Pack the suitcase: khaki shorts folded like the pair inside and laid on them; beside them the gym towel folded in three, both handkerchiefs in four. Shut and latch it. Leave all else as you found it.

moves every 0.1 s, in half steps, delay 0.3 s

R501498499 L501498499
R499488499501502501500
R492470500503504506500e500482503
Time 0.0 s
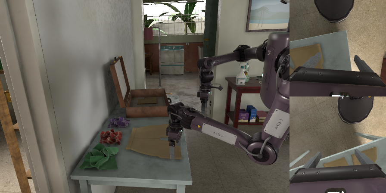C519 R586625539500600500461500408110e652543566 L530645459500600500461500408110e598605401

R485448502505506510500e497466503
R479426502508510512500e499454504
R476418502508510515500e500444503 L501500496e496498504
R475418504508510515500e501444501 Le497500503
R476416505508512515500e498442496
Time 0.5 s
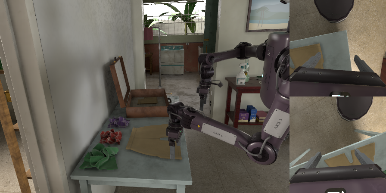C519 R583617540495600503458500409110e652539566 L530645459500600500461500408110e598605401

R476414505509512514500e500444497 L501498499
R480424504508510512500e501452496
R485444502505506510500e500462494
R490466502505504507500e498476496
hold
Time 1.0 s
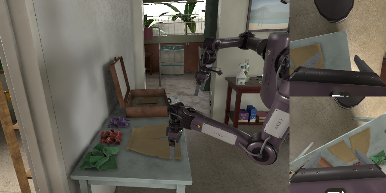C519 R576594541481598511448500414110e654523566 L530645459500600500461500408110e598605401

hold
hold
hold
hold
R503496494
hold
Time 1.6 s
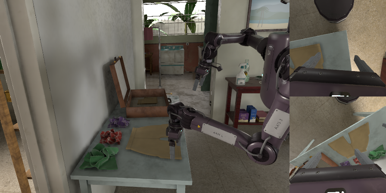C519 R575589542478597514446500416110e654518565 L530645459500600500461500408110e598605401

R503496494
hold
hold
hold
hold
L500498503501500501500
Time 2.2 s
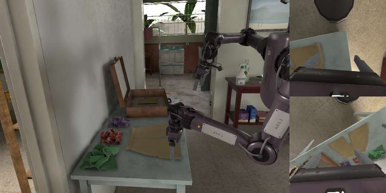C519 R575588542478597514446500416110e654518565 L530645459500600500461500408110e598605401

L496498510504502504500
L492496520509504508500
L490494532512504511500
L489490541515506514500
L489486553518508516500
L487480564522508518500
L487470576528508520500e488494513
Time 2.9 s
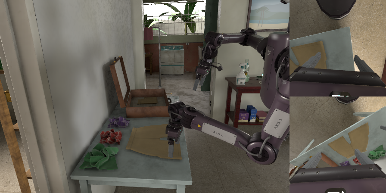C519 R575588542478597514446500416110e654518565 L528644464495600505459503409110e598605402

L489454585532508521500e479494508
L492438582532504521500e470494500
L494430571531502520500e462492494
L497426557528500517500e454490491
L498428544523496513500e449486488
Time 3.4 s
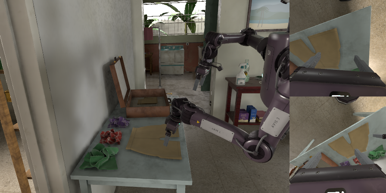C519 R575588542478596514446500416110e654518565 L525637484479594528451515414110e595604403

L500432533522494509500e444482484
L507436525520494508500e441478481
L512442519519494506500e440476477
L517450511516494504500e438472476
L523456505514496499500e438466476
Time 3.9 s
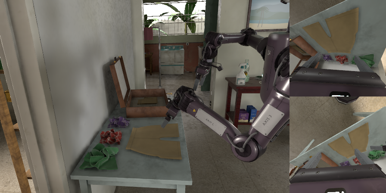C519 R575588542478596514446500416110e654518565 L524618499465580548450527418110e583601400

L527462500513496498500e435460476
L528468496511498497500e431450472
L528470490507502498500e425438472
L524466489504508501500e424426476
L519466488500512503500e429418483
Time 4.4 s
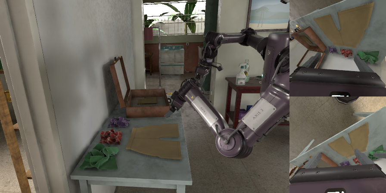C519 R575588542478596514446500416110e654518565 L529605503460572557453538420110e566592392

L516468485496514504500e436414487
L515476481493514505500e447412487
L513484474489514503500e453408486
L513490466486514503500e461410486
L508496456483514501500e471412484
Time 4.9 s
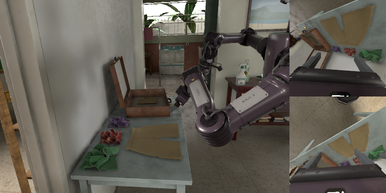C519 R575588542478597514446500416110e654518565 L535597501463569562446539425110e547572386

L502500448480510498500e478416482
L496502439480506498500e487418482
L492502435479500497500e489422482
L486500430479496497500e495426479
L483498427479494497500e501426479
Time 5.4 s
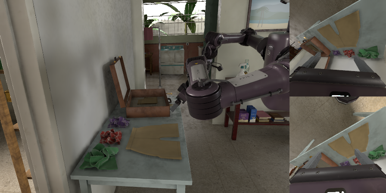C519 R575588542478596514446500416110e654518565 L537595491469577555437527427110e537548381

L486498424480492495500e505430477
L483496424481490494500e508440480
L483494427483488495500e511448480
L486490433484486496500e511452480
L490492434486486495500e513456480
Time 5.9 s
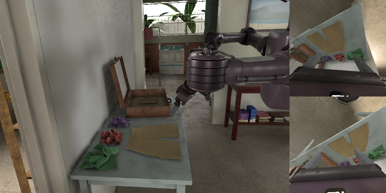C519 R575588542478596514446500416110e654518565 L533595472470587538440514421110e536527374

L491490440488486495500e513462482
L492490447490486496500e512468487
L495490452490488496500e511474488
L497492459493490496500e511478491
L497492468494492497500e508482491
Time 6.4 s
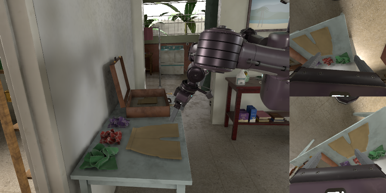C519 R575588542478597514446500416110e654518565 L529594454470593522452505413110e540514367

L499494475496492499500e506488497
L499496480496494499500e503492500
L500496489e501496499
Le500498500
L503500497
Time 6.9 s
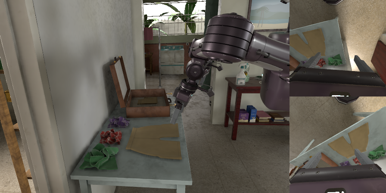C519 R575588542478597514446500416110e654518565 L527592444471595513460501408110e543509364

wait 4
L503498497
hold
hold
hold
B501498501
B506493504
B512486507
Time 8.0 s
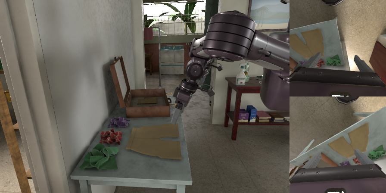C519 R575588542478596514446500416110e654518565 L527591442471595512461500408110e543508363

R499502504 B519479511
B525473515
B530467518
B534461520
B538457523
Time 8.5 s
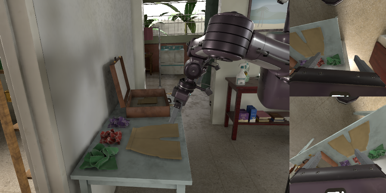C519 R571588546478596514448500415110e649518572 L525591446471595512463500407110e542508368

B541454525
B544452527
B545450527
B545450527
B545451527
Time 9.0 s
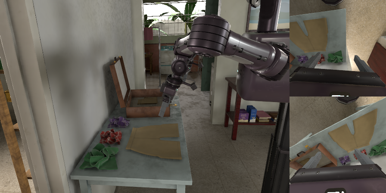C519 R551588567477596512455500411110e627518599 L514591464470595509471500404110e538508387

B543452526
B540455524
B537459523
B533464520
B528469517
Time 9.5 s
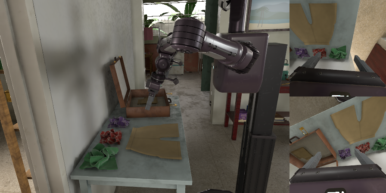C519 R524589592476597509464500407110e597518631 L498591485470595505481500402110e530508410

B522475513
B516481510
B510488506
hold
hold
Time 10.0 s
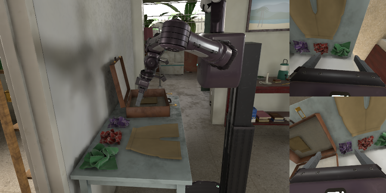C519 R504589606475597508471500404110e574518650 L486591498469595503488500401110e523508425

hold
hold
hold
hold
hold
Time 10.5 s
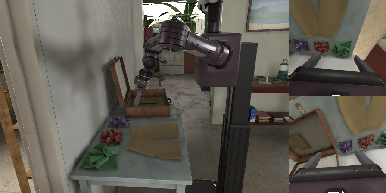C519 R502588608475596508472500404110e571518653 L485591499469595503489500401110e522508428

hold
hold
hold
B500501500
B499509500
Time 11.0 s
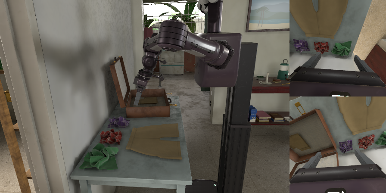C519 R501588608475597507472500404110e571518653 L484591500469595503489500401110e522508428

B499522500
B498530500
B498527500
B499514500
hold
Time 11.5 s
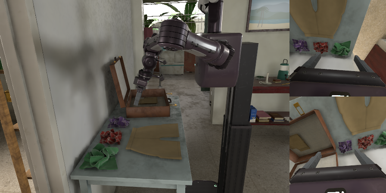C519 R501589606475597507472499404110e570518649 L484591497469595502489499401110e522508424

hold
hold
hold
hold
hold
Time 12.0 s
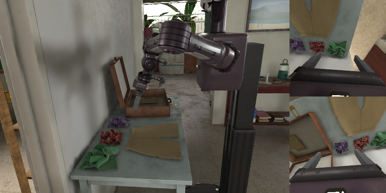C519 R501588596475596508472500404110e571518642 L484591488469595503489500401110e521508417

hold
hold
hold
hold
R503508500e496508499 L503508500e499510501
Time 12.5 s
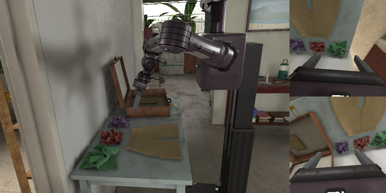C519 R501588596475596508473501404110e570518642 L484591487469595503489500401110e521508417

R503522494e496524499 L503524494e499526501
R501534496e496536499 L503536494e499538501
R501536499e496538499 L501536499e499540501
R501528499e496530499 L500528500e499532501
L503512500
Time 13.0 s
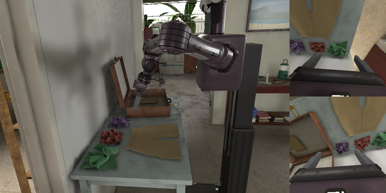C519 R501591597475596507472500404110e570521642 L484594488469595503489500401110e521510417

hold
R504498498
L503500497
hold
R503500497500498500500
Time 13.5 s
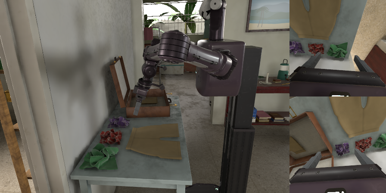C519 R501597597475596507472500404110e570527642 L484600488469595503489500401110e521516417

R507502490501492499500 L499504501499508499500
R512506478503484497496e491482495 L497510503496516499496
R517510467504474498500e490472491 L495516506494524500500
R521512460506466497494e487476491 L492520509493532499494
R525516455504464496505e481488491 L492522509491534498504
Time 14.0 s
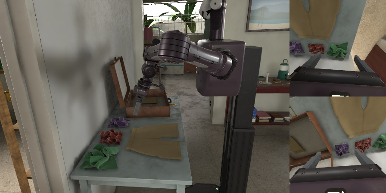C519 R501597596475597507475501403110e570527642 L483600489470595503487499401110e521517417

R525518455504464496497e477492490 L490522507491534498506
R524518457504462496500 L491522510493534499500
R525518458504462496495 L492522512493534499500
R524518457504464496504 L492522509493536499500
R522518458505464494504 L490522507491536498495
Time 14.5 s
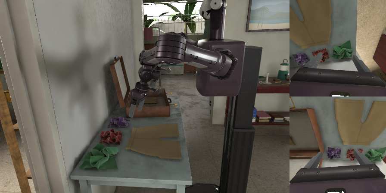C519 R507601586477597504505505400104e567522640 L481606491473596505459493409101e518518420

R522518455505464494500 L490522507491534498500
R521518457504464496500 L492522509493534499497
R522522458504462496500e464490477 L493524510493534499500e488502522
R521522457504462496495 L493524510493534499500e487502526
R521522457506464497500 L492522512491534498500e486504527
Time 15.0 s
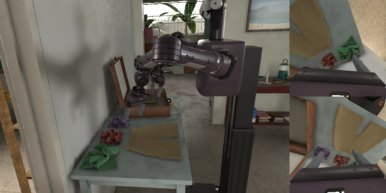C519 R512607574481598501540509409096e558520636 L477613494477597506431488429096e515520424

R521522457504464496500 L492524512491534498495e486506527
R518520457504464496500 L492524512493534499500e486506530
R520520458504464496495 L493524510493534499500
R520522458504464496500 L495524509493534499500
R519524455504464496500 L496526510491534498495
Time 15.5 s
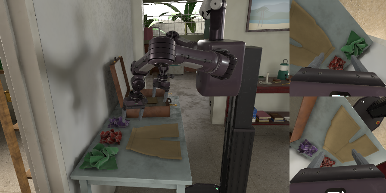C519 R518613562485599499570510429091e547518628 L475620497481598505411485456088e512521430

R518524454504462496500 L496526510491534498500
R518524457504462496495 L495522512493534499497
R518524457506464497500e458504445 L496522510493534499500
R518526457506464497500e461506442 L498524509491534498500
R515526457504464496500e467510448 L496524510494534497500
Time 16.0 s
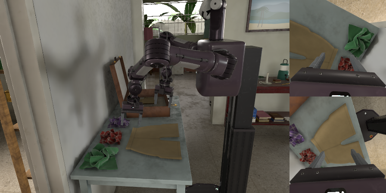C519 R522620551490599499590509458086e535519617 L473627500484599503402485489083e509523437

R517524458501464496495 L498524511496536499495
R517524458500464497500 L498524511497536500500e493508526
R517524458500462497497 L496526510499534499500e494506524
R515526457500462497500 L498524511499536499500e492520520
R515528457497464497500 L496524510497536497495e492530514
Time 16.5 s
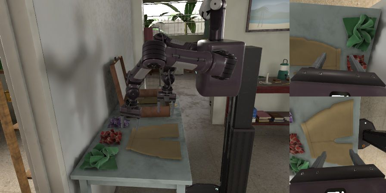C519 R526627539494600500599506492076e525521602 L471634503487599502404487523075e506525444

R512528457497464497500 L496524513497534497500
R512528457498462496495 L496526513499534499497
R514530458500462497500 L498526511497536500500e495524517
R514532456499464499497 L499524510497536500500e495528517
R514532456497464497500 L499524510497534497500e495526523
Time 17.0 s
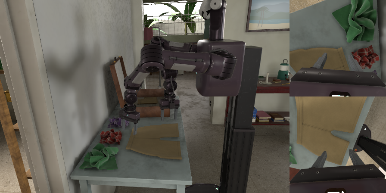C519 R530635527497600498596504528073e519526589 L469641506491600503417490554070e505529450

R515532457497464497497 L499526513497534497495e495526523
R514532458500464497500 L499526513499536499500e497524521
R512532457500462497500 L499526513499536499497e498526526
R512534454497462497500 L499526513496536499500
R511534456497464497495e501532460 L498524514497534500500e498532526
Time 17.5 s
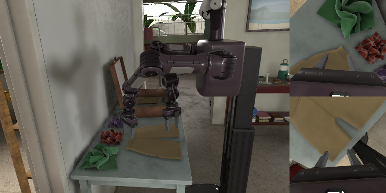C519 R533644515501600496580501560062e516532576 L468649510494600504439493579062e504535455

R511534459497464497500e503552470 L499526513499534499500e498532523
R511532459499464499497e505564477 L500526511497534497495e501532525
R511534456500464497500e507566474 L499526513496536499500e505534527
R510534457500462497497e512562473 L499526513497536500500e502536527
R511534459497462497500e514560473 L499526510499536499500e504532528
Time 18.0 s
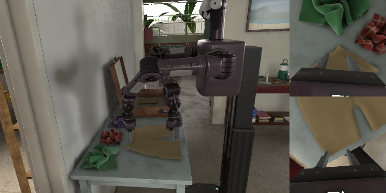C519 R535654502506600496554500584057e516541563 L467657513497600503470496595059e503542461

R511534459497464497500e517556472 L502526510497534497496e507534528
R509528467499472499500e517548475 L502520510497526500500e507530525
R505520477500480500500e515536484 L502514510499520499500e508520521
R502510489500490500500e508520494
R503502497500496500503
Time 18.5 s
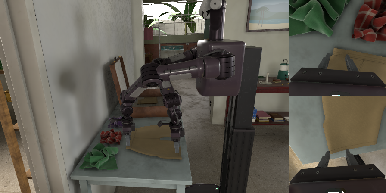C519 R538664490510599498521500598051e519558555 L467664516500600501503499600050e504551467

hold
hold
hold
R501498501499502501496
hold
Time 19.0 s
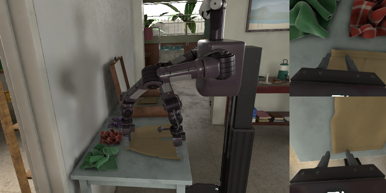C519 R538667487511599499511499599052e522563552 L467667517500600500512500599050e505553470

R501498501500500500500
R501498501500500500506
hold
R501504501 L501506499
R499514501e504514504 L501516496
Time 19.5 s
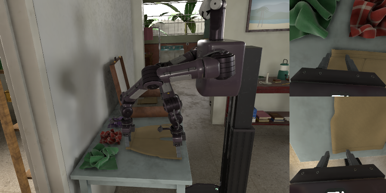C519 R538667487510599499512500599053e521563552 L466666517500600500512500599050e505553470

R499522501e507524504 L501524496499502501500e509530505
R500524503e509526505 L500524494e507534504
R503518503e507520504 L501520496
R501508501500500500500
hold
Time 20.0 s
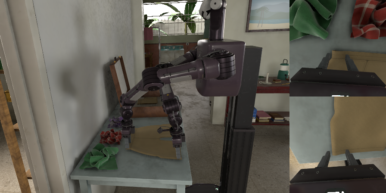C519 R538669487510599499512500599050e522566552 L466670517500600500513500599050e506556470

hold
hold
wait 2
R502500504
hold
hold
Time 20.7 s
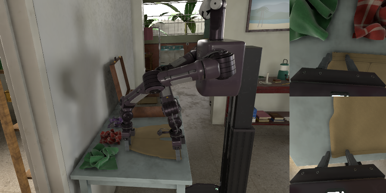C519 R538672487510599499512500599050e523569553 L466673516500600500513500599050e506558471

hold
L503500500
R503502500 L503502500
R503504500 L503504500
R501504501 L503504500
R501504501 L503504500
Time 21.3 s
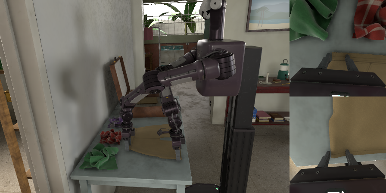C519 R538672488510599499512500599050e523569553 L466673516500600500513500599050e506559471

R501504501 L503504500
R501504501 L503504500
hold
R503504503499500499500
L503506500
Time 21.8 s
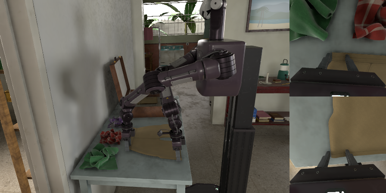C519 R538673487510599499512500599050e524569553 L466673516500600500513500599050e507559471

hold
hold
R501504501500500500493 L503504500499498501493
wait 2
R501502501499500499504 L503502497
L503502497
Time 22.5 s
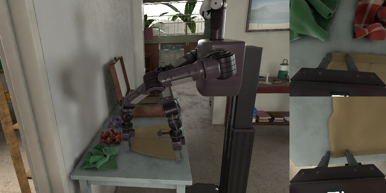C519 R538673487511599499512499599050e524569552 L466673516500600501513500599050e507559471

hold
R501504501499500501493 L503504500499500501493
R503502506 L503504503
R503502508497500500490 L504502504499500499493
R502504507499502499491 L503504506
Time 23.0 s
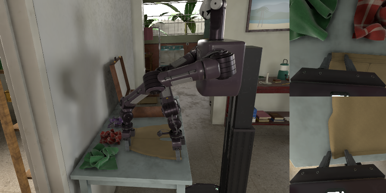C519 R538673488511599499512499599044e524569552 L466673516499600501512500599043e507559471

R502504507500502500490 L503504506499500501493
R503504508 L505502507
R503502508499500499490 L504504504500500500493
R502502510 L505504507
R503504508500500500494 L503502506497500500494
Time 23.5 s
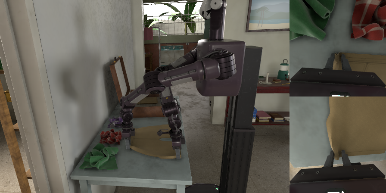C519 R538673489511599499512499599024e523569554 L466673518499600500512500599022e507560472

R503504508 L503502508
R503504508500500500495 L505504507500500500495
R503502511500500500495 L505504507
R503504511 L503504506
R503504508 L503502508
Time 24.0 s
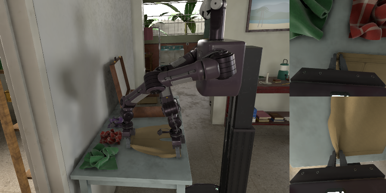C519 R538673490511599499512500599010e523569555 L466673519500600500512500599009e507560474

R503504508
L503504506
hold
hold
hold
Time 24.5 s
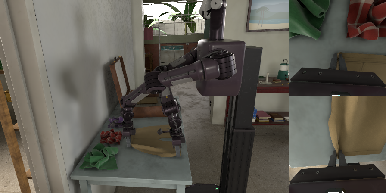C519 R539673492511599499512500599008e523569557 L467673521500600500512500599006e508560475

R503492508 L503498503500500503500
R503478511500500500500 L505490507
R505464515499500501500 L505484510500500503500
R506456520500500503500 L505476513500500503500
R507452522500500503500 L505472513500500503500
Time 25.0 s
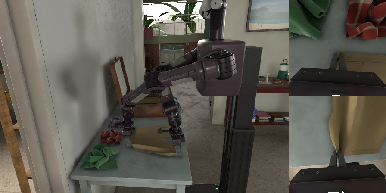C519 R539672493511599499512500599004e522569558 L467673521499600500512500599005e508560475

R505452527500500503500 L505472513500500503500
R505456530500500503500 L505474513500500503500
R504458528500500503500 L503476514500500503500
R504458528 L503478514500500503500
R505456530501500501500e490460523 L505478515500500503500
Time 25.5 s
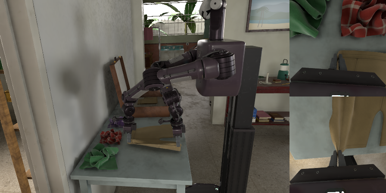C519 R540660499508600499512500599004e519563565 L467667525497600501512500599005e506556474

R507458534e489446517 L506476517500500503500
R507460537501500501500e493454526 L505474518499500504500
R507462539500500503500 L505476518499500504500
R507462542 L506480520500500503500
R506468544501500501500e500462538 L505480521502500504500
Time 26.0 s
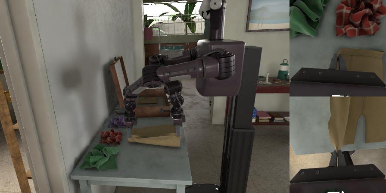C519 R540648507506600499512500599004e516553572 L468660529494600501512500599005e506552474

R503474544501500501500e501448531 L504482520
R506478544500500503500e503458535 L504484520500500503500
R509480544 L506488520500500503500
R510480545501500501500 L507490522500500503500
R510484548 L505490524500500503500
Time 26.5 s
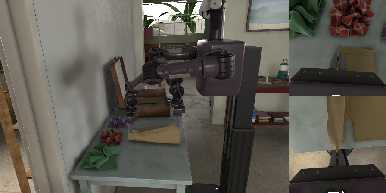C519 R541639519504600499512500599004e516542582 L469655534491600501512500599005e506549476

R509486549500500503500 L505490524500500506500
R509488552 L504490525
R508488553501500501500 L505492527500500503500
R508490551501500501500 L505494527500500503500
R507494539 L505496521502500504500
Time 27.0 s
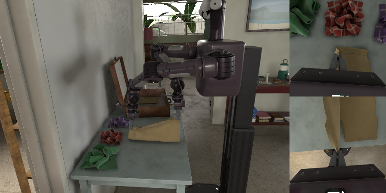C519 R544635533502600499512501599004e519537594 L470653541487599501512500599005e507549480

R505498530501500501500 L505498513
R503498514 L503498506
hold
hold
hold
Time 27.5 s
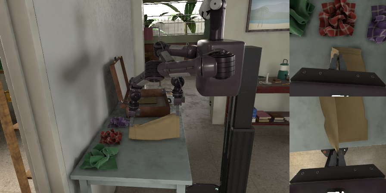C519 R545633544501600500512500599004e525535608 L470652547485599502512500599005e508549485

hold
hold
L501498496
R504500496
L501498496
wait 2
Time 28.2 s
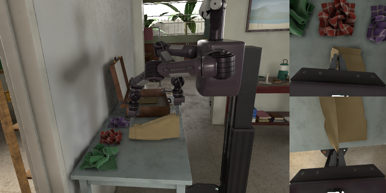C519 R545633544501600500512500599004e525535608 L470652547485599502512500599005e509549486

R501498499
hold
hold
hold
hold
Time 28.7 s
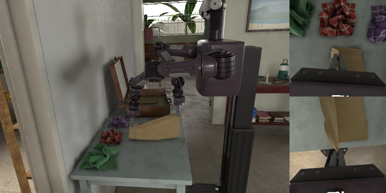C519 R545633544501600500512500599004e525535608 L470652547485599502512500599005e508549485

R503498497
R503498494 L503498494 B500499500
R502498491 L502498491 B500498500
R501500490 L501498490 B500496500
R500500489 L500498489 B500495500
R501498487 L499498486 B500494500
R501498484 L499498483 B500492500
R502498480 L501498482 B500491500
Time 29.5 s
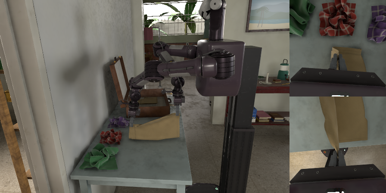C519 R545634543501600500512500599004e524535607 L470652547485599502512500599005e508549485

R501498479 L501498479 B500490500
R499500477 L500498476 B500489500
R499500475e491496475 L499498475 B500488500
R500498473 L498498473 B500488500
R499498472 L499498472 B500487500
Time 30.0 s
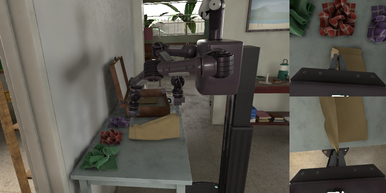C519 R545633544501600500512500599004e523535607 L470652547485599502512500599005e507548485

R500498470 L500500470 B499486500
R500498470 L499500469e496492480 B499485500
R499498469 L499498469 B500484500
R499500469 L499498469 B500484500
R499500469 L497500468 B500484500
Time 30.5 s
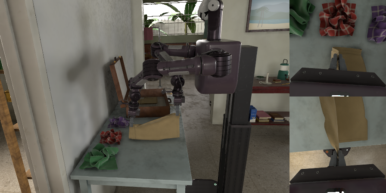C519 R545633543501600500512500599004e520535606 L470652547485599502512500599005e506547485

R499498466 L497498465 B500484500
R499498466 L499498463 B500483501
R499500466 L499498466 B500483501
R500500467 L499498469 B500484500
R499498469 L499498469 B499484499
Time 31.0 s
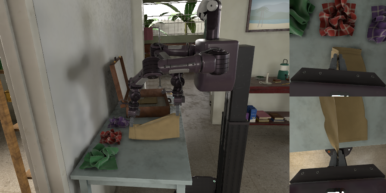C519 R545633543501600500512500599004e519536606 L470652547485599502512500599005e506545486

R497498468 L497500468 B499484500
R499498469 L499498469 B500484500
R500498470 L497498470 B500485500
R499500472 L498498473 B500485500
R499500475 L499498472 B500486500
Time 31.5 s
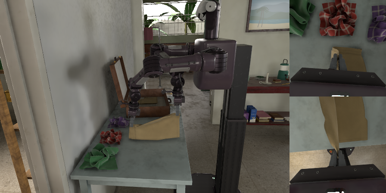C519 R545633543501600500512500599004e519538606 L470652546485599502512500599005e507544488

R500498476 L499498472 B500487500
R499498477 L500500476 B500488500
R499498477 L501500479 B500489500
R499498480 L499498480 B500490500
R501498482 L499498483 B500491500
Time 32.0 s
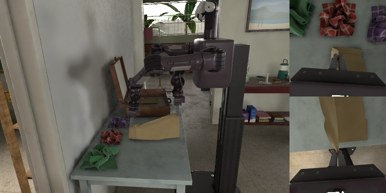C519 R545633544501600500512500599004e520538607 L470652547485599502512500599005e508543489

R501500484 L499498486 B500492500
R502500489 L501498487 B499493500
R502498491 L501498490 B499494500
R501498493 L501498493 B500495500
R501498496 L501498496
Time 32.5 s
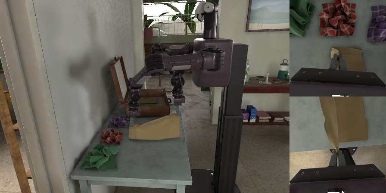C519 R545634543501600500512500599004e521539607 L470652547485599502512500599005e509542490

R501500499 B500499500
L501498499
hold
hold
hold
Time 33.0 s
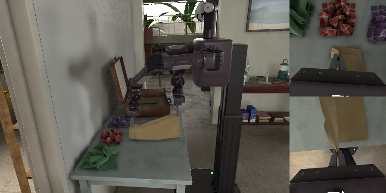C519 R545634544501600500512500599004e521539608 L470652547485599502512500599005e510542491

hold
hold
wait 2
R502504510497500500500 L503500506499500501500
R504508520496500502500 L503502511496500502500
R504514531493500502500 L504504520494500503500
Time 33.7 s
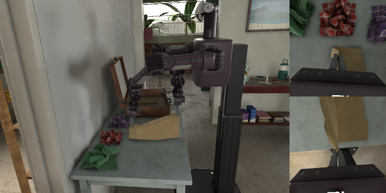C519 R545634544501600500512500599004e521539608 L470652547485599502512500599005e510542490

R504520537490500502500 L505506524493500505500
R506522541490500502500 L505508524490500505500
R507522539490500502500 L504510522490498505500
R506522538490500502500 L504508520492498503500
R506524538490500502500 L504508520492500503500
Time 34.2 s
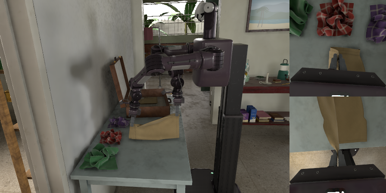C519 R545638550500600494512506599004e521541616 L471653551483599498512504599005e509543495

R507524537490500502500 L504510520493500505500
R506524535490500502500 L505510518492500506500
R506526532490500502500 L504510517490500505500
R504528531489500500500 L504512517492500503500
R504528531489500500500 L504512517492498503500
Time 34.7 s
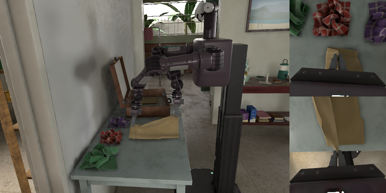C519 R547644561498599485512515598004e523545632 L471656556480597490511512599005e509546506

R505528530487500502500 L504512517492498506500
R504528528487500502500 L502514515492500506500
R502530527487500502500e542522569 L503514514492500503500
R502532524486498501500e552532570 L503514514492500503500
R502534524486500501500e561538570 L503516514493500505500
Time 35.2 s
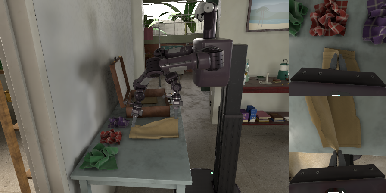C519 R547652569497597474512526596004e529550649 L472660561476595482509521597005e510550517

R504534522486500503500e565536563 L503518514493500505500e516534536
R504532522486500503500e564532554 L503516514492500503500e521538539
R504534522487500502500e563530547 L505518513492498503500e526536540
R504534522487500502500e558526537 L503518511493498505500e524534539
R502528518490500502500e546518526 L503514508493500505500e522528532
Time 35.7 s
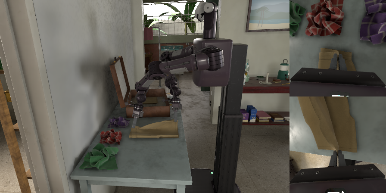C519 R548662576495592462511538592004e543559667 L472665566473593475508528596005e514556527

R502520513492500500500e532512516 L502508504e518522522
R502510504e517506508 L500504500499500501500
hold
hold
L503498497
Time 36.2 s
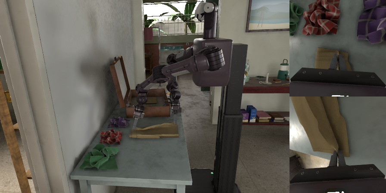C519 R548669582495588454511547588004e557565676 L472669569471591470507534594005e519564535

hold
hold
R501496501500500500526 L503498497500500500525
R501494501
hold
hold
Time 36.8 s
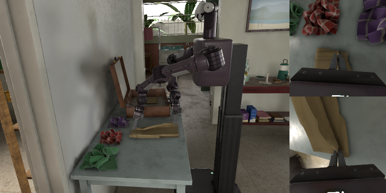C519 R548669582495588453511547588004e558565677 L472669569471591470507534594005e520564535

R501498499
hold
hold
hold
hold
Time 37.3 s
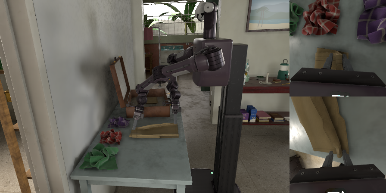C519 R548669582495588453511547588030e559564677 L472669569471591470507534594030e520564535

hold
hold
R506492500504500501504 L504490504
R509484505507500501500 L506484514503500500504
R510478528514500499500 L508480529508502497500
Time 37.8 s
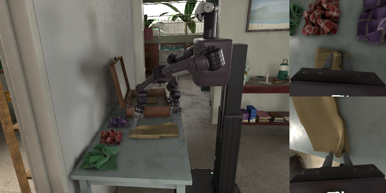C519 R548669582495588453511547588030e559564677 L472669569471591470507534594030e520564535

R510476548520500496510 L509476541514502494509
R506470541520504496500 L507472534512502492500
R502466521520506496505 L506472520511506491515
R499462507518508495500 L506466511511508491500
R496456502517510496506 L509460505510510493506
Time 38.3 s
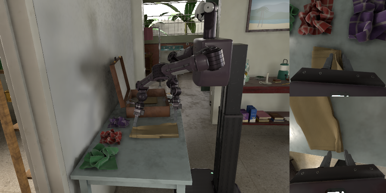C519 R550664589495593464512536592040e560561679 L474665576473593476509527596036e519562536

R493450502517510496500e457476476 L511456502508512491500
R492448503515510495506e452470469 L514454502508512491506
R489442503517510494500 L517450502507512493500
R489440503518510495503 L518450501505510491503
R490450505514510497500 L514456499505508491500
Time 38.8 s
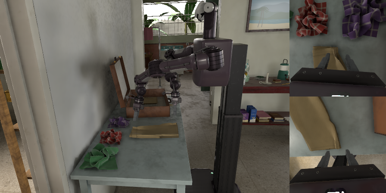C519 R548652592496598479521521596057e553555676 L475655579480597487520518596057e514555528

R493462505510506498500 L511468497505506494500
R497480503 L508482497
hold
R501498499
R501498499
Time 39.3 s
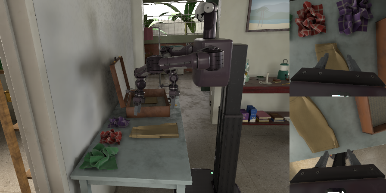C519 R545639594498600491529509595060e543547670 L479644580485599493528511595060e511548520

hold
hold
R497500497501508499504 L505498488501494499504
R491502498501514499500 L508500477504486498500
R486504495501520499500 L511500464508476497500
R481506494501524499508 L515500454510468495507
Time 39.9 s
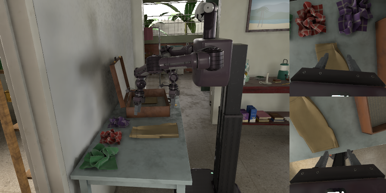C519 R545639594498600491529509595060e543547669 L479644580485599493528511595060e511547520

R480508492501528499500 L518502454510466495500
R481508491503528497503 L518504457510466495500
R483510492503528497500 L517504461510466495503
R483512492501528499503 L518502462510466495505
R483512492501528499500 L520504467511466494500
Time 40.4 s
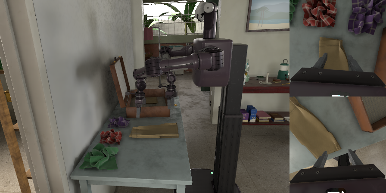C519 R541640593498600493547507588068e541548668 L482644570489599497505504600067e509549507

R483512492501528499504 L521504468513466495503
R483514492503528500500 L521504471511466497500e509506454
R481514491503526500503 L523506472510466495503e511508459
R483514489501526499500 L522506474510466495500
R484514491501528499503e489506485 L522506476510466495503
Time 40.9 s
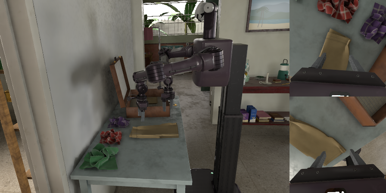C519 R535644591499600495569504572078e539551664 L487645561494600505472494596075e511553491

R483514492501528499500 L525506479511466494500
R481516491501528499500 L525506485511466494503
R483516489501528499500 L526510489510466495500
R484518488501528499500 L527510492510466495500
R484520488503528500500 L528512493507466493500
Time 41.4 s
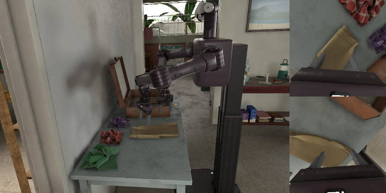C519 R530648589500600497586502551084e536553660 L492647554496599513442487581081e515556478

R482522487501526501500 L531516493504468490500
R482522487500528500500 L531520496505468488500
R481524485500528500500 L532526494505466488500
R482526484503528500500 L534530493502466489500
R484526482503528500500 L537532496502468489500
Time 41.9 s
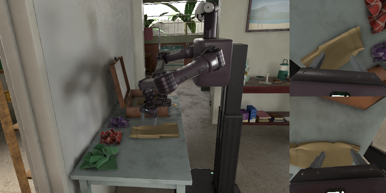C519 R525654586500600498596500527084e534558655 L499651552497598518419487557084e520561471

R485526484500528500500 L537536496505466488500
R484526485500526500500 L537538496505468488500
R487522488501520501500 L530530497502474491500
R491516492501514501500 L521522498500482494500
R497508494500508500500 L511510500500490497500
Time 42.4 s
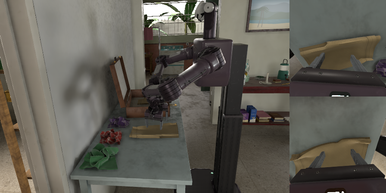C519 R519661581500600500600500500084e532564648 L508660550501598522404495527084e525568467

L504502501
hold
hold
hold
R501498501
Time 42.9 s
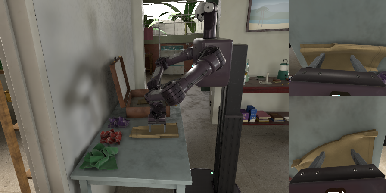C519 R517665579501600500599499488084e531567645 L513665550503597524401500512084e528571465

R502498504 L502498504
R502498504
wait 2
R501508501 L503510500e496498504
R501518501 L504520501
R501522501 L503522503
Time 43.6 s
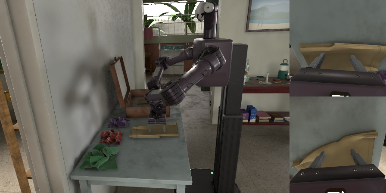C519 R517665579500600500599500488084e532567645 L513665550503597524401500512084e528571466

R501522501e498504493 L503520503
R503514503
L503502500
hold
hold
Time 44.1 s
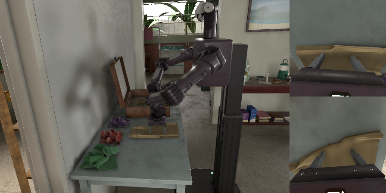C519 R517670580501600500599499488084e532568644 L513670550503597524401500512084e527573467

L501500501
R501502501 L501502501
R503506500 L501504501
R503506500 L501506501
R501504501 L503506503
R501504501 L503504503
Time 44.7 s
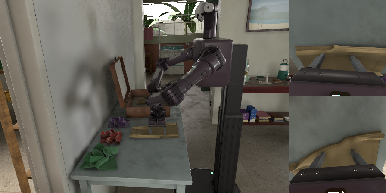C519 R516671580500600500599500488084e532568644 L513671551503597524401500512084e527573467

R503506500 L503504503
R503506500 L501504501
R501504501 L501504501
R501504501 L503504503501500499500
R503506500 L503504503
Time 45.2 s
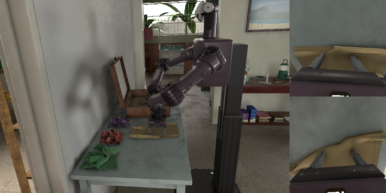C519 R517673580500600500599500488084e532569644 L513672551503597523401500512084e527574468

hold
L503504500500500500500
R501504501500500500500
hold
hold
R503504500500500500493 L503504500500500500493
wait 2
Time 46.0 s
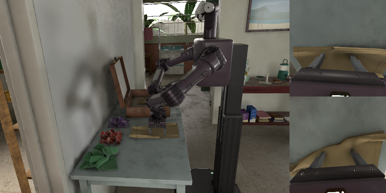C519 R517673580500600500599500488084e532570643 L513673551503597524401500512084e528574468

hold
R501504501500500500497 L503506500500500500497
hold
R501504501500500500495 L503504500499500499496
hold
L503504500500500500497
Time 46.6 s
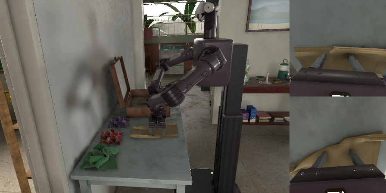C519 R517673580500600500599500488075e532570643 L513673551502597524401499512075e528574468

L503506500
R501506501500502500493 L503506500500500500495
L503504500
R503504503500500500500 L503504500499500499497
L503506500
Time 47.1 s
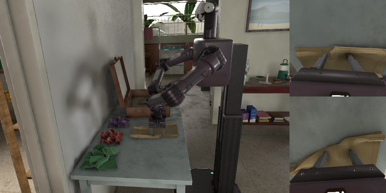C519 R517673580500600500599500488070e532570643 L513673551503597524401499512068e528574468

R501504501500500500493 L503506500500500500495
hold
R501506501500500500497 L504504498
hold
R503504503500500500495 L504506498500500500493
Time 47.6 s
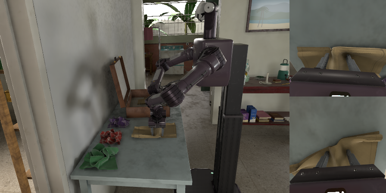C519 R517673580500600500599500488057e532570643 L513673551503597524401499513056e528574468

hold
hold
hold
R503504503500500500493 L501506499499500499493
hold
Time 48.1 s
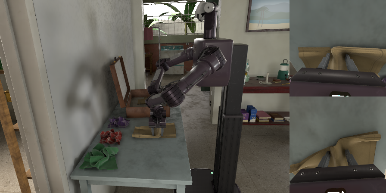C519 R517673580500600500599500488049e532570644 L513673551502597524401499513049e528574468

R500506503 L501506499500500500497
hold
R503504503501500501493 L504506498499500499495
hold
R503506503501500499497 L501506499500500500497
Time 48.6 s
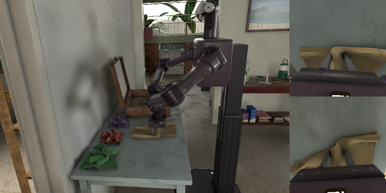C519 R517673580500600500599500488042e532570644 L513673551503597525401499513040e528574468

hold
R501504501500502500495 L504504498500498500495
hold
R500506503500500500500 L503506500499500499500
hold
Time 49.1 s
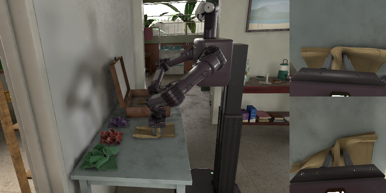C519 R517673580500600500599500488028e532570643 L513673551503597525401499513028e528574468

R503504503500500500493 L504506498500500500493
hold
R503506503500500500497 L501506499
hold
R503506503500500500495 L503506497499500499492
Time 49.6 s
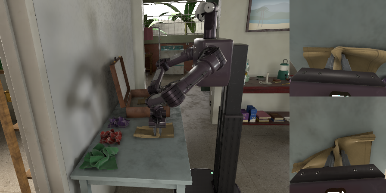C519 R517673580500600500599500488022e532570643 L513673551503597525401500512022e528575468

hold
hold
R502504504
R502504504501500499494 L501506499499500501494
hold
R501506501 L500506497
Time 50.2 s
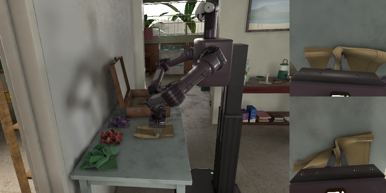C519 R517673580500600500599500488015e532570644 L514672551503597524401500512015e528574468

hold
R503506503500500500495 L501506499500500500495
R503504503500500500495 L501506499500500500495
hold
R503506503 L500506497
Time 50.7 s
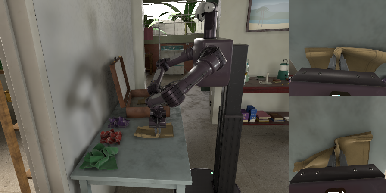C519 R517673580500600500599500488010e532570643 L513672551503597524401500513011e528574468

hold
hold
L501504499
hold
L501506499
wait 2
R503492503 L500492497
R503478503 L500478497
R503460503 L500458500
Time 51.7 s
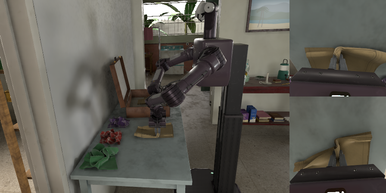C519 R516673580500600500599500488008e532570644 L513672551503597524401500513007e528574468

R506446503 L500444500
R506440503 L500438500499498501500
R504440504e493468510 L501438499
R500440503500502500500e486450506 L499438499
R499440501e482436499 L497440497499500499500
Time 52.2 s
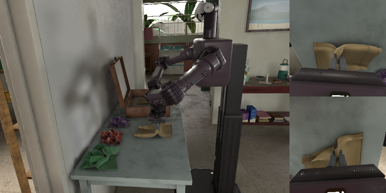C519 R517663580500600500599500488008e532566646 L513662551503597524401500512007e527571466

R497440503e484434499 L494440497
R496440504e489436498 L494438497
R494438503e491434498 L493438499
R492436503e493434496 L490438499
R489438503e497436497 L489440500e483454504
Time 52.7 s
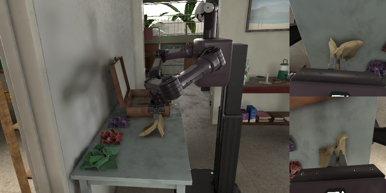C519 R516647580500600500599500487008e528552647 L512646551503597524401500512007e525565464

R486440506e503434497 L487440502e482436502
R485440508e506436497 L485442502e485438505
R483442506e507438495 L485444502e487446505
R480444504e508442491 L484446499e492448506
R479448502e508456494 L480450498e493448507
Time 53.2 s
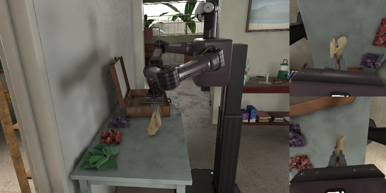C519 R513630580500600500599500487008e527534647 L509629552502597524401500512007e522553464

R473450505e507468498 L475454501e496450510
R466452507e507472498 L470456503e493450513
R462456509e508462488 L462456503e494452516
R459458509e508460483 L456456503e494464519
R455458507e505470483 L452458505e492466523
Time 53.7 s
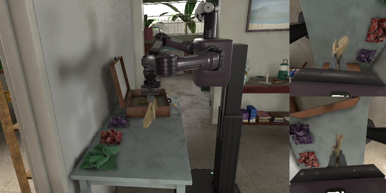C519 R506615581500600500599500487008e530521646 L502615552503597524401500512007e520539465

R455462507 L452462505e493460526
R461470507 L458470505e494464524
R469476507 L468478503e494482519
R485486505 L484488499
hold
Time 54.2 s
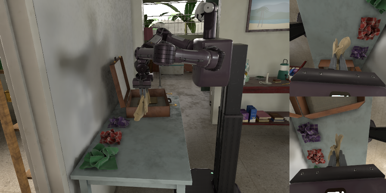C519 R494605582501600500599499487008e532512643 L490605554503597524401500512007e519528470

hold
hold
L501500499
hold
hold
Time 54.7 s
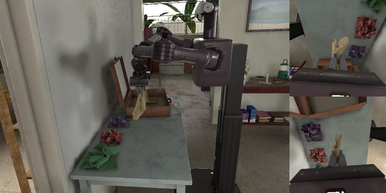C519 R491603583500600500599500487008e532511641 L487602554503597524401500512007e518525472

L501500499
hold
hold
hold
hold
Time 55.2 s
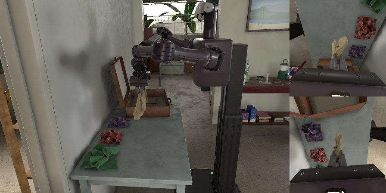C519 R491603583500600500599500487008e532511641 L487602554503597524401500512007e518525472

hold
hold
hold
hold
hold
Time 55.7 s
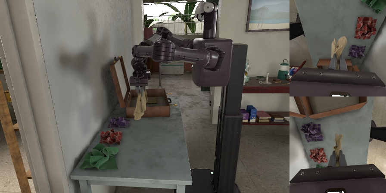C519 R491603583500600500599500487008e532511641 L487602554503597524401500512007e518525472

hold
B500497500
B500492500
B499485500
B498477500
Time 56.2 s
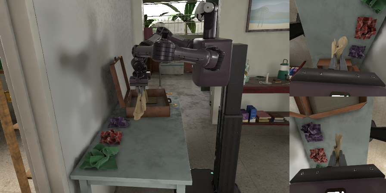C519 R491603583500600500599500487008e532511641 L487602554503597524401500512007e518525472

B498470500
B498464500
B498459500
B498454500
B497449500
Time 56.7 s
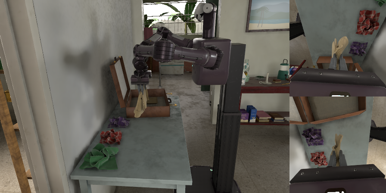C519 R493603594500600500599500487008e533511651 L489602566503597524401500512007e520525482

B497445500
B497441499
B496438499
B496436500
B496434500
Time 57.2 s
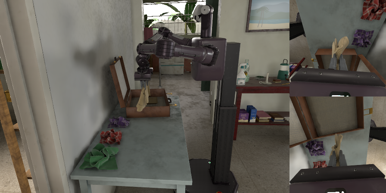C519 R497603621500600500599500487008e537511677 L493602593503597524401500512007e524525508

B496433500
B496433500
B497434500
B497436500
B497437499
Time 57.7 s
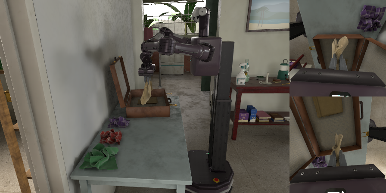C519 R503603658500600500599500487008e544511712 L499602629503597524401500512007e530525543

B496440500
B496444500
B497448500
B498452500
B498457500
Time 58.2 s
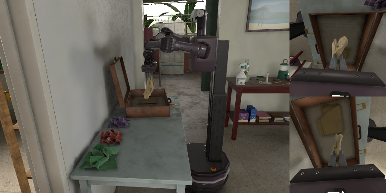C519 R509603692500600500599500487008e549511747 L504602664503597524401500512007e535525578

B498464500
B498470500
B498476500
B499482500
B500490500
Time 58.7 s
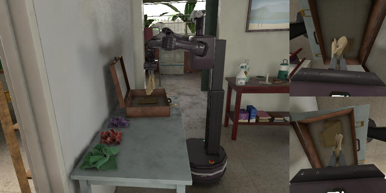C519 R513603716500600500599500487008e553511772 L508602688503597523401500512007e539525603

hold
hold
hold
hold
hold
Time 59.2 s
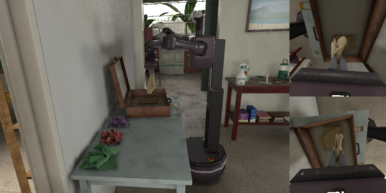C519 R514603723500600500599500487008e555511781 L509602694503597524401500512007e541525611

hold
hold
hold
hold
R503498500 L503498500
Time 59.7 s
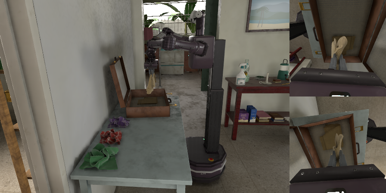C519 R514603722500600500599500487008e555511780 L509602694503597524401500512007e541525611

hold
hold
hold
hold
hold
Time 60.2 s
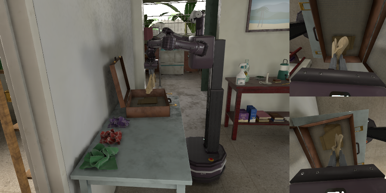C519 R514602722500600500599500487008e555511780 L509602694503597524401500512007e541525611

hold
hold
hold
hold
R493500507 L493500507
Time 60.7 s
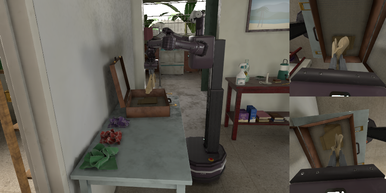C519 R514603722500600500599500487008e555511780 L509602694503597524401500512007e541525611

R482500516500498500500 L484502515500498500500
R470502524500496500500 L473504524500496500500
R460502528500496500500 L466506531500496500500
R457506529499496501500 L463510531500496500500
R460508528499496501500 L464512530500496503500
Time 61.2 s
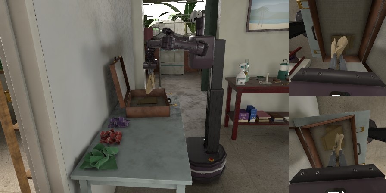C519 R511603724500600500599500488008e555511780 L507603696503597524401500511007e540525613

R461510527500496500500 L467512527500496503500
R463510523501494501500 L467512524500496500500
R464514518 L465514520500496500500
R464518516499496501500 L467516518501494501500
R465520514499496501500 L468518514
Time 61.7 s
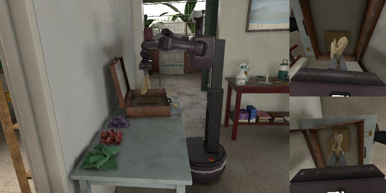C519 R499606732501600500600499492008e553513779 L496606704502597524400500507007e535527624

R468520511500496500500 L469520510499496501500
R471520508501496501500 L471522508499496501500
R472522504500496503500 L473524505
R470528503e487520467 L473528502500498503500
R469532501500500503500e486528462 L472534501502498504500
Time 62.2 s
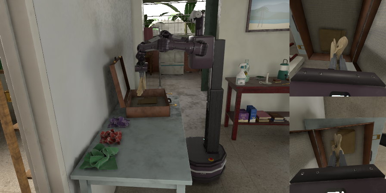C519 R488611736501600500600499496008e550517774 L486612708501597524400500503007e533530634

R470534500500500503500 L472538498
R470536500500500503500 L470538497500500503500
R475540501500500503500e486552468 L477540498500500503500
R483542501499500504500e489554476 L486540498500500503500
R493540502e494540480 L494538497500500506500
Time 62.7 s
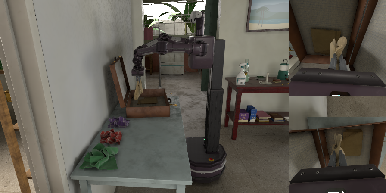C519 R479620736499600500600501497008e547524767 L478621709499597524400499502007e532535641

R499538501500500506500e497528489 L500536500500498506500
R507536498502500507500e496526504 L510536498500498506500
R516534501500500508500e503522514 L514532499500498508500
R523536502500500508500 L523534499500498508500
R528536502500500508500 L528536499499500507500e500518489
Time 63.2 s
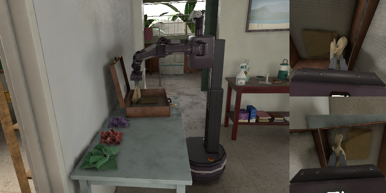C519 R475632736495600500600505497008e545533763 L474633709496597524400495502007e532541644

R535534500499500507500 L535536500500500506500e502514486
R540530498499498507500 L540534498502498507500
R537524499500498506500 L537526499500498506500
R530518497500500503500 L530516497499500504500
R517510499 L515506498500500503500
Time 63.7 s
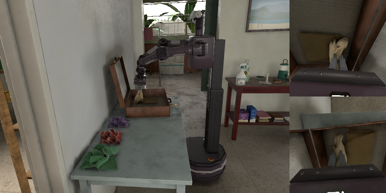C519 R482642737488599500599512497008e546537772 L481643709489596524401489501007e532545638

L506502500
hold
hold
hold
R508502500500500503500 L510500498
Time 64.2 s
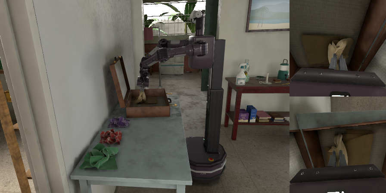C519 R487646736486599500599514497008e547538776 L486646708487596524401486501007e533548634

R517506499500500506500 L517504496500500503500
R524512500500500506500 L522510496500500506500
R528516499500500506500 L528514496500500508500
R531518499499500507500 L532516497500498508500
R531516499500500508500e508522521 L532516497500498506500
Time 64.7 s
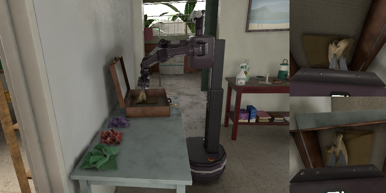C519 R488647736484599500599516497008e547538778 L488647708485596524401485501007e533548633

R531516499502500507500e508524521 L531514499500500506500
R530518500502500507500 L531514499500500508500
R530518500499500507500 L531516496500500508500e503506494
R531518499499500507500 L531518496502500507500
R531518499500500508500 L530518497502498507500
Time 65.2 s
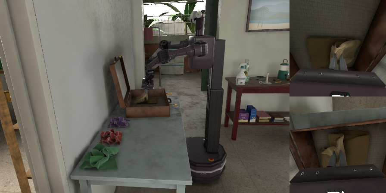C519 R496652736478598501597522497008e549541784 L496652708479595524402478500007e534551629

R530520500502500507500 L531520499499498507500
R528518499500500508500 L528518499499500507500
R530518500500498508500 L530518497500500508500
R533520500500498506500 L530518497502498507500
R533520500500500506500e508522512 L530518497500498506500
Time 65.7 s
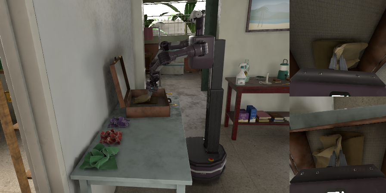C519 R504658735471596501596529497008e551544787 L504657707472593524404472499007e535553626

R530520500500500506500e512532517 L528518499500500506500
R530518500500500506500 L528516499500500506500
R524514500 L525514499
R520510499500500503500 L518508501500500503500
hold
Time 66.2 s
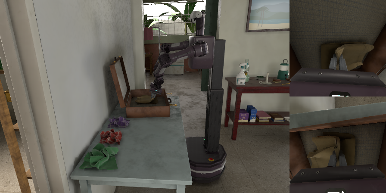C519 R512663735466594501594534498008e553550791 L511663707467591525406466499007e536557625

L504500498
Le497494506
hold
hold
L503498500
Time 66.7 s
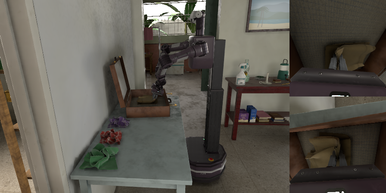C519 R515665735464593501593536498008e554552792 L514664707465591525406465499007e536559625

hold
R503500500500500500505 L503498500500500500506
R504500501 L504498498
R506500503500500500518 L506500500500498500520
R507500501 L506500500
R506498500500500500518 L507498501499500501533
hold
R503496500 L504498501
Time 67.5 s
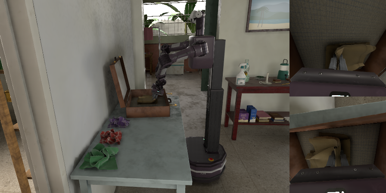C519 R515666736464593501593536498022e555552792 L515665707465591524406465498007e536559626

hold
hold
hold
R510490501500500500505 L510490498
R518480501500500500506 L518480498501500499506
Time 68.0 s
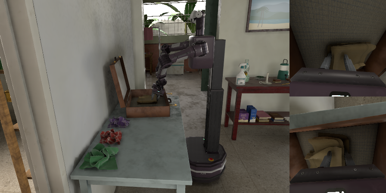C519 R516665736464593501593536498040e555552793 L516664707465591524407464498040e536559626

R523468499501500499500 L521468498503500497500
R523460499501500496507 L524460498501500496508
R518458498501502493500 L521452498500500492500
R513456498500502489500 L514448499498502487510
R507452501500500489500 L508450500499502486500e497470497
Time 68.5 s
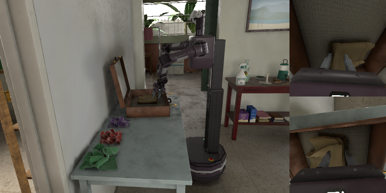C519 R520660736465594501594535498048e555550795 L519659707466591525406466498040e536557624

R507452501501500487504 L506452500499502486500e496466496
R506452497500500489500 L504454496500502489500
R501452496498500490500 L502454491500500492504
R498454496501500490500 L499454486498500493500
R494454495501500490503e494470489 L495454482497500492500
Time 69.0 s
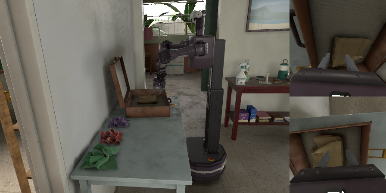C519 R522648736475597501597525497052e556543797 L522646707477594525403477500050e536550621

R490454493500500492500e495470490 L492456479497502492500
R490454493500500492500e497474492 L489458476498502493503
R487454493500500492500 L486460471498500493500
R484454491500500492504 L483460465497500492500
R481456491500500492500 L479460461497502492500
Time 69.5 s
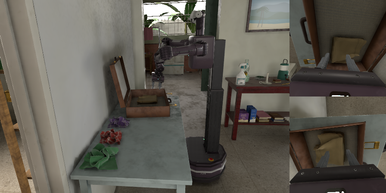C519 R520635735483599501599517497055e556535796 L520634702485596523401484501057e536543617

R478460491501500493500 L476464464498502493503
R483466492501500493500e491478478 L480470471500500494500
R487474493e492480479 L488480478500500494500
R494486497e497484489 L494488489
R500496500500500500504e498494496
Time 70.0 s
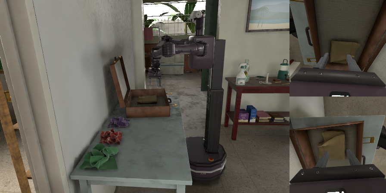C519 R515624732491600501600509497059e555530793 L514624693492597522400491502060e540537610

Re499502499
hold
hold
R503498500500500500504
R503498500500500500497
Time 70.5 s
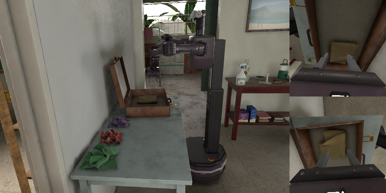C519 R514621732492600501600508497059e554526791 L513622691494597522400493502060e541535608

hold
hold
B500501500
B501505501
B502510501
B502515502
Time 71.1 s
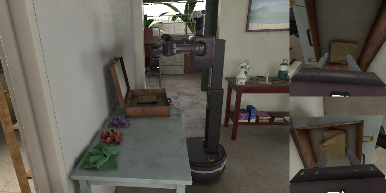C519 R514621732493600501600507497060e554526791 L513622691494597522400493502060e541535608

L500500494500500500500 B503521503
B504526504
R503498497 B504530504
B504534505
B505539506
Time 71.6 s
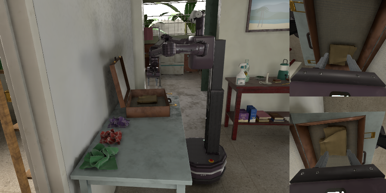C519 R512621725493600500600507498060e552526784 L511622684493597521400493501060e540535601

B506543506
B507547506
B508551507
B508554508
B508557509
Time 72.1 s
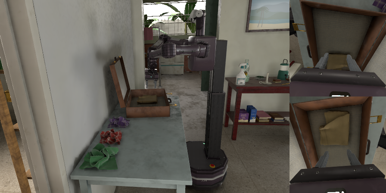C519 R507621703492600500600508500060e546526763 L507622662493598521400493499060e537535580

B508560509
B508562509
B509563509
B509565509
B509566509
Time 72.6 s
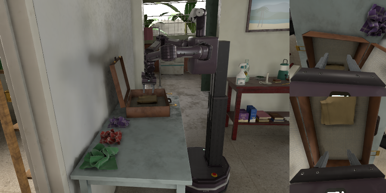C519 R499621669493600500600507503060e536526731 L500622629492597521400493496060e533535547

B509566509
B509566510
B509567510
B509566509
B509565509
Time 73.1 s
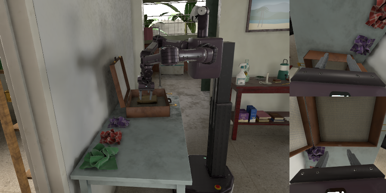C519 R491621629493600500600507506060e527526692 L494622588492597521401493493060e530535509

B509563509
B509562509
B508559509
B508556508
B508553507
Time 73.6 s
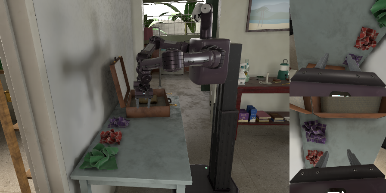C519 R486621589493600500599507510060e518526653 L490622548491597521401493489060e528535470

B507550507
B506546507
B506543506
B506539506
B505534505
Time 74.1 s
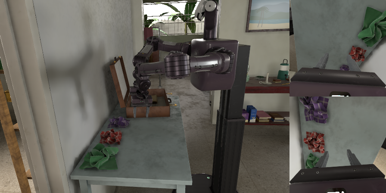C519 R481621554493600500599507513060e512526619 L487622513490597520401493486060e528535437

B504529504
B503524503
B503519503
B502515502
B501510501
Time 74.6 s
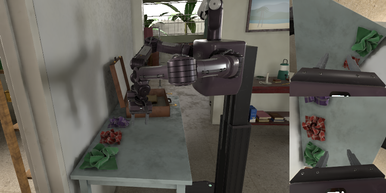C519 R479621531493600499599507515060e509526597 L486622490490597520402493484060e528535415

hold
hold
hold
R490510499499504501503 L486512495497504500503
R474524493497508503496 L468528481496508502496
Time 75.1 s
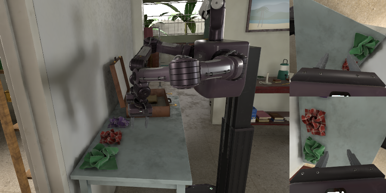C519 R479621523493600499598507516060e508526589 L486622482490597520402493483060e528535407

R458538486496512502500 L448544468493512505500
R447544481494516503494 L432552462490516505491
R441550481493518505504 L428556463487518505500
R441550487493518505497 L429554465489518506491
R443548488495518506500 L429554465489518506500e472518548
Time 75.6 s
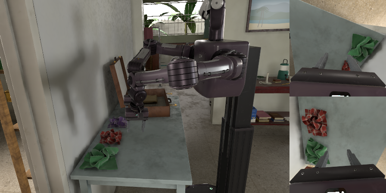C519 R473626522491600498599509510060e507530587 L479627479489598517401491489063e527537409

R446544488495518506496e491534462 L429554465489516506500e470518556
R456536489493514505506e494528468 L441542470492512506500
R469526493496510504500 L461532478494510503500
R487514496497506503500 L483518489496506502500
L497502497497500503503
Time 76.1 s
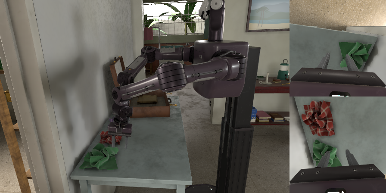C519 R457640518487599494599512492050e504540578 L458644469488599509401487507052e519542421

hold
hold
L501498501
L501498501500500500496
hold
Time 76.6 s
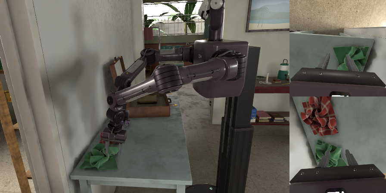C519 R452644517485599493598514487050e504543575 L452648466487599506402486512052e518544425

hold
L503498500500500500505
hold
hold
hold
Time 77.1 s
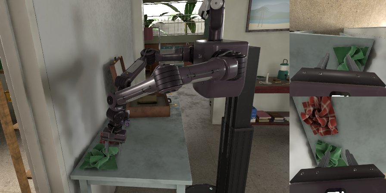C519 R452644516485599493598514487050e504543575 L452648466487599506402486512055e518544425

hold
L504498498
hold
R503498500
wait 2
R503508494500498500503 L503508503501496499500
R501520487501498499496 L502520504504492498497
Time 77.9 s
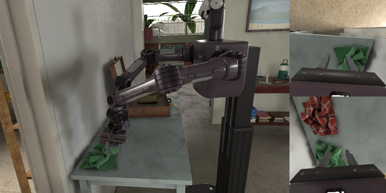C519 R452644516485599493598514487050e504543575 L453648466487599506402486512050e518544425

R499532480501496499500 L500532506507486495507
R495538476500494500494 L500538506508482494505
R495542473501494499500 L503542506508480494500
R495542470501494499492 L503542508507480495490
R493544469500494500500 L503542508505482494496
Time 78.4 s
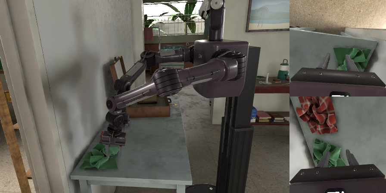C519 R452649513486599493599513490053e503546571 L452654467489599509401489503050e517548426

R495542473500496500500 L502540510507482493500
R496534480501496499500 L502532510507484495500
R499522486 L503522506504488498500
R501510493500498500500 L504510501
R503500500499498501503
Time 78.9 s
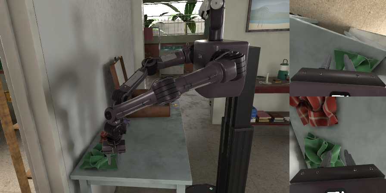C519 R449662505489599493599511495041e505555557 L452666469493599514401495485040e517558433

R503496503499500501503 L503498503500500500500
R503498503500500500503
R503498503500500500503
R504498501500500500503
R503496503500500500496
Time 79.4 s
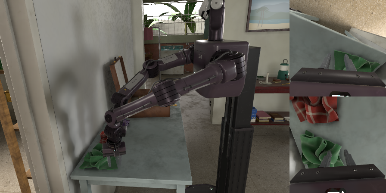C519 R448664503489599493599511496041e506558552 L452668469493599515402496481043e517560434

hold
hold
R504498501499500501506
hold
hold
hold
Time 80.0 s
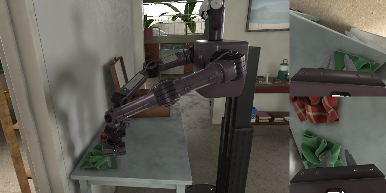C519 R448664503489599493599511496044e507558551 L452668469493599515402496481043e517561434

hold
R504498504
hold
R504496504
hold
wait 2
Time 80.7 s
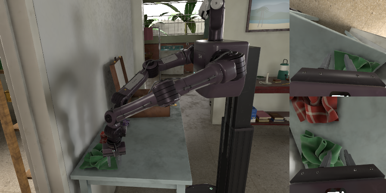C519 R449664503489599493599511496040e506558552 L452668469493599515402496481043e517561434

R503504503500506500500 L503500503
R502510504499512499504 L502502504500502500500
R500516503497516497500 L500506506500504500500
R499520501496520499500 L499508507499504501500
R497520500497522500500 L499508507499504501500
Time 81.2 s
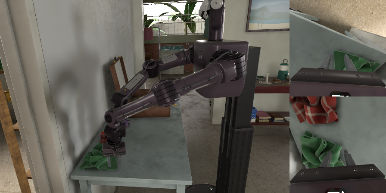C519 R448665504488599493599511493040e506558552 L452668470493599515402496481043e517561434

R496520502497522500505 L499508510499504501500
R500516500496518499500 L500508506
R503510503497512500497 L502506504500502500500
R504502504500506500500
hold
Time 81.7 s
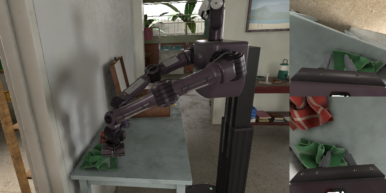C519 R447671503488599492596509474045e510565547 L450671471493599515401495485043e517563439

hold
hold
hold
hold
hold
hold
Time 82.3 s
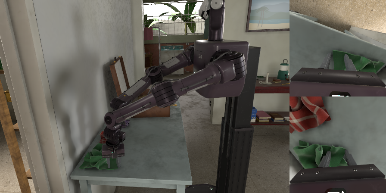C519 R446672503489599492595509470045e511567544 L450672472493599515401496486043e517564441

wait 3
R509498505
L506496500
R507496504
hold
hold
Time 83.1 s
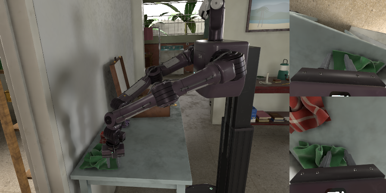C519 R446672503489599492595509470042e511567544 L450672472493599515401496486043e517563441

L504498501
R506498503 L504500501
R506500503 L504502501
R507502504 L504504501
R507502504 L504504501
R507502504
L503502503
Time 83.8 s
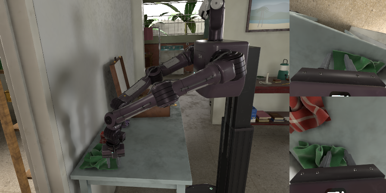C519 R446672503489599492595509470042e511567544 L450672472493599515401496486043e517564441

L503504503
L504504501
R507502504 L504504501
hold
hold
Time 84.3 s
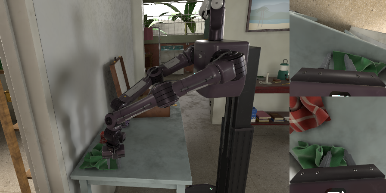C519 R446672503488599492595509470042e512568543 L450673472493599515401495485043e517565442

R507502504500500500493 L504502501500500500493
hold
hold
R507502504500500500504
hold
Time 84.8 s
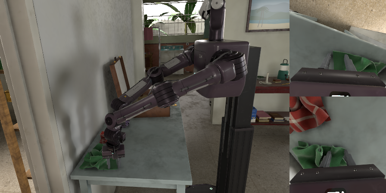C519 R446673503488599492595509470042e512568542 L450673472493599515401495485043e517565442

L507504501500502500497
hold
L507502501500500497500
R507502504499500499493 L507502501500500497496
R504502504 L506504500
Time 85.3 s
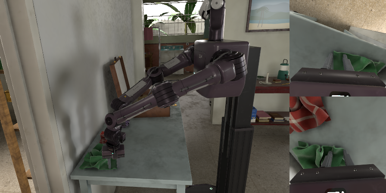C519 R446673503488599492595509470035e512568542 L450673472492599515401494486033e517565442

R504502504500500500490 L506504500501500499492
R504500504 L503504500
R503500506500500500490 L503504500500500500493
R504502504500500500490 L503504500
R504502504500500500490 L504504501500500497494
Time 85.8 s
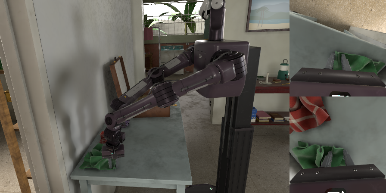C519 R446673503489599491595508470034e513569541 L450673472493599515401495486021e517565443

R507502504500500500492 L503502500
R507500504500500500493 L503504500
R507502504 L503504500500500500500
R506502505 L501502499
hold
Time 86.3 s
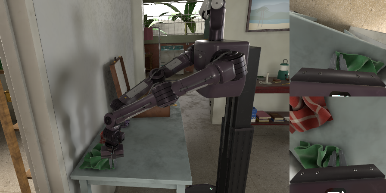C519 R445672504488599492595509470008e515570538 L449673472493599515401495486008e516565445

R504502504 L500504500
hold
R506500505
hold
hold
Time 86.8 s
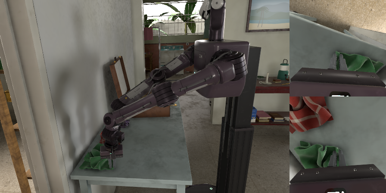C519 R445673504489599492595508470006e516570537 L448673472493599515401495486008e516566446

hold
R507502507 L506502500
R512494511 L507492498500502503500
R516480512500496503500 L510480498499504504500
R520462513500492506500 L510462498500508506495
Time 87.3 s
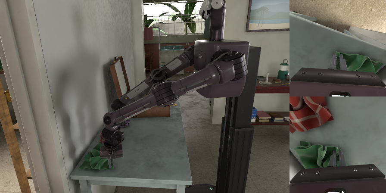C519 R445672504489599492595508470006e516570537 L448673472493599515401495486008e516566447

R523444516500492508500 L511444500500510508500
R529438519500492508500 L514438497500510511500
R530442514499490507500 L514442497500510511500
R527446514500492506500 L513442498500510508500
R522446518500494506500 L511442500499508507500
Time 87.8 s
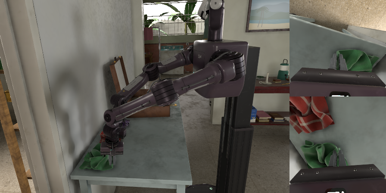C519 R447666507485599492596513474006e507562558 L449666471489598515401490491007e517559434

R521444519500496508500e498464544 L508442500499506507500
R522444523500498508500 L510442501500506508500
R522444523500496506500 L513442501500506508500
R521442522500496506500 L514442499499504507500e509470478
R519442520502498507500 L513442501499504507500e509468481
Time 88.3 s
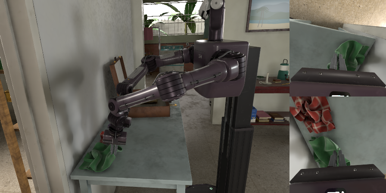C519 R454650511478597491596520480006e505552576 L451650470482597516402482499004e520550421

R521444522502498507500 L513444501500506508500e512470478
R518444522500496508500 L514444502499506510500
R518444519499496507500 L513444504498506509500
R518446519500498506500 L513442504499506507500
R519444518502498507500 L511440502500506508500
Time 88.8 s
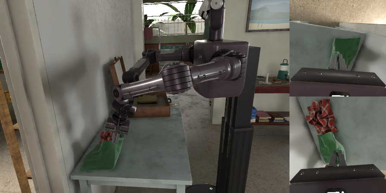C519 R459634517471595491595527482006e506544588 L454634471475595517403474504004e524541412

R518452516502496507500 L510452501499504507500
R513464512 L509464502500502506500
R507480507 L506478503500502503500
hold
R501500501501500501500
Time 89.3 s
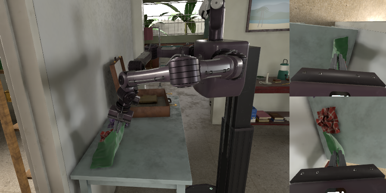C519 R463620522465593490593533486006e510537597 L457619471469593517406467508004e529534407

Re498496496
hold
hold
hold
hold
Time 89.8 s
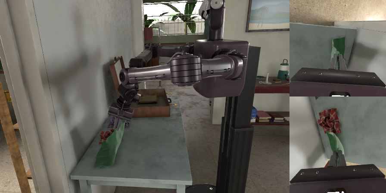C519 R464618523465593490593534486006e510536598 L457617471468593517406466509004e529533406

hold
R499500499 L500500500
R497500497
hold
hold
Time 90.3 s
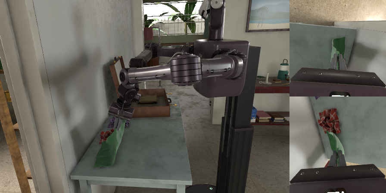C519 R464617523465593490593534486006e510535598 L458617471468593517406466509004e529533406

hold
R504482501500500503500 L503482500500500503500
R506462503500500506500 L503466500500500506500
R509444505499500507500 L507448501500500508500
R514436505500500508500e509466508 L510438501502500510500
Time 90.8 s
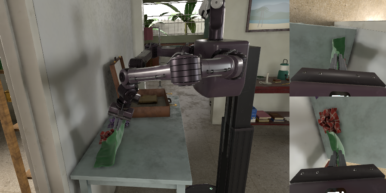C519 R463617522464593491593534486006e510535597 L457617471468593517406466509004e529533406

R517436508502502510500e510454504 L516440501502500510500e519476485
R522444509502502510500e513452507 L520446502500500511500
R523454510502500510500e514454505 L521456503500500511500
R527466512503500508500e514456505 L524468503502500510500
R530480514502502507500e516460506 L527480503500500508500
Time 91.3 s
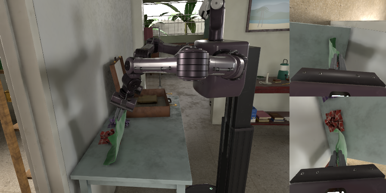C519 R466602524457590491590541486006e512527600 L460603471461590518409459508004e534529402

R535488516500502506500e516466506 L533488506502500507500
R542492517500500506500e515478511 L541492511500500506500
R547494517502500504500e515478511 L547494511500500506500
R545498517e514474502 L544496511
R536498511501500501500e510482504 L534496507
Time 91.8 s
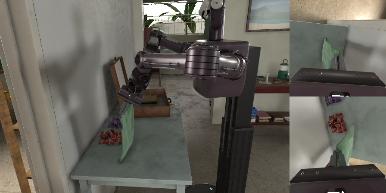C519 R474595527451587492587548485006e517516602 L467596472454586520413452507004e539526398

R520498508e504494501 L519496504
hold
hold
R501500501
hold
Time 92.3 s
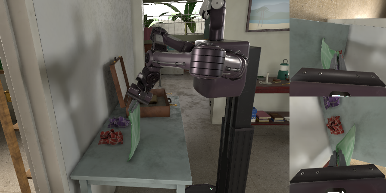C519 R483595530449586492586550486006e520511604 L476595475452586520414450508004e542526396

L501498499
hold
hold
hold
hold
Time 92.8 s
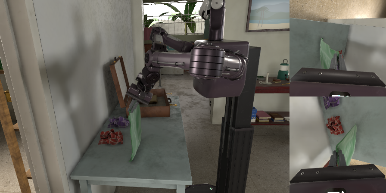C519 R483595530449586492586549486006e520511604 L476595475452586520414450508004e542526396

hold
hold
hold
hold
R510508501 L510506498
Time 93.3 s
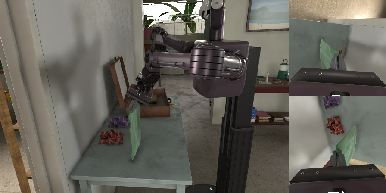C519 R483595529449586492586549486006e520511604 L476596475452586520414450508004e542526396

R520518499500500497500 L521516498499500499500
R531528499501500493500 L531526496498500493500
R537536499500500492500 L537534496498500490500
R538540497498500490500 L539538496498500490500
R538540497500500489500 L541540494498500490500
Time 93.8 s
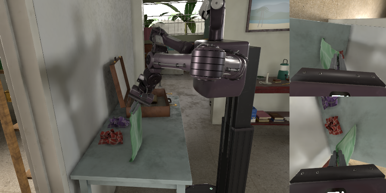C519 R485598529451587492587548486006e520511603 L478598474453586520413451508004e542527395

R540540498501500490500 L541540494498500490500
R541540497501500490500e485514486 L539538496498500490500
R541538497500498489500e490512491 L539538496497500489500
R541538497498498490500e490518493 L539540496497500489500
R542538495500500492500 L541540497498500490500
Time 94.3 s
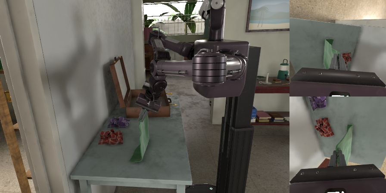C519 R495609528459591491591540486006e516516601 L489608473462590519409460508004e543531394

R542538495501500490500 L541540497498500490500
R541538494500500489500 L541538494498500490500
R541538494500500489500 L542538495498500490500
R539540496498500490500 L541536497498502490500
R539540496498498490500 L539536496498502490500e496508502
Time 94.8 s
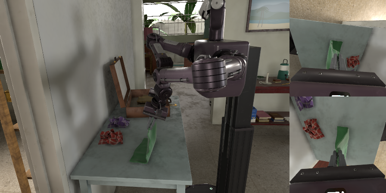C519 R506619527468594490594531486006e513520597 L499620472470594517406468509004e543535393

R538540497501498490500 L541536497498500490500
R538538497500500492500 L541536497498500490500
R541538497498500490500 L542538495500502489500
R541538497498500490500 L541540494500502489500
R539538496498500490500e494524489 L539538496498500490500
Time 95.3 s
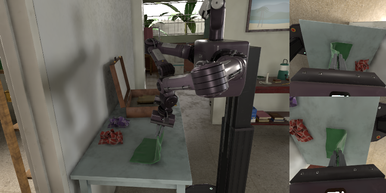C519 R516630525477597490597522487006e509528594 L510630471479596516403477510004e544538393

R538536497498498490500e494526492 L539536496498500490500
R540536498498498490500e494530495 L539538496498500490500
R542538498500500489500e497534492 L538538497498500490500
R541536497500500492500 L538536497498502490500
R540536498500500492500 L538536497498502490500
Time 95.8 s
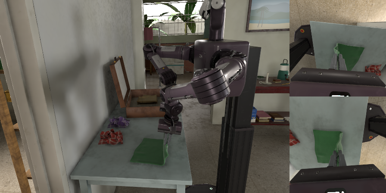C519 R527641524486598488598513487006e507537591 L521641469488598515402486511004e544543392

R533530500500500492500 L530530497500500492500
R523520499 L521520498498500493500
R513510501500500497500 L513510498
hold
hold
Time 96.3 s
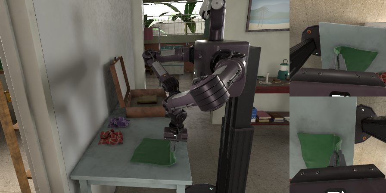C519 R536651523494599487599505487006e506546588 L529651469496599514401495511004e544549393

hold
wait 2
R507502501498500496500 L500500503498502496500
R514508502498502493500 L496500507500504492500
R517514502498502487500 L491502510499506486500e470492521
R520516502498502485500 L489506509498508482500
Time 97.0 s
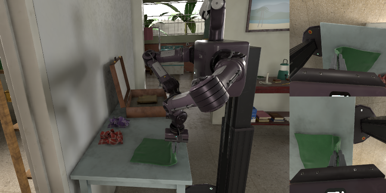C519 R537652523495599487599504487006e506547588 L530651468497599514401496512004e544549393

R517516502496504483500 L488508510496508480500
R514518502498504482500 L485510511499508480500
R513518504498504482500 L485510511499506480500
R510518501498504482500 L483512509499506483500
R506518503499504483500 L483514509499506486500
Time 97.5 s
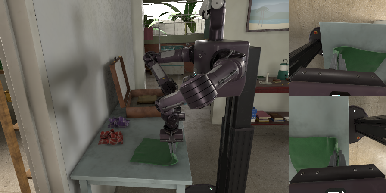C519 R541655523506599485599492485006e508550592 L527653470511599512402509517004e536549399

R500516503499504483500 L482516508499504486500
R497516503499502483500 L480520506498504485500
R496518502499502483500 L479522508498506485500
R493518505499502483500e507520507 L479522508499506486500
R492518506499502483500e510526509 L483520506499504486500
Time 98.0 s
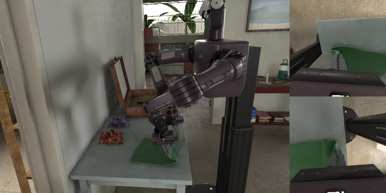C519 R542661523522596483595475482006e510553595 L522657473527596511406524522004e529551408

R490518505499502483500e506518503 L483520506499504486500
R487516505499502483500 L482520505498504487500
R482514505498502485500 L482522502498502487500
R482512505499500486500 L483522501499502486500
R485510502500500489500 L487518502500502489500
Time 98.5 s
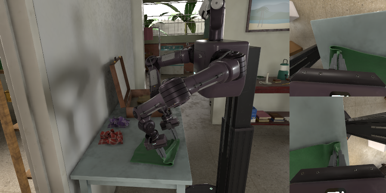C519 R540666524537591482589460480006e512558597 L516663475541591509411538526004e522556420

R489508500500500492500 L492510500498502493500
L497504500
hold
hold
hold
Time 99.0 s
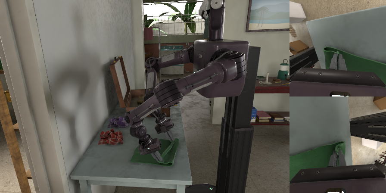C519 R535669525548586480584449480006e511560595 L512669476551586507416547528004e518560431

R499498501500500500524 L501498499501500499526
hold
hold
hold
hold
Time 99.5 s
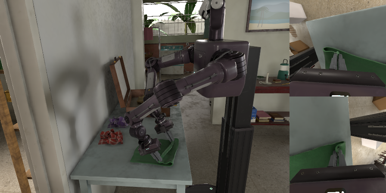C519 R535669525548585480583449480006e511560594 L512669476551586507416547528004e518560431

R503498500
hold
hold
hold
hold
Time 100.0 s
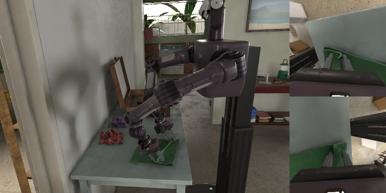C519 R535669525548585480583448480030e511560595 L512669476551586508417548528030e518560432

hold
R492496503501500501500 L494494503499500501500
R481490509503502503503 L482490505497500503503
R465484514502502507500 L471484508499500507500
R455482516502500510506 L464482510500500511506
R451478515502500513500 L461478510502500513500
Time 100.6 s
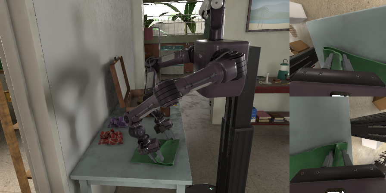C519 R533668526547586481584449480030e511560595 L510668476551586507416547528030e518560432

R452478513502502513507e498470509 L459478509503498514500
R451476515502502515500 L459476509502498515500
R451474515502502515500 L461472507501500517504
R451472515502502515500 L462470509502500518500
R453472516504502517504 L459470509502498518500e497474494
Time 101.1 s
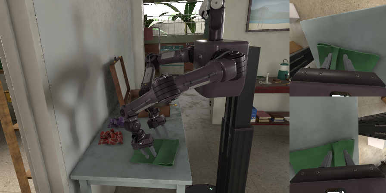C519 R520663530538591482588459478038e511553598 L499663479541591508411538527036e517556433

R453476516504502517500 L461474510502498515500
R451480515504502517500 L459482512502498515500
R454492515502502515500 L461494513502500515500
R454504515502502515500e500492500 L462506511502500515505
R455518516503504514500e495498490 L462518511502498515500
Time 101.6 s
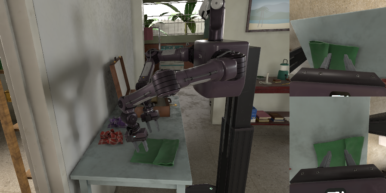C519 R506656534523596484593473475042e512546602 L488656482526596510406523527040e516550430

R458526513502504513500 L465528511501498514500
R466530510500502511500 L473528508500500511496
R478526507500502508500 L485524505502500507500
R492512503502500504500 L492512500502500504500
L501504499500500503507
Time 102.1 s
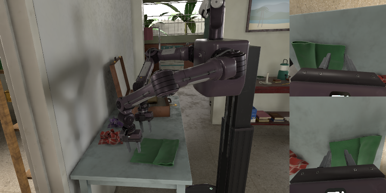C519 R494660538510598485595486472042e512545602 L477660485513598511404510526045e515551434

hold
hold
R500498500 L501498499
hold
hold
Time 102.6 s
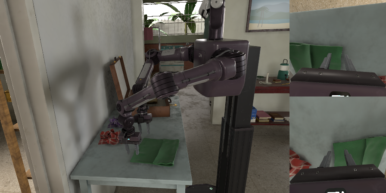C519 R492663539507599486595489472042e512547601 L475663485510599512404507526042e515553435

hold
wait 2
R504498498
L503498497
hold
hold
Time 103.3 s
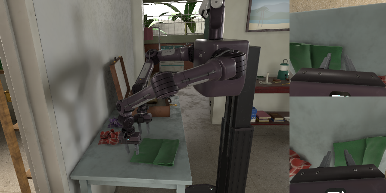C519 R491663539507599486595489472042e512547601 L475663485510599512404507526042e515553435

L503498500
R501500499
R501504499 L503504500
R503512500 L504512498
R503520500 L504520498
R503524500499502501500 L504524498
R501528499 L506526500
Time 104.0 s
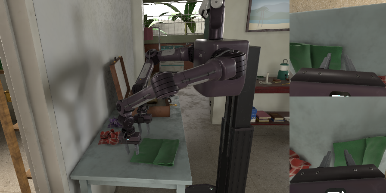C519 R491663539507599486595489472042e512547601 L475663485510599512404507526042e516553435

R504528498 L506526500
R506520497 L504520498
R503512497 L504514498
R501506499 L504506498
hold
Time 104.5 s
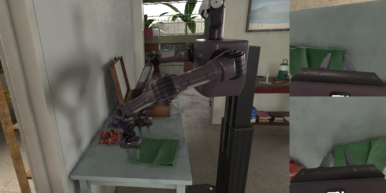C519 R492670539507599485595489471042e512552600 L476670485510599512404507527042e516558437

hold
R503498500
hold
R501500499 L503500500501500499500
R501502499 L503502500
R501504499 L503504500
R503504500 L503504500
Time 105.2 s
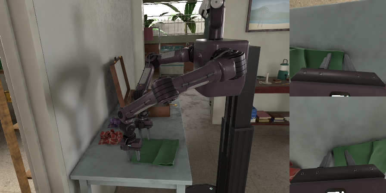C519 R492672539507599485595489471042e512553599 L476672485510599512404507526042e516559438

R504504498 L503504500
L503504500
L503504500
R504502498 L503506500
hold
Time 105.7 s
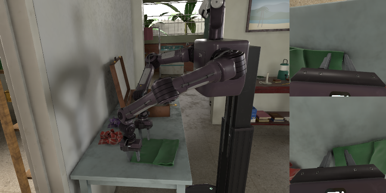C519 R492673539506599485595489471042e512554599 L476673485511599513404507526042e516560439

hold
R504502498499500499493 L503504500500500500493
hold
L503502500
L503502500500500500504
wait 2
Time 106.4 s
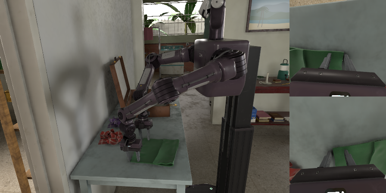C519 R492673539506599485595490471042e512554599 L476673485510599512404507526042e516560439

R504502498500498500494 L504502498500500500493
R507502498 L507502498
R508502497500500500493 L507504498501500501490
R511502497 L510504498
R510502495500500497492 L511502497501500499490
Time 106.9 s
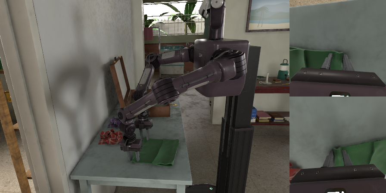C519 R492673539506599485595490471029e512554599 L476673485510599512404507526036e516560439

R508502497 L511502497501500499490
R507502498500500500495 L508504497500500500490
R508502497 L508504497
R507502498500500500495 L508504497500500500495
R510502498 L508502497500500500495
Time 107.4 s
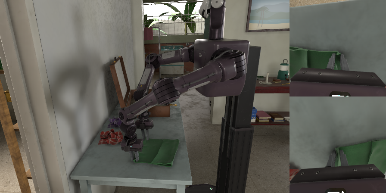C519 R493673538507599485595489471014e512554599 L478673485510599513404507526016e517560437

R510504498 L511504497
R510504498 L511504497
R510502498
L507504498501500499490
hold
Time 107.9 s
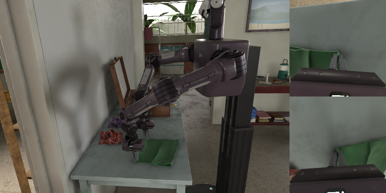C519 R494673537507599485595489471004e512554599 L479673485510599512404506527006e517560436

L506504497
hold
hold
R508494500501500501500 L510496495500498503500
R513486498500500503500 L515486495
R518474495500498506500 L520476494500500503500
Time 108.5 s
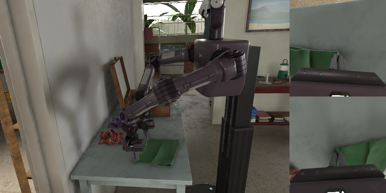C519 R495673537507599485595489471004e512554599 L480673485510599513404507527004e517560435

R522466493500498506500 L524468492500500506500
R524464492500500506500 L528462493502500507500
R525466491500498506500 L530462495502500507500
R527466492502498507500 L527466495500498506500
R527468492502498507500 L527470495500500506500
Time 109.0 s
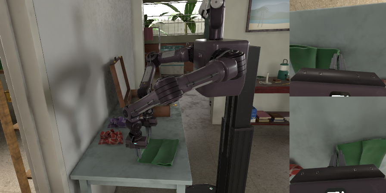C519 R499667536503599485596493472004e513552602 L484667483507599513403503526004e518556428

R529470492502500507500 L530472495502500507500
R531470493502500507500e499484501 L534472493502500507500
R535470492502500507500 L535472492502500507500
R538472491500500508500 L535472492500498508500
R536478490500500508500 L536476490500498508500
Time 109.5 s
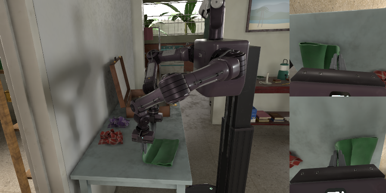C519 R506659534497599486596499473004e515548605 L492659482501599514403497525004e522551418

R536484490500500508500 L539480490500500508500e517484472
R536492490500502508500 L538490489500500508500
R536498490503502508500 L536498490502500507500
R538506489503500508500 L539506490503500508500
R539512487500500508500 L539512487502500510500
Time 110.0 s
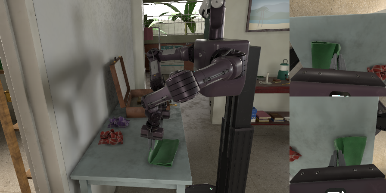C519 R516653532490599487596506472004e514546605 L501652479493599514404489525004e527547409

R541516488500500508500e489522471 L539518487502498510500
R539520490502500510500e486526465 L539522490502498510500
R536522490502500510500e489532468 L536524490500500508500
R535522492500502508500e494534468 L534522490500500508500
R534522493500502508500 L534522490500500508500
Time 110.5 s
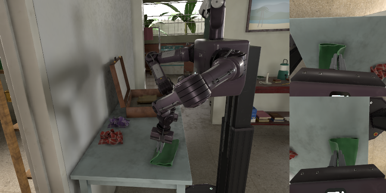C519 R526656528482598488595514472004e512551599 L512656476485598516405482524004e534549402

R532524492500500508500 L532526492500500508500
R529526492502500507500 L532528494503500508500
R527528495502500507500 L531528493502498507500e533528482
R522524496500500506500 L524522495502500507500e535530486
R517518496499500504500 L515518498500500506500e522522491
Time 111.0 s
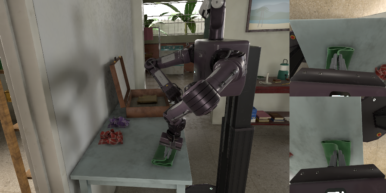C519 R535662526475596489593521471004e510561590 L520663473478596516406475524004e539554397

R508510500500500503500 L507510498e511512497
L503502500
hold
hold
hold
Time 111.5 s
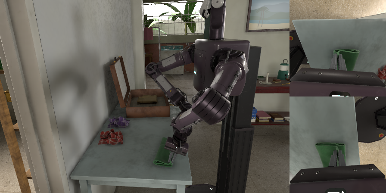C519 R539667525471595490592525471004e511568585 L525668472474595517407471523004e546560394

hold
L500500503
R500500503
L502498504
hold
L501498501
hold
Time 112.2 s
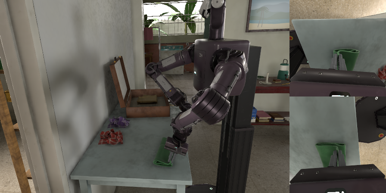C519 R539667525471595490593525471004e511568585 L525668472474595517407471523004e546560394

hold
R499500501 L494500503
R497500503 L489500506
R494500503 L487500505
R496500502 L487500505
R499500501
hold
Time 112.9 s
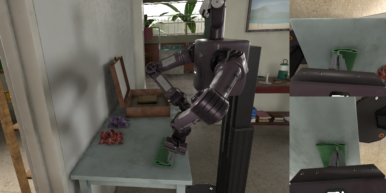C519 R539668525471595490592525471004e511567585 L523668473474595517407471523004e545560395

hold
hold
hold
R501500501500500500528 L500500500500500500528
hold
hold
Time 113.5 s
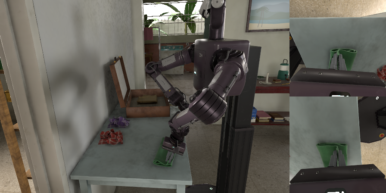C519 R538668525471595490592525471004e511567585 L522668473474595517407471523004e544560396

L501498501
hold
hold
hold
hold
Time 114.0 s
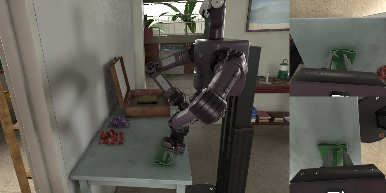C519 R538668525471595490593525471032e511566586 L521668473475595517407471523032e544560396

hold
hold
hold
R508494500500500500505 L509494502500500500505
R514490497500500500507 L516490501500502500507
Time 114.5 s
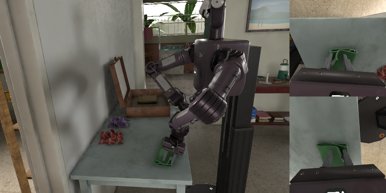C519 R538668525471595490593525471032e511567585 L522668473475595517407471523032e544560396

R518484495 L520484499
R518476495500500497513 L521476501499500499507
R512470492500500494500 L516472504498500496500
R504468493500500494508e496492499 L510470507500502494508
R498470493500500494500e490484499 L507472510498504493500
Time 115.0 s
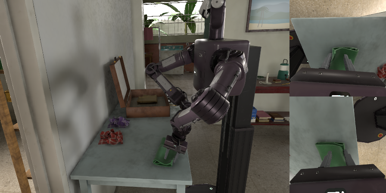C519 R541665524472595490593524471045e512569585 L525665473475595517407471524045e546560394

R497476494498500493503 L506476514498504493503
R493492496498500493500 L501492517498502493500
R486506498500500494500 L494506516498500493500
R484514499501500496500 L492514514
R484514499500498497500 L491514513500500497500
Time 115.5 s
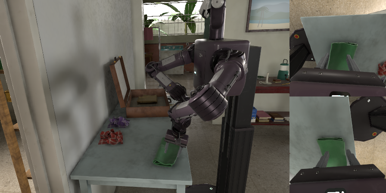C519 R541658522478597489594518471057e511567586 L527658476481597517406477526057e544557395

R492508500 L495508509
R499502501500500500504 L500502503500500500504
hold
hold
R503500500500500500497
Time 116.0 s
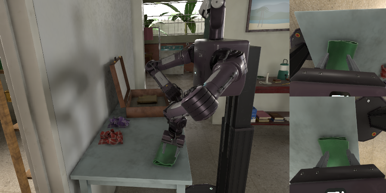C519 R537661522481598489595515472057e511565589 L525661479484597516406480526057e539559399

L501498501500500500504
L501498501500500500497
hold
hold
L500500500500500500507
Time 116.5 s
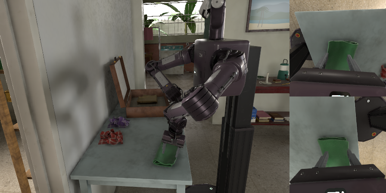C519 R537661522481598489595515472061e511565589 L525661478484597516406480526061e539559399

hold
L501498501
hold
hold
hold
R506502503 L506504497497500500500
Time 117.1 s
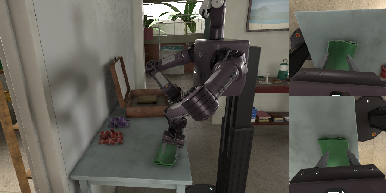C519 R537661522481598489595515472058e511565589 L525661478484597516406480526058e539559399

R509506502503500500500 L510508493496500502500
R511512502506500500500 L514510488493500502500
R511518502507502498500 L514512485492500500500e492502509
R507520504 L509516490494500500500e491502510
R504518504503500500500 L506518497496498502500
R502520504 L504520501497498500500
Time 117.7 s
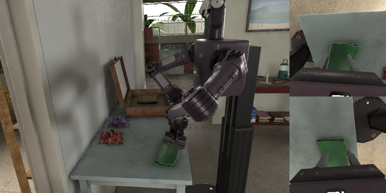C519 R539663522481598492595516472058e511567587 L526663476484598512406481527058e539560400

R500520503503500500500 L504522501497500500500
R501516501 L503518500
R503510500 L503512500
L501506499
R500500500
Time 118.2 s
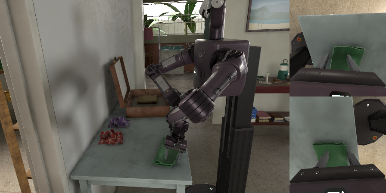C519 R539669523482598495595516472058e512570585 L527669475483598509406481527058e538562402

L501500501
hold
hold
hold
R503500500
R501502501 L501500501
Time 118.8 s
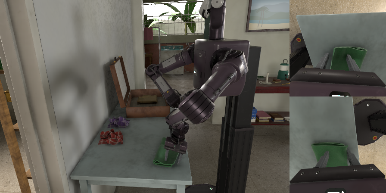C519 R539670523482598495595516472058e512571585 L527670475483598509406481527058e538563402

R501504501 L500502500
R501504501 L500504500
R500504500 L501504501
R500504500 L500504503
R501504501 L500504503
R501504501 L501504501
R500504500 L500504500
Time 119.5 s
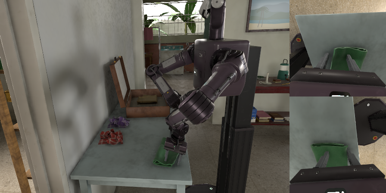C519 R539671523482598495595516472058e513571585 L527671475483598509406481527058e538564403

R500504500 L500504500
hold
hold
R501504501500500500492 L500504500500500500492
hold
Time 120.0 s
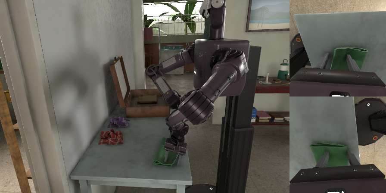C519 R539672523482598495595516472058e513571584 L527672475483598509406481527058e537564403

R501502501 L500502500
hold
R500502500500500500497 L501502501
hold
R500502500499500501494 L501502501500500500492
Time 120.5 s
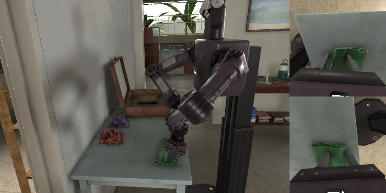C519 R539672523482598495595516472050e513571585 L527672475484598509405482527050e537564403

R499502501 L499502501
R497502503500500500492 L499502501500500500492
R496502502 L497500503
R496502502500500500491 L499502501499500499491
R494502503 L497502503
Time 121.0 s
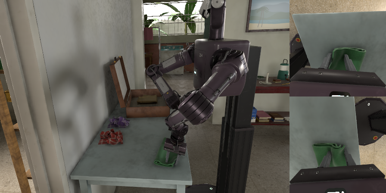C519 R539672523482598494595516472041e513571585 L527673476483598509406482527042e537564403

R497502503500500500492 L499502501500500500491
R497502503 L497502500
R497504503500502500490 L499504499499500499491
R496504504 L497504500499500499492
R496502504501500499493 L497504500499500499495
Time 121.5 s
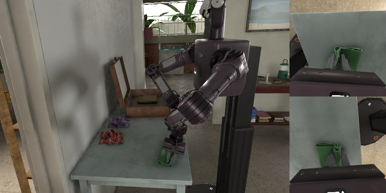C519 R537672523482598494595516472019e513571585 L525672476483598509406481527017e537564404

R496502504501500499493 L497504500500500500495
R496504504500500500494 L496504499500500500495
R495504506500500500494 L496502499
R497502506500500500494 L494502500
hold
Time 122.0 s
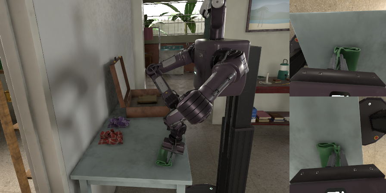C519 R536672523482598495595516472013e513570586 L524672476483598509406481527009e536564404

R499504504
hold
hold
hold
R500492503501498499500 L499492499500498497500
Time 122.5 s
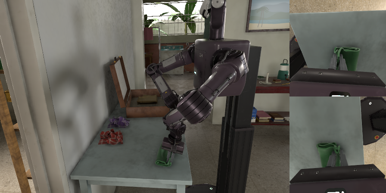C519 R535672523482598494595516472012e513570587 L524672476483598509406481527007e536564404

R501478501503498497500 L497476500
R500464503504498496500 L499458501500498494500
R499454501503498494500 L499442501500498492500
R497450500501498496500 L493438502500498492500
R497450500501498496500 L492444503501498493500
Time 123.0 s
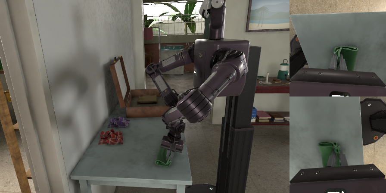C519 R535669523483598495595515473012e512569587 L523668476485598509405483527006e536563404

R494450500503500494500e487466499 L487448505500502492500e486468503
R493450502503502494500 L483450506498508493500e479466511
R490452505500506494500 L479452511497510494500
R489454509498512493500e495456517 L475454515496512496500
R488452513497514494500e495444520 L468454520496512496500
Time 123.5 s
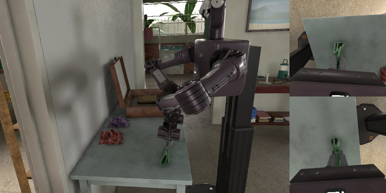C519 R533655523488599496596510473012e510562588 L520653477492599509404490527006e534555403

R487452518497512494500e503448530 L464456521496512496500
R482454519498514493500e506448532 L461458524496514496500
R480456519498514493500e508442529 L459460527496514496500
R481458518497514494500e511454535 L456464527494514495500e469460548
R481460518497514494500 L456464527496514496500e468452549
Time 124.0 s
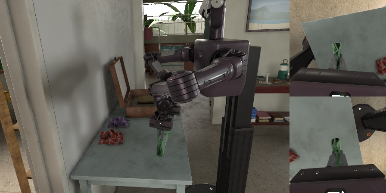C519 R529642527493600496593505463012e509550593 L512640482497600506408495538006e528548409

R478466515498516496500 L457468526497514497500e475448548
R478470512500520497500 L460472526496516499500e478454545
R479470511501522499500 L459472527497518500500e481462550
R479470508501522499500e507468510 L457472531497520503500e482456554
R481474509501522499500e507462507 L457476534497520503500e484466556
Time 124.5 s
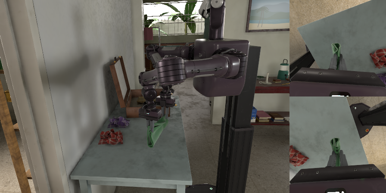C519 R523632531497600495587500451012e512539602 L499631489501600503413500550006e520537421

R479474511500522500500e509470508 L458476537497520503500e487478556
R479474508500522500500 L456478536497520503500
R479476508501522499500 L455478534497520503500
R475480507503522500500e504476504 L454480529497520503500
R473484505501522501500e504470498 L453482525499520504500
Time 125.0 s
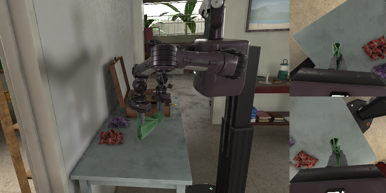C519 R517624534497600496576500435012e514531605 L487624499500600500424500565006e515527435

R475486501500522500500e503480497 L450484516500520503500
R473488497500522500500 L448486509497520503500
R468488490500522500500 L446490505497522503500
R467488480501522499500 L445490504499522504500
R465492470501522499500e483482462 L443490499499522504500
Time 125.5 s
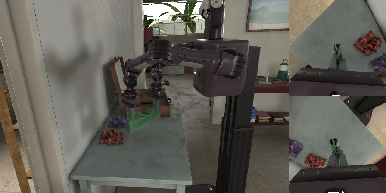C519 R509619536497600497561500421012e516525606 L473620506498600498437500578006e513524448

R460494463501522501500e481474450 L440490497499524504500
R457494458501522501500e480486448 L440494494499524504500
R459494456500522500500e480498451 L443496494499522504500
R467496465500518500500 L454498493499518504500
R478496474500512500500 L469498496499512504500
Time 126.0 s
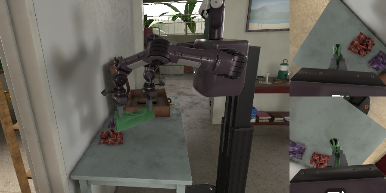C519 R498617529497600499544501410011e513521598 L456617507494600497455500589006e514524460

R491498486 L487498496
hold
hold
R504498498500502500500 L504498498500502500500
hold
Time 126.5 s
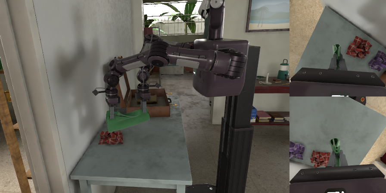C519 R491617522497600499535500406011e509521589 L446617506492600497466500594006e514527468

hold
hold
hold
L505498494
R503498497 L507500493
R503498497 L505500494
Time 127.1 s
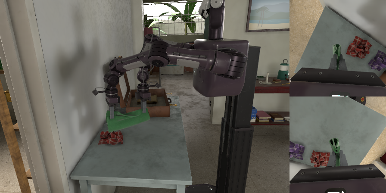C519 R491617522497600499534500406011e509521589 L446617506492600497466500594006e514527468

hold
hold
hold
hold
B499498499
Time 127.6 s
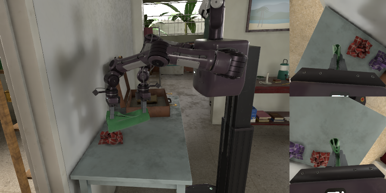C519 R492617522497600499534500406011e509521589 L447618505492600497466500594006e514527467

B497491496
B494482492
B491473489
B488464485
B486457482
B484452480
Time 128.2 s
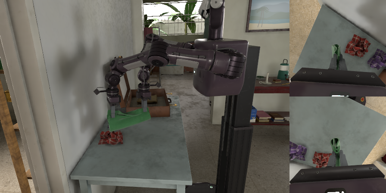C519 R493617528497600500533501406011e511521594 L448618512492600498467500595006e514527472

B483448478
B481445477
B480443476
B480442475
B480442475
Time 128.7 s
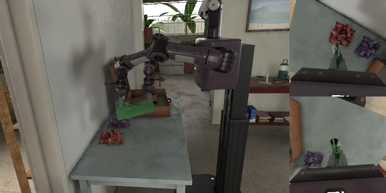C519 R502617563497600500526500403011e523521625 L456617551492600498475500597006e518527503

B481443476
B482446478
B483451479
B485457482
B488463484
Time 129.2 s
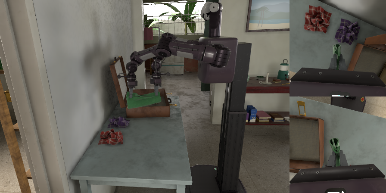C519 R516617605497600500517500401011e544521664 L469617597491600498484500599006e527527543

B491470487
B493479491
B496487495
B499494498
B503492497
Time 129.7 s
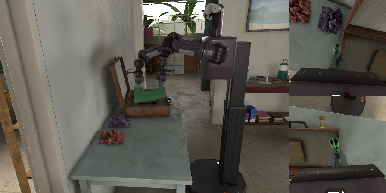C519 R528617631497600500511500401011e560521690 L480617626491600499490500599006e536527571

B509482493
B515469488
B519459483
B522451480
B523448479
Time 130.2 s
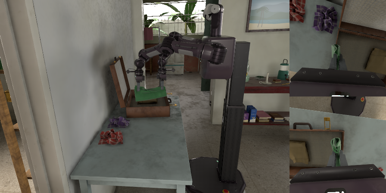C519 R528616638497600501509501400011e562521698 L480617634491600500492499600006e536527580

B523448480
B522452482
B520458484
B515468487
B510479491
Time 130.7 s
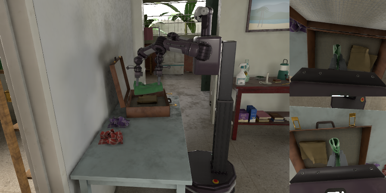C519 R525617678497600500501500400011e564521731 L477618677491600499500501600006e528527615

B504491496
hold
hold
hold
hold
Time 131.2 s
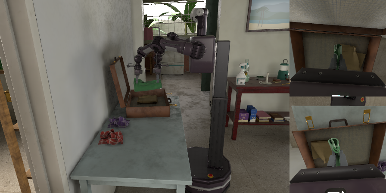C519 R524617695497600500497500400011e565521750 L476618696491600500503501600006e524526635

hold
hold
hold
hold
hold
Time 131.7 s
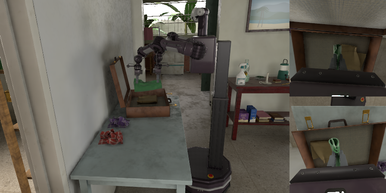C519 R524617694497600500497500400011e565521750 L476618695491600500503500600006e525527635

hold
hold
hold
hold
hold
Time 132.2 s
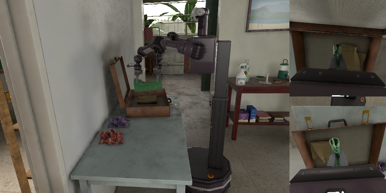C519 R524617694497600501498500400011e565521750 L476617695491600500503500600006e525527635

R503508497 L504506496
R503520497 L503518497
R501530499503502500500 L503530497503500500500
R500536497 L501538496504500501500
R503540494503502500500 L501542493504502501500
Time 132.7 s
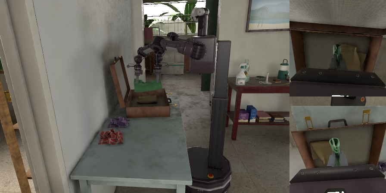C519 R524618694497600501498500400011e565522750 L477619695491600500503500600006e525527635

R505540494504502501500 L504542493504502501500e494540495
R505540494 L505540494504500501500e496540496
R503542494503502503500 L504542493503500500500e501534501
R504544496 L504542493503502500500
R503540494503500500500 L503540494504500501500
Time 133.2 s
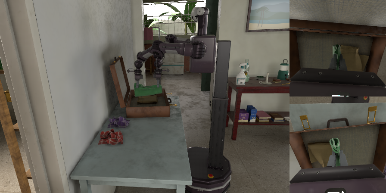C519 R525629693497600503497503400011e561527748 L477630695491600503503497600006e523534633

R500536494506500500500e481516474 L501538493507500501500
R504540493508502500500 L504542490508502500500
R501540493509502502500 L501540490510500501500
R503542494508502500500e483540477 L502542491510500501500
R501538493508502500500e488546478 L504538490508502500500
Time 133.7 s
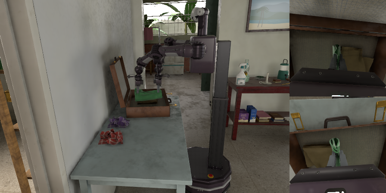C519 R525641693497600506497506400011e558533744 L477642694491599507503493600006e522541631

R501536490510500501500e486542471 L504536487508502500500
R499534486510500501500e481528458 L504532481511500500500
R501532482513502501500e480526448 L503530476513500501500
R500530476514502499500 L502528469513500501500
R502530472513500501500 L501528466513500501500
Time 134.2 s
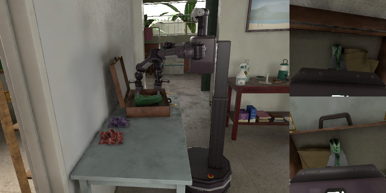C519 R525652690497599514497514401011e554543737 L477653691492599515504485599006e519548625

R500528470513500501500 L501526466513502501500
R500526470514500499500 L502526469513502498500
R499526472514500499500 L499522469513500498500
R500524473513500501500 L500520467513500501500
R502518477510500501500 L502516474510500501500
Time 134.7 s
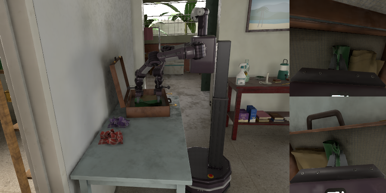C519 R524661683497597525496525403011e549550723 L477661683492596526504474596006e515551612

R505510483508500500500 L504510481508500500500
R505504491506500500500 L502504491
hold
hold
hold
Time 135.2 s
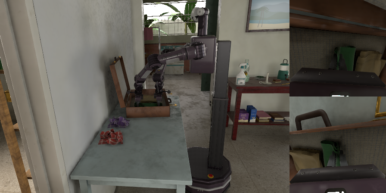C519 R524666677498594534497534406011e548557708 L476666676492593535504465594006e515555601

hold
hold
R503498503 L503496503
R503498506 L502496507
hold
hold
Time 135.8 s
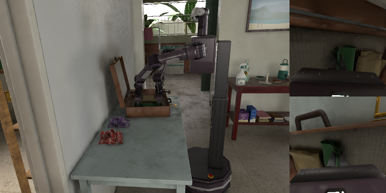C519 R524666677498594534497534406011e548557707 L476666676492593535504465594006e515555600

hold
R503498497 L503498497499500501500
R504498493500498500500 L503500494497500500500
R504498490 L501498493497500500500
R504496493 L501498493497500500500
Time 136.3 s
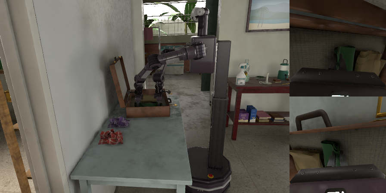C519 R524666677498594534497534406011e548557707 L476666677492593535504465594006e515555601

R504496496500500500500
hold
hold
hold
hold
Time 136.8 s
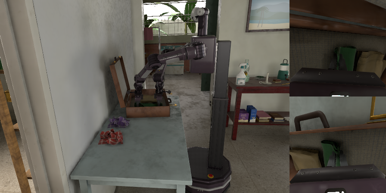C519 R524666675497594533497533406011e548557706 L476666675492594533504468595006e514555601

R503500503
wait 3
R503498503500500500540 L503498500500500500540
R503498503500500500540 L503498500500500500540
R501498501500500500540 L501498501499500501540
R503498500501500501540 L501498501499500501540
R503498503501500501540 L503498500500500500540
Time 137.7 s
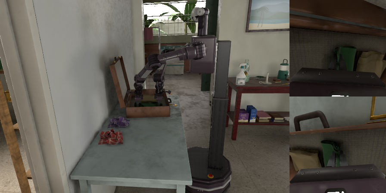C519 R524666675498594533497533406011e548557707 L476666675493594533504468595006e515555601

R501498501500500500540 L503498500500500500536
R501498501
hold
hold
hold
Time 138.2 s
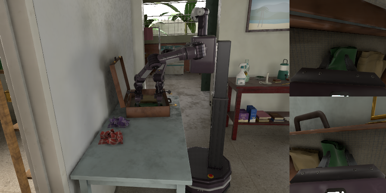C519 R524666675497594533497533406051e548557707 L476666675492594532504468595046e515555602

hold
hold
hold
R500490492497500500500 L504488493497500500500
R499478483492500500500 L504478484494500500500
R499464480489500500500e495472517 L502462480489498500500
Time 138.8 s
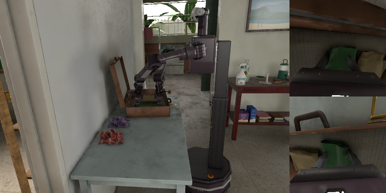C519 R524666675497594533497533406065e548557707 L476666675492594532504468595060e515555602

R501454482486500501500 L502452483486498501500
R501446487483500501500 L502444491486500501500
R501442496484500499500 L504444498486500501500
R501444499487498499500 L504444504486498501500e500460530
R501446499489494500500 L503444503487498499500
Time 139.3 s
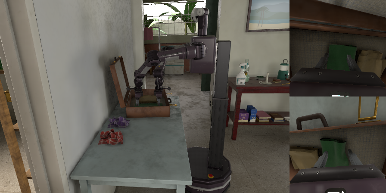C519 R524658671497597524497523403065e547552711 L476657671491597524503476597060e513548600

R506450503489488500500 L506446497491492498500
R510454509490480499500 L511452491494484497500
R513454518491476498500 L516454482496480496500
R518456525491474498500 L522454476496480496500
R522458529491474498500 L527456471497482497500
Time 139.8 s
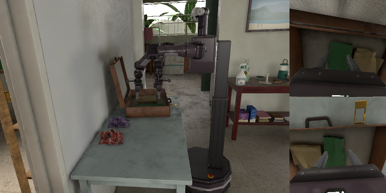C519 R524643671496599511504512401065e549543723 L477643671492599513498486599060e513538603

R525460534491476498500e529468560 L530458470497482497500
R521470530493482499500 L526466472497486497500
R517480523496486499500 L522476479497490497500
R508488512 L512488487
R502496504 L504496496499498499500
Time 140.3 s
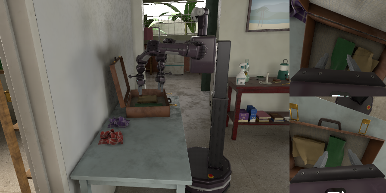C519 R529632678496600502528503404065e555535739 L483631664492599509480490597060e513531595

R501500501500500500500
R503500500
hold
L504498498 B500505502
B500515505
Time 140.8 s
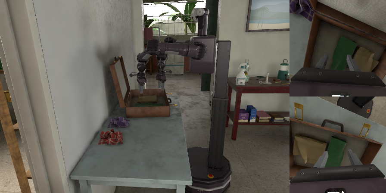C519 R530630681496600500532502405065e558533743 L484629662493599508477491597060e513530593

B501525508
B501535512
B501544515
B501550517
B501555519
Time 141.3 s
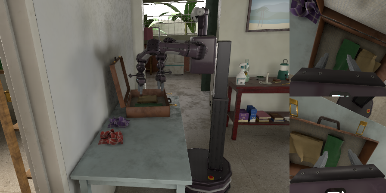C519 R527630673496600500534501406065e555533737 L482629653493599507475491596060e512530585

B501558520
B501559520
B500558520
B500556520
B501552519
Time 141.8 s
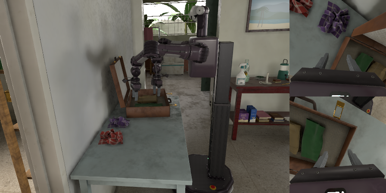C519 R517630637496600500540502408065e540533705 L473629614492599507468491594060e508529551

B501546516
B501539513
B501530510
B500520507
L503498506 B500509503
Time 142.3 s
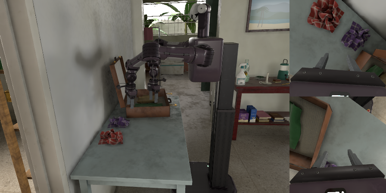C519 R509630601496600500547502412065e527533671 L467629575492599507462491592060e507529515

hold
hold
hold
hold
hold
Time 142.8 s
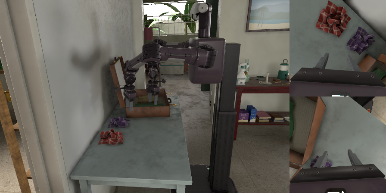C519 R508630594496600500548502412065e524533660 L466629567492599506460491591060e506530504

hold
hold
hold
R493500507500494503500 L502500504501492501500
R483500512502486504500 L502504504503484500500
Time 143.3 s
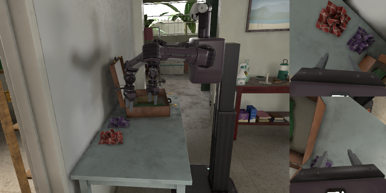C519 R507630593496600500548502412065e524533660 L466629566492599506460491591060e507530504

R472500518502478504500 L503508506506478500500
R463500523500472506500 L502512507506470500500
R459500524500470508500 L502514510506466500500
R460502526503470508500 L502516513507468501500
R459504527503470508500 L502518513508468500500
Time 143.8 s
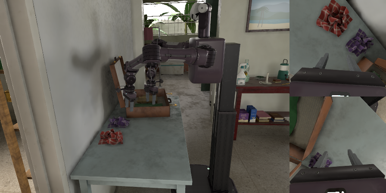C519 R503630596494600500559504419065e524532661 L466630568491599508448488585060e506531503

R457506526502470507497 L503520511508466500497
R454508526502470507507e505492507 L500520511507466501507
R453510525503470508490 L499522513507468501490
R453518525503470508500 L495524517508468500495
R452528526503470508500 L489526520508468500490
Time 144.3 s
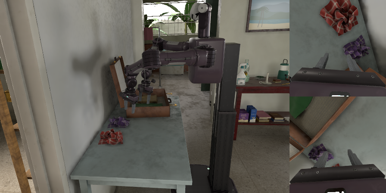C519 R490632604487599499579510440065e526530665 L466636571488599512424483563060e506537502

R449538526503470508487 L485530522508468500500
R447546525503470508488 L483532525508468500493e496526531
R446550523502470510500 L480534522508466500500
R447550522502470510496 L478532524507468501488
R458542519503476508500e494540492 L482528519506474500500
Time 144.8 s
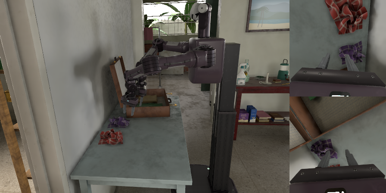C519 R476640611481598497592517465044e526532665 L463643576485598515408480535052e506545505

R472530512503484506500e495536493 L486520515506482500500e502518518
R486516506500492503500 L493510507e499514518
L500500500500498500500
hold
R503498500501500501500
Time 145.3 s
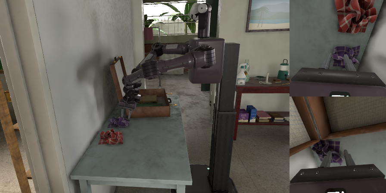C519 R464651616475597495596524486040e525540663 L457651582481597516403480511040e506552512

L501498499
hold
hold
R503498497
R503496494 L503498497
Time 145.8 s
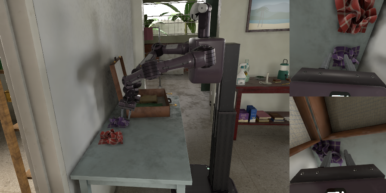C519 R464651616475597495596524487040e525540663 L457651582482597516403480511040e506552512

hold
R501498499
hold
hold
R499506499500498497500 L502506504
R493516496500496494500e494528483 L502514507501500496500
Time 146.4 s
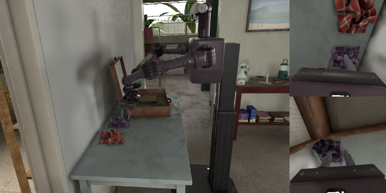C519 R464651615475597495596524487040e525540663 L457651581482597516403480511040e506552512

R487524496500496492500e491540475 L502526510502500491500
R486530498502496489500 L500532511502500491500
R486532498502494489500 L502534510504502493500
R493536496501492487500 L505536507505502491500
R496536496501494490500 L506536505502500491500
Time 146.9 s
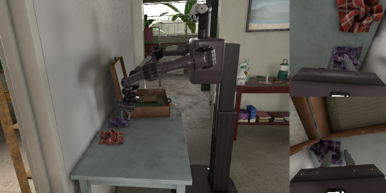C519 R461655615480598494598519489040e524545660 L457656583486597517402484511040e506555515

R496534496501498493500 L504534504500500494503
R496536499500500494500 L504534501501500496500
R497536500 L503534497500500497500
R500530500500500497500 L503528497500500497500
R501520499 L501518501500500497495
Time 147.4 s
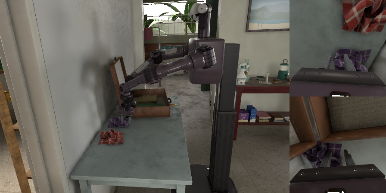C519 R458666614491599494599509494040e521553648 L457666585493598519401490511040e507561522

R504508498
L504500498
L504498498500500503506
L504498498
L503498497500500500500
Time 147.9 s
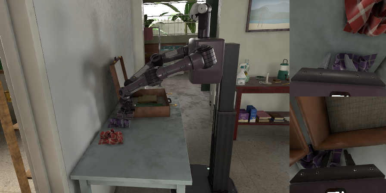C519 R458672614493600494600507494040e521560642 L457672585495598519401493511043e509566528

hold
hold
hold
hold
hold
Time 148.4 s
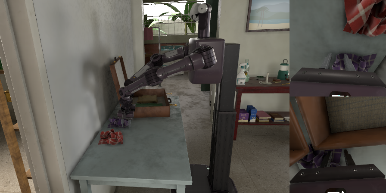C519 R458672614492600494600507494040e521559642 L457672585495598519401492511039e509566528

R504498501 L506498497
R506498503
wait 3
R503500500
R503502500 L503500500
R504502498 L503502500
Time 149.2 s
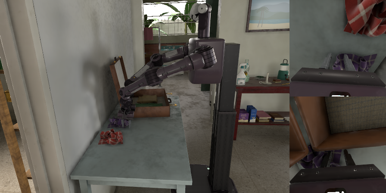C519 R458672614492600494600507494040e521559642 L457672585495598519401492511039e509566527

R503502500 L503504500
R503502500
R503502500 L506502500
R503504500 L506504500
hold
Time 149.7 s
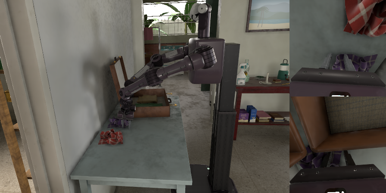C519 R458673614492600494600507494040e521560642 L457673585495598519401492511039e509566528

hold
L504506501
hold
hold
R504502498499500501494 L506504500500500500493
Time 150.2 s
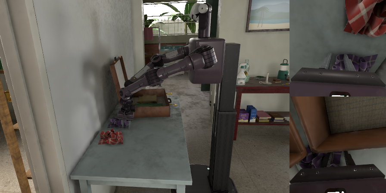C519 R458673614493600494600507494040e521561640 L457673585495598519401492511039e509567529

hold
hold
R500502500
R500502500500500500493 L497502500501500501493
hold
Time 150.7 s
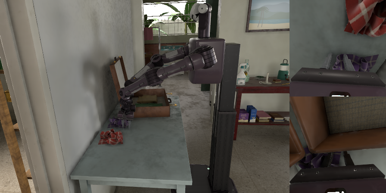C519 R459673614493600494600507494034e521561641 L458673585496598519401494512032e510567529

R497502500500500500493 L497502500501500501493
hold
R499502501500500503493 L499502499499500501494
L497502500
R499502501499500501494 L497502500501500501495
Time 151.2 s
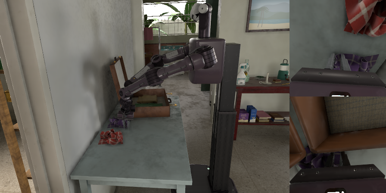C519 R458674614494600494600506494021e522561640 L457673585496598520401493512019e510567530

hold
R501504501500500500495 L501502499500500500495
R501504501500500500495 L501504499
R504506504501500499500 L501504501
L500502500
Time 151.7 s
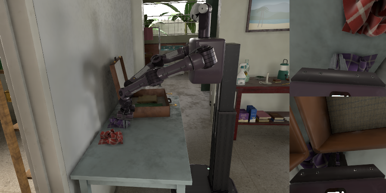C519 R457673614492599493600507494007e521561640 L456673585495598520401492512002e510567531

R503504503
hold
hold
hold
L504504498
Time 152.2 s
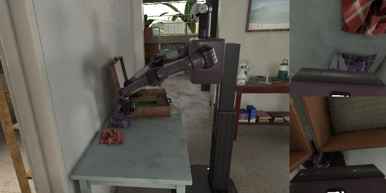C519 R456673614493600494600507494002e521561639 L455673586495598519401493512002e510567532

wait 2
R507494501 L506494497
R510484501500502503500 L507482495500500503500
R510470498500502506500 L508466494500500506500
R511456497500502506500 L511454491500498506500
R515452498500504506500 L512450490500498506500
R515454498500504506500 L514452488497500506500
R515456498500502506500 L514454488497500506500
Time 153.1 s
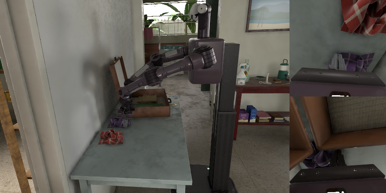C519 R457670614491599494599509493002e521558644 L455670585493598519401491512002e508565526

R514456499500502506500 L514454488500500506500
R516458501500502506500e505470524 L512456487500500506500
R517458499499502507500 L512456484499500507500
R517460499499502507500 L513460482497500506500
R518460498500502506500 L512462481497498506500
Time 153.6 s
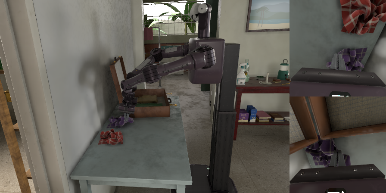C519 R460658614485599495598515491002e522549655 L459657582487597518402485511002e506558513

R518458498499502504500 L512460481499498507500e502474472
R520460499499502504500 L513460480499500507500
R518460498499504507500 L515458478499500507500
R517458496499502507500 L516458480500500506500
R518458498500500506500 L515458481500500506500
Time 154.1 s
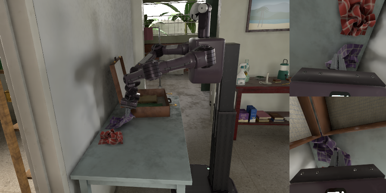C519 R465647613479598494597520489002e525541663 L461646577481597517403479510002e507551504

R517458499500500506500 L513458482500500506500
R517458496499500507500e509478514 L515460481502498507500
R515458495500502508500e509476511 L516460477500498508500
R517458494500500508500e509480511 L516460474500500508500
R518460492499500507500e510482512 L515462475502500507500
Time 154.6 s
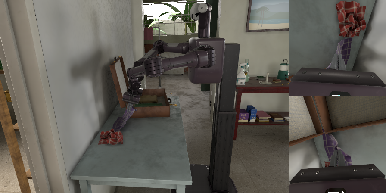C519 R469635613473596494596526487002e529535670 L465635572475595517404473510002e509545495

R515466495500500506500 L512468481500500506500
R511478497502500504500 L509478487
R504486498 L504488496
R503496500
L503500500
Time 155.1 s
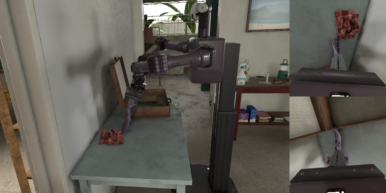C519 R473625611466594494593533487002e532529674 L468625566469593517406467509002e513541485

hold
hold
hold
hold
L503498500501500501500
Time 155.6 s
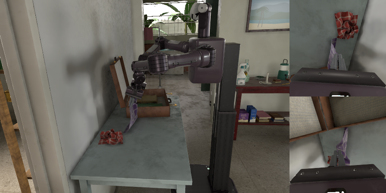C519 R473623611465594494593534487002e532529674 L469623565468593517406467509002e513540485

hold
hold
hold
hold
hold
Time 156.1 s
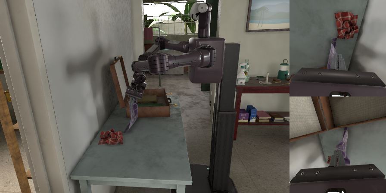C519 R473623611465594494593534487002e532529674 L469623565468593518406466509002e513540484

hold
R507494498 L503494494
R511488497 L502490489
R514484497499500501500 L505486480
R517482494 L507484474
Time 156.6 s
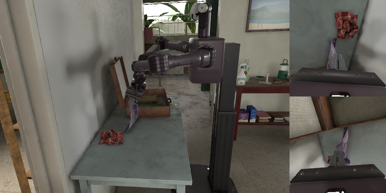C519 R474623611465594494593534487002e532529674 L469623565468593518406466509002e513540484

R515482492 L509484473
R515486489 L507486471
R515492489 L509488473
R515496489 L509492473
R515496487 L510496474500500503500
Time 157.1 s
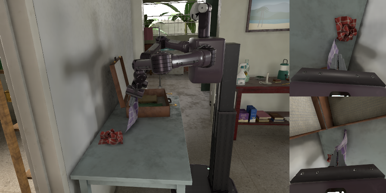C519 R477619609465593494593534487002e533527675 L470620559468593518406466509002e516539479

R514498485 L512498473
R513500482 L513498471
R512500481 L513500471e515494481
R512500481 L513502471
R511502483 L512504470
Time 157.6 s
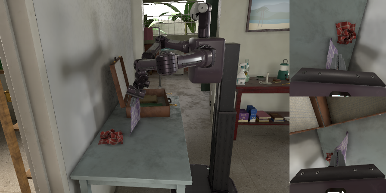C519 R480618606465593494593534487002e532527674 L472619551467593518407465509002e522539472

R509502484 L512502475
R505502488e491496483 L509502481
R504502496
L503500497
hold
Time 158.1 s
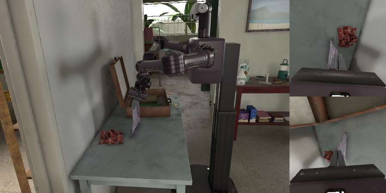C519 R483619600465593493593534487002e530527670 L475619544467593518407465509002e527538466

hold
hold
hold
hold
R507506504501500499500 L508504497499500499500
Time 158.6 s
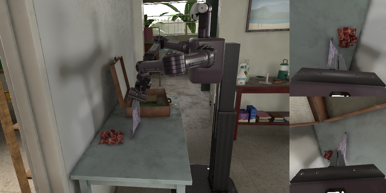C519 R483619599465593493593534487002e529527669 L475620543467593518407465509002e528538465

R516512504501502496500 L514512497498500496500
R524520500500502494500 L521518495498500493500
R530526497498502493500 L528522493497500492500
R532528497500502492500 L531528493497502492500
R534528499500500492500 L530528495497502492500
R534528499500500492500 L530528495497500492500
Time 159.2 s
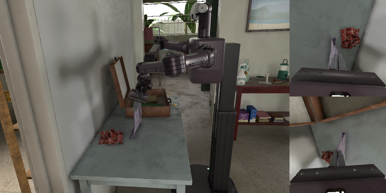C519 R486623598468594493594531486002e529528669 L478623542471594518406469510002e529539464

R531528499500502492500 L531528496497500492500
R531528499500502492500 L531528496498502493500
R534530499500502492500 L530528495498502493500
R534530499500502492500 L530528495497502492500
R532530497500502489500 L528528496498502490500
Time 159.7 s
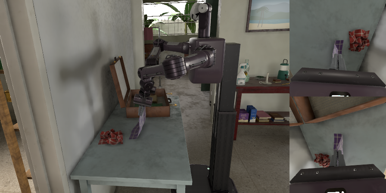C519 R494630597475597492596524485002e528533668 L486631541478596516403476512002e529542464

R531530499500502489500e493516490 L528528496498502490500
R531530499498502490500e493514493 L530528495498502490500
R531532499498502490500 L530528495497502489500
R531532499500502489500 L530528495497502489500
R531532499500502489500 L528526496498504490500
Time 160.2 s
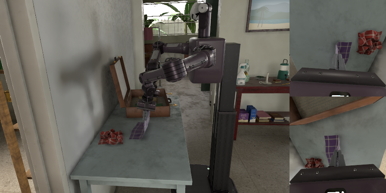C519 R503639595484598492598514484002e527538667 L493639540487598515402485514002e529544464

R530530497498502490500 L527526495497504492500
R525524499500500492500 L522522496498502493500
R520518502500500494500 L517516499500500494500e493502507
L510508498
hold
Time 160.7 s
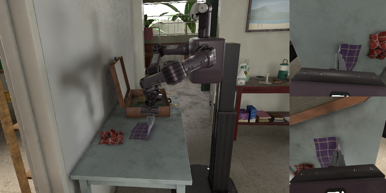C519 R510648594494599490598505482002e526543665 L500646538496599514402494517002e528547465

hold
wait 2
R493500505500500497500 L496500502497502497500
R486502506501502493500 L487504505498502493500
R479506508500502489500 L476506505498500490500
R473510508499500486500 L470508505497500486500
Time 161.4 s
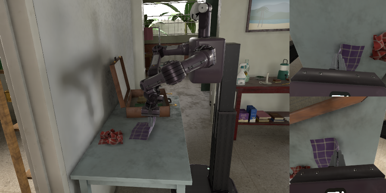C519 R512649594495599490598503482002e526545665 L502648538498599514401496517002e528547466

R475510509499500486500 L471510508498502485500
R475510509499502486500 L473510508497502486500
R476512508499502486500 L475512507498502487500
R476514508498500487500 L476514505498502487500
R478514507500500489500 L476518505500502489500
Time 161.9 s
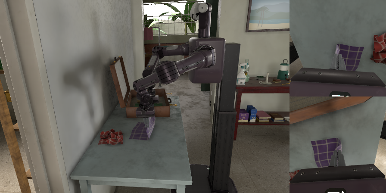C519 R506651595506599489598492482002e525546663 L495651539509599513402507518002e521549473

R478516507500500489500 L475518504498502490500
R478520507498498490500 L476520502498502490500
R478524507498500490500 L478522504498502490500
R479524505501500490500 L478522504498502490500
R479522505501500490500 L478522504498502490500
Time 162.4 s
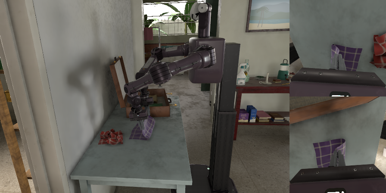C519 R499656596518598488596480482002e523549657 L488655541521597511404519520002e515551483

R479522505498500490500 L478524504498502490500
R480522506498498490500 L478524504498500490500
R480522506500498489500 L478522504497500489500
R480522506500500489500 L479522502497502489500
R482520508501500490500 L482522502497502489500
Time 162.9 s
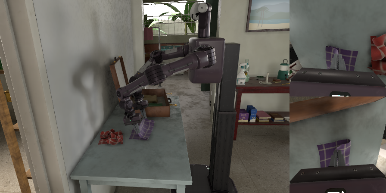C519 R492662597528595486594470482002e521554647 L481662542531595510406528521002e510556497

R485516508500500492500e509534416 L485520502498500490500e509540626
R488514508498500493500e515534424 L478512509e511524592
R492510506500500494500 L482502511500500500500e502498542
R499504501 L501500501500500497500e499494513
R503498500 L510500495500500497500e499498504
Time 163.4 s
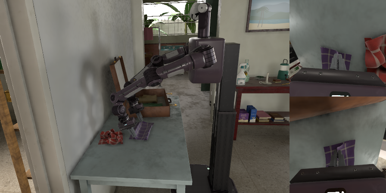C519 R486669599538591485590460483002e522562629 L475670543542590508411540521002e508564523

Le502502504
R506498503
hold
hold
hold
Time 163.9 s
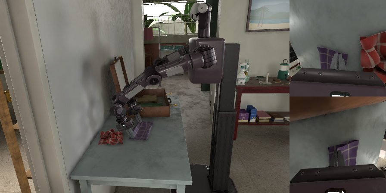C519 R484670599541590485589457483002e524566620 L472670544544590508411541521002e508563528

hold
R507496504
hold
R509496502
R509496502
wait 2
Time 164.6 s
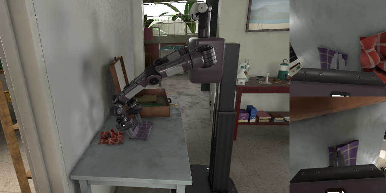C519 R484670599541590485589457483002e524566621 L472671544544590508411541521002e508563528

R506496503500500500526 L504496498500500500526
L504494498
R506494503 L506494500
hold
L506496500
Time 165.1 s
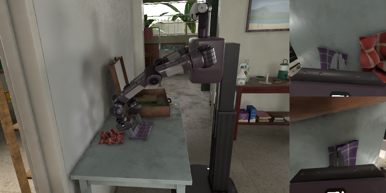C519 R484670599541590485589457483002e524566621 L472670544544590508411541521002e508563528

hold
hold
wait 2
R494490503500500506500 L497494500499500504500
R483486506501500514505 L487490499500500508503
R479480508501496520500 L482486499501498514500
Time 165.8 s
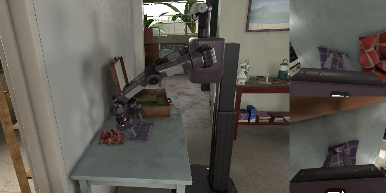C519 R484670600541590485589457483028e524566621 L472670544544590508411541521028e508563528

R482470505501492523509 L482484499501498517505
R490462496500482524500 L487478499501498517500
R500460489499472521503 L492472500501496517500e499478445
R508462480498468517500 L491468498502496518500
R507464474498470517504 L493470490502498515500
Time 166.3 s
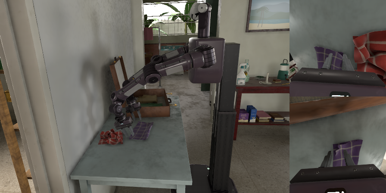C519 R479666600529595487594469486037e521559631 L467668544535593509408533521033e507558522

R509472476498470517500 L491470489502498515500
R510480477498468517503 L494470489502496515503
R509488478499466513500 L495470487502496515500
R509496478499466507504 L497472489501496514500
R509500478499466504500 L498476487500498511500
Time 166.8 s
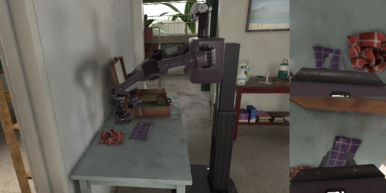C519 R479657595514599491598487514044e519549642 L464661543519598511403517519033e506551505

R511500480502464504503 L499480486503498508500
R511498480502464504500 L501482484502498507500
R511500480500464506503 L504482481500498506500
R509500481499466504500 L506480481503498506500
R511500480500466503503 L506480481503498506505
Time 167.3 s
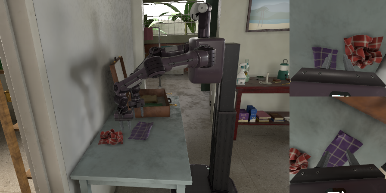C519 R481655588509599494589495545054e519546639 L462654539507599513401505516036e510545492

R511502480502464504500 L508482480502498504500
R512504478500464506503 L509482478500500506500
R511504480500466506500e501506479 L510482477502500507500
R511506480502466504504e503514479 L512484478503498506500
R512508478500464503500e502512474 L515486475503498506500
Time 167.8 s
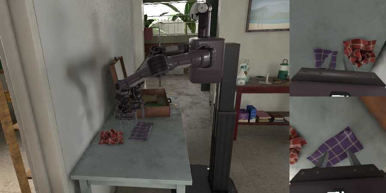C519 R483656582506600498569498573060e518544632 L463649533502599515401500514041e514542483

R512510478499464504503e501514479 L514486473500498506500
R511510480500466506500e502520483 L516488471500498506503
R511510480502466504500e505520480 L516490474503498506500
R511510483500472503500 L513492477502498504500
R509508490500482503500 L511494483500500503500
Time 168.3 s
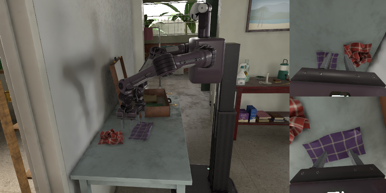C519 R485658576503600499540500592070e518545627 L466645526496599516401493513041e520540474

R504504496499490501500 L507498493500500503503
R503500500499496501504 L504498501500500500496
hold
hold
L503498500
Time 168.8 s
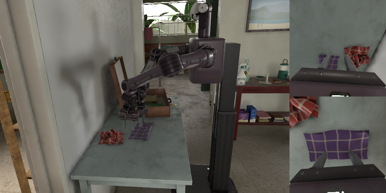C519 R487661571500600500519500598070e519548624 L468644520492598518401489512044e526539467

hold
hold
hold
hold
R503498503500500500503
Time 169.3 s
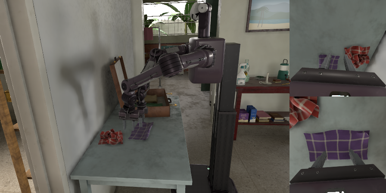C519 R487661571500600500519500598074e519548624 L468644520492598518401490511040e526539467

R500498503 L500498503
R499498501 L502498504
hold
R501500501500500500497
hold
R503498503
hold
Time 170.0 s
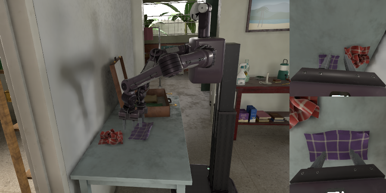C519 R486661571500600500519500598077e519548624 L468644521492598518401490511040e525539468

hold
hold
R501506501
R501514501500502500500e504524496
R503522500500504500500e505536494 L501498501e492496506
R501528499
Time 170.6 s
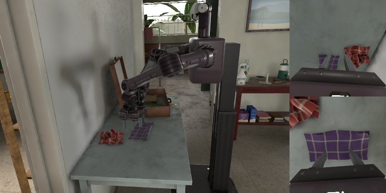C519 R486661571500600500519500598072e519548624 L468644521492598518401490511040e525539468

R501530499500502500500
R503530500500504500500e511534488
R503524500e511534494
R503516503
R501506501
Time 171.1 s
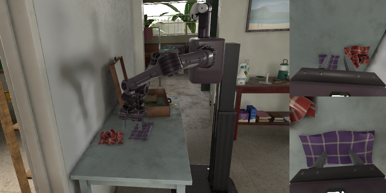C519 R486669571500600500521500598072e520555622 L468644521492598518401490512040e525538468

hold
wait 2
R503500503
R503504503
R503504503
R501504501
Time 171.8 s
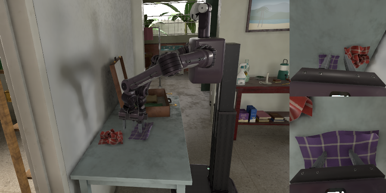C519 R486672571500600500522500597072e521560621 L468644521492598518401490511040e525538468

R501504501
R504504501
R503504503
hold
hold
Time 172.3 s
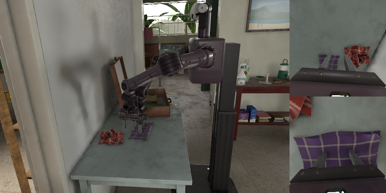C519 R486673571500600500522500597072e522561621 L468644521492598518401490511040e525538468

hold
R504504501500502500492
hold
hold
hold
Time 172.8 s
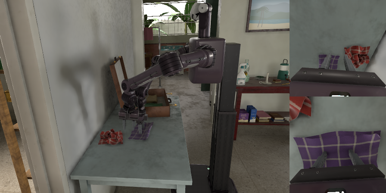C519 R486674571500600500523500597072e522561620 L468644521492598518401490511040e525538468

R503504503500500500497
R503502503
R503502503500500500494
R503504503
hold
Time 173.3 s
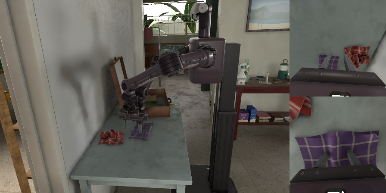C519 R486674571500600500523500597062e522561620 L468644521492598518401490511040e525539468

hold
R503502503500500500492
hold
hold
R504504504
R504504504500500500492
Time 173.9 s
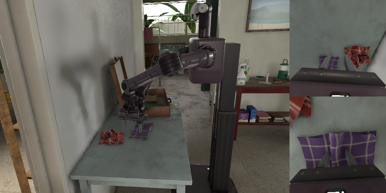C519 R486674571500600500523500597048e522561620 L468644521492598518401490511040e525538468

hold
R503502503
hold
R503504503500500500492
hold
R503504503500500500497
R503502503
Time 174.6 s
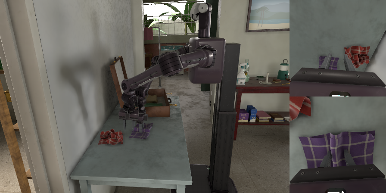C519 R486674571500600500523500597040e522561621 L468644521492598518401490511040e525538468

R503504503500500500494
hold
hold
R503502503
R503502503500500500492
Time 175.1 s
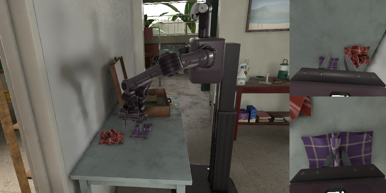C519 R486674571500600500523500597025e522561620 L468644521492598518401490511040e525538468

hold
R504504504500500500497
hold
R504504504500500500495
hold
R503504506500500500497
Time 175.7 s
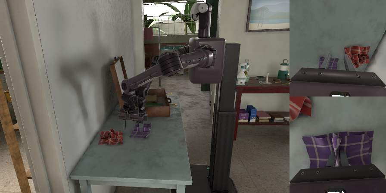C519 R486674571500600500523500597015e522561620 L468644521492598518401490512040e525538468

hold
R503504506
R503502506500500500495
hold
hold
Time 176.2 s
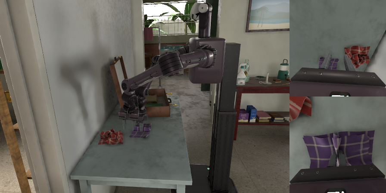C519 R486674571500600500523500597007e522561621 L468644521492598518401490511040e525538468

hold
R503504503
hold
hold
hold
hold
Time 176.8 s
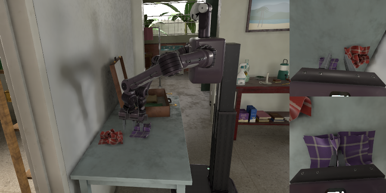C519 R486674571500600500523500597003e522561621 L468644521492598518401490511040e525538468

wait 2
R503490503
R504478504
R502464504
R503454503
R503448503
R504450504
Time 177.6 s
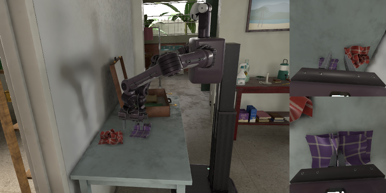C519 R486671571500600500523500597003e521559622 L468644521492598518401490512040e525539468

R503452503
R503456503
R501456501500502500500
R503454503501508501500
R502452504500514503500
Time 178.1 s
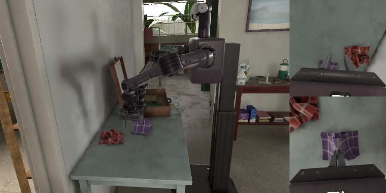C519 R486657571500600500523500597003e519552627 L468644521492598518401490511040e525538468

R502454507500520503500
R503454511499524501500
R506454514499526501500
R505456515500526503500
R506460514500524503500e501478514 Le497502506
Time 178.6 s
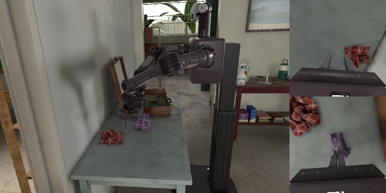C519 R486645572498600500535501594003e518545631 L468644521492598518401490511040e525538468

R505462515500524503500e499468513
R504462517500526503500e502468510
R504466517500526503500e502474513
R505470515499524501500e503472511
R504472517497524503500e505468513
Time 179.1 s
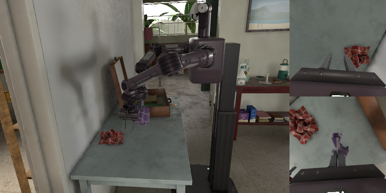C519 R487634576495600501556502583003e518538638 L468644521492598518401490511040e525538468

R505472518497524503500
R505474521499524501500
R504474522499526501500e505482515
R504476522499526501500e506472514
R505478524499524501500e506478517
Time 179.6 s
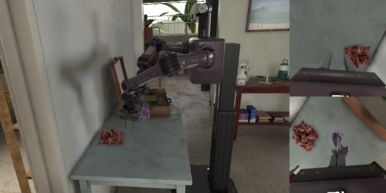C519 R487626580493600500574505567003e519531643 L468644521492598518401490512040e525539468

R505480524499524501500e506488520
R502482524497524503500e508484518
R502484527497524503500e509476514
R502484527499524501500
R504488522499520501500
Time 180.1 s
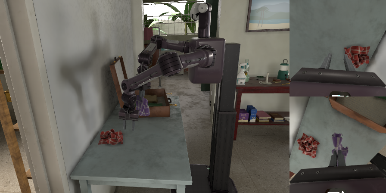C519 R488620586491600501588507548003e521525649 L468644521492598518401490512040e525538468

R504492517499514501500
R502496510500508500500
hold
hold
hold
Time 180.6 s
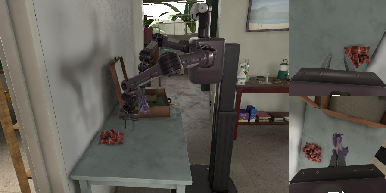C519 R488617592490599501594509531003e524522654 L468644521492598518401490511040e525538468

hold
hold
hold
hold
hold
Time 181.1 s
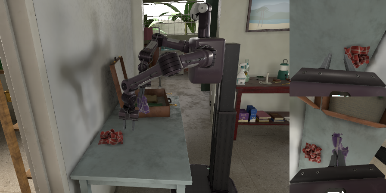C519 R488617592490600501595509531003e524522654 L468644521492598518401490511040e525538468

hold
hold
R502496513500502503500
R500496527500506503500
R496496543499508501500
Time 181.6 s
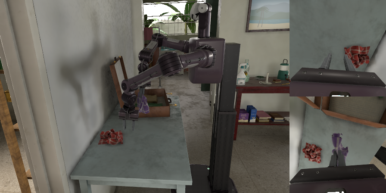C519 R488617592490600501595509531003e524522654 L468644521492598518401490511040e525538468

R495496553497510503500
R492494556499512504500
R491494557500512503500
R489496556500512503500
R489496556499512504500
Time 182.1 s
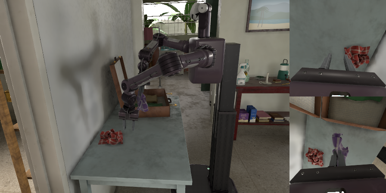C519 R486616601488599501596512524003e526521661 L468644521492598518401490512040e525538468

R489496556499512504500e521496533
R489498556497512503500
R488498554497510503500
R489498553499510504500
R487502553499508504500
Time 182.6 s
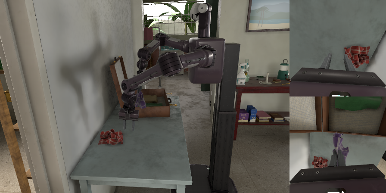C519 R483616616485599502598515513003e532521671 L468644521492598518401490511040e525539468

R487506553500506503500
R487510553499506501500
R486512550497506503500
R483514547499508504500e512508517
R481516547499508504500e507506510
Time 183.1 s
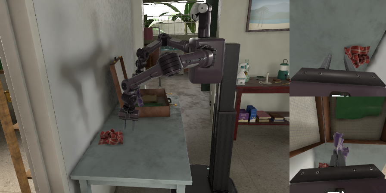C519 R479617631482598502598517506003e538523680 L468644521492598518401490511040e525539468

R478518548499506504500
R481520547497506503500
R485516537497504503500
R490512526
R496504513500502503500
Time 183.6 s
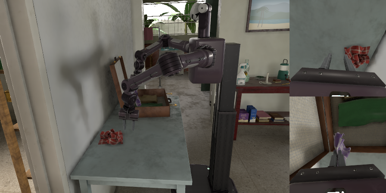C519 R473621644480598501598520500003e542525685 L468644521492598518401490511040e525539468

hold
R503498500
hold
hold
hold
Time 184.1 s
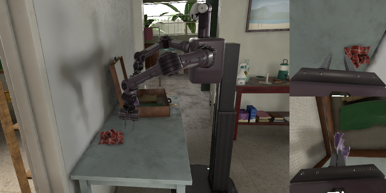C519 R471624649478598501598522498003e543527687 L468644521492598518401490512040e525539468

hold
R501498499
hold
hold
R503500500
hold
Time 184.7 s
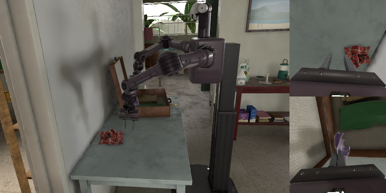C519 R470624649478598501598522498003e543527686 L468644521492598518401490511040e525539468

hold
R503498500
hold
hold
R497504500
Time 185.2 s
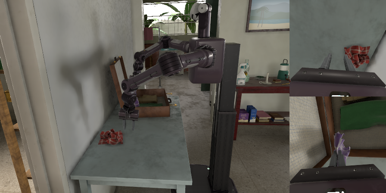C519 R470624649478598501598522498003e543527686 L468644521492598518401490511040e525539468

R492512500
R486520501
R480526501
R480528501500500503500
R483528501
R489526500
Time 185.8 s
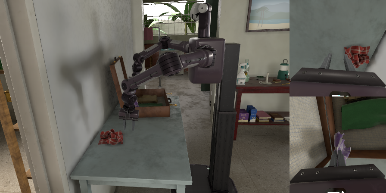C519 R468627649478598501598522498003e541529685 L468644521492598518401490511040e525539468

R494528500500502503500
R497530500
R500532500500500503500
R503534500499500504500e493516493
R507536501499500504500
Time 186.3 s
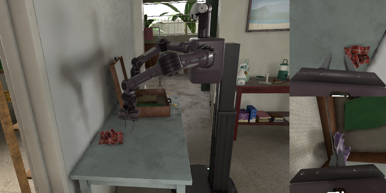C519 R464636649477597501597523497003e538533682 L468644521492598518401490512040e525538468

R510534501500500506500
R513532501
R515526498500500506500
R518522498499500507500
R523518499499500507500
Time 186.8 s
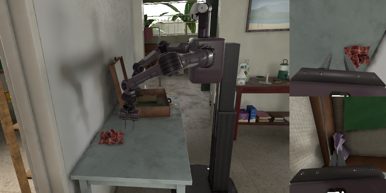C519 R464646649474596501596526497003e537538682 L468644521492598518401490511040e525538468

R530518500500500508500e519524518
R533516500500500508500e524524522
R534514499500500508500
R533514500500500508500
R533518500500500508500
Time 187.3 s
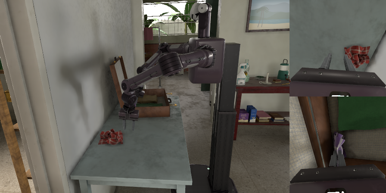C519 R470652648468595501595532498003e541542685 L468644521492598518401490512040e525538468

R530518500498500509500
R528518499498500509500
R527520500500500508500
R527520500500500508500e520526511
R527520500500500508500e523530510
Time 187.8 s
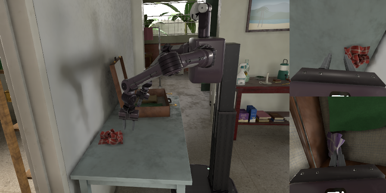C519 R478657648460592501592540497003e547545691 L468644521492598518401490511040e525538468

R524520500500500508500e516522506
R524520500500500508500
R525520499500500508500
R525520499500500508500e522522509
R524520500500500508500e523526508
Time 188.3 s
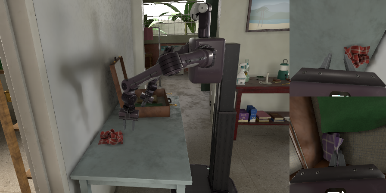C519 R485663648454589501589546498003e553551694 L468644521492598518401490512040e525538468

R520518502499500507500e514516505
R514512502500500506500
R508506500
hold
hold
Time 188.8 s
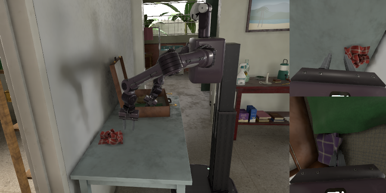C519 R491668648448585501585552498003e558556696 L468644521492598518401490511040e525538468

hold
R503494500499500501527
R504492498
R504494498500500500500
hold
hold
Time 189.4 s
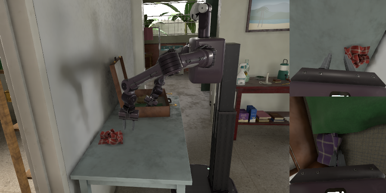C519 R491668648447585501585553498003e559556696 L468644521492598518401490512040e525538468

hold
hold
hold
R513494501500500497500
R523488502500500494506
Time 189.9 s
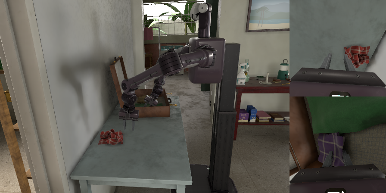C519 R492668648447585501585553498030e559556697 L468644521492598518401490511040e525538468

R527478503500500492500
R528472502500500489508
R524466500499500483500
R517460499499500480500
R510454501499500480500
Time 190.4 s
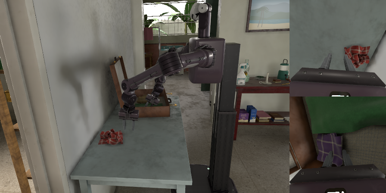C519 R496665648452588501588548498031e561554698 L468644521492598518401490512040e525538468

R508454500501500482500
R507456498502500483500e479476494
R504458496501500484504e477478492
R500460489501500487500e474482490
R495462482500500489500
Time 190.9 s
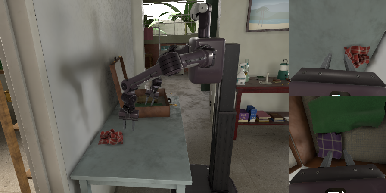C519 R500653648467594501594533498038e563548700 L468644521492598518401490511040e525538468

R491464475500500489500
R489468471500500489504
R487470464501500490500
R484472461501500490500
R486478465500500492500
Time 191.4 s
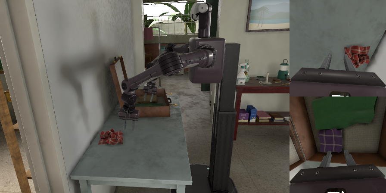C519 R498643643479598500598521498042e556543697 L468644521492598518401490511040e525538468

R489484474500500494500
R497492486500500497503
hold
hold
R503498503500500500495
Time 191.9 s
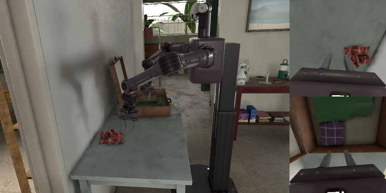C519 R494638635486599500599514498042e546541690 L468644521492598518401490512040e525538468

hold
hold
R503500500500500500504
R503500500500500500514
hold
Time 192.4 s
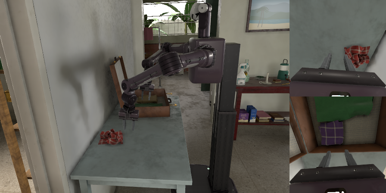C519 R495637635486599500599514497045e545541690 L468644521492598518401490511040e525538468

B500503500
B500513500
R501498499500500500503 B500527501
R500496492500500500489 B500540501
B500548502
B500551502
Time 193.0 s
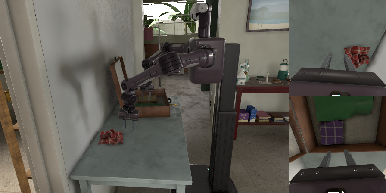C519 R494638634486599500599514497050e545541687 L468644520492598517401490512040e525538466

B500549501
R505500507 B500543501
B500533501
B500520501
hold
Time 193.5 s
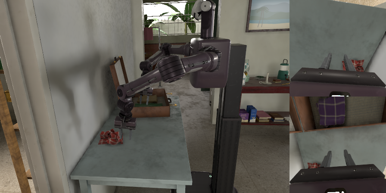C519 R491637606486599500599514498039e541541662 L465644492492598518401490511040e522538440

hold
R493506496499500501500 L501500520 B500500500
R479512478497500503500 L498506531501498501500
R466516457497500503500 L494512538501496501500
R457520449497500503500 L491514551500496503500
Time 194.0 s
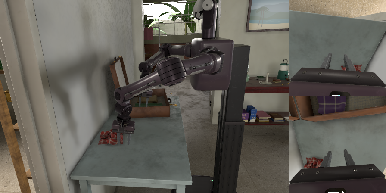C519 R490637597486599500599514498039e540541653 L464644483492598518401490511040e521538431

R454524452494500503500 L491514563502496504500
R452526458493500505500 L494516568
R453526459495500506500 L493516570500496503500
R453524457495500506500 L490516570500496503500e465516555
R453524454495502506500e468520449 L491516565502496504500e471514552
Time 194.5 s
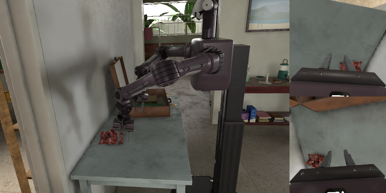C519 R479643587484599497599516498039e532545644 L462647495490598518401488508040e515541437

R454526452496502504500e471516446 L491516563e474516552
R456526454494500503500 L491518563500496503500
R457524458493500505500 L491516563500496503500
R463516469 L492510553502498504500
R474510478497500503500 L494506538
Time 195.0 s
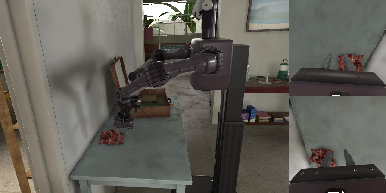C519 R466650575480598492598519496039e524551631 L459652514487597519401486505040e508546450

R488504486 L499502521501498501500
R498500496
R501498501
hold
hold
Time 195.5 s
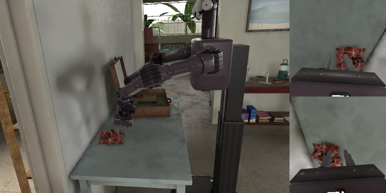C519 R457655567478597488598521495039e520555622 L457656527485597519401484502040e504550460

hold
L501498499
hold
L501498499
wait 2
R500504497499506499503 L503506503499500499503
R498510493498512496495 L504512504497500497493
R495518490497518492500 L503520506498502496500
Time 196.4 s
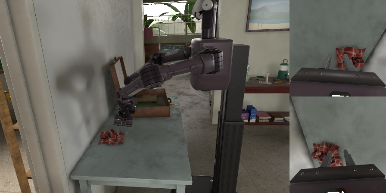C519 R457655567478597489598521495039e520555622 L457656526485597519401484502040e504550460

R493526490494524489491 L502524510498502496489
R494528489494526489500 L500526508497500494500
R494528489494526489500 L499528510498500493492
R494528492495524490500 L499526510498500496500
R494526492495520490500 L502528507498500496500
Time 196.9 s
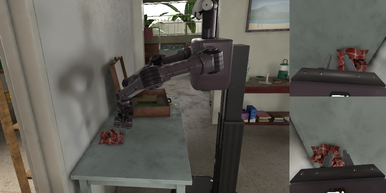C519 R455660565482598489597515482030e519559617 L457660528488598518401487503035e504552464

R493526493497516492500 L497526506498502496500
R494528495500510494503 L496526504498502496500
R496524499500506497500 L496522504500500497500
R499516499499506499500 L499514501
R501506501 L501506501
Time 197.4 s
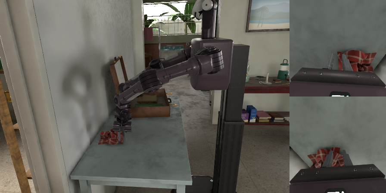C519 R452668562490599487592505461030e518565604 L456668530493598516400493504027e503558472

R506500500500500500495 L501500501500500500500
L503498500
hold
hold
hold
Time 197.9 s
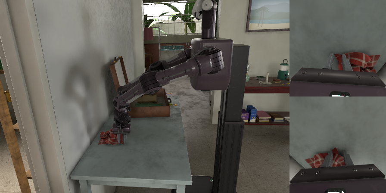C519 R451672562491599487591503458033e519568596 L455672531495599516400494504027e503560476

hold
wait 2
R509496502
R509494502
hold
hold
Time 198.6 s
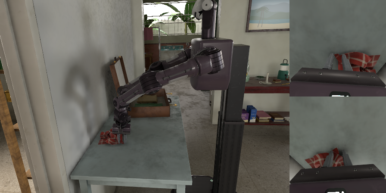C519 R451672562491599487591503458028e519568596 L455672530495599516400494504027e503560476

hold
R506498500
R504500501 L503500500
R504502501 L501502501
R504504501 L503504503
L504504501
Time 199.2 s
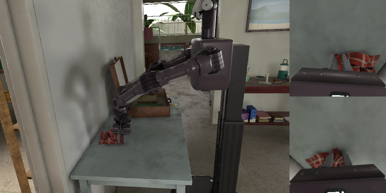C519 R451672562491599487591503458028e519568597 L455672530495599516400494504027e503560476

R506502500 L504504501
R506502500 L503502500
R506502500 L503502500
L503504500
R507502501 L501506501
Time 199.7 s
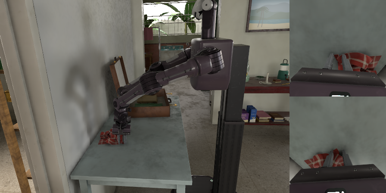C519 R451673562491599487591503458028e519569595 L455673531495599516400494504027e504561477

hold
hold
hold
R506502503499500499494 L503506500500500500495
L503504500
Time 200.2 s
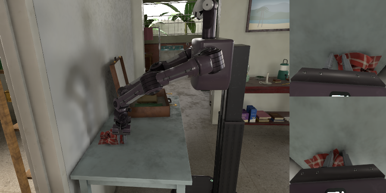C519 R451673562491599487591503458028e519569594 L455673531495599516400495504027e504562478

R507502501
R507502501501500499504
R507502501501500499504 L501502501501500501494
hold
R508502500499500499500 L501502501
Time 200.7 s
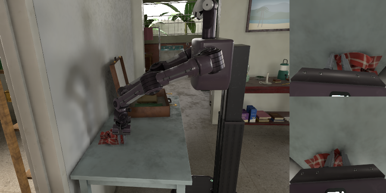C519 R451673562491599487591503458022e519569594 L455674531496599516400495504022e504562478

hold
R509502502499500499495 L501502501500498500495
hold
R508502500500500500497 L501502501500500500497
hold
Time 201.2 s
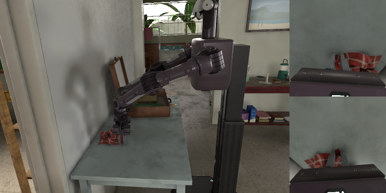C519 R451673562491599487590503457012e519569593 L455673531495599516400495504012e504562478

R510502501499500499497 L503504500500500500497
R509502502
L503504500
L501502501
hold
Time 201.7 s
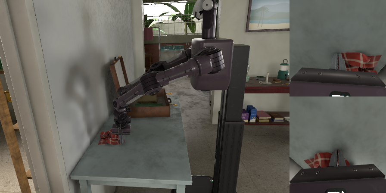C519 R451673561491599487590503457004e519569594 L454673531495599516400494503003e504562478

L501504501
hold
hold
hold
L503502500
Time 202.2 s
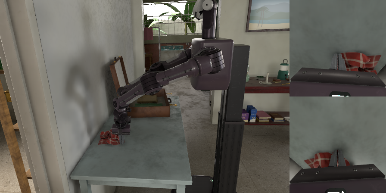C519 R451673561491599486590502457004e519569594 L454673532495599516400494503003e504562479

hold
hold
L503504500
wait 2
L503502500
R507504501
L503504500
R509502502
hold
R506502503
hold
L503502500
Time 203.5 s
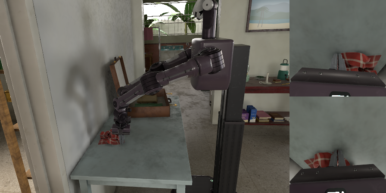C519 R451673561491599486590502457004e519569594 L454673532495599516400494503003e504562479

hold
hold
L503504500
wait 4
R506504503 L503502500
hold
R507502501 L503504500
hold
hold
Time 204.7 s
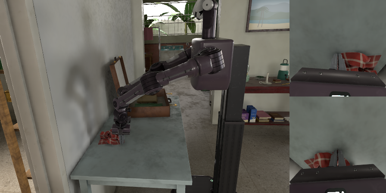C519 R451673561491599486590502457003e519569593 L454673532495599516400494503003e504562479

hold
hold
hold
L503502500
hold
hold
L503504500
hold
hold
hold
hold
L503502500
hold
L503504500
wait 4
L501502501
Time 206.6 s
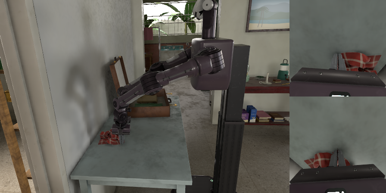C519 R451673561491599487590502457003e519569593 L454673532495599516400494503003e504562478

hold
hold
L504504501
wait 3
R510492504501496501500 L503494500500502500500
R512482505503494503500 L503482500500502503500
R513466509503492506495 L504468501500502506500
R517456511503490506500 L510458498500502506500
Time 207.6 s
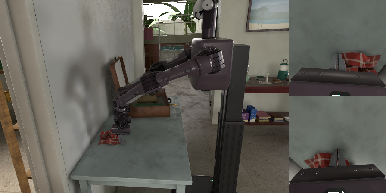C519 R451673561491599487591503458003e519569593 L454673532495599516400494503003e504562479

R519452512505488507500 L508454497502502507500
R519454506505488507500 L507456495502502507500
R516454506503490506500 L505458494500502506500
R514456508503490506500 L504458496500502506500
R515460511503490506500 L506458497500502506500
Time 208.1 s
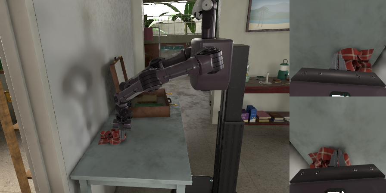C519 R454663564487599489594509467002e519564609 L455664531490598517401489505003e503557471

R516462512503492506500 L507456498499504507500
R515460514503494508500 L510458498499504507500
R516458512503492508500 L511458497499502507500e500476489
R518458513503492506500 L510458498499502507500e501474487
R519460515503492506500 L510458498500502506500e502476486
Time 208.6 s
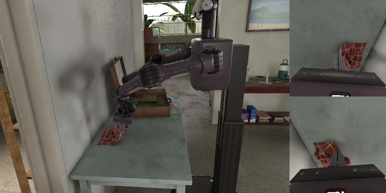C519 R458652566482598491596515475002e520557620 L456652530485597517402483508003e503550464

R518460513505492507500 L511460497500502506500
R519458512505492507500 L511458497499502507500
R520458511502494507500e511476526 L514460497499502507500
R520460513502498507500e511478524 L513460498500500508500
R520458513502498507500e512478525 L514458499502500507500
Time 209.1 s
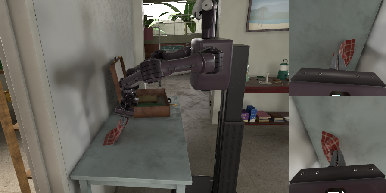C519 R462641570476597493596523483002e523552630 L458641530479596517403477510003e504543458

R520460513502498507500 L515458498502500507500
R519460512502498507500 L517458496500500508500
R517460511502498507500 L517462494499500507500
R516466509502498507500 L514468497500498506500
R513478507 L510476498
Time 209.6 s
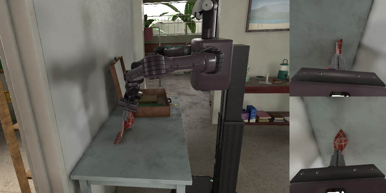C519 R467630573469595494594530486002e527545638 L462630529472594518405470510003e507538452

R507488507503500503500 L506488497499500501500
R504496504501500501500
hold
hold
hold
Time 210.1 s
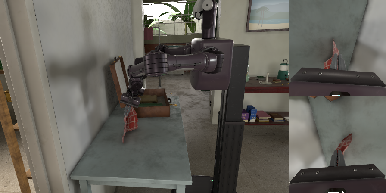C519 R470623575465594494593534487002e530542642 L464624529468593518406466510003e508535449

hold
hold
R500500503
hold
hold
hold
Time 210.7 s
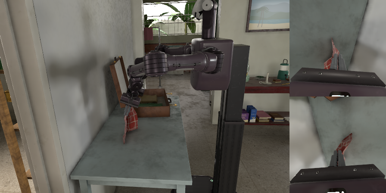C519 R470623575465594494593534487002e530542642 L464624529468593518406466510003e508535449

hold
R517502499 L517504494
R532506497501500501500 L532506494500498503500
R548512495502502504500 L549512494e504502493
R558516493502502504500e507508510 L563518493499498504500
R562518495502500504500 L565520492
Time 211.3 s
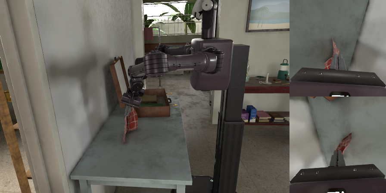C519 R472624574465593494593534487002e530543642 L466624529468593518406466510003e508535449

R561520493 L562522492500500503500
R561530493 L559530492
R556532492 L556534492499500501500
R556536492 L553536492
R555536494 L553538492
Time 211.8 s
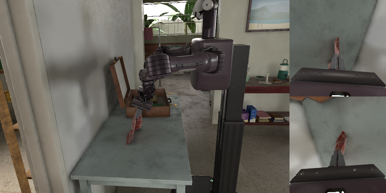C519 R487629572462592494592537487002e533545645 L482629527465592518408463509003e510537445

R554538495 L553538492
R554540495e503520497 L553538492
R555538496 L553538492500500497500
R554538498500500497500 L553538492
R554540495 L556538492498500496500e499524507
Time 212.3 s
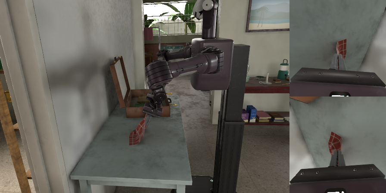C519 R502639571462592495592537487002e534552646 L497640525464592518408463509003e511544445

R551538495500500497500 L553536492e498522509
R542530498500500497500 L542532495
R528520499 L531524496499500499500
R516510501 L517512496
hold
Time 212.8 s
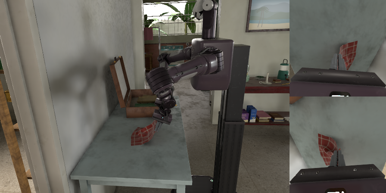C519 R516650569464593494593535487002e536559645 L511650523467593517407465509003e511551445

hold
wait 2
R508506497 L508508497500500500500
R520516494 L517516494
R528526490 L524526492
R534534490e495516485 L531536490
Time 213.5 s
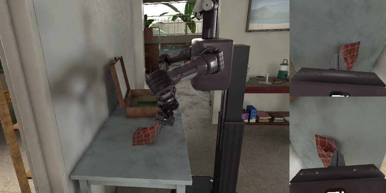C519 R519652569465593494593534487002e537561645 L514653523468593517406466509003e511553446

R535538489501500499500e495518485 L535542492500502497500e510528495
R536540490501500496500e499522486 L534544493500502494500e517536488
R536544490498500493500e500520489 L532544492500502494500e522536488
R534542490498498493500 L531542493498500493500e522538488
R528534493498498493500 L525534493498500493500e519530491
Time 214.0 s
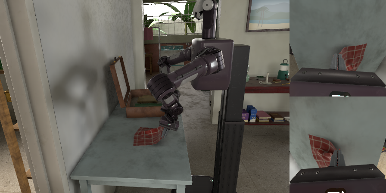C519 R526660566465594494593534487002e536566642 L521661521469593517406467509003e513559445

R520526496500500494500 L518526495e512518492
R508514500500500497500 L510514498501500499500
hold
hold
hold
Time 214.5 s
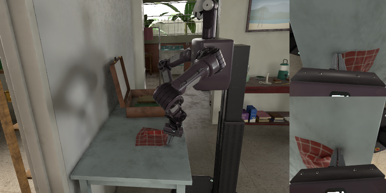C519 R534670564471596494595528487002e536571639 L528671519474595516404472510003e518567442

hold
hold
R501500499
R499502499
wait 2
R504498504501500496520
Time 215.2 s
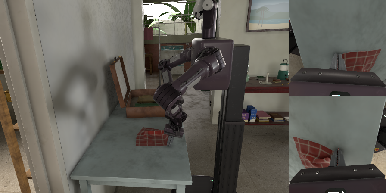C519 R534671564472596494595527487002e536571639 L528672520475595517404473510003e518567442

R506498508501500493524
R507498507
hold
hold
hold
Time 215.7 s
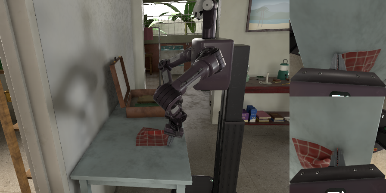C519 R534671565475597494596524487006e537571639 L528672520475595517404473510003e518567442

hold
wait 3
R503494508501500493507
R504488517502500489512
R504476525502500486500
R505466530502500486514
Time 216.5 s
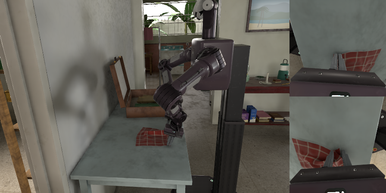C519 R535671565476597494596523487026e537571640 L528672519475595517404473510003e518567442

R505460527504500487500
R506458520504500487500
R505464513502500489500
R503472506501500493500
R503484503
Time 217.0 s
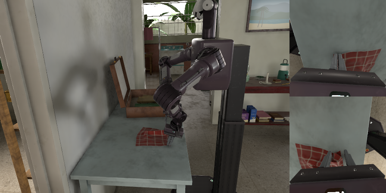C519 R535663572488599496599511488040e538566644 L528672520475595517404473510003e518567442

R501494501501500499505
hold
hold
hold
hold
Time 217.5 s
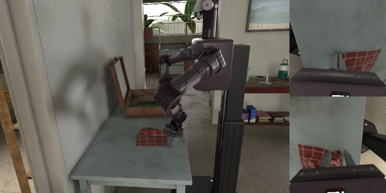C519 R536658574493600497599506488040e538562645 L528672520475595517404473510003e518567442

R503500500500500500497
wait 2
R505506494501500496497
R511516488504500490500
R515526484506500481500
R519534479508500477500
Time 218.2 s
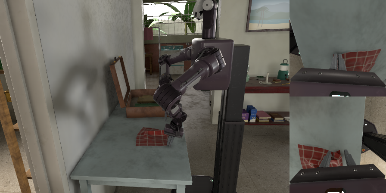C519 R536658574493600497599506488042e537562645 L528672520475595517404473510003e518567442

R519538479505500483500
R515536484502500491503e489520471
R512530490e494514480
R507520493
R504510496
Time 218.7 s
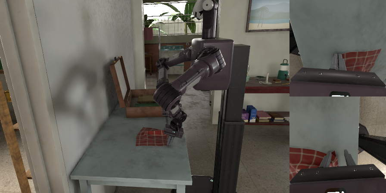C519 R539666569509600502599492487041e532568636 L528672519475595517404473510003e518567442

R503502500500500500503
R501500501500500500496
hold
hold
hold
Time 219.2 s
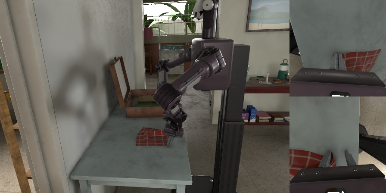C519 R541671567510599503599490488044e531571632 L528672519475595517404473510003e518567442

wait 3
R501502501
hold
R503502500
R503502500
R503502500
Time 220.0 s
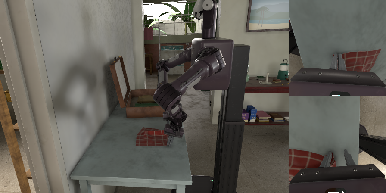C519 R541671567510599503599490488040e531571632 L528672519475595517404473510003e518567442

R503502500
hold
hold
R500500500
hold
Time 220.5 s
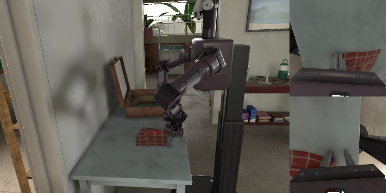C519 R541672567510599503599490488040e532571632 L528672519475595517404473510003e518567442

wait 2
R504500501
R509500505
R513502509
R516502512
R516502515
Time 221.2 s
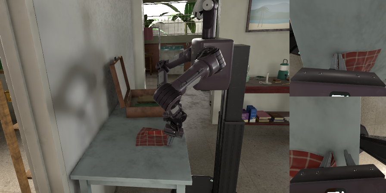C519 R541672567510599503599490488040e532572632 L528672519475595517404473510003e518567442

R516502515
R518502513
R520502513
R519502515
R519502515
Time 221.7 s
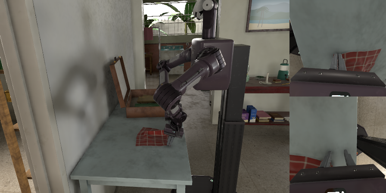C519 R545673571510599503599490488040e534572636 L528672519475595517404473510003e518567442

R518502513
R518502516
R518502516
R515502514
R510502509
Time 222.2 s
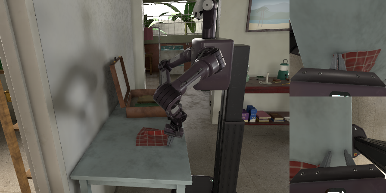C519 R549673574510599502599491488040e537571639 L528672519475595517404473510003e518567442

hold
hold
R499494499
R496486496
R488480489500502497500
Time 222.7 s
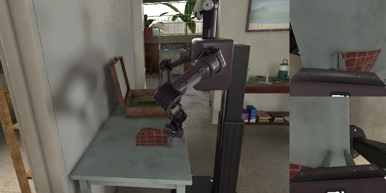C519 R551673576510600502599491488041e539571642 L528672519475595517404473510003e518567442

R484480482
R478486480
R476494478
R476498475
R475500474
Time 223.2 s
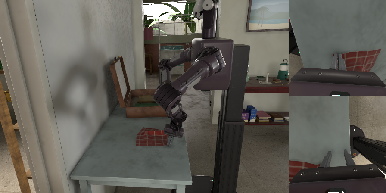C519 R549670574511599502599489487040e537570640 L528672520475595517404473510003e518567442

R481506480
R489512485
R497518492
R501518496
R501510499
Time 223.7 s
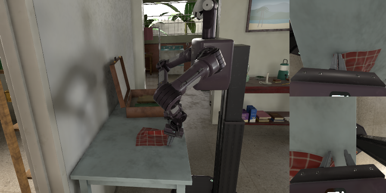C519 R542670568511599503599489487040e532571634 L528672519475595517404473510003e518567442

hold
hold
hold
R501502501
hold
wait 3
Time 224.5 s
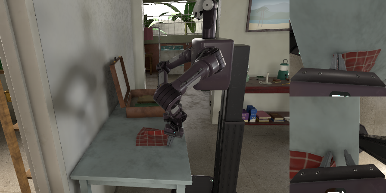C519 R542673567511599502599489487040e532573632 L528672519475595517404473510003e518567442

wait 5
R503502503
R506502505
R512502511
R516502515500500497500
R519500518
R521500519
R521502519
R520500516
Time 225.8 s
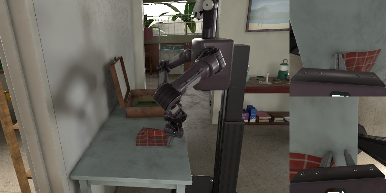C519 R543673568512599502599489487040e533573634 L528672519475595517404473510003e518567442

R519500518
R518500516
R518500516
R519500515
R518500513
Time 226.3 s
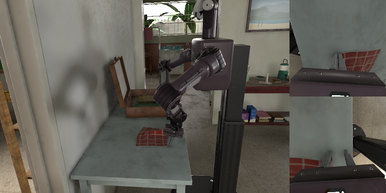C519 R548673573512599502599489487040e537572638 L528672519475595517404473510003e518567442

R515500511
R507500507
hold
R501500501
hold
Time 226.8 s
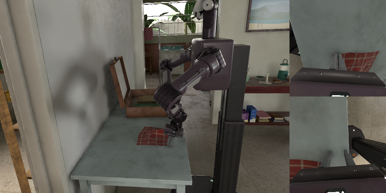C519 R552673577512599502598488487040e539571642 L528672520475595517404473510003e518567442

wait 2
R501492501499500501500
R501484501497500506500
R499476501496500507500
R496470504495500509500
R489468506495500512500
R486470506496500513500
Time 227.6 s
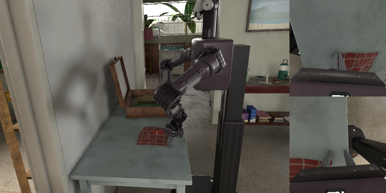C519 R552671577510599501599490487040e541570644 L528672519475595517404473510003e518567442

R485478505496500510500
R486484503497500506500
R493492502
hold
hold
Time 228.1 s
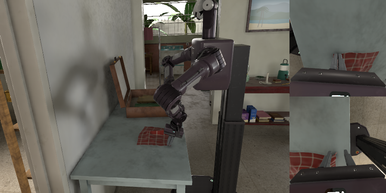C519 R549664578501600497599499487040e545565650 L528672520475595517404473510003e518567442

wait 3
R503500500
hold
hold
R490498499500500503500
R477498495502500504500
R463498490504500504500
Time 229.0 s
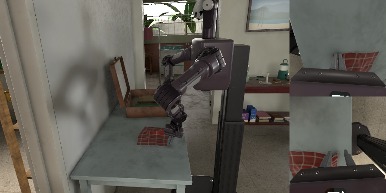C519 R548663579500600496599500488040e545565651 L528672520475595517404473510003e518567442

R453498486506500505500
R448498485505500507500e466496469
R451500485505500507500
R453510486507500507500
R453518486507500507500
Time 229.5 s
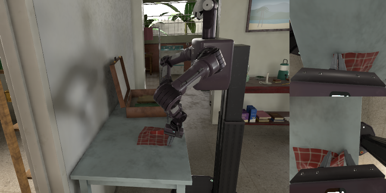C519 R538662577496600499599504488040e541565647 L528672520475595517404473510003e518567442

R466528487505500507500
R480534492
R493534496
R497528497
R501516499
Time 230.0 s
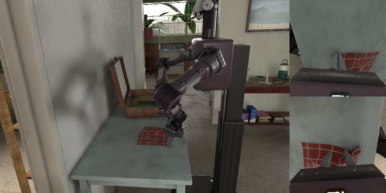C519 R527668573490599505599510488040e534567638 L528672519475595517404473510003e518567442

hold
R501500501501500501500
hold
hold
hold
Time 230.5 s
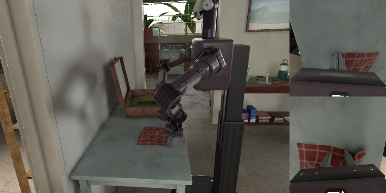C519 R526673573490599505599511488040e534570637 L528672519475595517404473510003e518567442

hold
hold
hold
R500502500
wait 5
R500502503
R503502506
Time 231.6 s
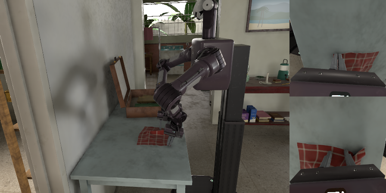C519 R526673573490599505599511488040e534570636 L528672519475595517404473510003e518567442

R505502510
R506502514
R506502517
R508502518
R508502518
R506502517
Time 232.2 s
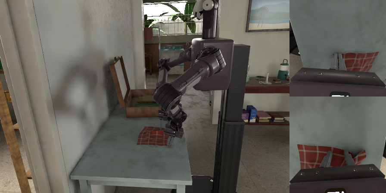C519 R526673574490599505599511488040e535569638 L528672519475595517404473510003e518567442

R506502517
R509502517
R508502515
R506502511
R505502507
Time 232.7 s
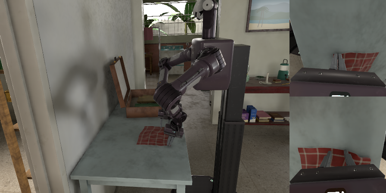C519 R527673579490599505599511488040e537568642 L528672519475595517404473510003e518567442

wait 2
R503502503
hold
R504494501500500500500
R510482501499502499500
R518478498497504497500
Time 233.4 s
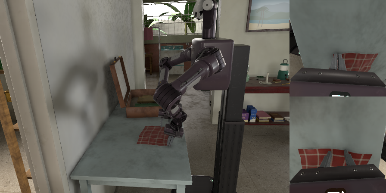C519 R528673581490599505599511488040e539567644 L528672519475595517404473510003e518567442

R530480495494504495500
R542488490494506495500
R552494485496508496500
R557498479494508495500
R556500478494508495500
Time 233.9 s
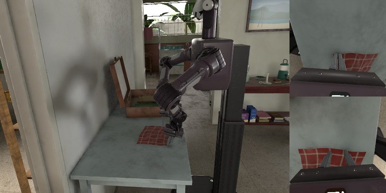C519 R532669580492600502599508485040e541566646 L528672520475595517404473510003e518567442

R550504481496508496500e503512494
R542510484496508496500
R529518489497506494500
R520526494
R510522495499502499500
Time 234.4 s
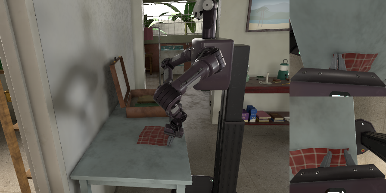C519 R546669575497600498597503478040e543570646 L528672520475595517404473510003e518567442

R504510498
hold
hold
hold
R501502501
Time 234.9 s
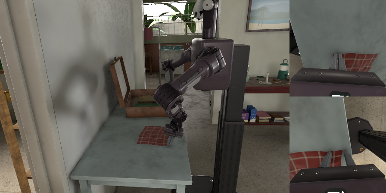C519 R550674574499600496597500474040e544573646 L528672520475595517404473510003e518567442

hold
hold
R501504501
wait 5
R503502500501500499494
hold
hold
hold
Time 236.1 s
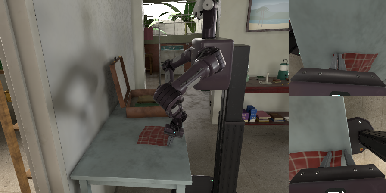C519 R550674574499600496597500474040e544573646 L528672519475595517404473510003e518567442

R501504501499500499495
hold
R499502501500500500494
hold
R499504501500500500494
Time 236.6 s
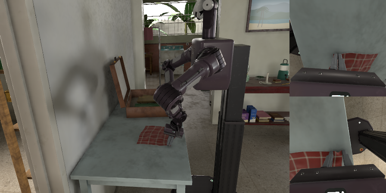C519 R550674574499600496597500474029e544573645 L528672519475595517404473510003e518567442

R496504502
R496502502500500500495
hold
R497504503500500500496
R496504502
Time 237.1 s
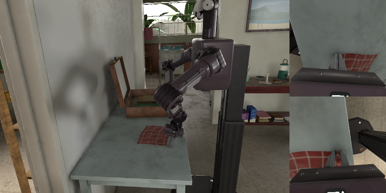C519 R549674574499600497597500475012e544573646 L528672519475595517404473510003e518567442

R496502502500502500495
hold
R496502502500500500500
R494504503
hold
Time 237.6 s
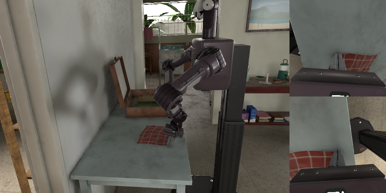C519 R548674574499600496597500474002e544572646 L528672519475595517404473510003e518567442

hold
R499502501
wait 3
L501500501497500494500
L500502500494500492500
L500504500491500486500
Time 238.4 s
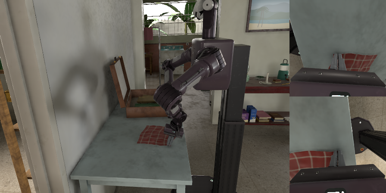C519 R548674574499600496597500474002e544572646 L528672519475595517404473510003e518567442

L503506500489502482500
L503506500488500481500
L501504499488500481500
L501502499489500485500
L500502500492500488500
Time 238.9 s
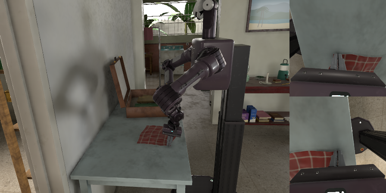C519 R548674574499600496597500474002e544572646 L528673520484598511402483512003e517569445

hold
hold
hold
hold
L503502500
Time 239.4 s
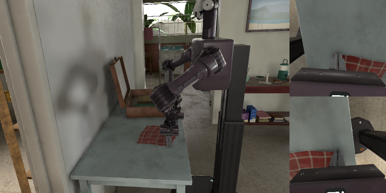C519 R548674574499600496597500474002e544572646 L528673520497600504401497512003e515571451

hold
hold
L503502500500500500506
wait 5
L504500498500500500507
L507500498
L508502497500502500506
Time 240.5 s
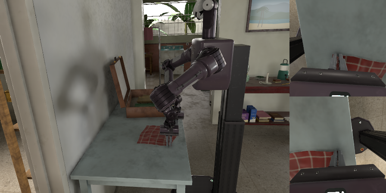C519 R548674574499600496597500474002e544572646 L528674520497600504401497512007e515571451

L508502497
L510502498499500501507
L510502498
L510502498500500500507
L510502498
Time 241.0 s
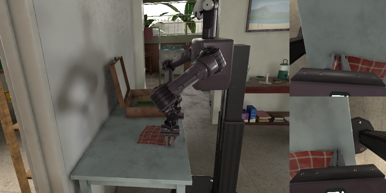C519 R548674574499600496597500474002e544572646 L529674519498600504401497513020e515571451

L510502498501500501507
L510502495
L510504495
L510502498
L508502497
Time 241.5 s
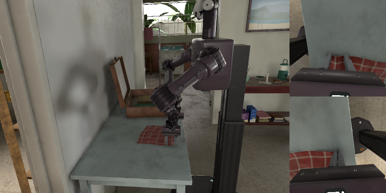C519 R548674574499600496597500474002e544572646 L531673519497600504401497513040e515572451

hold
hold
hold
L503492500499502499500
L506486500498502496500
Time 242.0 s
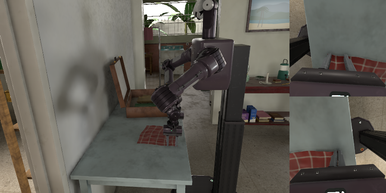C519 R548674574499600496597500474002e544572646 L533673519497600504401497513040e516572450

L510486501500502497500
L518490501500504497500
L521498503
L519508506
L512514505
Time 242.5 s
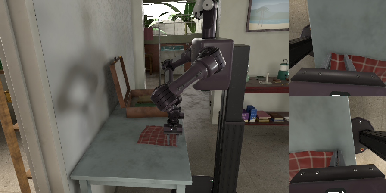C519 R548674574499600496597500474002e544572646 L535671518499600503401499515040e515571450

L503514503
L500510500
L501504499
hold
hold
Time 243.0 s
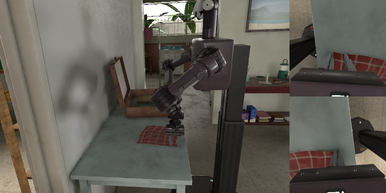C519 R548674574499600496597500474002e544572646 L537674520500600503401500516040e516573452

hold
hold
hold
L501504499
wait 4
L501502499500500497494
hold
L501504499
hold
L501504499500500500495
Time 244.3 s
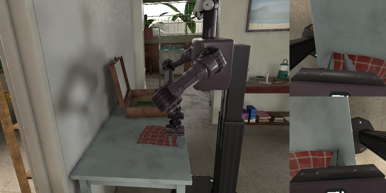C519 R548674574499600496597500474002e544572646 L538674520501600503401500516040e516574452

L500502500
L500502500500500500494
L499504499
L499504499499500499494
L496502499
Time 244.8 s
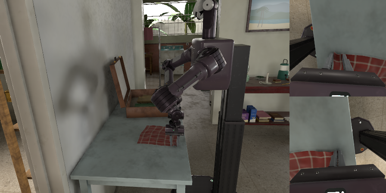C519 R548674574499600496597500474002e544572646 L537674520500600503401500516024e516574452

L497502500500500500495
L497504500
L499504499501498499496
L497502500
L497502500500500500495
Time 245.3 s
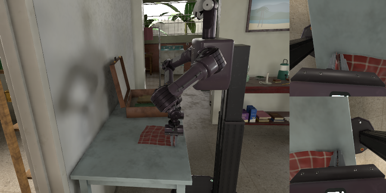C519 R548674574499600496597500474002e544572646 L536674520500600503401500516012e516573452

L496504499
L496504499
L496502499
hold
hold
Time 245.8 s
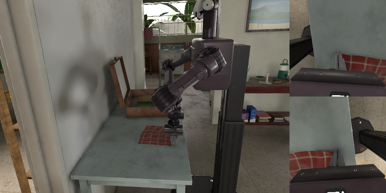C519 R548674574499600496597500474002e544572646 L535674520500600503401500516003e516573452

L499504499
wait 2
R494492500 L494492500501502501500
R487480502497498500500 L489480500504504501500
R480466504494496503500 L480466504509506502500
R475458507493496505500 L475456507510506504500
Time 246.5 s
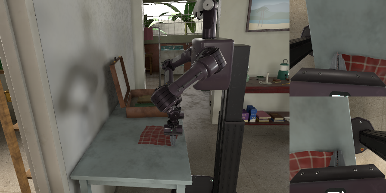C519 R548673574499600496597500474002e544572646 L535674520500600503401500516003e516573452

R471458508494496500500 L471458508507506498500
R468464511495498493500 L466464507502504491500
R462468511497498489500 L461470507500502489500
R458470510498498487500 L461472507498502487500
R458470507499500486500 L459472509498500487500
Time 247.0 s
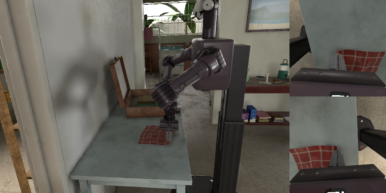C519 R541664576499600491597499477002e546566651 L528664522501600510402499521003e515567447

R458470505499500486500 L459472509499500486500
R458476507499500486500e474478487 L459476509499502486500e481478521
R458482510499500486500 L458480510498502487500
R457494512498498487500 L457494512497500486500
R458508510498498487500 L454508512498500485500
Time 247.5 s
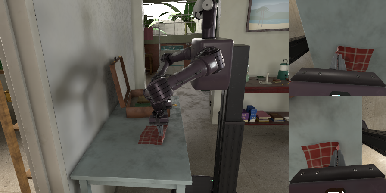C519 R529656579511599490597486478002e543560651 L516656524513599509403511521003e512562449

R458518510498500485500 L455518510499500486500
R458524510498500485500 L456522509499500486500
R459526509498500487500 L459524506498500487500
R464524510500500489500 L461524504498502487500e485498557
R471518508500498492500 L470522505498502490500e487494556
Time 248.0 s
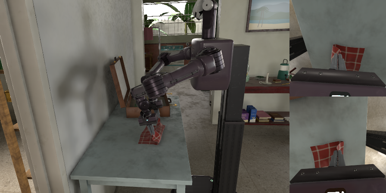C519 R516657582525596488594472479002e536558646 L503658527527596507406525522003e507560458

R479514505500498494500 L478514507500500494500e492494541
R490508502500500497500 L490506502
hold
L504498498500500500500
hold
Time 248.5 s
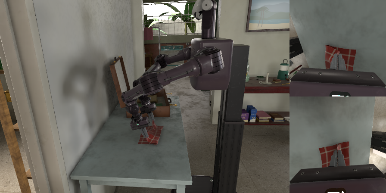C519 R508663584534593487591464480002e530560638 L494663529536593506409534522003e504560471

R501498499
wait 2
R501496499
hold
R501498499
hold
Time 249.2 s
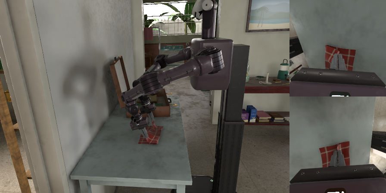C519 R507663584534593487591464480002e530561637 L494663529536593506409534522003e504560471

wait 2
R497502500500500497500 L497502500500500497500
R493508502498500493500e481496474 L493508499500500494500
R490514502498500490500e474494463 L492514500498500490500
R485518502498500490500e474502457 L490518499498502487500
R487522502500498492500 L490522502498502490500
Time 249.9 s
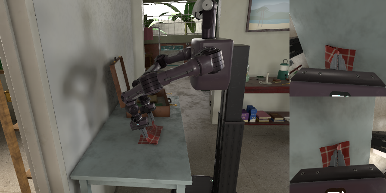C519 R507663584535593487591463480002e529561636 L494663529537593506409535522003e504560472

R492524503500498494500 L490522502500500494500
R497520503500500494500 L497516500500500497500
R499514501500500497514 L500512500500500497514
R500506500
R503502500500500500500 L503500500
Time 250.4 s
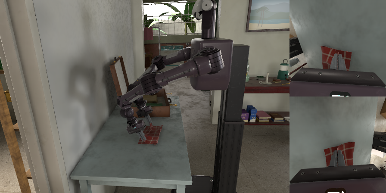C519 R503669585543589486587455481002e524562627 L490669530545589504413543522003e504564484

R503498500
hold
hold
hold
hold
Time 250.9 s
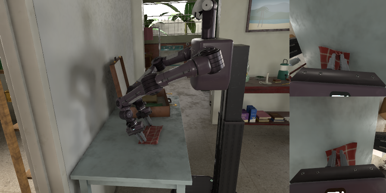C519 R503671585544589486587454481016e523563624 L490671530546589504413544522017e505566487

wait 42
R503498500500500500512 L504498498500500500511
hold
hold
hold
hold
hold
R501500499
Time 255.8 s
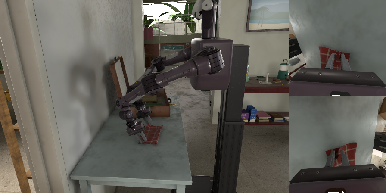C519 R503671585544589486587454481026e523563625 L490671530546588504413545522027e505566487

hold
hold
hold
R493496502 L492498500
R480492506 L480494504
R467486513502500504500 L469484507502500504500
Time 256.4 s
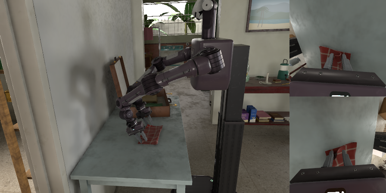C519 R503671585544589486587454481028e523563624 L490671530546588504413544522027e505566488

R458478516503502508500 L461476504500500508500
R462468517502502513500 L462470497500500511500e492470503
R474464517504500517500 L470466494501500514500
R486460515508500518500 L481462488501500517500
R495454512511500518500 L491460483499498521500
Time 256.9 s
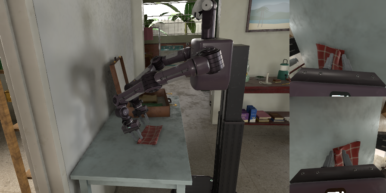C519 R494667588540591487588458480028e522561622 L482667531543590505411541522028e505564493

R499448510511498518500 L493456478501498523500
R502446507509498519500 L493454478501500523500
R502454507508500515500 L496460480499500518500
R505466507507500510500e502470510 L499470486500500511500
R503482503e500476500 L500484492499500504500
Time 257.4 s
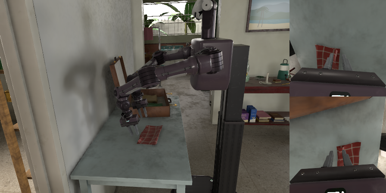C519 R491655592524597494594475478028e525552634 L477657527525597505405524522028e502554476

R501494499501500501500
R503500500500500500500 L503500500500500500500
hold
R503498500
hold
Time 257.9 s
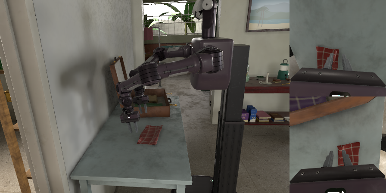C519 R491649593517598498596483477028e527546638 L476652525518598504404517522028e502549468

hold
R505496491499492501505 L504492490
R509496484497484503507 L508486480500498503500
R512494475499476504500 L512478470499498507500
R514492470497470506511 L513472463499496507500
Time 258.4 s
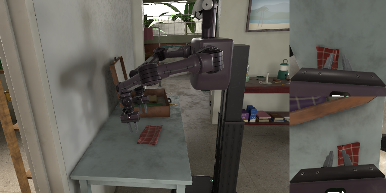C519 R491649593518598498596482478028e528546638 L476651525518598505404517522028e502549468

R514492467495468506500 L514470461497496506500
R513494468495468506504 L517472461497496506500
R512496470497466506500 L517470464497498506500
R512496470497466506504 L516470465497498506500
R512498470496466504500 L517472470499496507500
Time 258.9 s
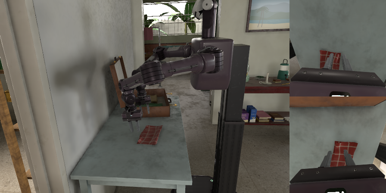C519 R494648586514599499599487504043e527545638 L479645516512599504402512519028e505545457

R512498473496468504504 L520474472499496507500
R512500473497468503500 L524474474499498507500
R510502474499466504504 L526474475499500507500
R510504474499466504500 L526474475500500508500
R512504473497466503503 L527474473500498508500
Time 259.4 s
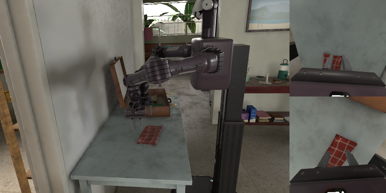C519 R497647578509600499593492536051e525544635 L483638507506600503401505516028e510541445

R512506473497466503500 L527474473499498507500
R510508474499468504504 L529476478499498507500
R509510476499468504500 L532474480499498507500
R509510476499466504504 L533474479500500508500
R509512476497466503500 L536474479500500508500e531486472
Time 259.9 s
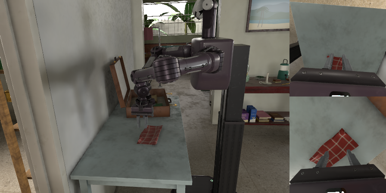C519 R499649570506600500577495564062e522544630 L490631500498600502401498514028e517538435

R509512476497468503504e489500476 L537476480499498507500e529480475
R509512478499466504500 L539476481499498507500e529486478
R506516479499466504500 L540474483499498507500
R509530478499468504500 L545476481499500507500
R510540477499468504500 L542476484500500508500
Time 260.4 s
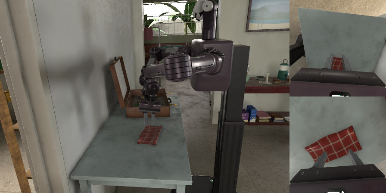C519 R501652563503600500553498585070e519545624 L499624494490599502401490513028e526535426

R509538481500474503500 L535480489500498506500
R505530488499482501505 L527486495499498504500
R504516496499490501500 L514492499499500501500
hold
R501500501
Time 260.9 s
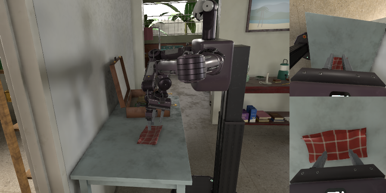C519 R503661557500600500526500596070e517548616 L509618489483599502402483512028e536534419

R501500501500500500497
hold
hold
hold
hold
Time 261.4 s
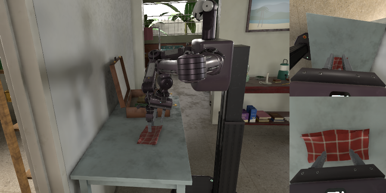C519 R503663556500600500524500597075e516550615 L510618489483599502402483512028e537534419

hold
R503498503 L503498503
R503498506 L504498504
hold
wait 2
R500518500
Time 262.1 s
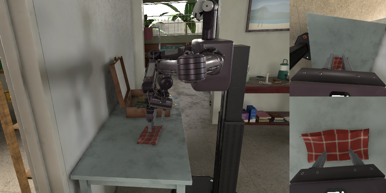C519 R503663557500600500524500597072e517550616 L510617490483599502402483512028e536534419

R499538499
R497544497
R496538496500500500500
R497522497
R500506500
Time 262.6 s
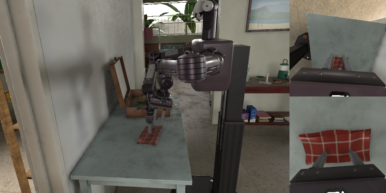C519 R503667557500600500523500597072e517552614 L511617490483599502402483512028e536534419

hold
hold
R501500501
R501502501
R503504503
R503504503
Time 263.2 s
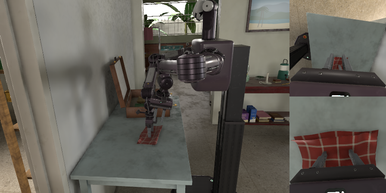C519 R502673556500600500523500597072e517556612 L510617490483599502402483512028e536534419

R501504501
R501506501
hold
R501504501
hold
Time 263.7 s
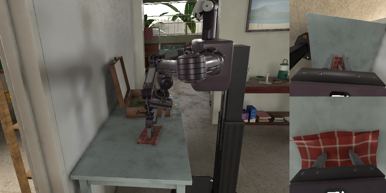C519 R502674556500600500523500597072e517557612 L511617490483599502402483512028e536534419

hold
hold
hold
R501504501500500500492
hold
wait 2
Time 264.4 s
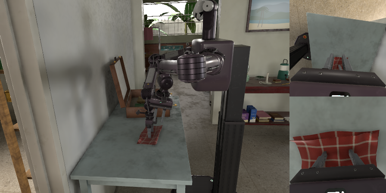C519 R502674556500600500523500597072e517557612 L511617490483599502402483512028e536534419

R503504503500500500497
hold
R503502503500500500495
R503504503
R503504503500500500497
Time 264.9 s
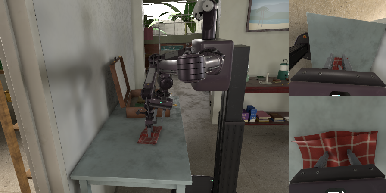C519 R502674556500600500523500597062e517557611 L510617490483599502402483512028e536534419

hold
R503504503500500500494
hold
hold
hold
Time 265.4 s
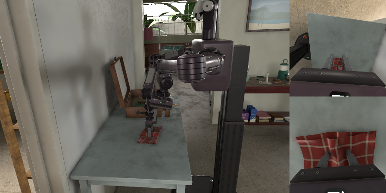C519 R502674556500600500523500597048e517557612 L511617490483599502402483512028e536534419

R503504503500500500492
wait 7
R503506503
hold
R503504503500500500497
R503504503500500500496
R503504503500500500492
hold
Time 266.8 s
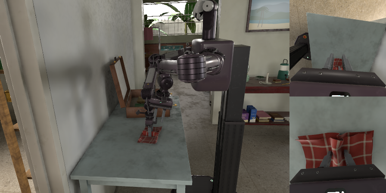C519 R502674556500600500523500597040e517557612 L511617490483599502402483512028e536534419

hold
R503504503500500500497
hold
hold
R503504503500500500494
hold
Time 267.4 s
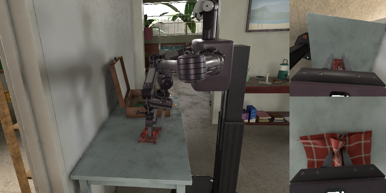C519 R501674556500600500523500597030e517557612 L511617490483599502402483512028e536534419

hold
hold
R503506503500500500492
hold
R504504504
hold
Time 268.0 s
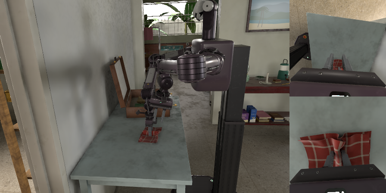C519 R501674556500600500523500597024e517557612 L511617490483599502402483512028e536534419

R503504503500500500493
hold
hold
hold
R504506504501502499494
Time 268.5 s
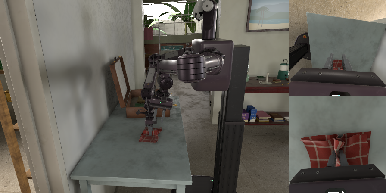C519 R501673556499600500523500597012e517557612 L511617490483599502402483512028e536534419

R504504504501502499494
hold
hold
R504506504
hold
R504504504
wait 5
R503506503
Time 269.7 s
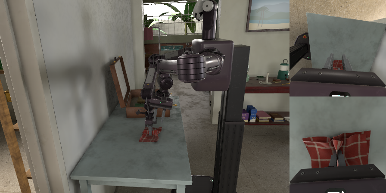C519 R501674556500600500524500597004e517557612 L511617490483599502402483512028e536534419

hold
hold
R504504504
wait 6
R503506503
hold
hold
R504504504
hold
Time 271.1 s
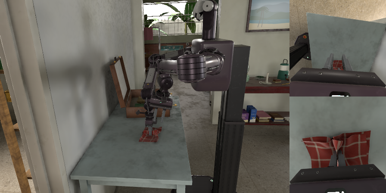C519 R501674556500600500524500597004e517557611 L511617490483599502402483512028e536534419

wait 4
R503506503
hold
hold
R504504504
hold
hold
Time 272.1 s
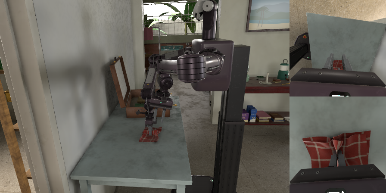C519 R501674556500600500524500597004e517557611 L511617490483599502402483512028e536534419

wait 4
R503506503
hold
hold
R504504504
hold
hold
hold
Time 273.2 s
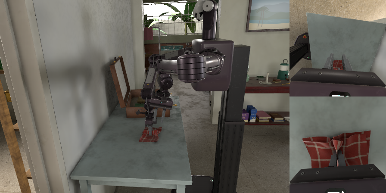C519 R501674556500600500524500597004e517557611 L511617490483599502402483512028e536534419

hold
hold
R503506503
hold
hold
R503504503
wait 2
R503488503
R503476503
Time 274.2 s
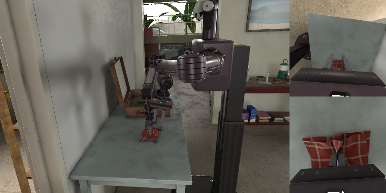C519 R501674556500600500524500597004e517557611 L510617490483599502402483512028e536534419

R503458500497498500500
R504442501
R504434501500502500500
R504434501500504500500
R504434504500506500500
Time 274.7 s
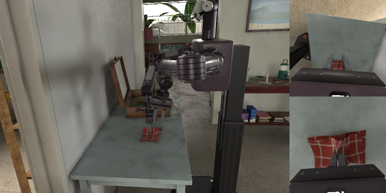C519 R502667556500600499523501597004e517554614 L510618490483599502402483512028e536534419

R505434507500508500500
R507438510500514500500e504462517
R509440511501520499500
R510442512501526499500
R513446515500530500500
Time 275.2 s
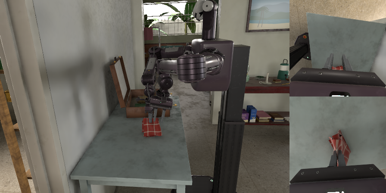C519 R502649557500600499529501596004e517544619 L510617490483599502402483512028e536534419

R513456512500526500500
R512470511499518499500
R507484507
R503494503500502500500
hold
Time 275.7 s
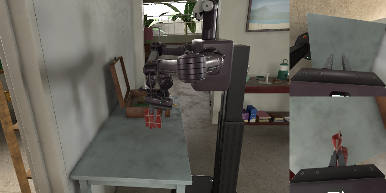C519 R505635560500600500551500586004e520536625 L511617490483599502402483512028e536534419

hold
hold
hold
hold
hold
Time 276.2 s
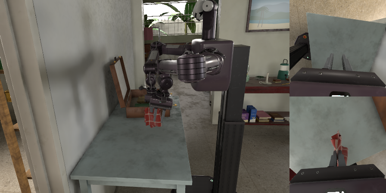C519 R505633560500600499553500585004e520536627 L510618490483599502402483512028e536534419

hold
hold
hold
hold
hold
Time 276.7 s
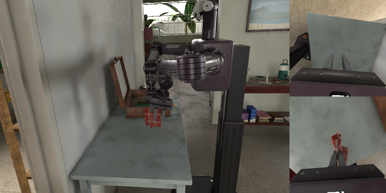C519 R505634560500600499553500585004e520536627 L510617490483599502402483512028e536534419

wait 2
R503490508500506500500
R506478517501514499500
R508466527500522497500e513464518
R509460538500530497500e521456527
R510458545501532496500e525462532
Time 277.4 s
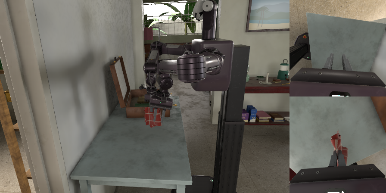C519 R505632561500600500555500583004e521535627 L510618490483599502402483512028e536534419

R513462548501532496500e528460529
R515466549501532496500e533468538
R515470552500530497500e537482542
R515476557501530496500e540484545
R514478562503530497500e543478539
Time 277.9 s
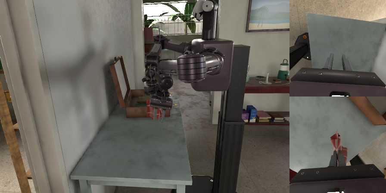C519 R508622572503600500576498564004e527525635 L510617490483599502402483512028e536534419

R515482569503528497500e547482541
R519486574503524494500
R517490581503524494500
R518492587503524494500 L501500501
R518490593504524493500
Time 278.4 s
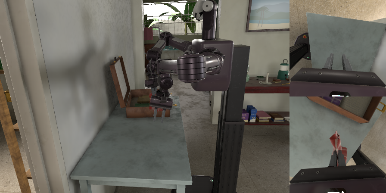C519 R512616589507600500591494541004e539520648 L510617490483599502402483512028e537534419

R519490594504524493500e561508534
R518492593503522494500
R516494591504522496500
R512500590504520496500e546514521
R509506590504516496500e537504513
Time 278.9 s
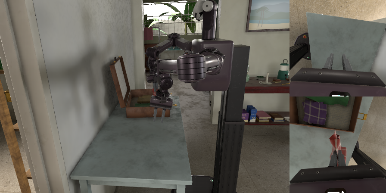C519 R516614614513599499597488519004e557522661 L510618490483599502402483512028e536534419

R506510590504512496500e530498509
R505512586503512497500e524500506
R504512569503510497500e513500504
R505510548504508498500e504502501
R504506525
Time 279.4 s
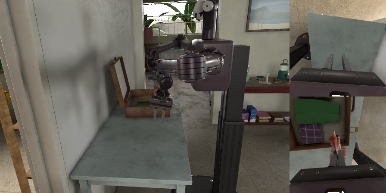C519 R519615639517599499599483503004e571526666 L510617490483599502402483512028e536534419

hold
hold
hold
hold
hold
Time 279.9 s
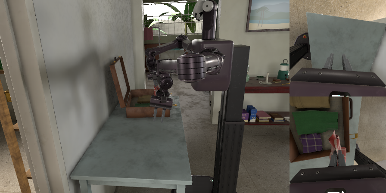C519 R519617648518598500598482498004e574527667 L510617490483599502402483512028e536534419

R501496496
hold
hold
hold
hold
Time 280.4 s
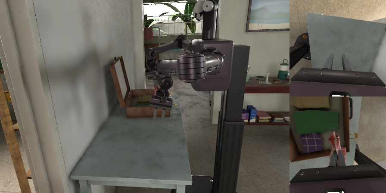C519 R519617648518598500598482498004e574527667 L510617490483599502402483512028e536534419

hold
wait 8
R506512503499500499500
R509528508498500496500
R510540512500502494500
R510548512500502494500
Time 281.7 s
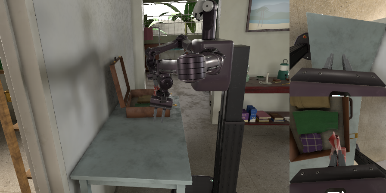C519 R519617648518598500598482498004e574527667 L510617490483599502402483512028e536534419

R519548506500500494500
R527544498500500494500
R538540491498500493500e502524504
R549538491500500492500e512532508
R552540494501500493500e514528508
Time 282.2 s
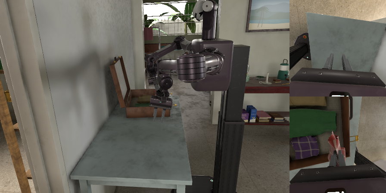C519 R522630650523597499597477497004e570529667 L510618490483599502402483512028e536534419

R548542492500500494500e506522503
R531546493500500494500e492522500
R511548494500500494500
R490544496500500494500
R474538495501500493500
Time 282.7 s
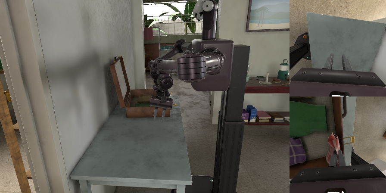C519 R535642648530595498595470497004e573536668 L511618490483599502402483512028e536534419

R462530497500500492500
R453524500498500490500
R450524501500500489500
R452526499501500490500
R455528499501500490500
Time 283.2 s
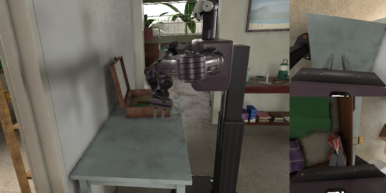C519 R528653648537593498593463497004e559539664 L510618490483599502402483512028e536534419

R460530499501500490500
R469526498500500492500
R477518498
R490508499
R500502500500500500500
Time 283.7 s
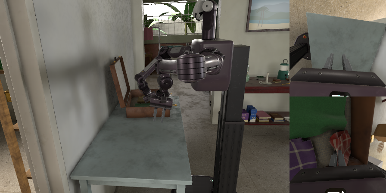C519 R516661648547588498588453497004e539547651 L510618490483599502402483512028e536534419

hold
R503498500
hold
hold
R503498500
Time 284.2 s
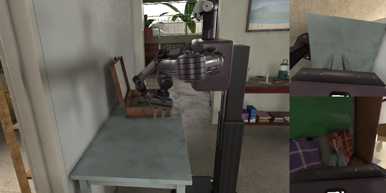C519 R513663648548588498588452498004e534551646 L510617490483599502402483512028e536534419

R504498501
hold
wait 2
R497502500501500499500
R492506500501500496500
R487512499501500493500
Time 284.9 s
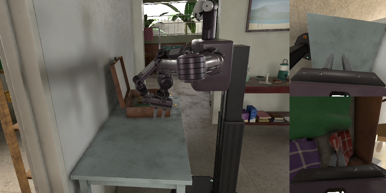C519 R513663648548588498588452498004e535550646 L510618490483599502402483512028e536534419

R486516501501498493500
R484518499501498493500
R486518501501500493500
R489514500500500494500
R493508499500500497526
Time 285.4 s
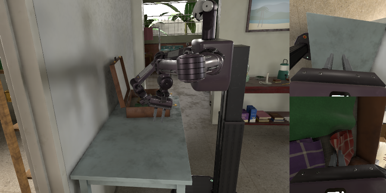C519 R510666649553585499585447498004e529556639 L510618490483599502402483512028e536534419

R497504497
hold
hold
hold
hold
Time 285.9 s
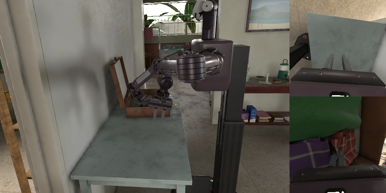C519 R507669648556583499583444498008e524566625 L510618490483599502402483512028e536534419

hold
hold
hold
hold
R494492500500500506500
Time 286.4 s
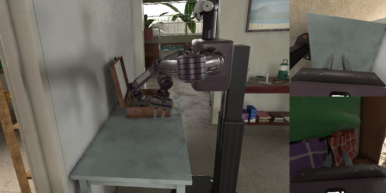C519 R507669648556583499583444498029e524566625 L510618490483599502402483512028e536534419

R485480502500500511500
R473466505499500516500
R465456506499500518500
R468450503501500520500
R476448500501500520500
R487446502499500521500
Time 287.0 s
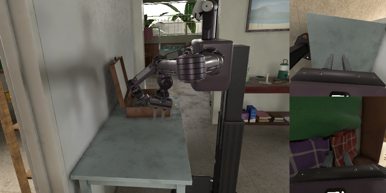C519 R503666649550586499586450498030e526559632 L510618490483599502402483512028e536534419

R497444503499500521500
R501442501499500521500
R503442500499500521500
R508444500501500520500
R517448502501500517500
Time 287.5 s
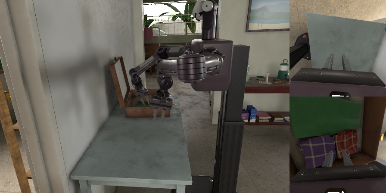C519 R497651650533595499595467498030e536544649 L510618490483599502402483512028e536534419

R527452500501500517500
R535456500501500517500
R534462501499500513500
R526472502500500508500
R514488502
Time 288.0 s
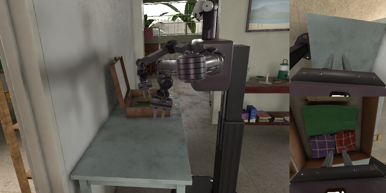C519 R500637650514599500599486498030e556535662 L510618490483599502402483512028e536534419

R506496500499500501500
hold
hold
R500476492502502504505
R495452482502504507507
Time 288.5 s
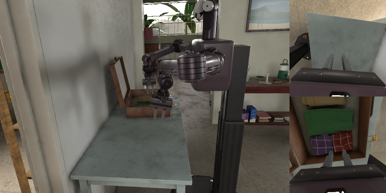C519 R505631651507600500600493498030e568535667 L510617490483599502402483512028e536534419

R493428472502506513500
R493414461501506517511
R492408452502506518500e520482502
R489410447502506518503e506474497
R485414443502504515500e493462493
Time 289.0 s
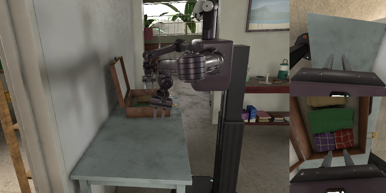C519 R504622648501600500600499495037e572534668 L510618490483599502402483512028e536534419

R482418440501504514503e485454489
R476424434501502514500e477448484
R472428430501500514503e471442479
R467430429501502514500e465432470
R462430427501502514503e460430463
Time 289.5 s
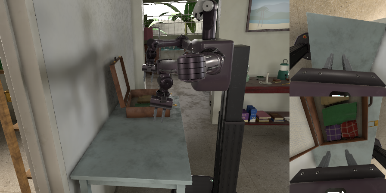C519 R500597633484599503598516490047e574526667 L510618490483599502402483512028e536534419

R459434421501502514500e459430456
R460436420501502514503e461432451
R460436422501500514500e463440449
R459438427501500514500e464452450
R456440432501500514500e465456446
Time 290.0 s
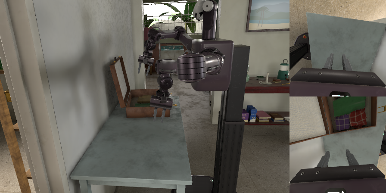C519 R490578613471596504595529489053e565508658 L510618490483599502402483512028e536534419

R451440435501500514503e472446436
R445440436501500514500e472448433
R441442437502498513500e468462435
R437444442502498513500e465474435
R436446446500500511503e466480436
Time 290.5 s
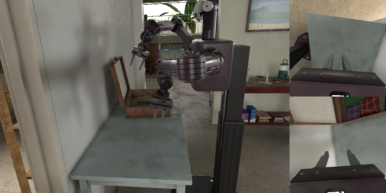C519 R477562593459591506590541489059e556493643 L510617490483599502402483512028e536534419

R447456457499500510500
R462470470500498508500
R481484485
R497494497500500503500
hold
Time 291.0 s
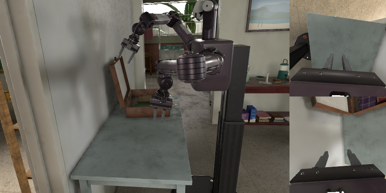C519 R460547578450586506586550490062e548485626 L510618490483599502402483512028e536534419

hold
hold
hold
R503500503
R503500506
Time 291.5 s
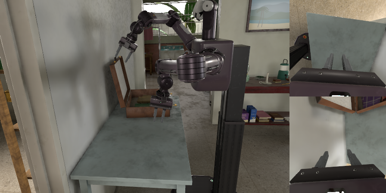C519 R457545575448585507584553490062e547485623 L510618490483599502402483512028e536534419

hold
hold
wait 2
B500496500
B499490501
B499483502
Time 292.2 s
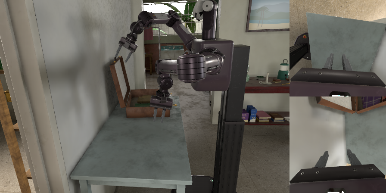C519 R457546576448585507584553490062e547485624 L510618490483599502402483512028e536534419

B499475502
B499468503
B498462504
B498457504
B497452505
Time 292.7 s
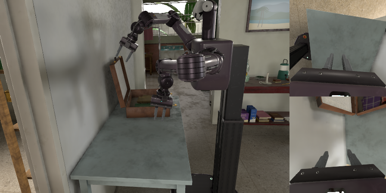C519 R458546581448585507585553491062e548485631 L512618496483599502402483512028e537534426

B497446506
B497442506
B497439506
B497436506
B497433506
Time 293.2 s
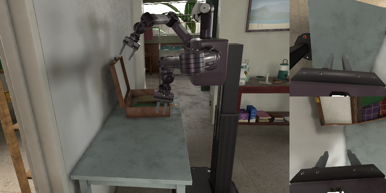C519 R461546604448585506585553492062e550485654 L517618519483599502402483510028e544534449

B497432507
B497432507
B497432507
B497433506
B497434506
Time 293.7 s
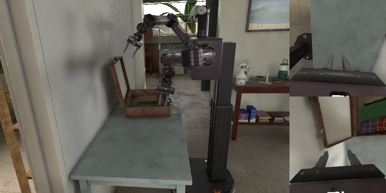C519 R465546636448585504585553494062e553485688 L523618553483599501402483508028e552534483

B497437506
B497440506
B497444506
B498448505
B498454504
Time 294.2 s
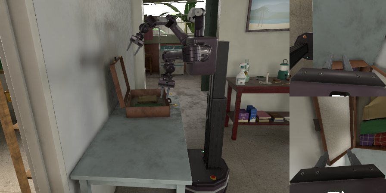C519 R468546669447585503585553496062e554485723 L528618587483599501402483505028e559534518

B498459504
B498466504
B499472503
B499479502
R503498494 B499486502
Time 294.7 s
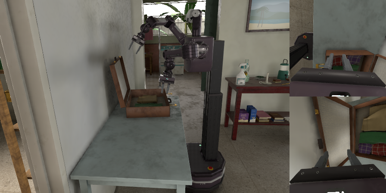C519 R470546695447585502585553498062e555485749 L531617613483599500402483503028e563534545

B499493501
hold
hold
hold
hold
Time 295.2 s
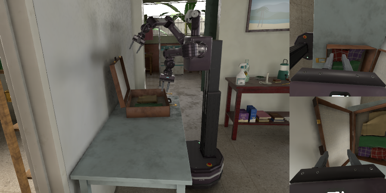C519 R471546704447585501585553498062e555485759 L532617623483599500402483503028e565534555

hold
R503498506500500500504
R500496503504494501500
R496492502510488504503
R493488502514480505500
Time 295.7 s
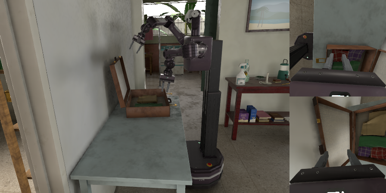C519 R471546703447585501585553499062e555485759 L533618622483599500402483502028e565534554

R490488502519476506500
R487488502520474508500
R486490501520474508504
R483490501519474506500
R483492501519472506506
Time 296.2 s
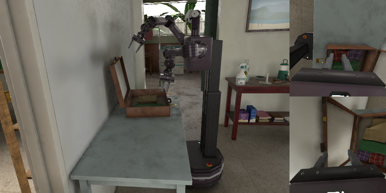C519 R469544703444583503582554516065e556484758 L533618622483599500402483503028e565534554

R484492499520472508500
R483492498520474508508
R481494496520474508500e499494486
R481496496520474508500e501496487
R481496496520474508500e498498487
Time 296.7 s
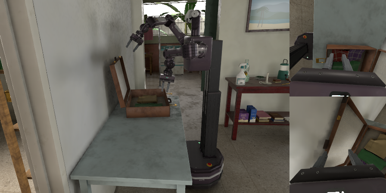C519 R464542702438579503571553547071e557483756 L532618622483599500402483503028e565534554

R479498497520474505504e492502488
R479502497521474503500e484508488
R480506495523474502500e477514490
R477506495523476502500e480512484
R476506494523476502503
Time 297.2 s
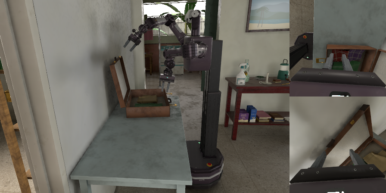C519 R457541701433574502553545572077e557481752 L533618622483599500402483503028e565534554

R477508492523476502500
R476508491523476502500
R471512493523476502500
R471514493523474502503e477516481
R470516491524474503500e471524484
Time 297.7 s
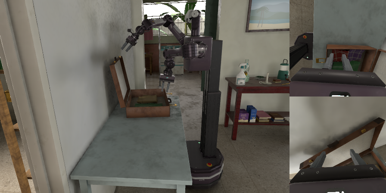C519 R450543698432573502532527591080e553483748 L532618622483599500402483503028e565534554

R471516490521476503500e471526484
R478514491517482502500e477520484
R484510494511486502500e485512484
R493504499507492501500e491508489
R501498501501498501504
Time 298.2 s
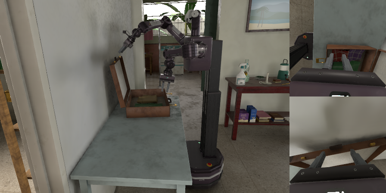C519 R441547695430571502509506599083e547488743 L532618622483599500402483503028e565534554

hold
hold
hold
R503500503500500500497
hold
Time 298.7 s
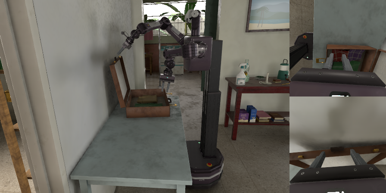C519 R439549694429571502503500600083e545489741 L533618622483599500402483503028e565534554

R503498503
R503498503500500500507
R503498503
hold
R499504501
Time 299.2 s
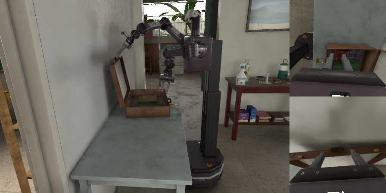C519 R439549694429571502503500600084e545489741 L533618622483599500402483503028e565534554

R494510503500500500496
R490518502e481522496
R486522501500500500493e474530498
R482524502
R483524504500502500497
R485522502
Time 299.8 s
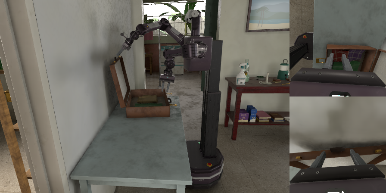C519 R437552694430571502502500600077e544491741 L533618622483599500402483503028e565534554

R483518504499500501500
R486514503
R490510505
R497506503
R501500501500500500503
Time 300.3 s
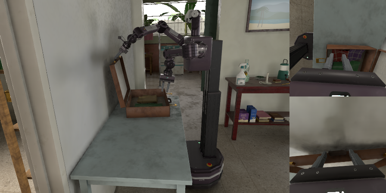C519 R431558694429571502503500600074e539496739 L533618622483599500402483503028e565534554

hold
hold
hold
R502498504500500500495
hold
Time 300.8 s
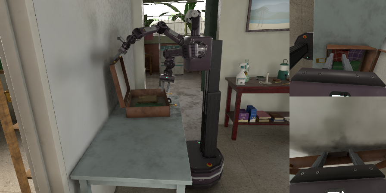C519 R430560694430571502503500600076e538498738 L533618622483599500402483503028e565534554

hold
R506498503499500501505
hold
R503498503500500500500
hold
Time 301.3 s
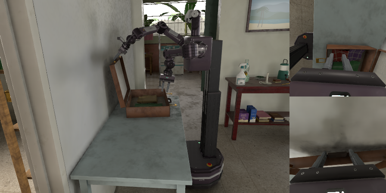C519 R430560694430571502503500600072e538498738 L532618622483599500402483503028e565534554

hold
R503498503500500500495
hold
hold
hold
R503498503500500500495
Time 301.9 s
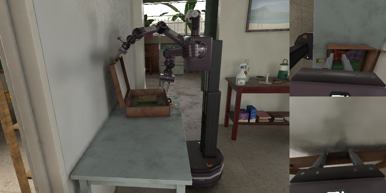C519 R430560694430571502503500600072e538498738 L532618622483599500402483503028e565534554

hold
R503500503500500500495
hold
R503500506500500500495
hold
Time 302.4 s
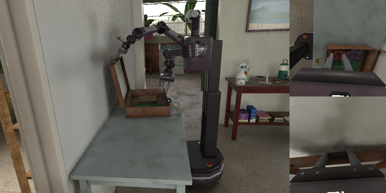C519 R430559694430571502503500600060e538498738 L533618622483599500402483503028e565534554

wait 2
R511498502499500501500
R521496503
R534494501499500501500
R543494501
R548494501
R548496501500502500500
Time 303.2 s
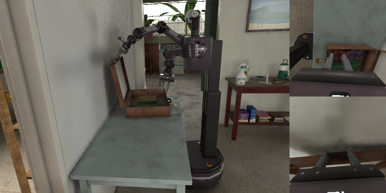C519 R431559694429570502503500600060e539497740 L532618622483599500402483503028e565534555

R548498501
R548498501
R548500501
R548500501e513486507
R550502499499504499500e514486505
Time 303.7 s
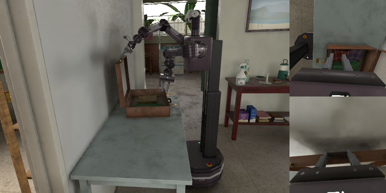C519 R443557693427568501502500600060e543492746 L533618623483599500402483503028e565534554

R550502499
R548504501
R544504500
R535504500499502499500
R525504499
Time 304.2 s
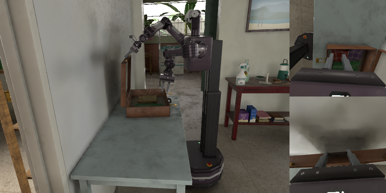C519 R455556693426567501502500600060e548488751 L533618622483599500402483503028e565534554

R514502499
hold
hold
R514502499
R525504499501500499500
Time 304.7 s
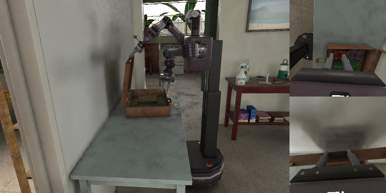C519 R463557693426567502503500600060e550487753 L533618622483599500402483503028e565534554

R538506497
R547508497
R551510495e511490497
R551510495
R549512497
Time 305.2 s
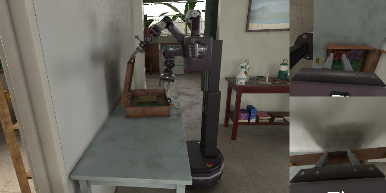C519 R467558693426567502503500600060e552486754 L532618623483599500402483503028e565534554

R548514495501500499500
R549516497
R549518497501500499500
R541516497
R530512497
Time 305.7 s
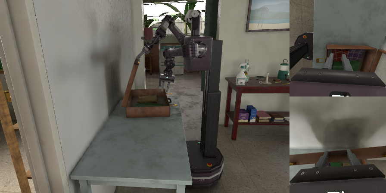C519 R480560693426567502503500600060e555484755 L533617623483599500402483503028e565534554

R515506498
hold
R503500497501500499500
hold
hold
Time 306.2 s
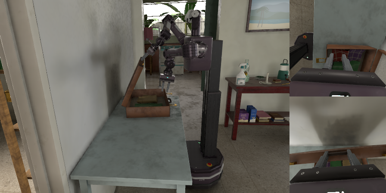C519 R489563693426567502503501600060e556483755 L533618623483599500402483503028e565534554

R500500497
R497500497 B498500500
R496500496 B497500500
R494502497 B496500500
R491500498 B495500500
R489500498 B494500500
R489500498e495500490 B493500500
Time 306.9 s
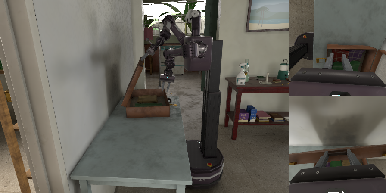C519 R489563693426567502503501600060e556483755 L533618623483599500402483503028e566534554

R486500498e495500490 B492500500
R483500498e491504492 B491500500
R483500498e490506493 B490500500
R480500498e491506492 B489500500
R479500497 B488500500
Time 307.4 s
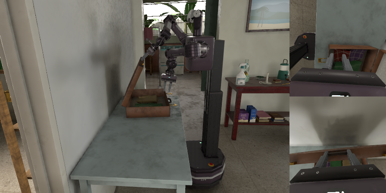C519 R489564693426567502503501600060e559483754 L537618623483599500402483503028e569534554

R477500498 B487500500
R477500498 B487500500
R476500497 B486500500
R474500498 B486500500
R473500497 B485500500
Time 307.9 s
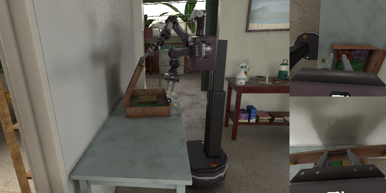C519 R489564693426567502503500600060e564485754 L543618623483599500402483503028e576534554

R472500498 B484500500
R472500498 B484500500
R472500498 B484500500
R469498498 B483500500
R469498498 B483500500
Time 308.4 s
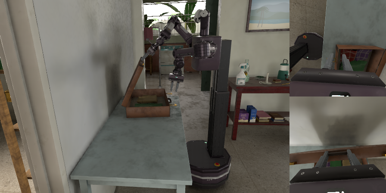C519 R489564693426567502503500600060e569487753 L551618622483599500402483503028e584534554

R472500498e488506483 B483500500
R472498498e489504482 B483500500
R472498498 B483500500
R469498498 B484500500
R472498498 B484500500
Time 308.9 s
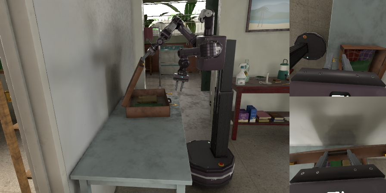C519 R490564693426567502503500600060e576489751 L560617622483599500402483503028e593534554

R472498498 B484500500
R472498498 B484500500
R473498500 B484500500
R474498498 B485500500
R476498500 B486500500
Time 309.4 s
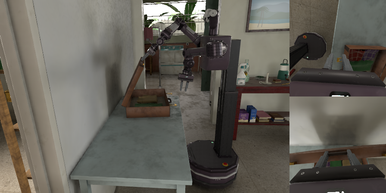C519 R490564693426567502503500600060e582491749 L569618622483599500402483503028e602534554

R476496500 B486500500
R477496498 B487500500
R480496498 B488500500
R482496499 B489500500
R483496498 B489500500
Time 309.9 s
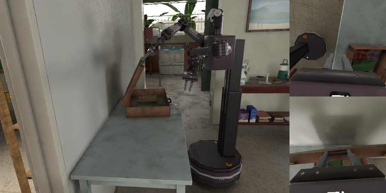C519 R490564693426567502503500600060e587494746 L578618622483599500402483503028e610534554

R484496499 B490500500
R487496499 B491500500
R490496499 B492500500
R493496499 B493500500
R493496499 B494500500
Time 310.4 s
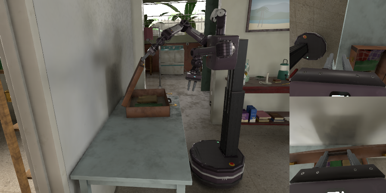C519 R490564693426567502503500600060e591496744 L584618622483599500402483503028e617534554

R496496499 B496500500
R499496499 B497500500
R499494499 B497500500
hold
hold
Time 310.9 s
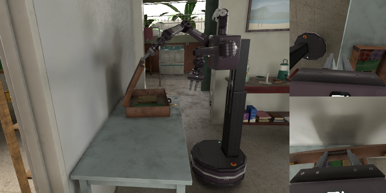C519 R491564693426567502503501600060e594497742 L587618622483599500402483503028e620534554

hold
R510504501 L499504504499506501500
R518508501501500501500e496510510 L493512507497514503503
R528514502501500501500 L488522513494522503500
R533518500 L482526516493528505497
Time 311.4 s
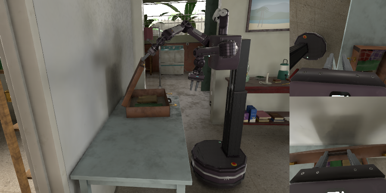C519 R491564693426567502503501600060e594497742 L588618622483599500402483503028e621534554

R535520500 L484528518493530505500
R537522499501500499500 L485526516493530505495
R535522500 L484524518493532505500
R535524500501500499500 L485522519493532505500
R535524500 L488520516495530506500
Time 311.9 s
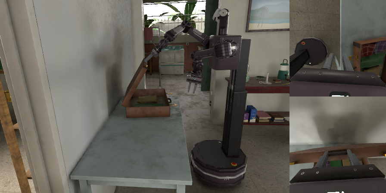C519 R498568692424565502503501600060e595498746 L584624625480598499405480524031e614535557

R534524501501500499500 L492520514495530506497
R533524500 L494520516493530505500e479502516
R533526500500502500500 L495518517490528507500e471502522
R533528500 L495518517489526512500e468508522
R533528500500502500500 L496520516488524513500e469512528
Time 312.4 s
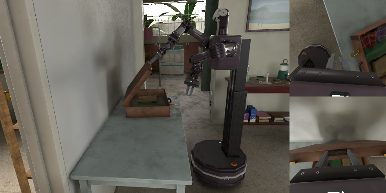C519 R507573692424565501502500600060e596497750 L580630629475597500417479552020e608538561

R531528499 L496518516486524515500e465512533
R530528500 L495516517486524515503e465510535
R528530499 L495516517486524515500e466512534
R527530500503500500500 L496516519488524516497e470512535
R528532499 L496518519486524515500e469518537
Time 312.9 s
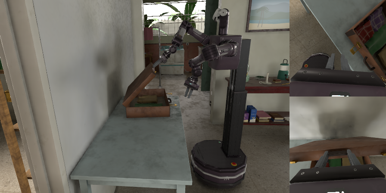C519 R516580692423563502503501600060e596498750 L578636634465594497436479573020e600540568

R527532498503502500500 L496514519486524515496e472516539
R527532498 L498514520486526515500
R525532496501500501500 L498512520486524515500
R522530496e489510485 L498512520486524515500
R524532495 L499512521486524515500
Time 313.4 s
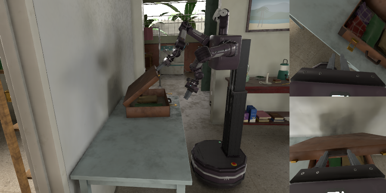C519 R523588692422563502503500600060e594500749 L577640639451587495458482589016e591544579

R524532495 L499512518486524515500
R522532496 L499510518486524515503
R520532496499502501500 L499508521488524516500
R520530496500502503500 L501508523488524516500e493526531
R514524497 L502506518489520512495e499522516
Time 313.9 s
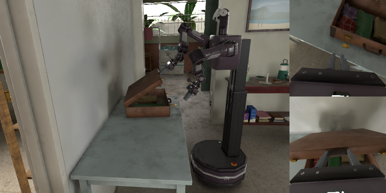C519 R530597692422562502502500600060e591502746 L576644645439579497482490598016e585549590

R511518497 L503502511492514509500e499516510
L503500506e498506509
L503500503499502501505e497498506
R500498497 Le497494503
hold
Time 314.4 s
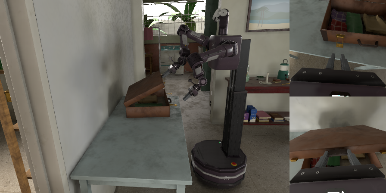C519 R535604692421561502503500600060e589507742 L576646649429571502502500600019e584556597

hold
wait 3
L504498498
hold
hold
hold
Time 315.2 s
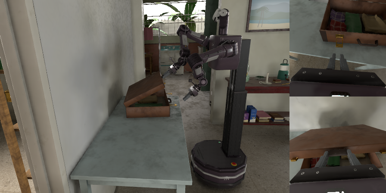C519 R535604692421562502503500600060e589507742 L576647650429571502503500600014e584556597

R503504497499500501500
R506512497
R510524495500502503500
R513532495500502503500
R515538495499500504500
R515540495
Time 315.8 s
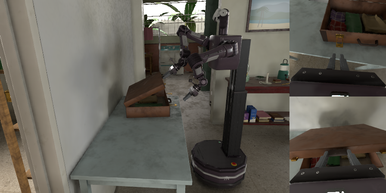C519 R537606692421561502503500600060e588508742 L576646649429570502503500600014e584556597

R515540495500500503500
R513540495500502503500e483552492
R513540495500502503500e484554496
R511540497
R510538495502500504500
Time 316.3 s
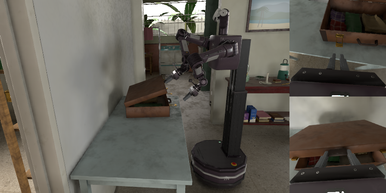C519 R541617692419558502502501600060e584516736 L576647649429570502503500600014e584556597

R510540495 L503498500
R510540495500500503500e491548492
R508540497500502503500e496556507
R508540497500502503500e495560512
R507538498500502503500e499556516
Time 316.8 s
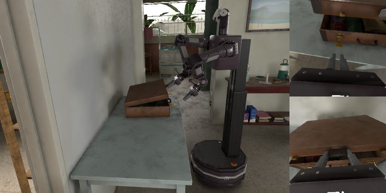C519 R545629691417556502502501600060e581529733 L576646649429570502503500600014e584556596

R506530497e501542514
R504520498e502524510
R503510500500502500500
R501502499
hold
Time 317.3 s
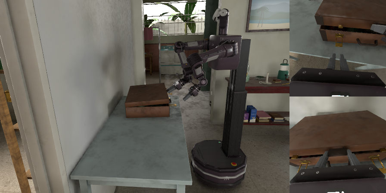C519 R547639691416554502502500600060e580544735 L576647649429571502503500600014e584556597

hold
R501498499
R503500500
R504504501
R504506501
R504506501
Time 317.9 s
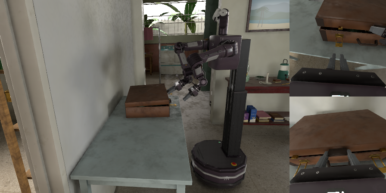C519 R547641691416554502502500600060e580545736 L576647649429571502503500600014e584556597

R504506501500502497500
R504508501
R504508501
R503506503
R503506503
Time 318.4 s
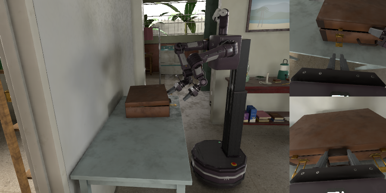C519 R547643691416554502502500600060e580546735 L575647649429571502503500600014e584556597

R501506501
R500508503
R500508503
R501498501500500500500
hold
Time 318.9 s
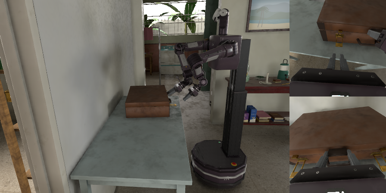C519 R547645691416554502502500600060e580547734 L576647649429571502503500600014e584556597

hold
R501498501500502500500
hold
hold
R502498504 L500508503
L497518503
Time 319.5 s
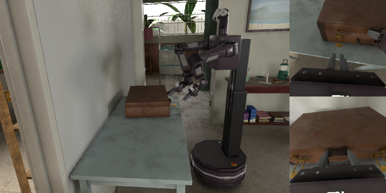C519 R547645691416554502502500600060e580547734 L576647649429571502503500600014e584556597

L489528503
L483536504
L479536505499498501500
L478534504
R500498503500502500500 L478534504501500501500e500496506
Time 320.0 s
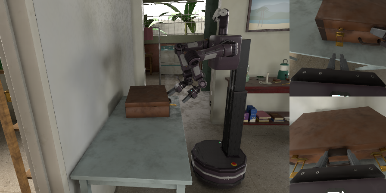C519 R547645691416554502502500600060e580547734 L573652649429570502503500600014e581551604

L475532504500502503500e509512454
L470526500500500503500e515520440
L465516500502500504500e512514457
L468506503e506502481
L478500504500502503500e500496497
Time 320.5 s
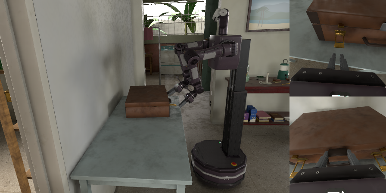C519 R547645691416554502502500600060e580547734 L566662650428569501502501600014e580551607

L487496505e497494503
hold
L501498501
hold
hold
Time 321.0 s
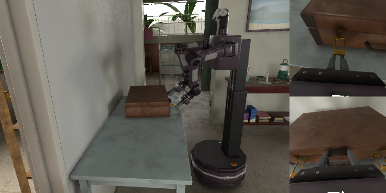C519 R547645691416554502502500600060e580547734 L559663650426567502503500600014e582553601

hold
hold
L500500503
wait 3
L503492500
L503484500
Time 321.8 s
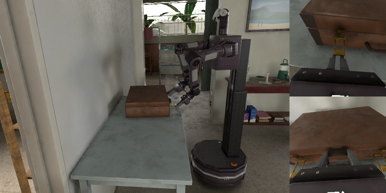C519 R547645691416554502502500600060e580547734 L559663650426567502503500600014e582553602

L503476500
L501472499
L500470500
L497470503
L493472502
L490472502
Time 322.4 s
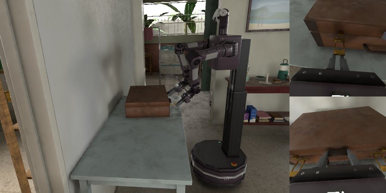C519 R547645691416555502502500600060e580547734 L559659650426567502503500600014e582551598

L487474502
L485476502
L482478502
L480480504
L483486504
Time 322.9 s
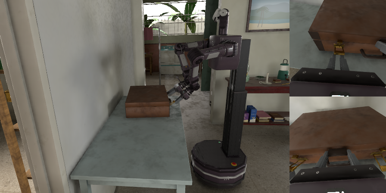C519 R547645691416554502502500600060e580547734 L557652650426567502503500600014e584547592

L487490502
hold
hold
hold
L497500503
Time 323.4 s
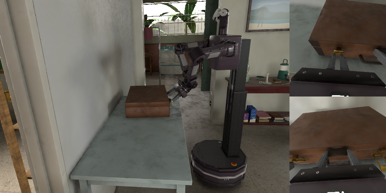C519 R547645691416554502502500600060e580547734 L552648650426567502503500600014e585545590

L494500503499500501500
L492498503
L492498503
L492496500
L493496502
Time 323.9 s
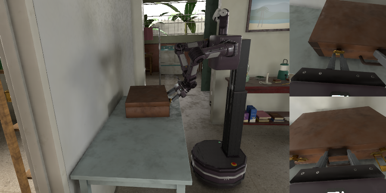C519 R547645691416554502502500600060e580547734 L551648650426567502503500600014e585546590

L493496502
L493498502
L494498500
L494498500
L492498500
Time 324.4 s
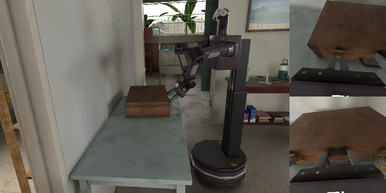C519 R547645691416554502502500600060e580547734 L548647650426567502503501600014e585545590

L489496500
L487496499
L486498501
hold
R503498503 L501498501500500500500
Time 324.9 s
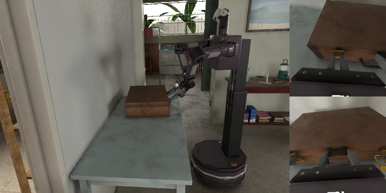C519 R547645691416554502503500600060e580547734 L548647650426567502503501600013e585545590

hold
hold
L501498501500500503500
hold
hold
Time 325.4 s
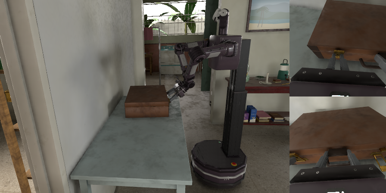C519 R546645691416554503503500600060e580547734 L547647650426567502503500600014e585544590

L514494502
L528492505
L544488502
L555482499501498499500
L559480492500498497500
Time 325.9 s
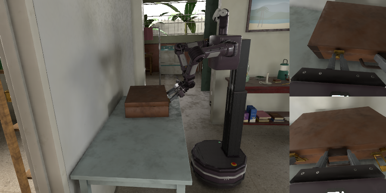C519 R546645691416554503503500600060e580547734 L548646650425567502503500600014e585544590

L558478488500500494500
L556476484498500493500
L552474480498500493500
L540478480
L529482486500500497500
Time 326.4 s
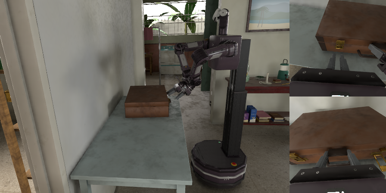C519 R546645691416555502503500600060e580547734 L562642648427569502502500600014e589547582

L515490495
hold
hold
hold
R503496503 L501498501
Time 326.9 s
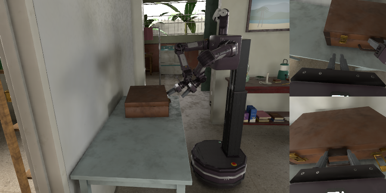C519 R546645691416554502503500600060e580547734 L571637644430572502503500600014e596549573

hold
R501494501
hold
R503494503
R503498500
hold
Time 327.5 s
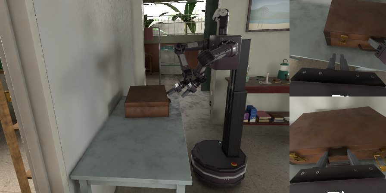C519 R546645691416555502503500600060e580547735 L571637644430572502502500600014e596549573

hold
hold
hold
hold
R503498500500500500500
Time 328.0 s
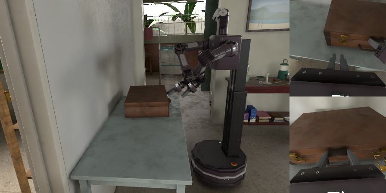C519 R546645691416554503503500600060e580547734 L571637644430572502502500600014e596549573

hold
hold
hold
R503498500500500500515
R503498500500500500512
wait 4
R503498503
hold
hold
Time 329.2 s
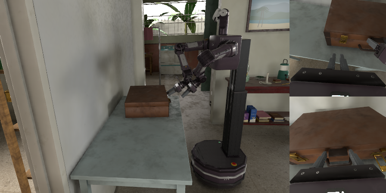C519 R546645691416554503503500600072e580547734 L571637644430572502502500600014e596549573

R521490501
R540480498500500497500e503530535
R552478502498500493500e514552565
R558480510500500492487e526578578
R555490529501500490500e530562579
R547502546500500489474e526516575
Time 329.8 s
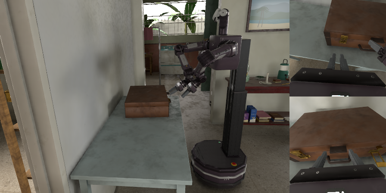C519 R552642690417556502503500600072e581550738 L571637644430572502502500600014e596549573

R542508561498500487500e511460567
R540512569499500486478e493416540 Le499498501
R534512569499500486500e485388508
R525512564500500489500e487392491
R514508540e503446514 Le499498501
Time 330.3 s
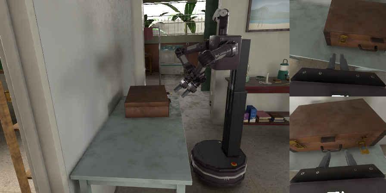C519 R564642702424565502503500600039e587559760 L571637644430572502502500600014e596549573

Re522498547
Re528518556
Re529518548
Re529516546
Re527514539
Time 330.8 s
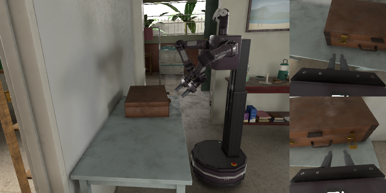C519 R569644713428570502503500600036e587542766 L571637644430572502502500600014e596549573

Re525514532
Re524514527
hold
R501498499500500500500e521518522
Re527524527
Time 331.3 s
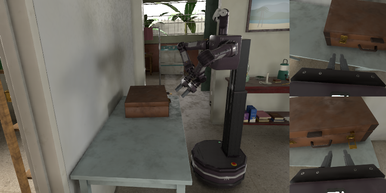C519 R569644713429570502503500600036e596548779 L571637644430572502502500600014e596549573

Re525522523
Re522520518
Re522524515
Re523526513
Re525530512
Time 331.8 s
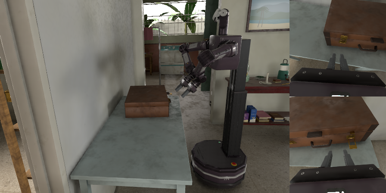C519 R569644713429570502503500600036e602553785 L571637644430572502502500600014e596549573

Re526534510
Re529536510
Re530538509
Re531538507
R504500501500500500490e537540507
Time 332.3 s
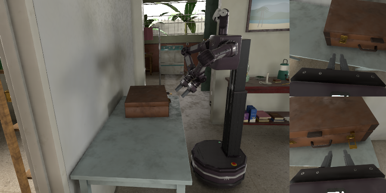C519 R569644713429570502503500600036e608561788 L571637644430572502502500600014e596549573

R509510522e550524522
R515522549500500497482e561498540
R517532562500498494500e563480544
R517538564500498492477
R512536555
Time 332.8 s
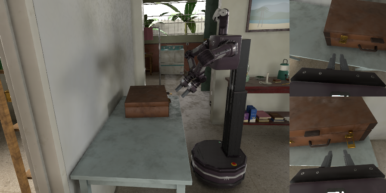C519 R569646716430571502503500600036e618570792 L571637644430572502502500600014e596548573

R506528538498500496500
R504516520
hold
R504500498501500499500
hold
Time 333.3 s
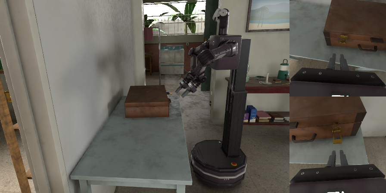C519 R572655731434575501503501600013e631565800 L571637644430572502502500600014e596548573

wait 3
R501498499
R501498496
hold
hold
R503498500
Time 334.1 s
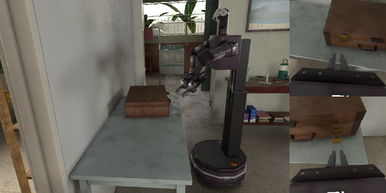C519 R572655731434575502503500600013e632565801 L571637644430572502502500600014e596548573

hold
R501502499
R500512500
R497522500500500503500
R490528499
R484528499
R482522499501500501500
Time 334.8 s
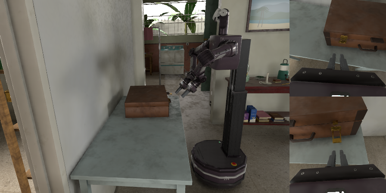C519 R571657730434575502503500600013e631566800 L571637644430572502502500600014e596548573

R477516501
R470510500
R470502500
R479492499
R489482498
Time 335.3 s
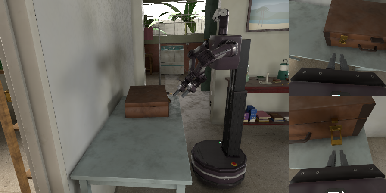C519 R566663731433574502503500600013e628570797 L571637644430572502502500600014e596548573

R496468499
R496460499
R492462500
R490466502
R489468500
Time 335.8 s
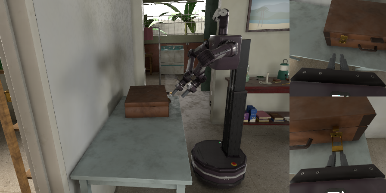C519 R561659730433574502503500600013e627568798 L571637644430572502502500600014e596548573

R484470499
R480474501
R479478499
R482484499
R487490499
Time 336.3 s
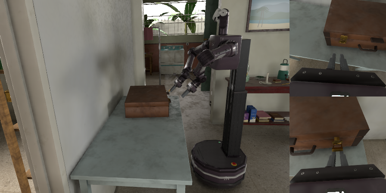C519 R557650731433574502503500600013e629565800 L571637644430572502502500600014e596548573

R496494499
hold
hold
hold
R500498500
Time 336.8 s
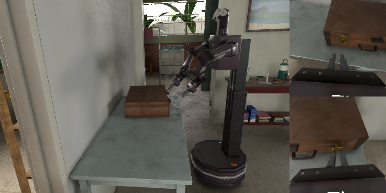C519 R553648731433574502503500600013e628564800 L571637644430572502502500600014e596548573

R494498500
R492496500
R493496499
R493496499
R496498499
R496498499
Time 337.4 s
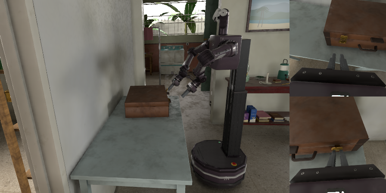C519 R552647731433574502503500600013e628564799 L571637644430572502502500600014e596548573

R496498499
R496496499
R497498500
R497498500
R497498500
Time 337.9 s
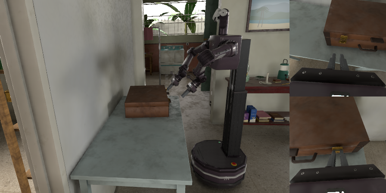C519 R550647731433574502503500600013e627564799 L571637644430572502502500600014e596548573

R496498499
hold
R501500499500500500500
R501498499
hold
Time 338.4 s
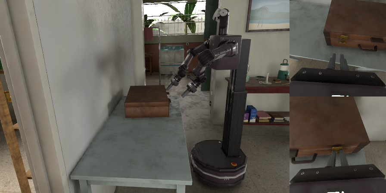C519 R549647731433574502503500600013e627564799 L571637644430572502502500600014e596548573

hold
hold
hold
R513494501500502500503 L503496497500500497508
R525488499500502500512 L503492497501500496525
R540482498 L504486498500500494500
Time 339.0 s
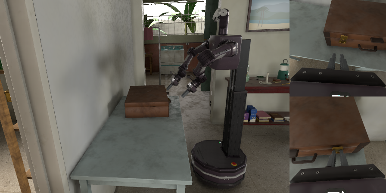C519 R549647731433575502503500600013e627564799 L571637644430572502502500600014e596548573

R548476498500500497533 L506482497500500492540
R551472498500500492500 L507482493500500492540
R550470499500500489529 L503482494500500492540e518530489
R547470502500500489500 L500484494500500492530e511522497
R544466505500500489529 L501484493500500492533e503508500
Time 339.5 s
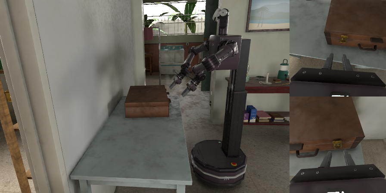C519 R558642730435576502503500600045e630562801 L571634643435576502502500600036e602555568

R541462505500500489500 L504482493500500492500e495496506
R538460506501500490518 L504482493500500492513e490488507
R530464506501500490500 L504484496498500493500e485484505
R520474505 L504488496500500494500e492482506
R510486504501502496500 Le497488503
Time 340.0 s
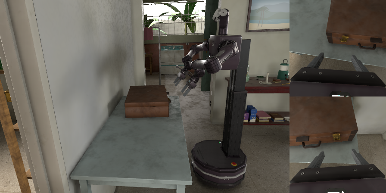C519 R570632731443582501503500600096e634558804 L572630642441581502503500600098e605559567

R504496501
hold
hold
hold
hold
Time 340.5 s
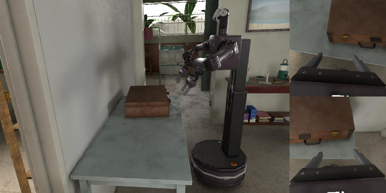C519 R573628732446584502504500600100e632556803 L572628641444583502503500600100e603556567

hold
hold
hold
hold
hold
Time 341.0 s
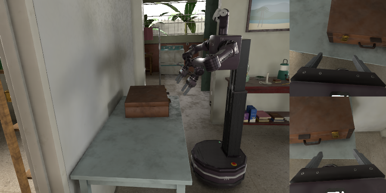C519 R573628732446584502504500600100e632557803 L572628641444583502503500600100e603556567

hold
hold
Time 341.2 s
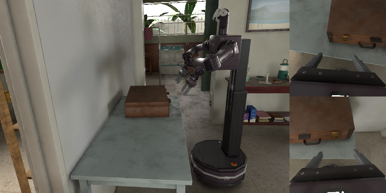C519 R573628732446584502504500600100e632557803 L572628641444583502503500600100e603556567

hold
hold
hold
hold
hold
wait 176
done
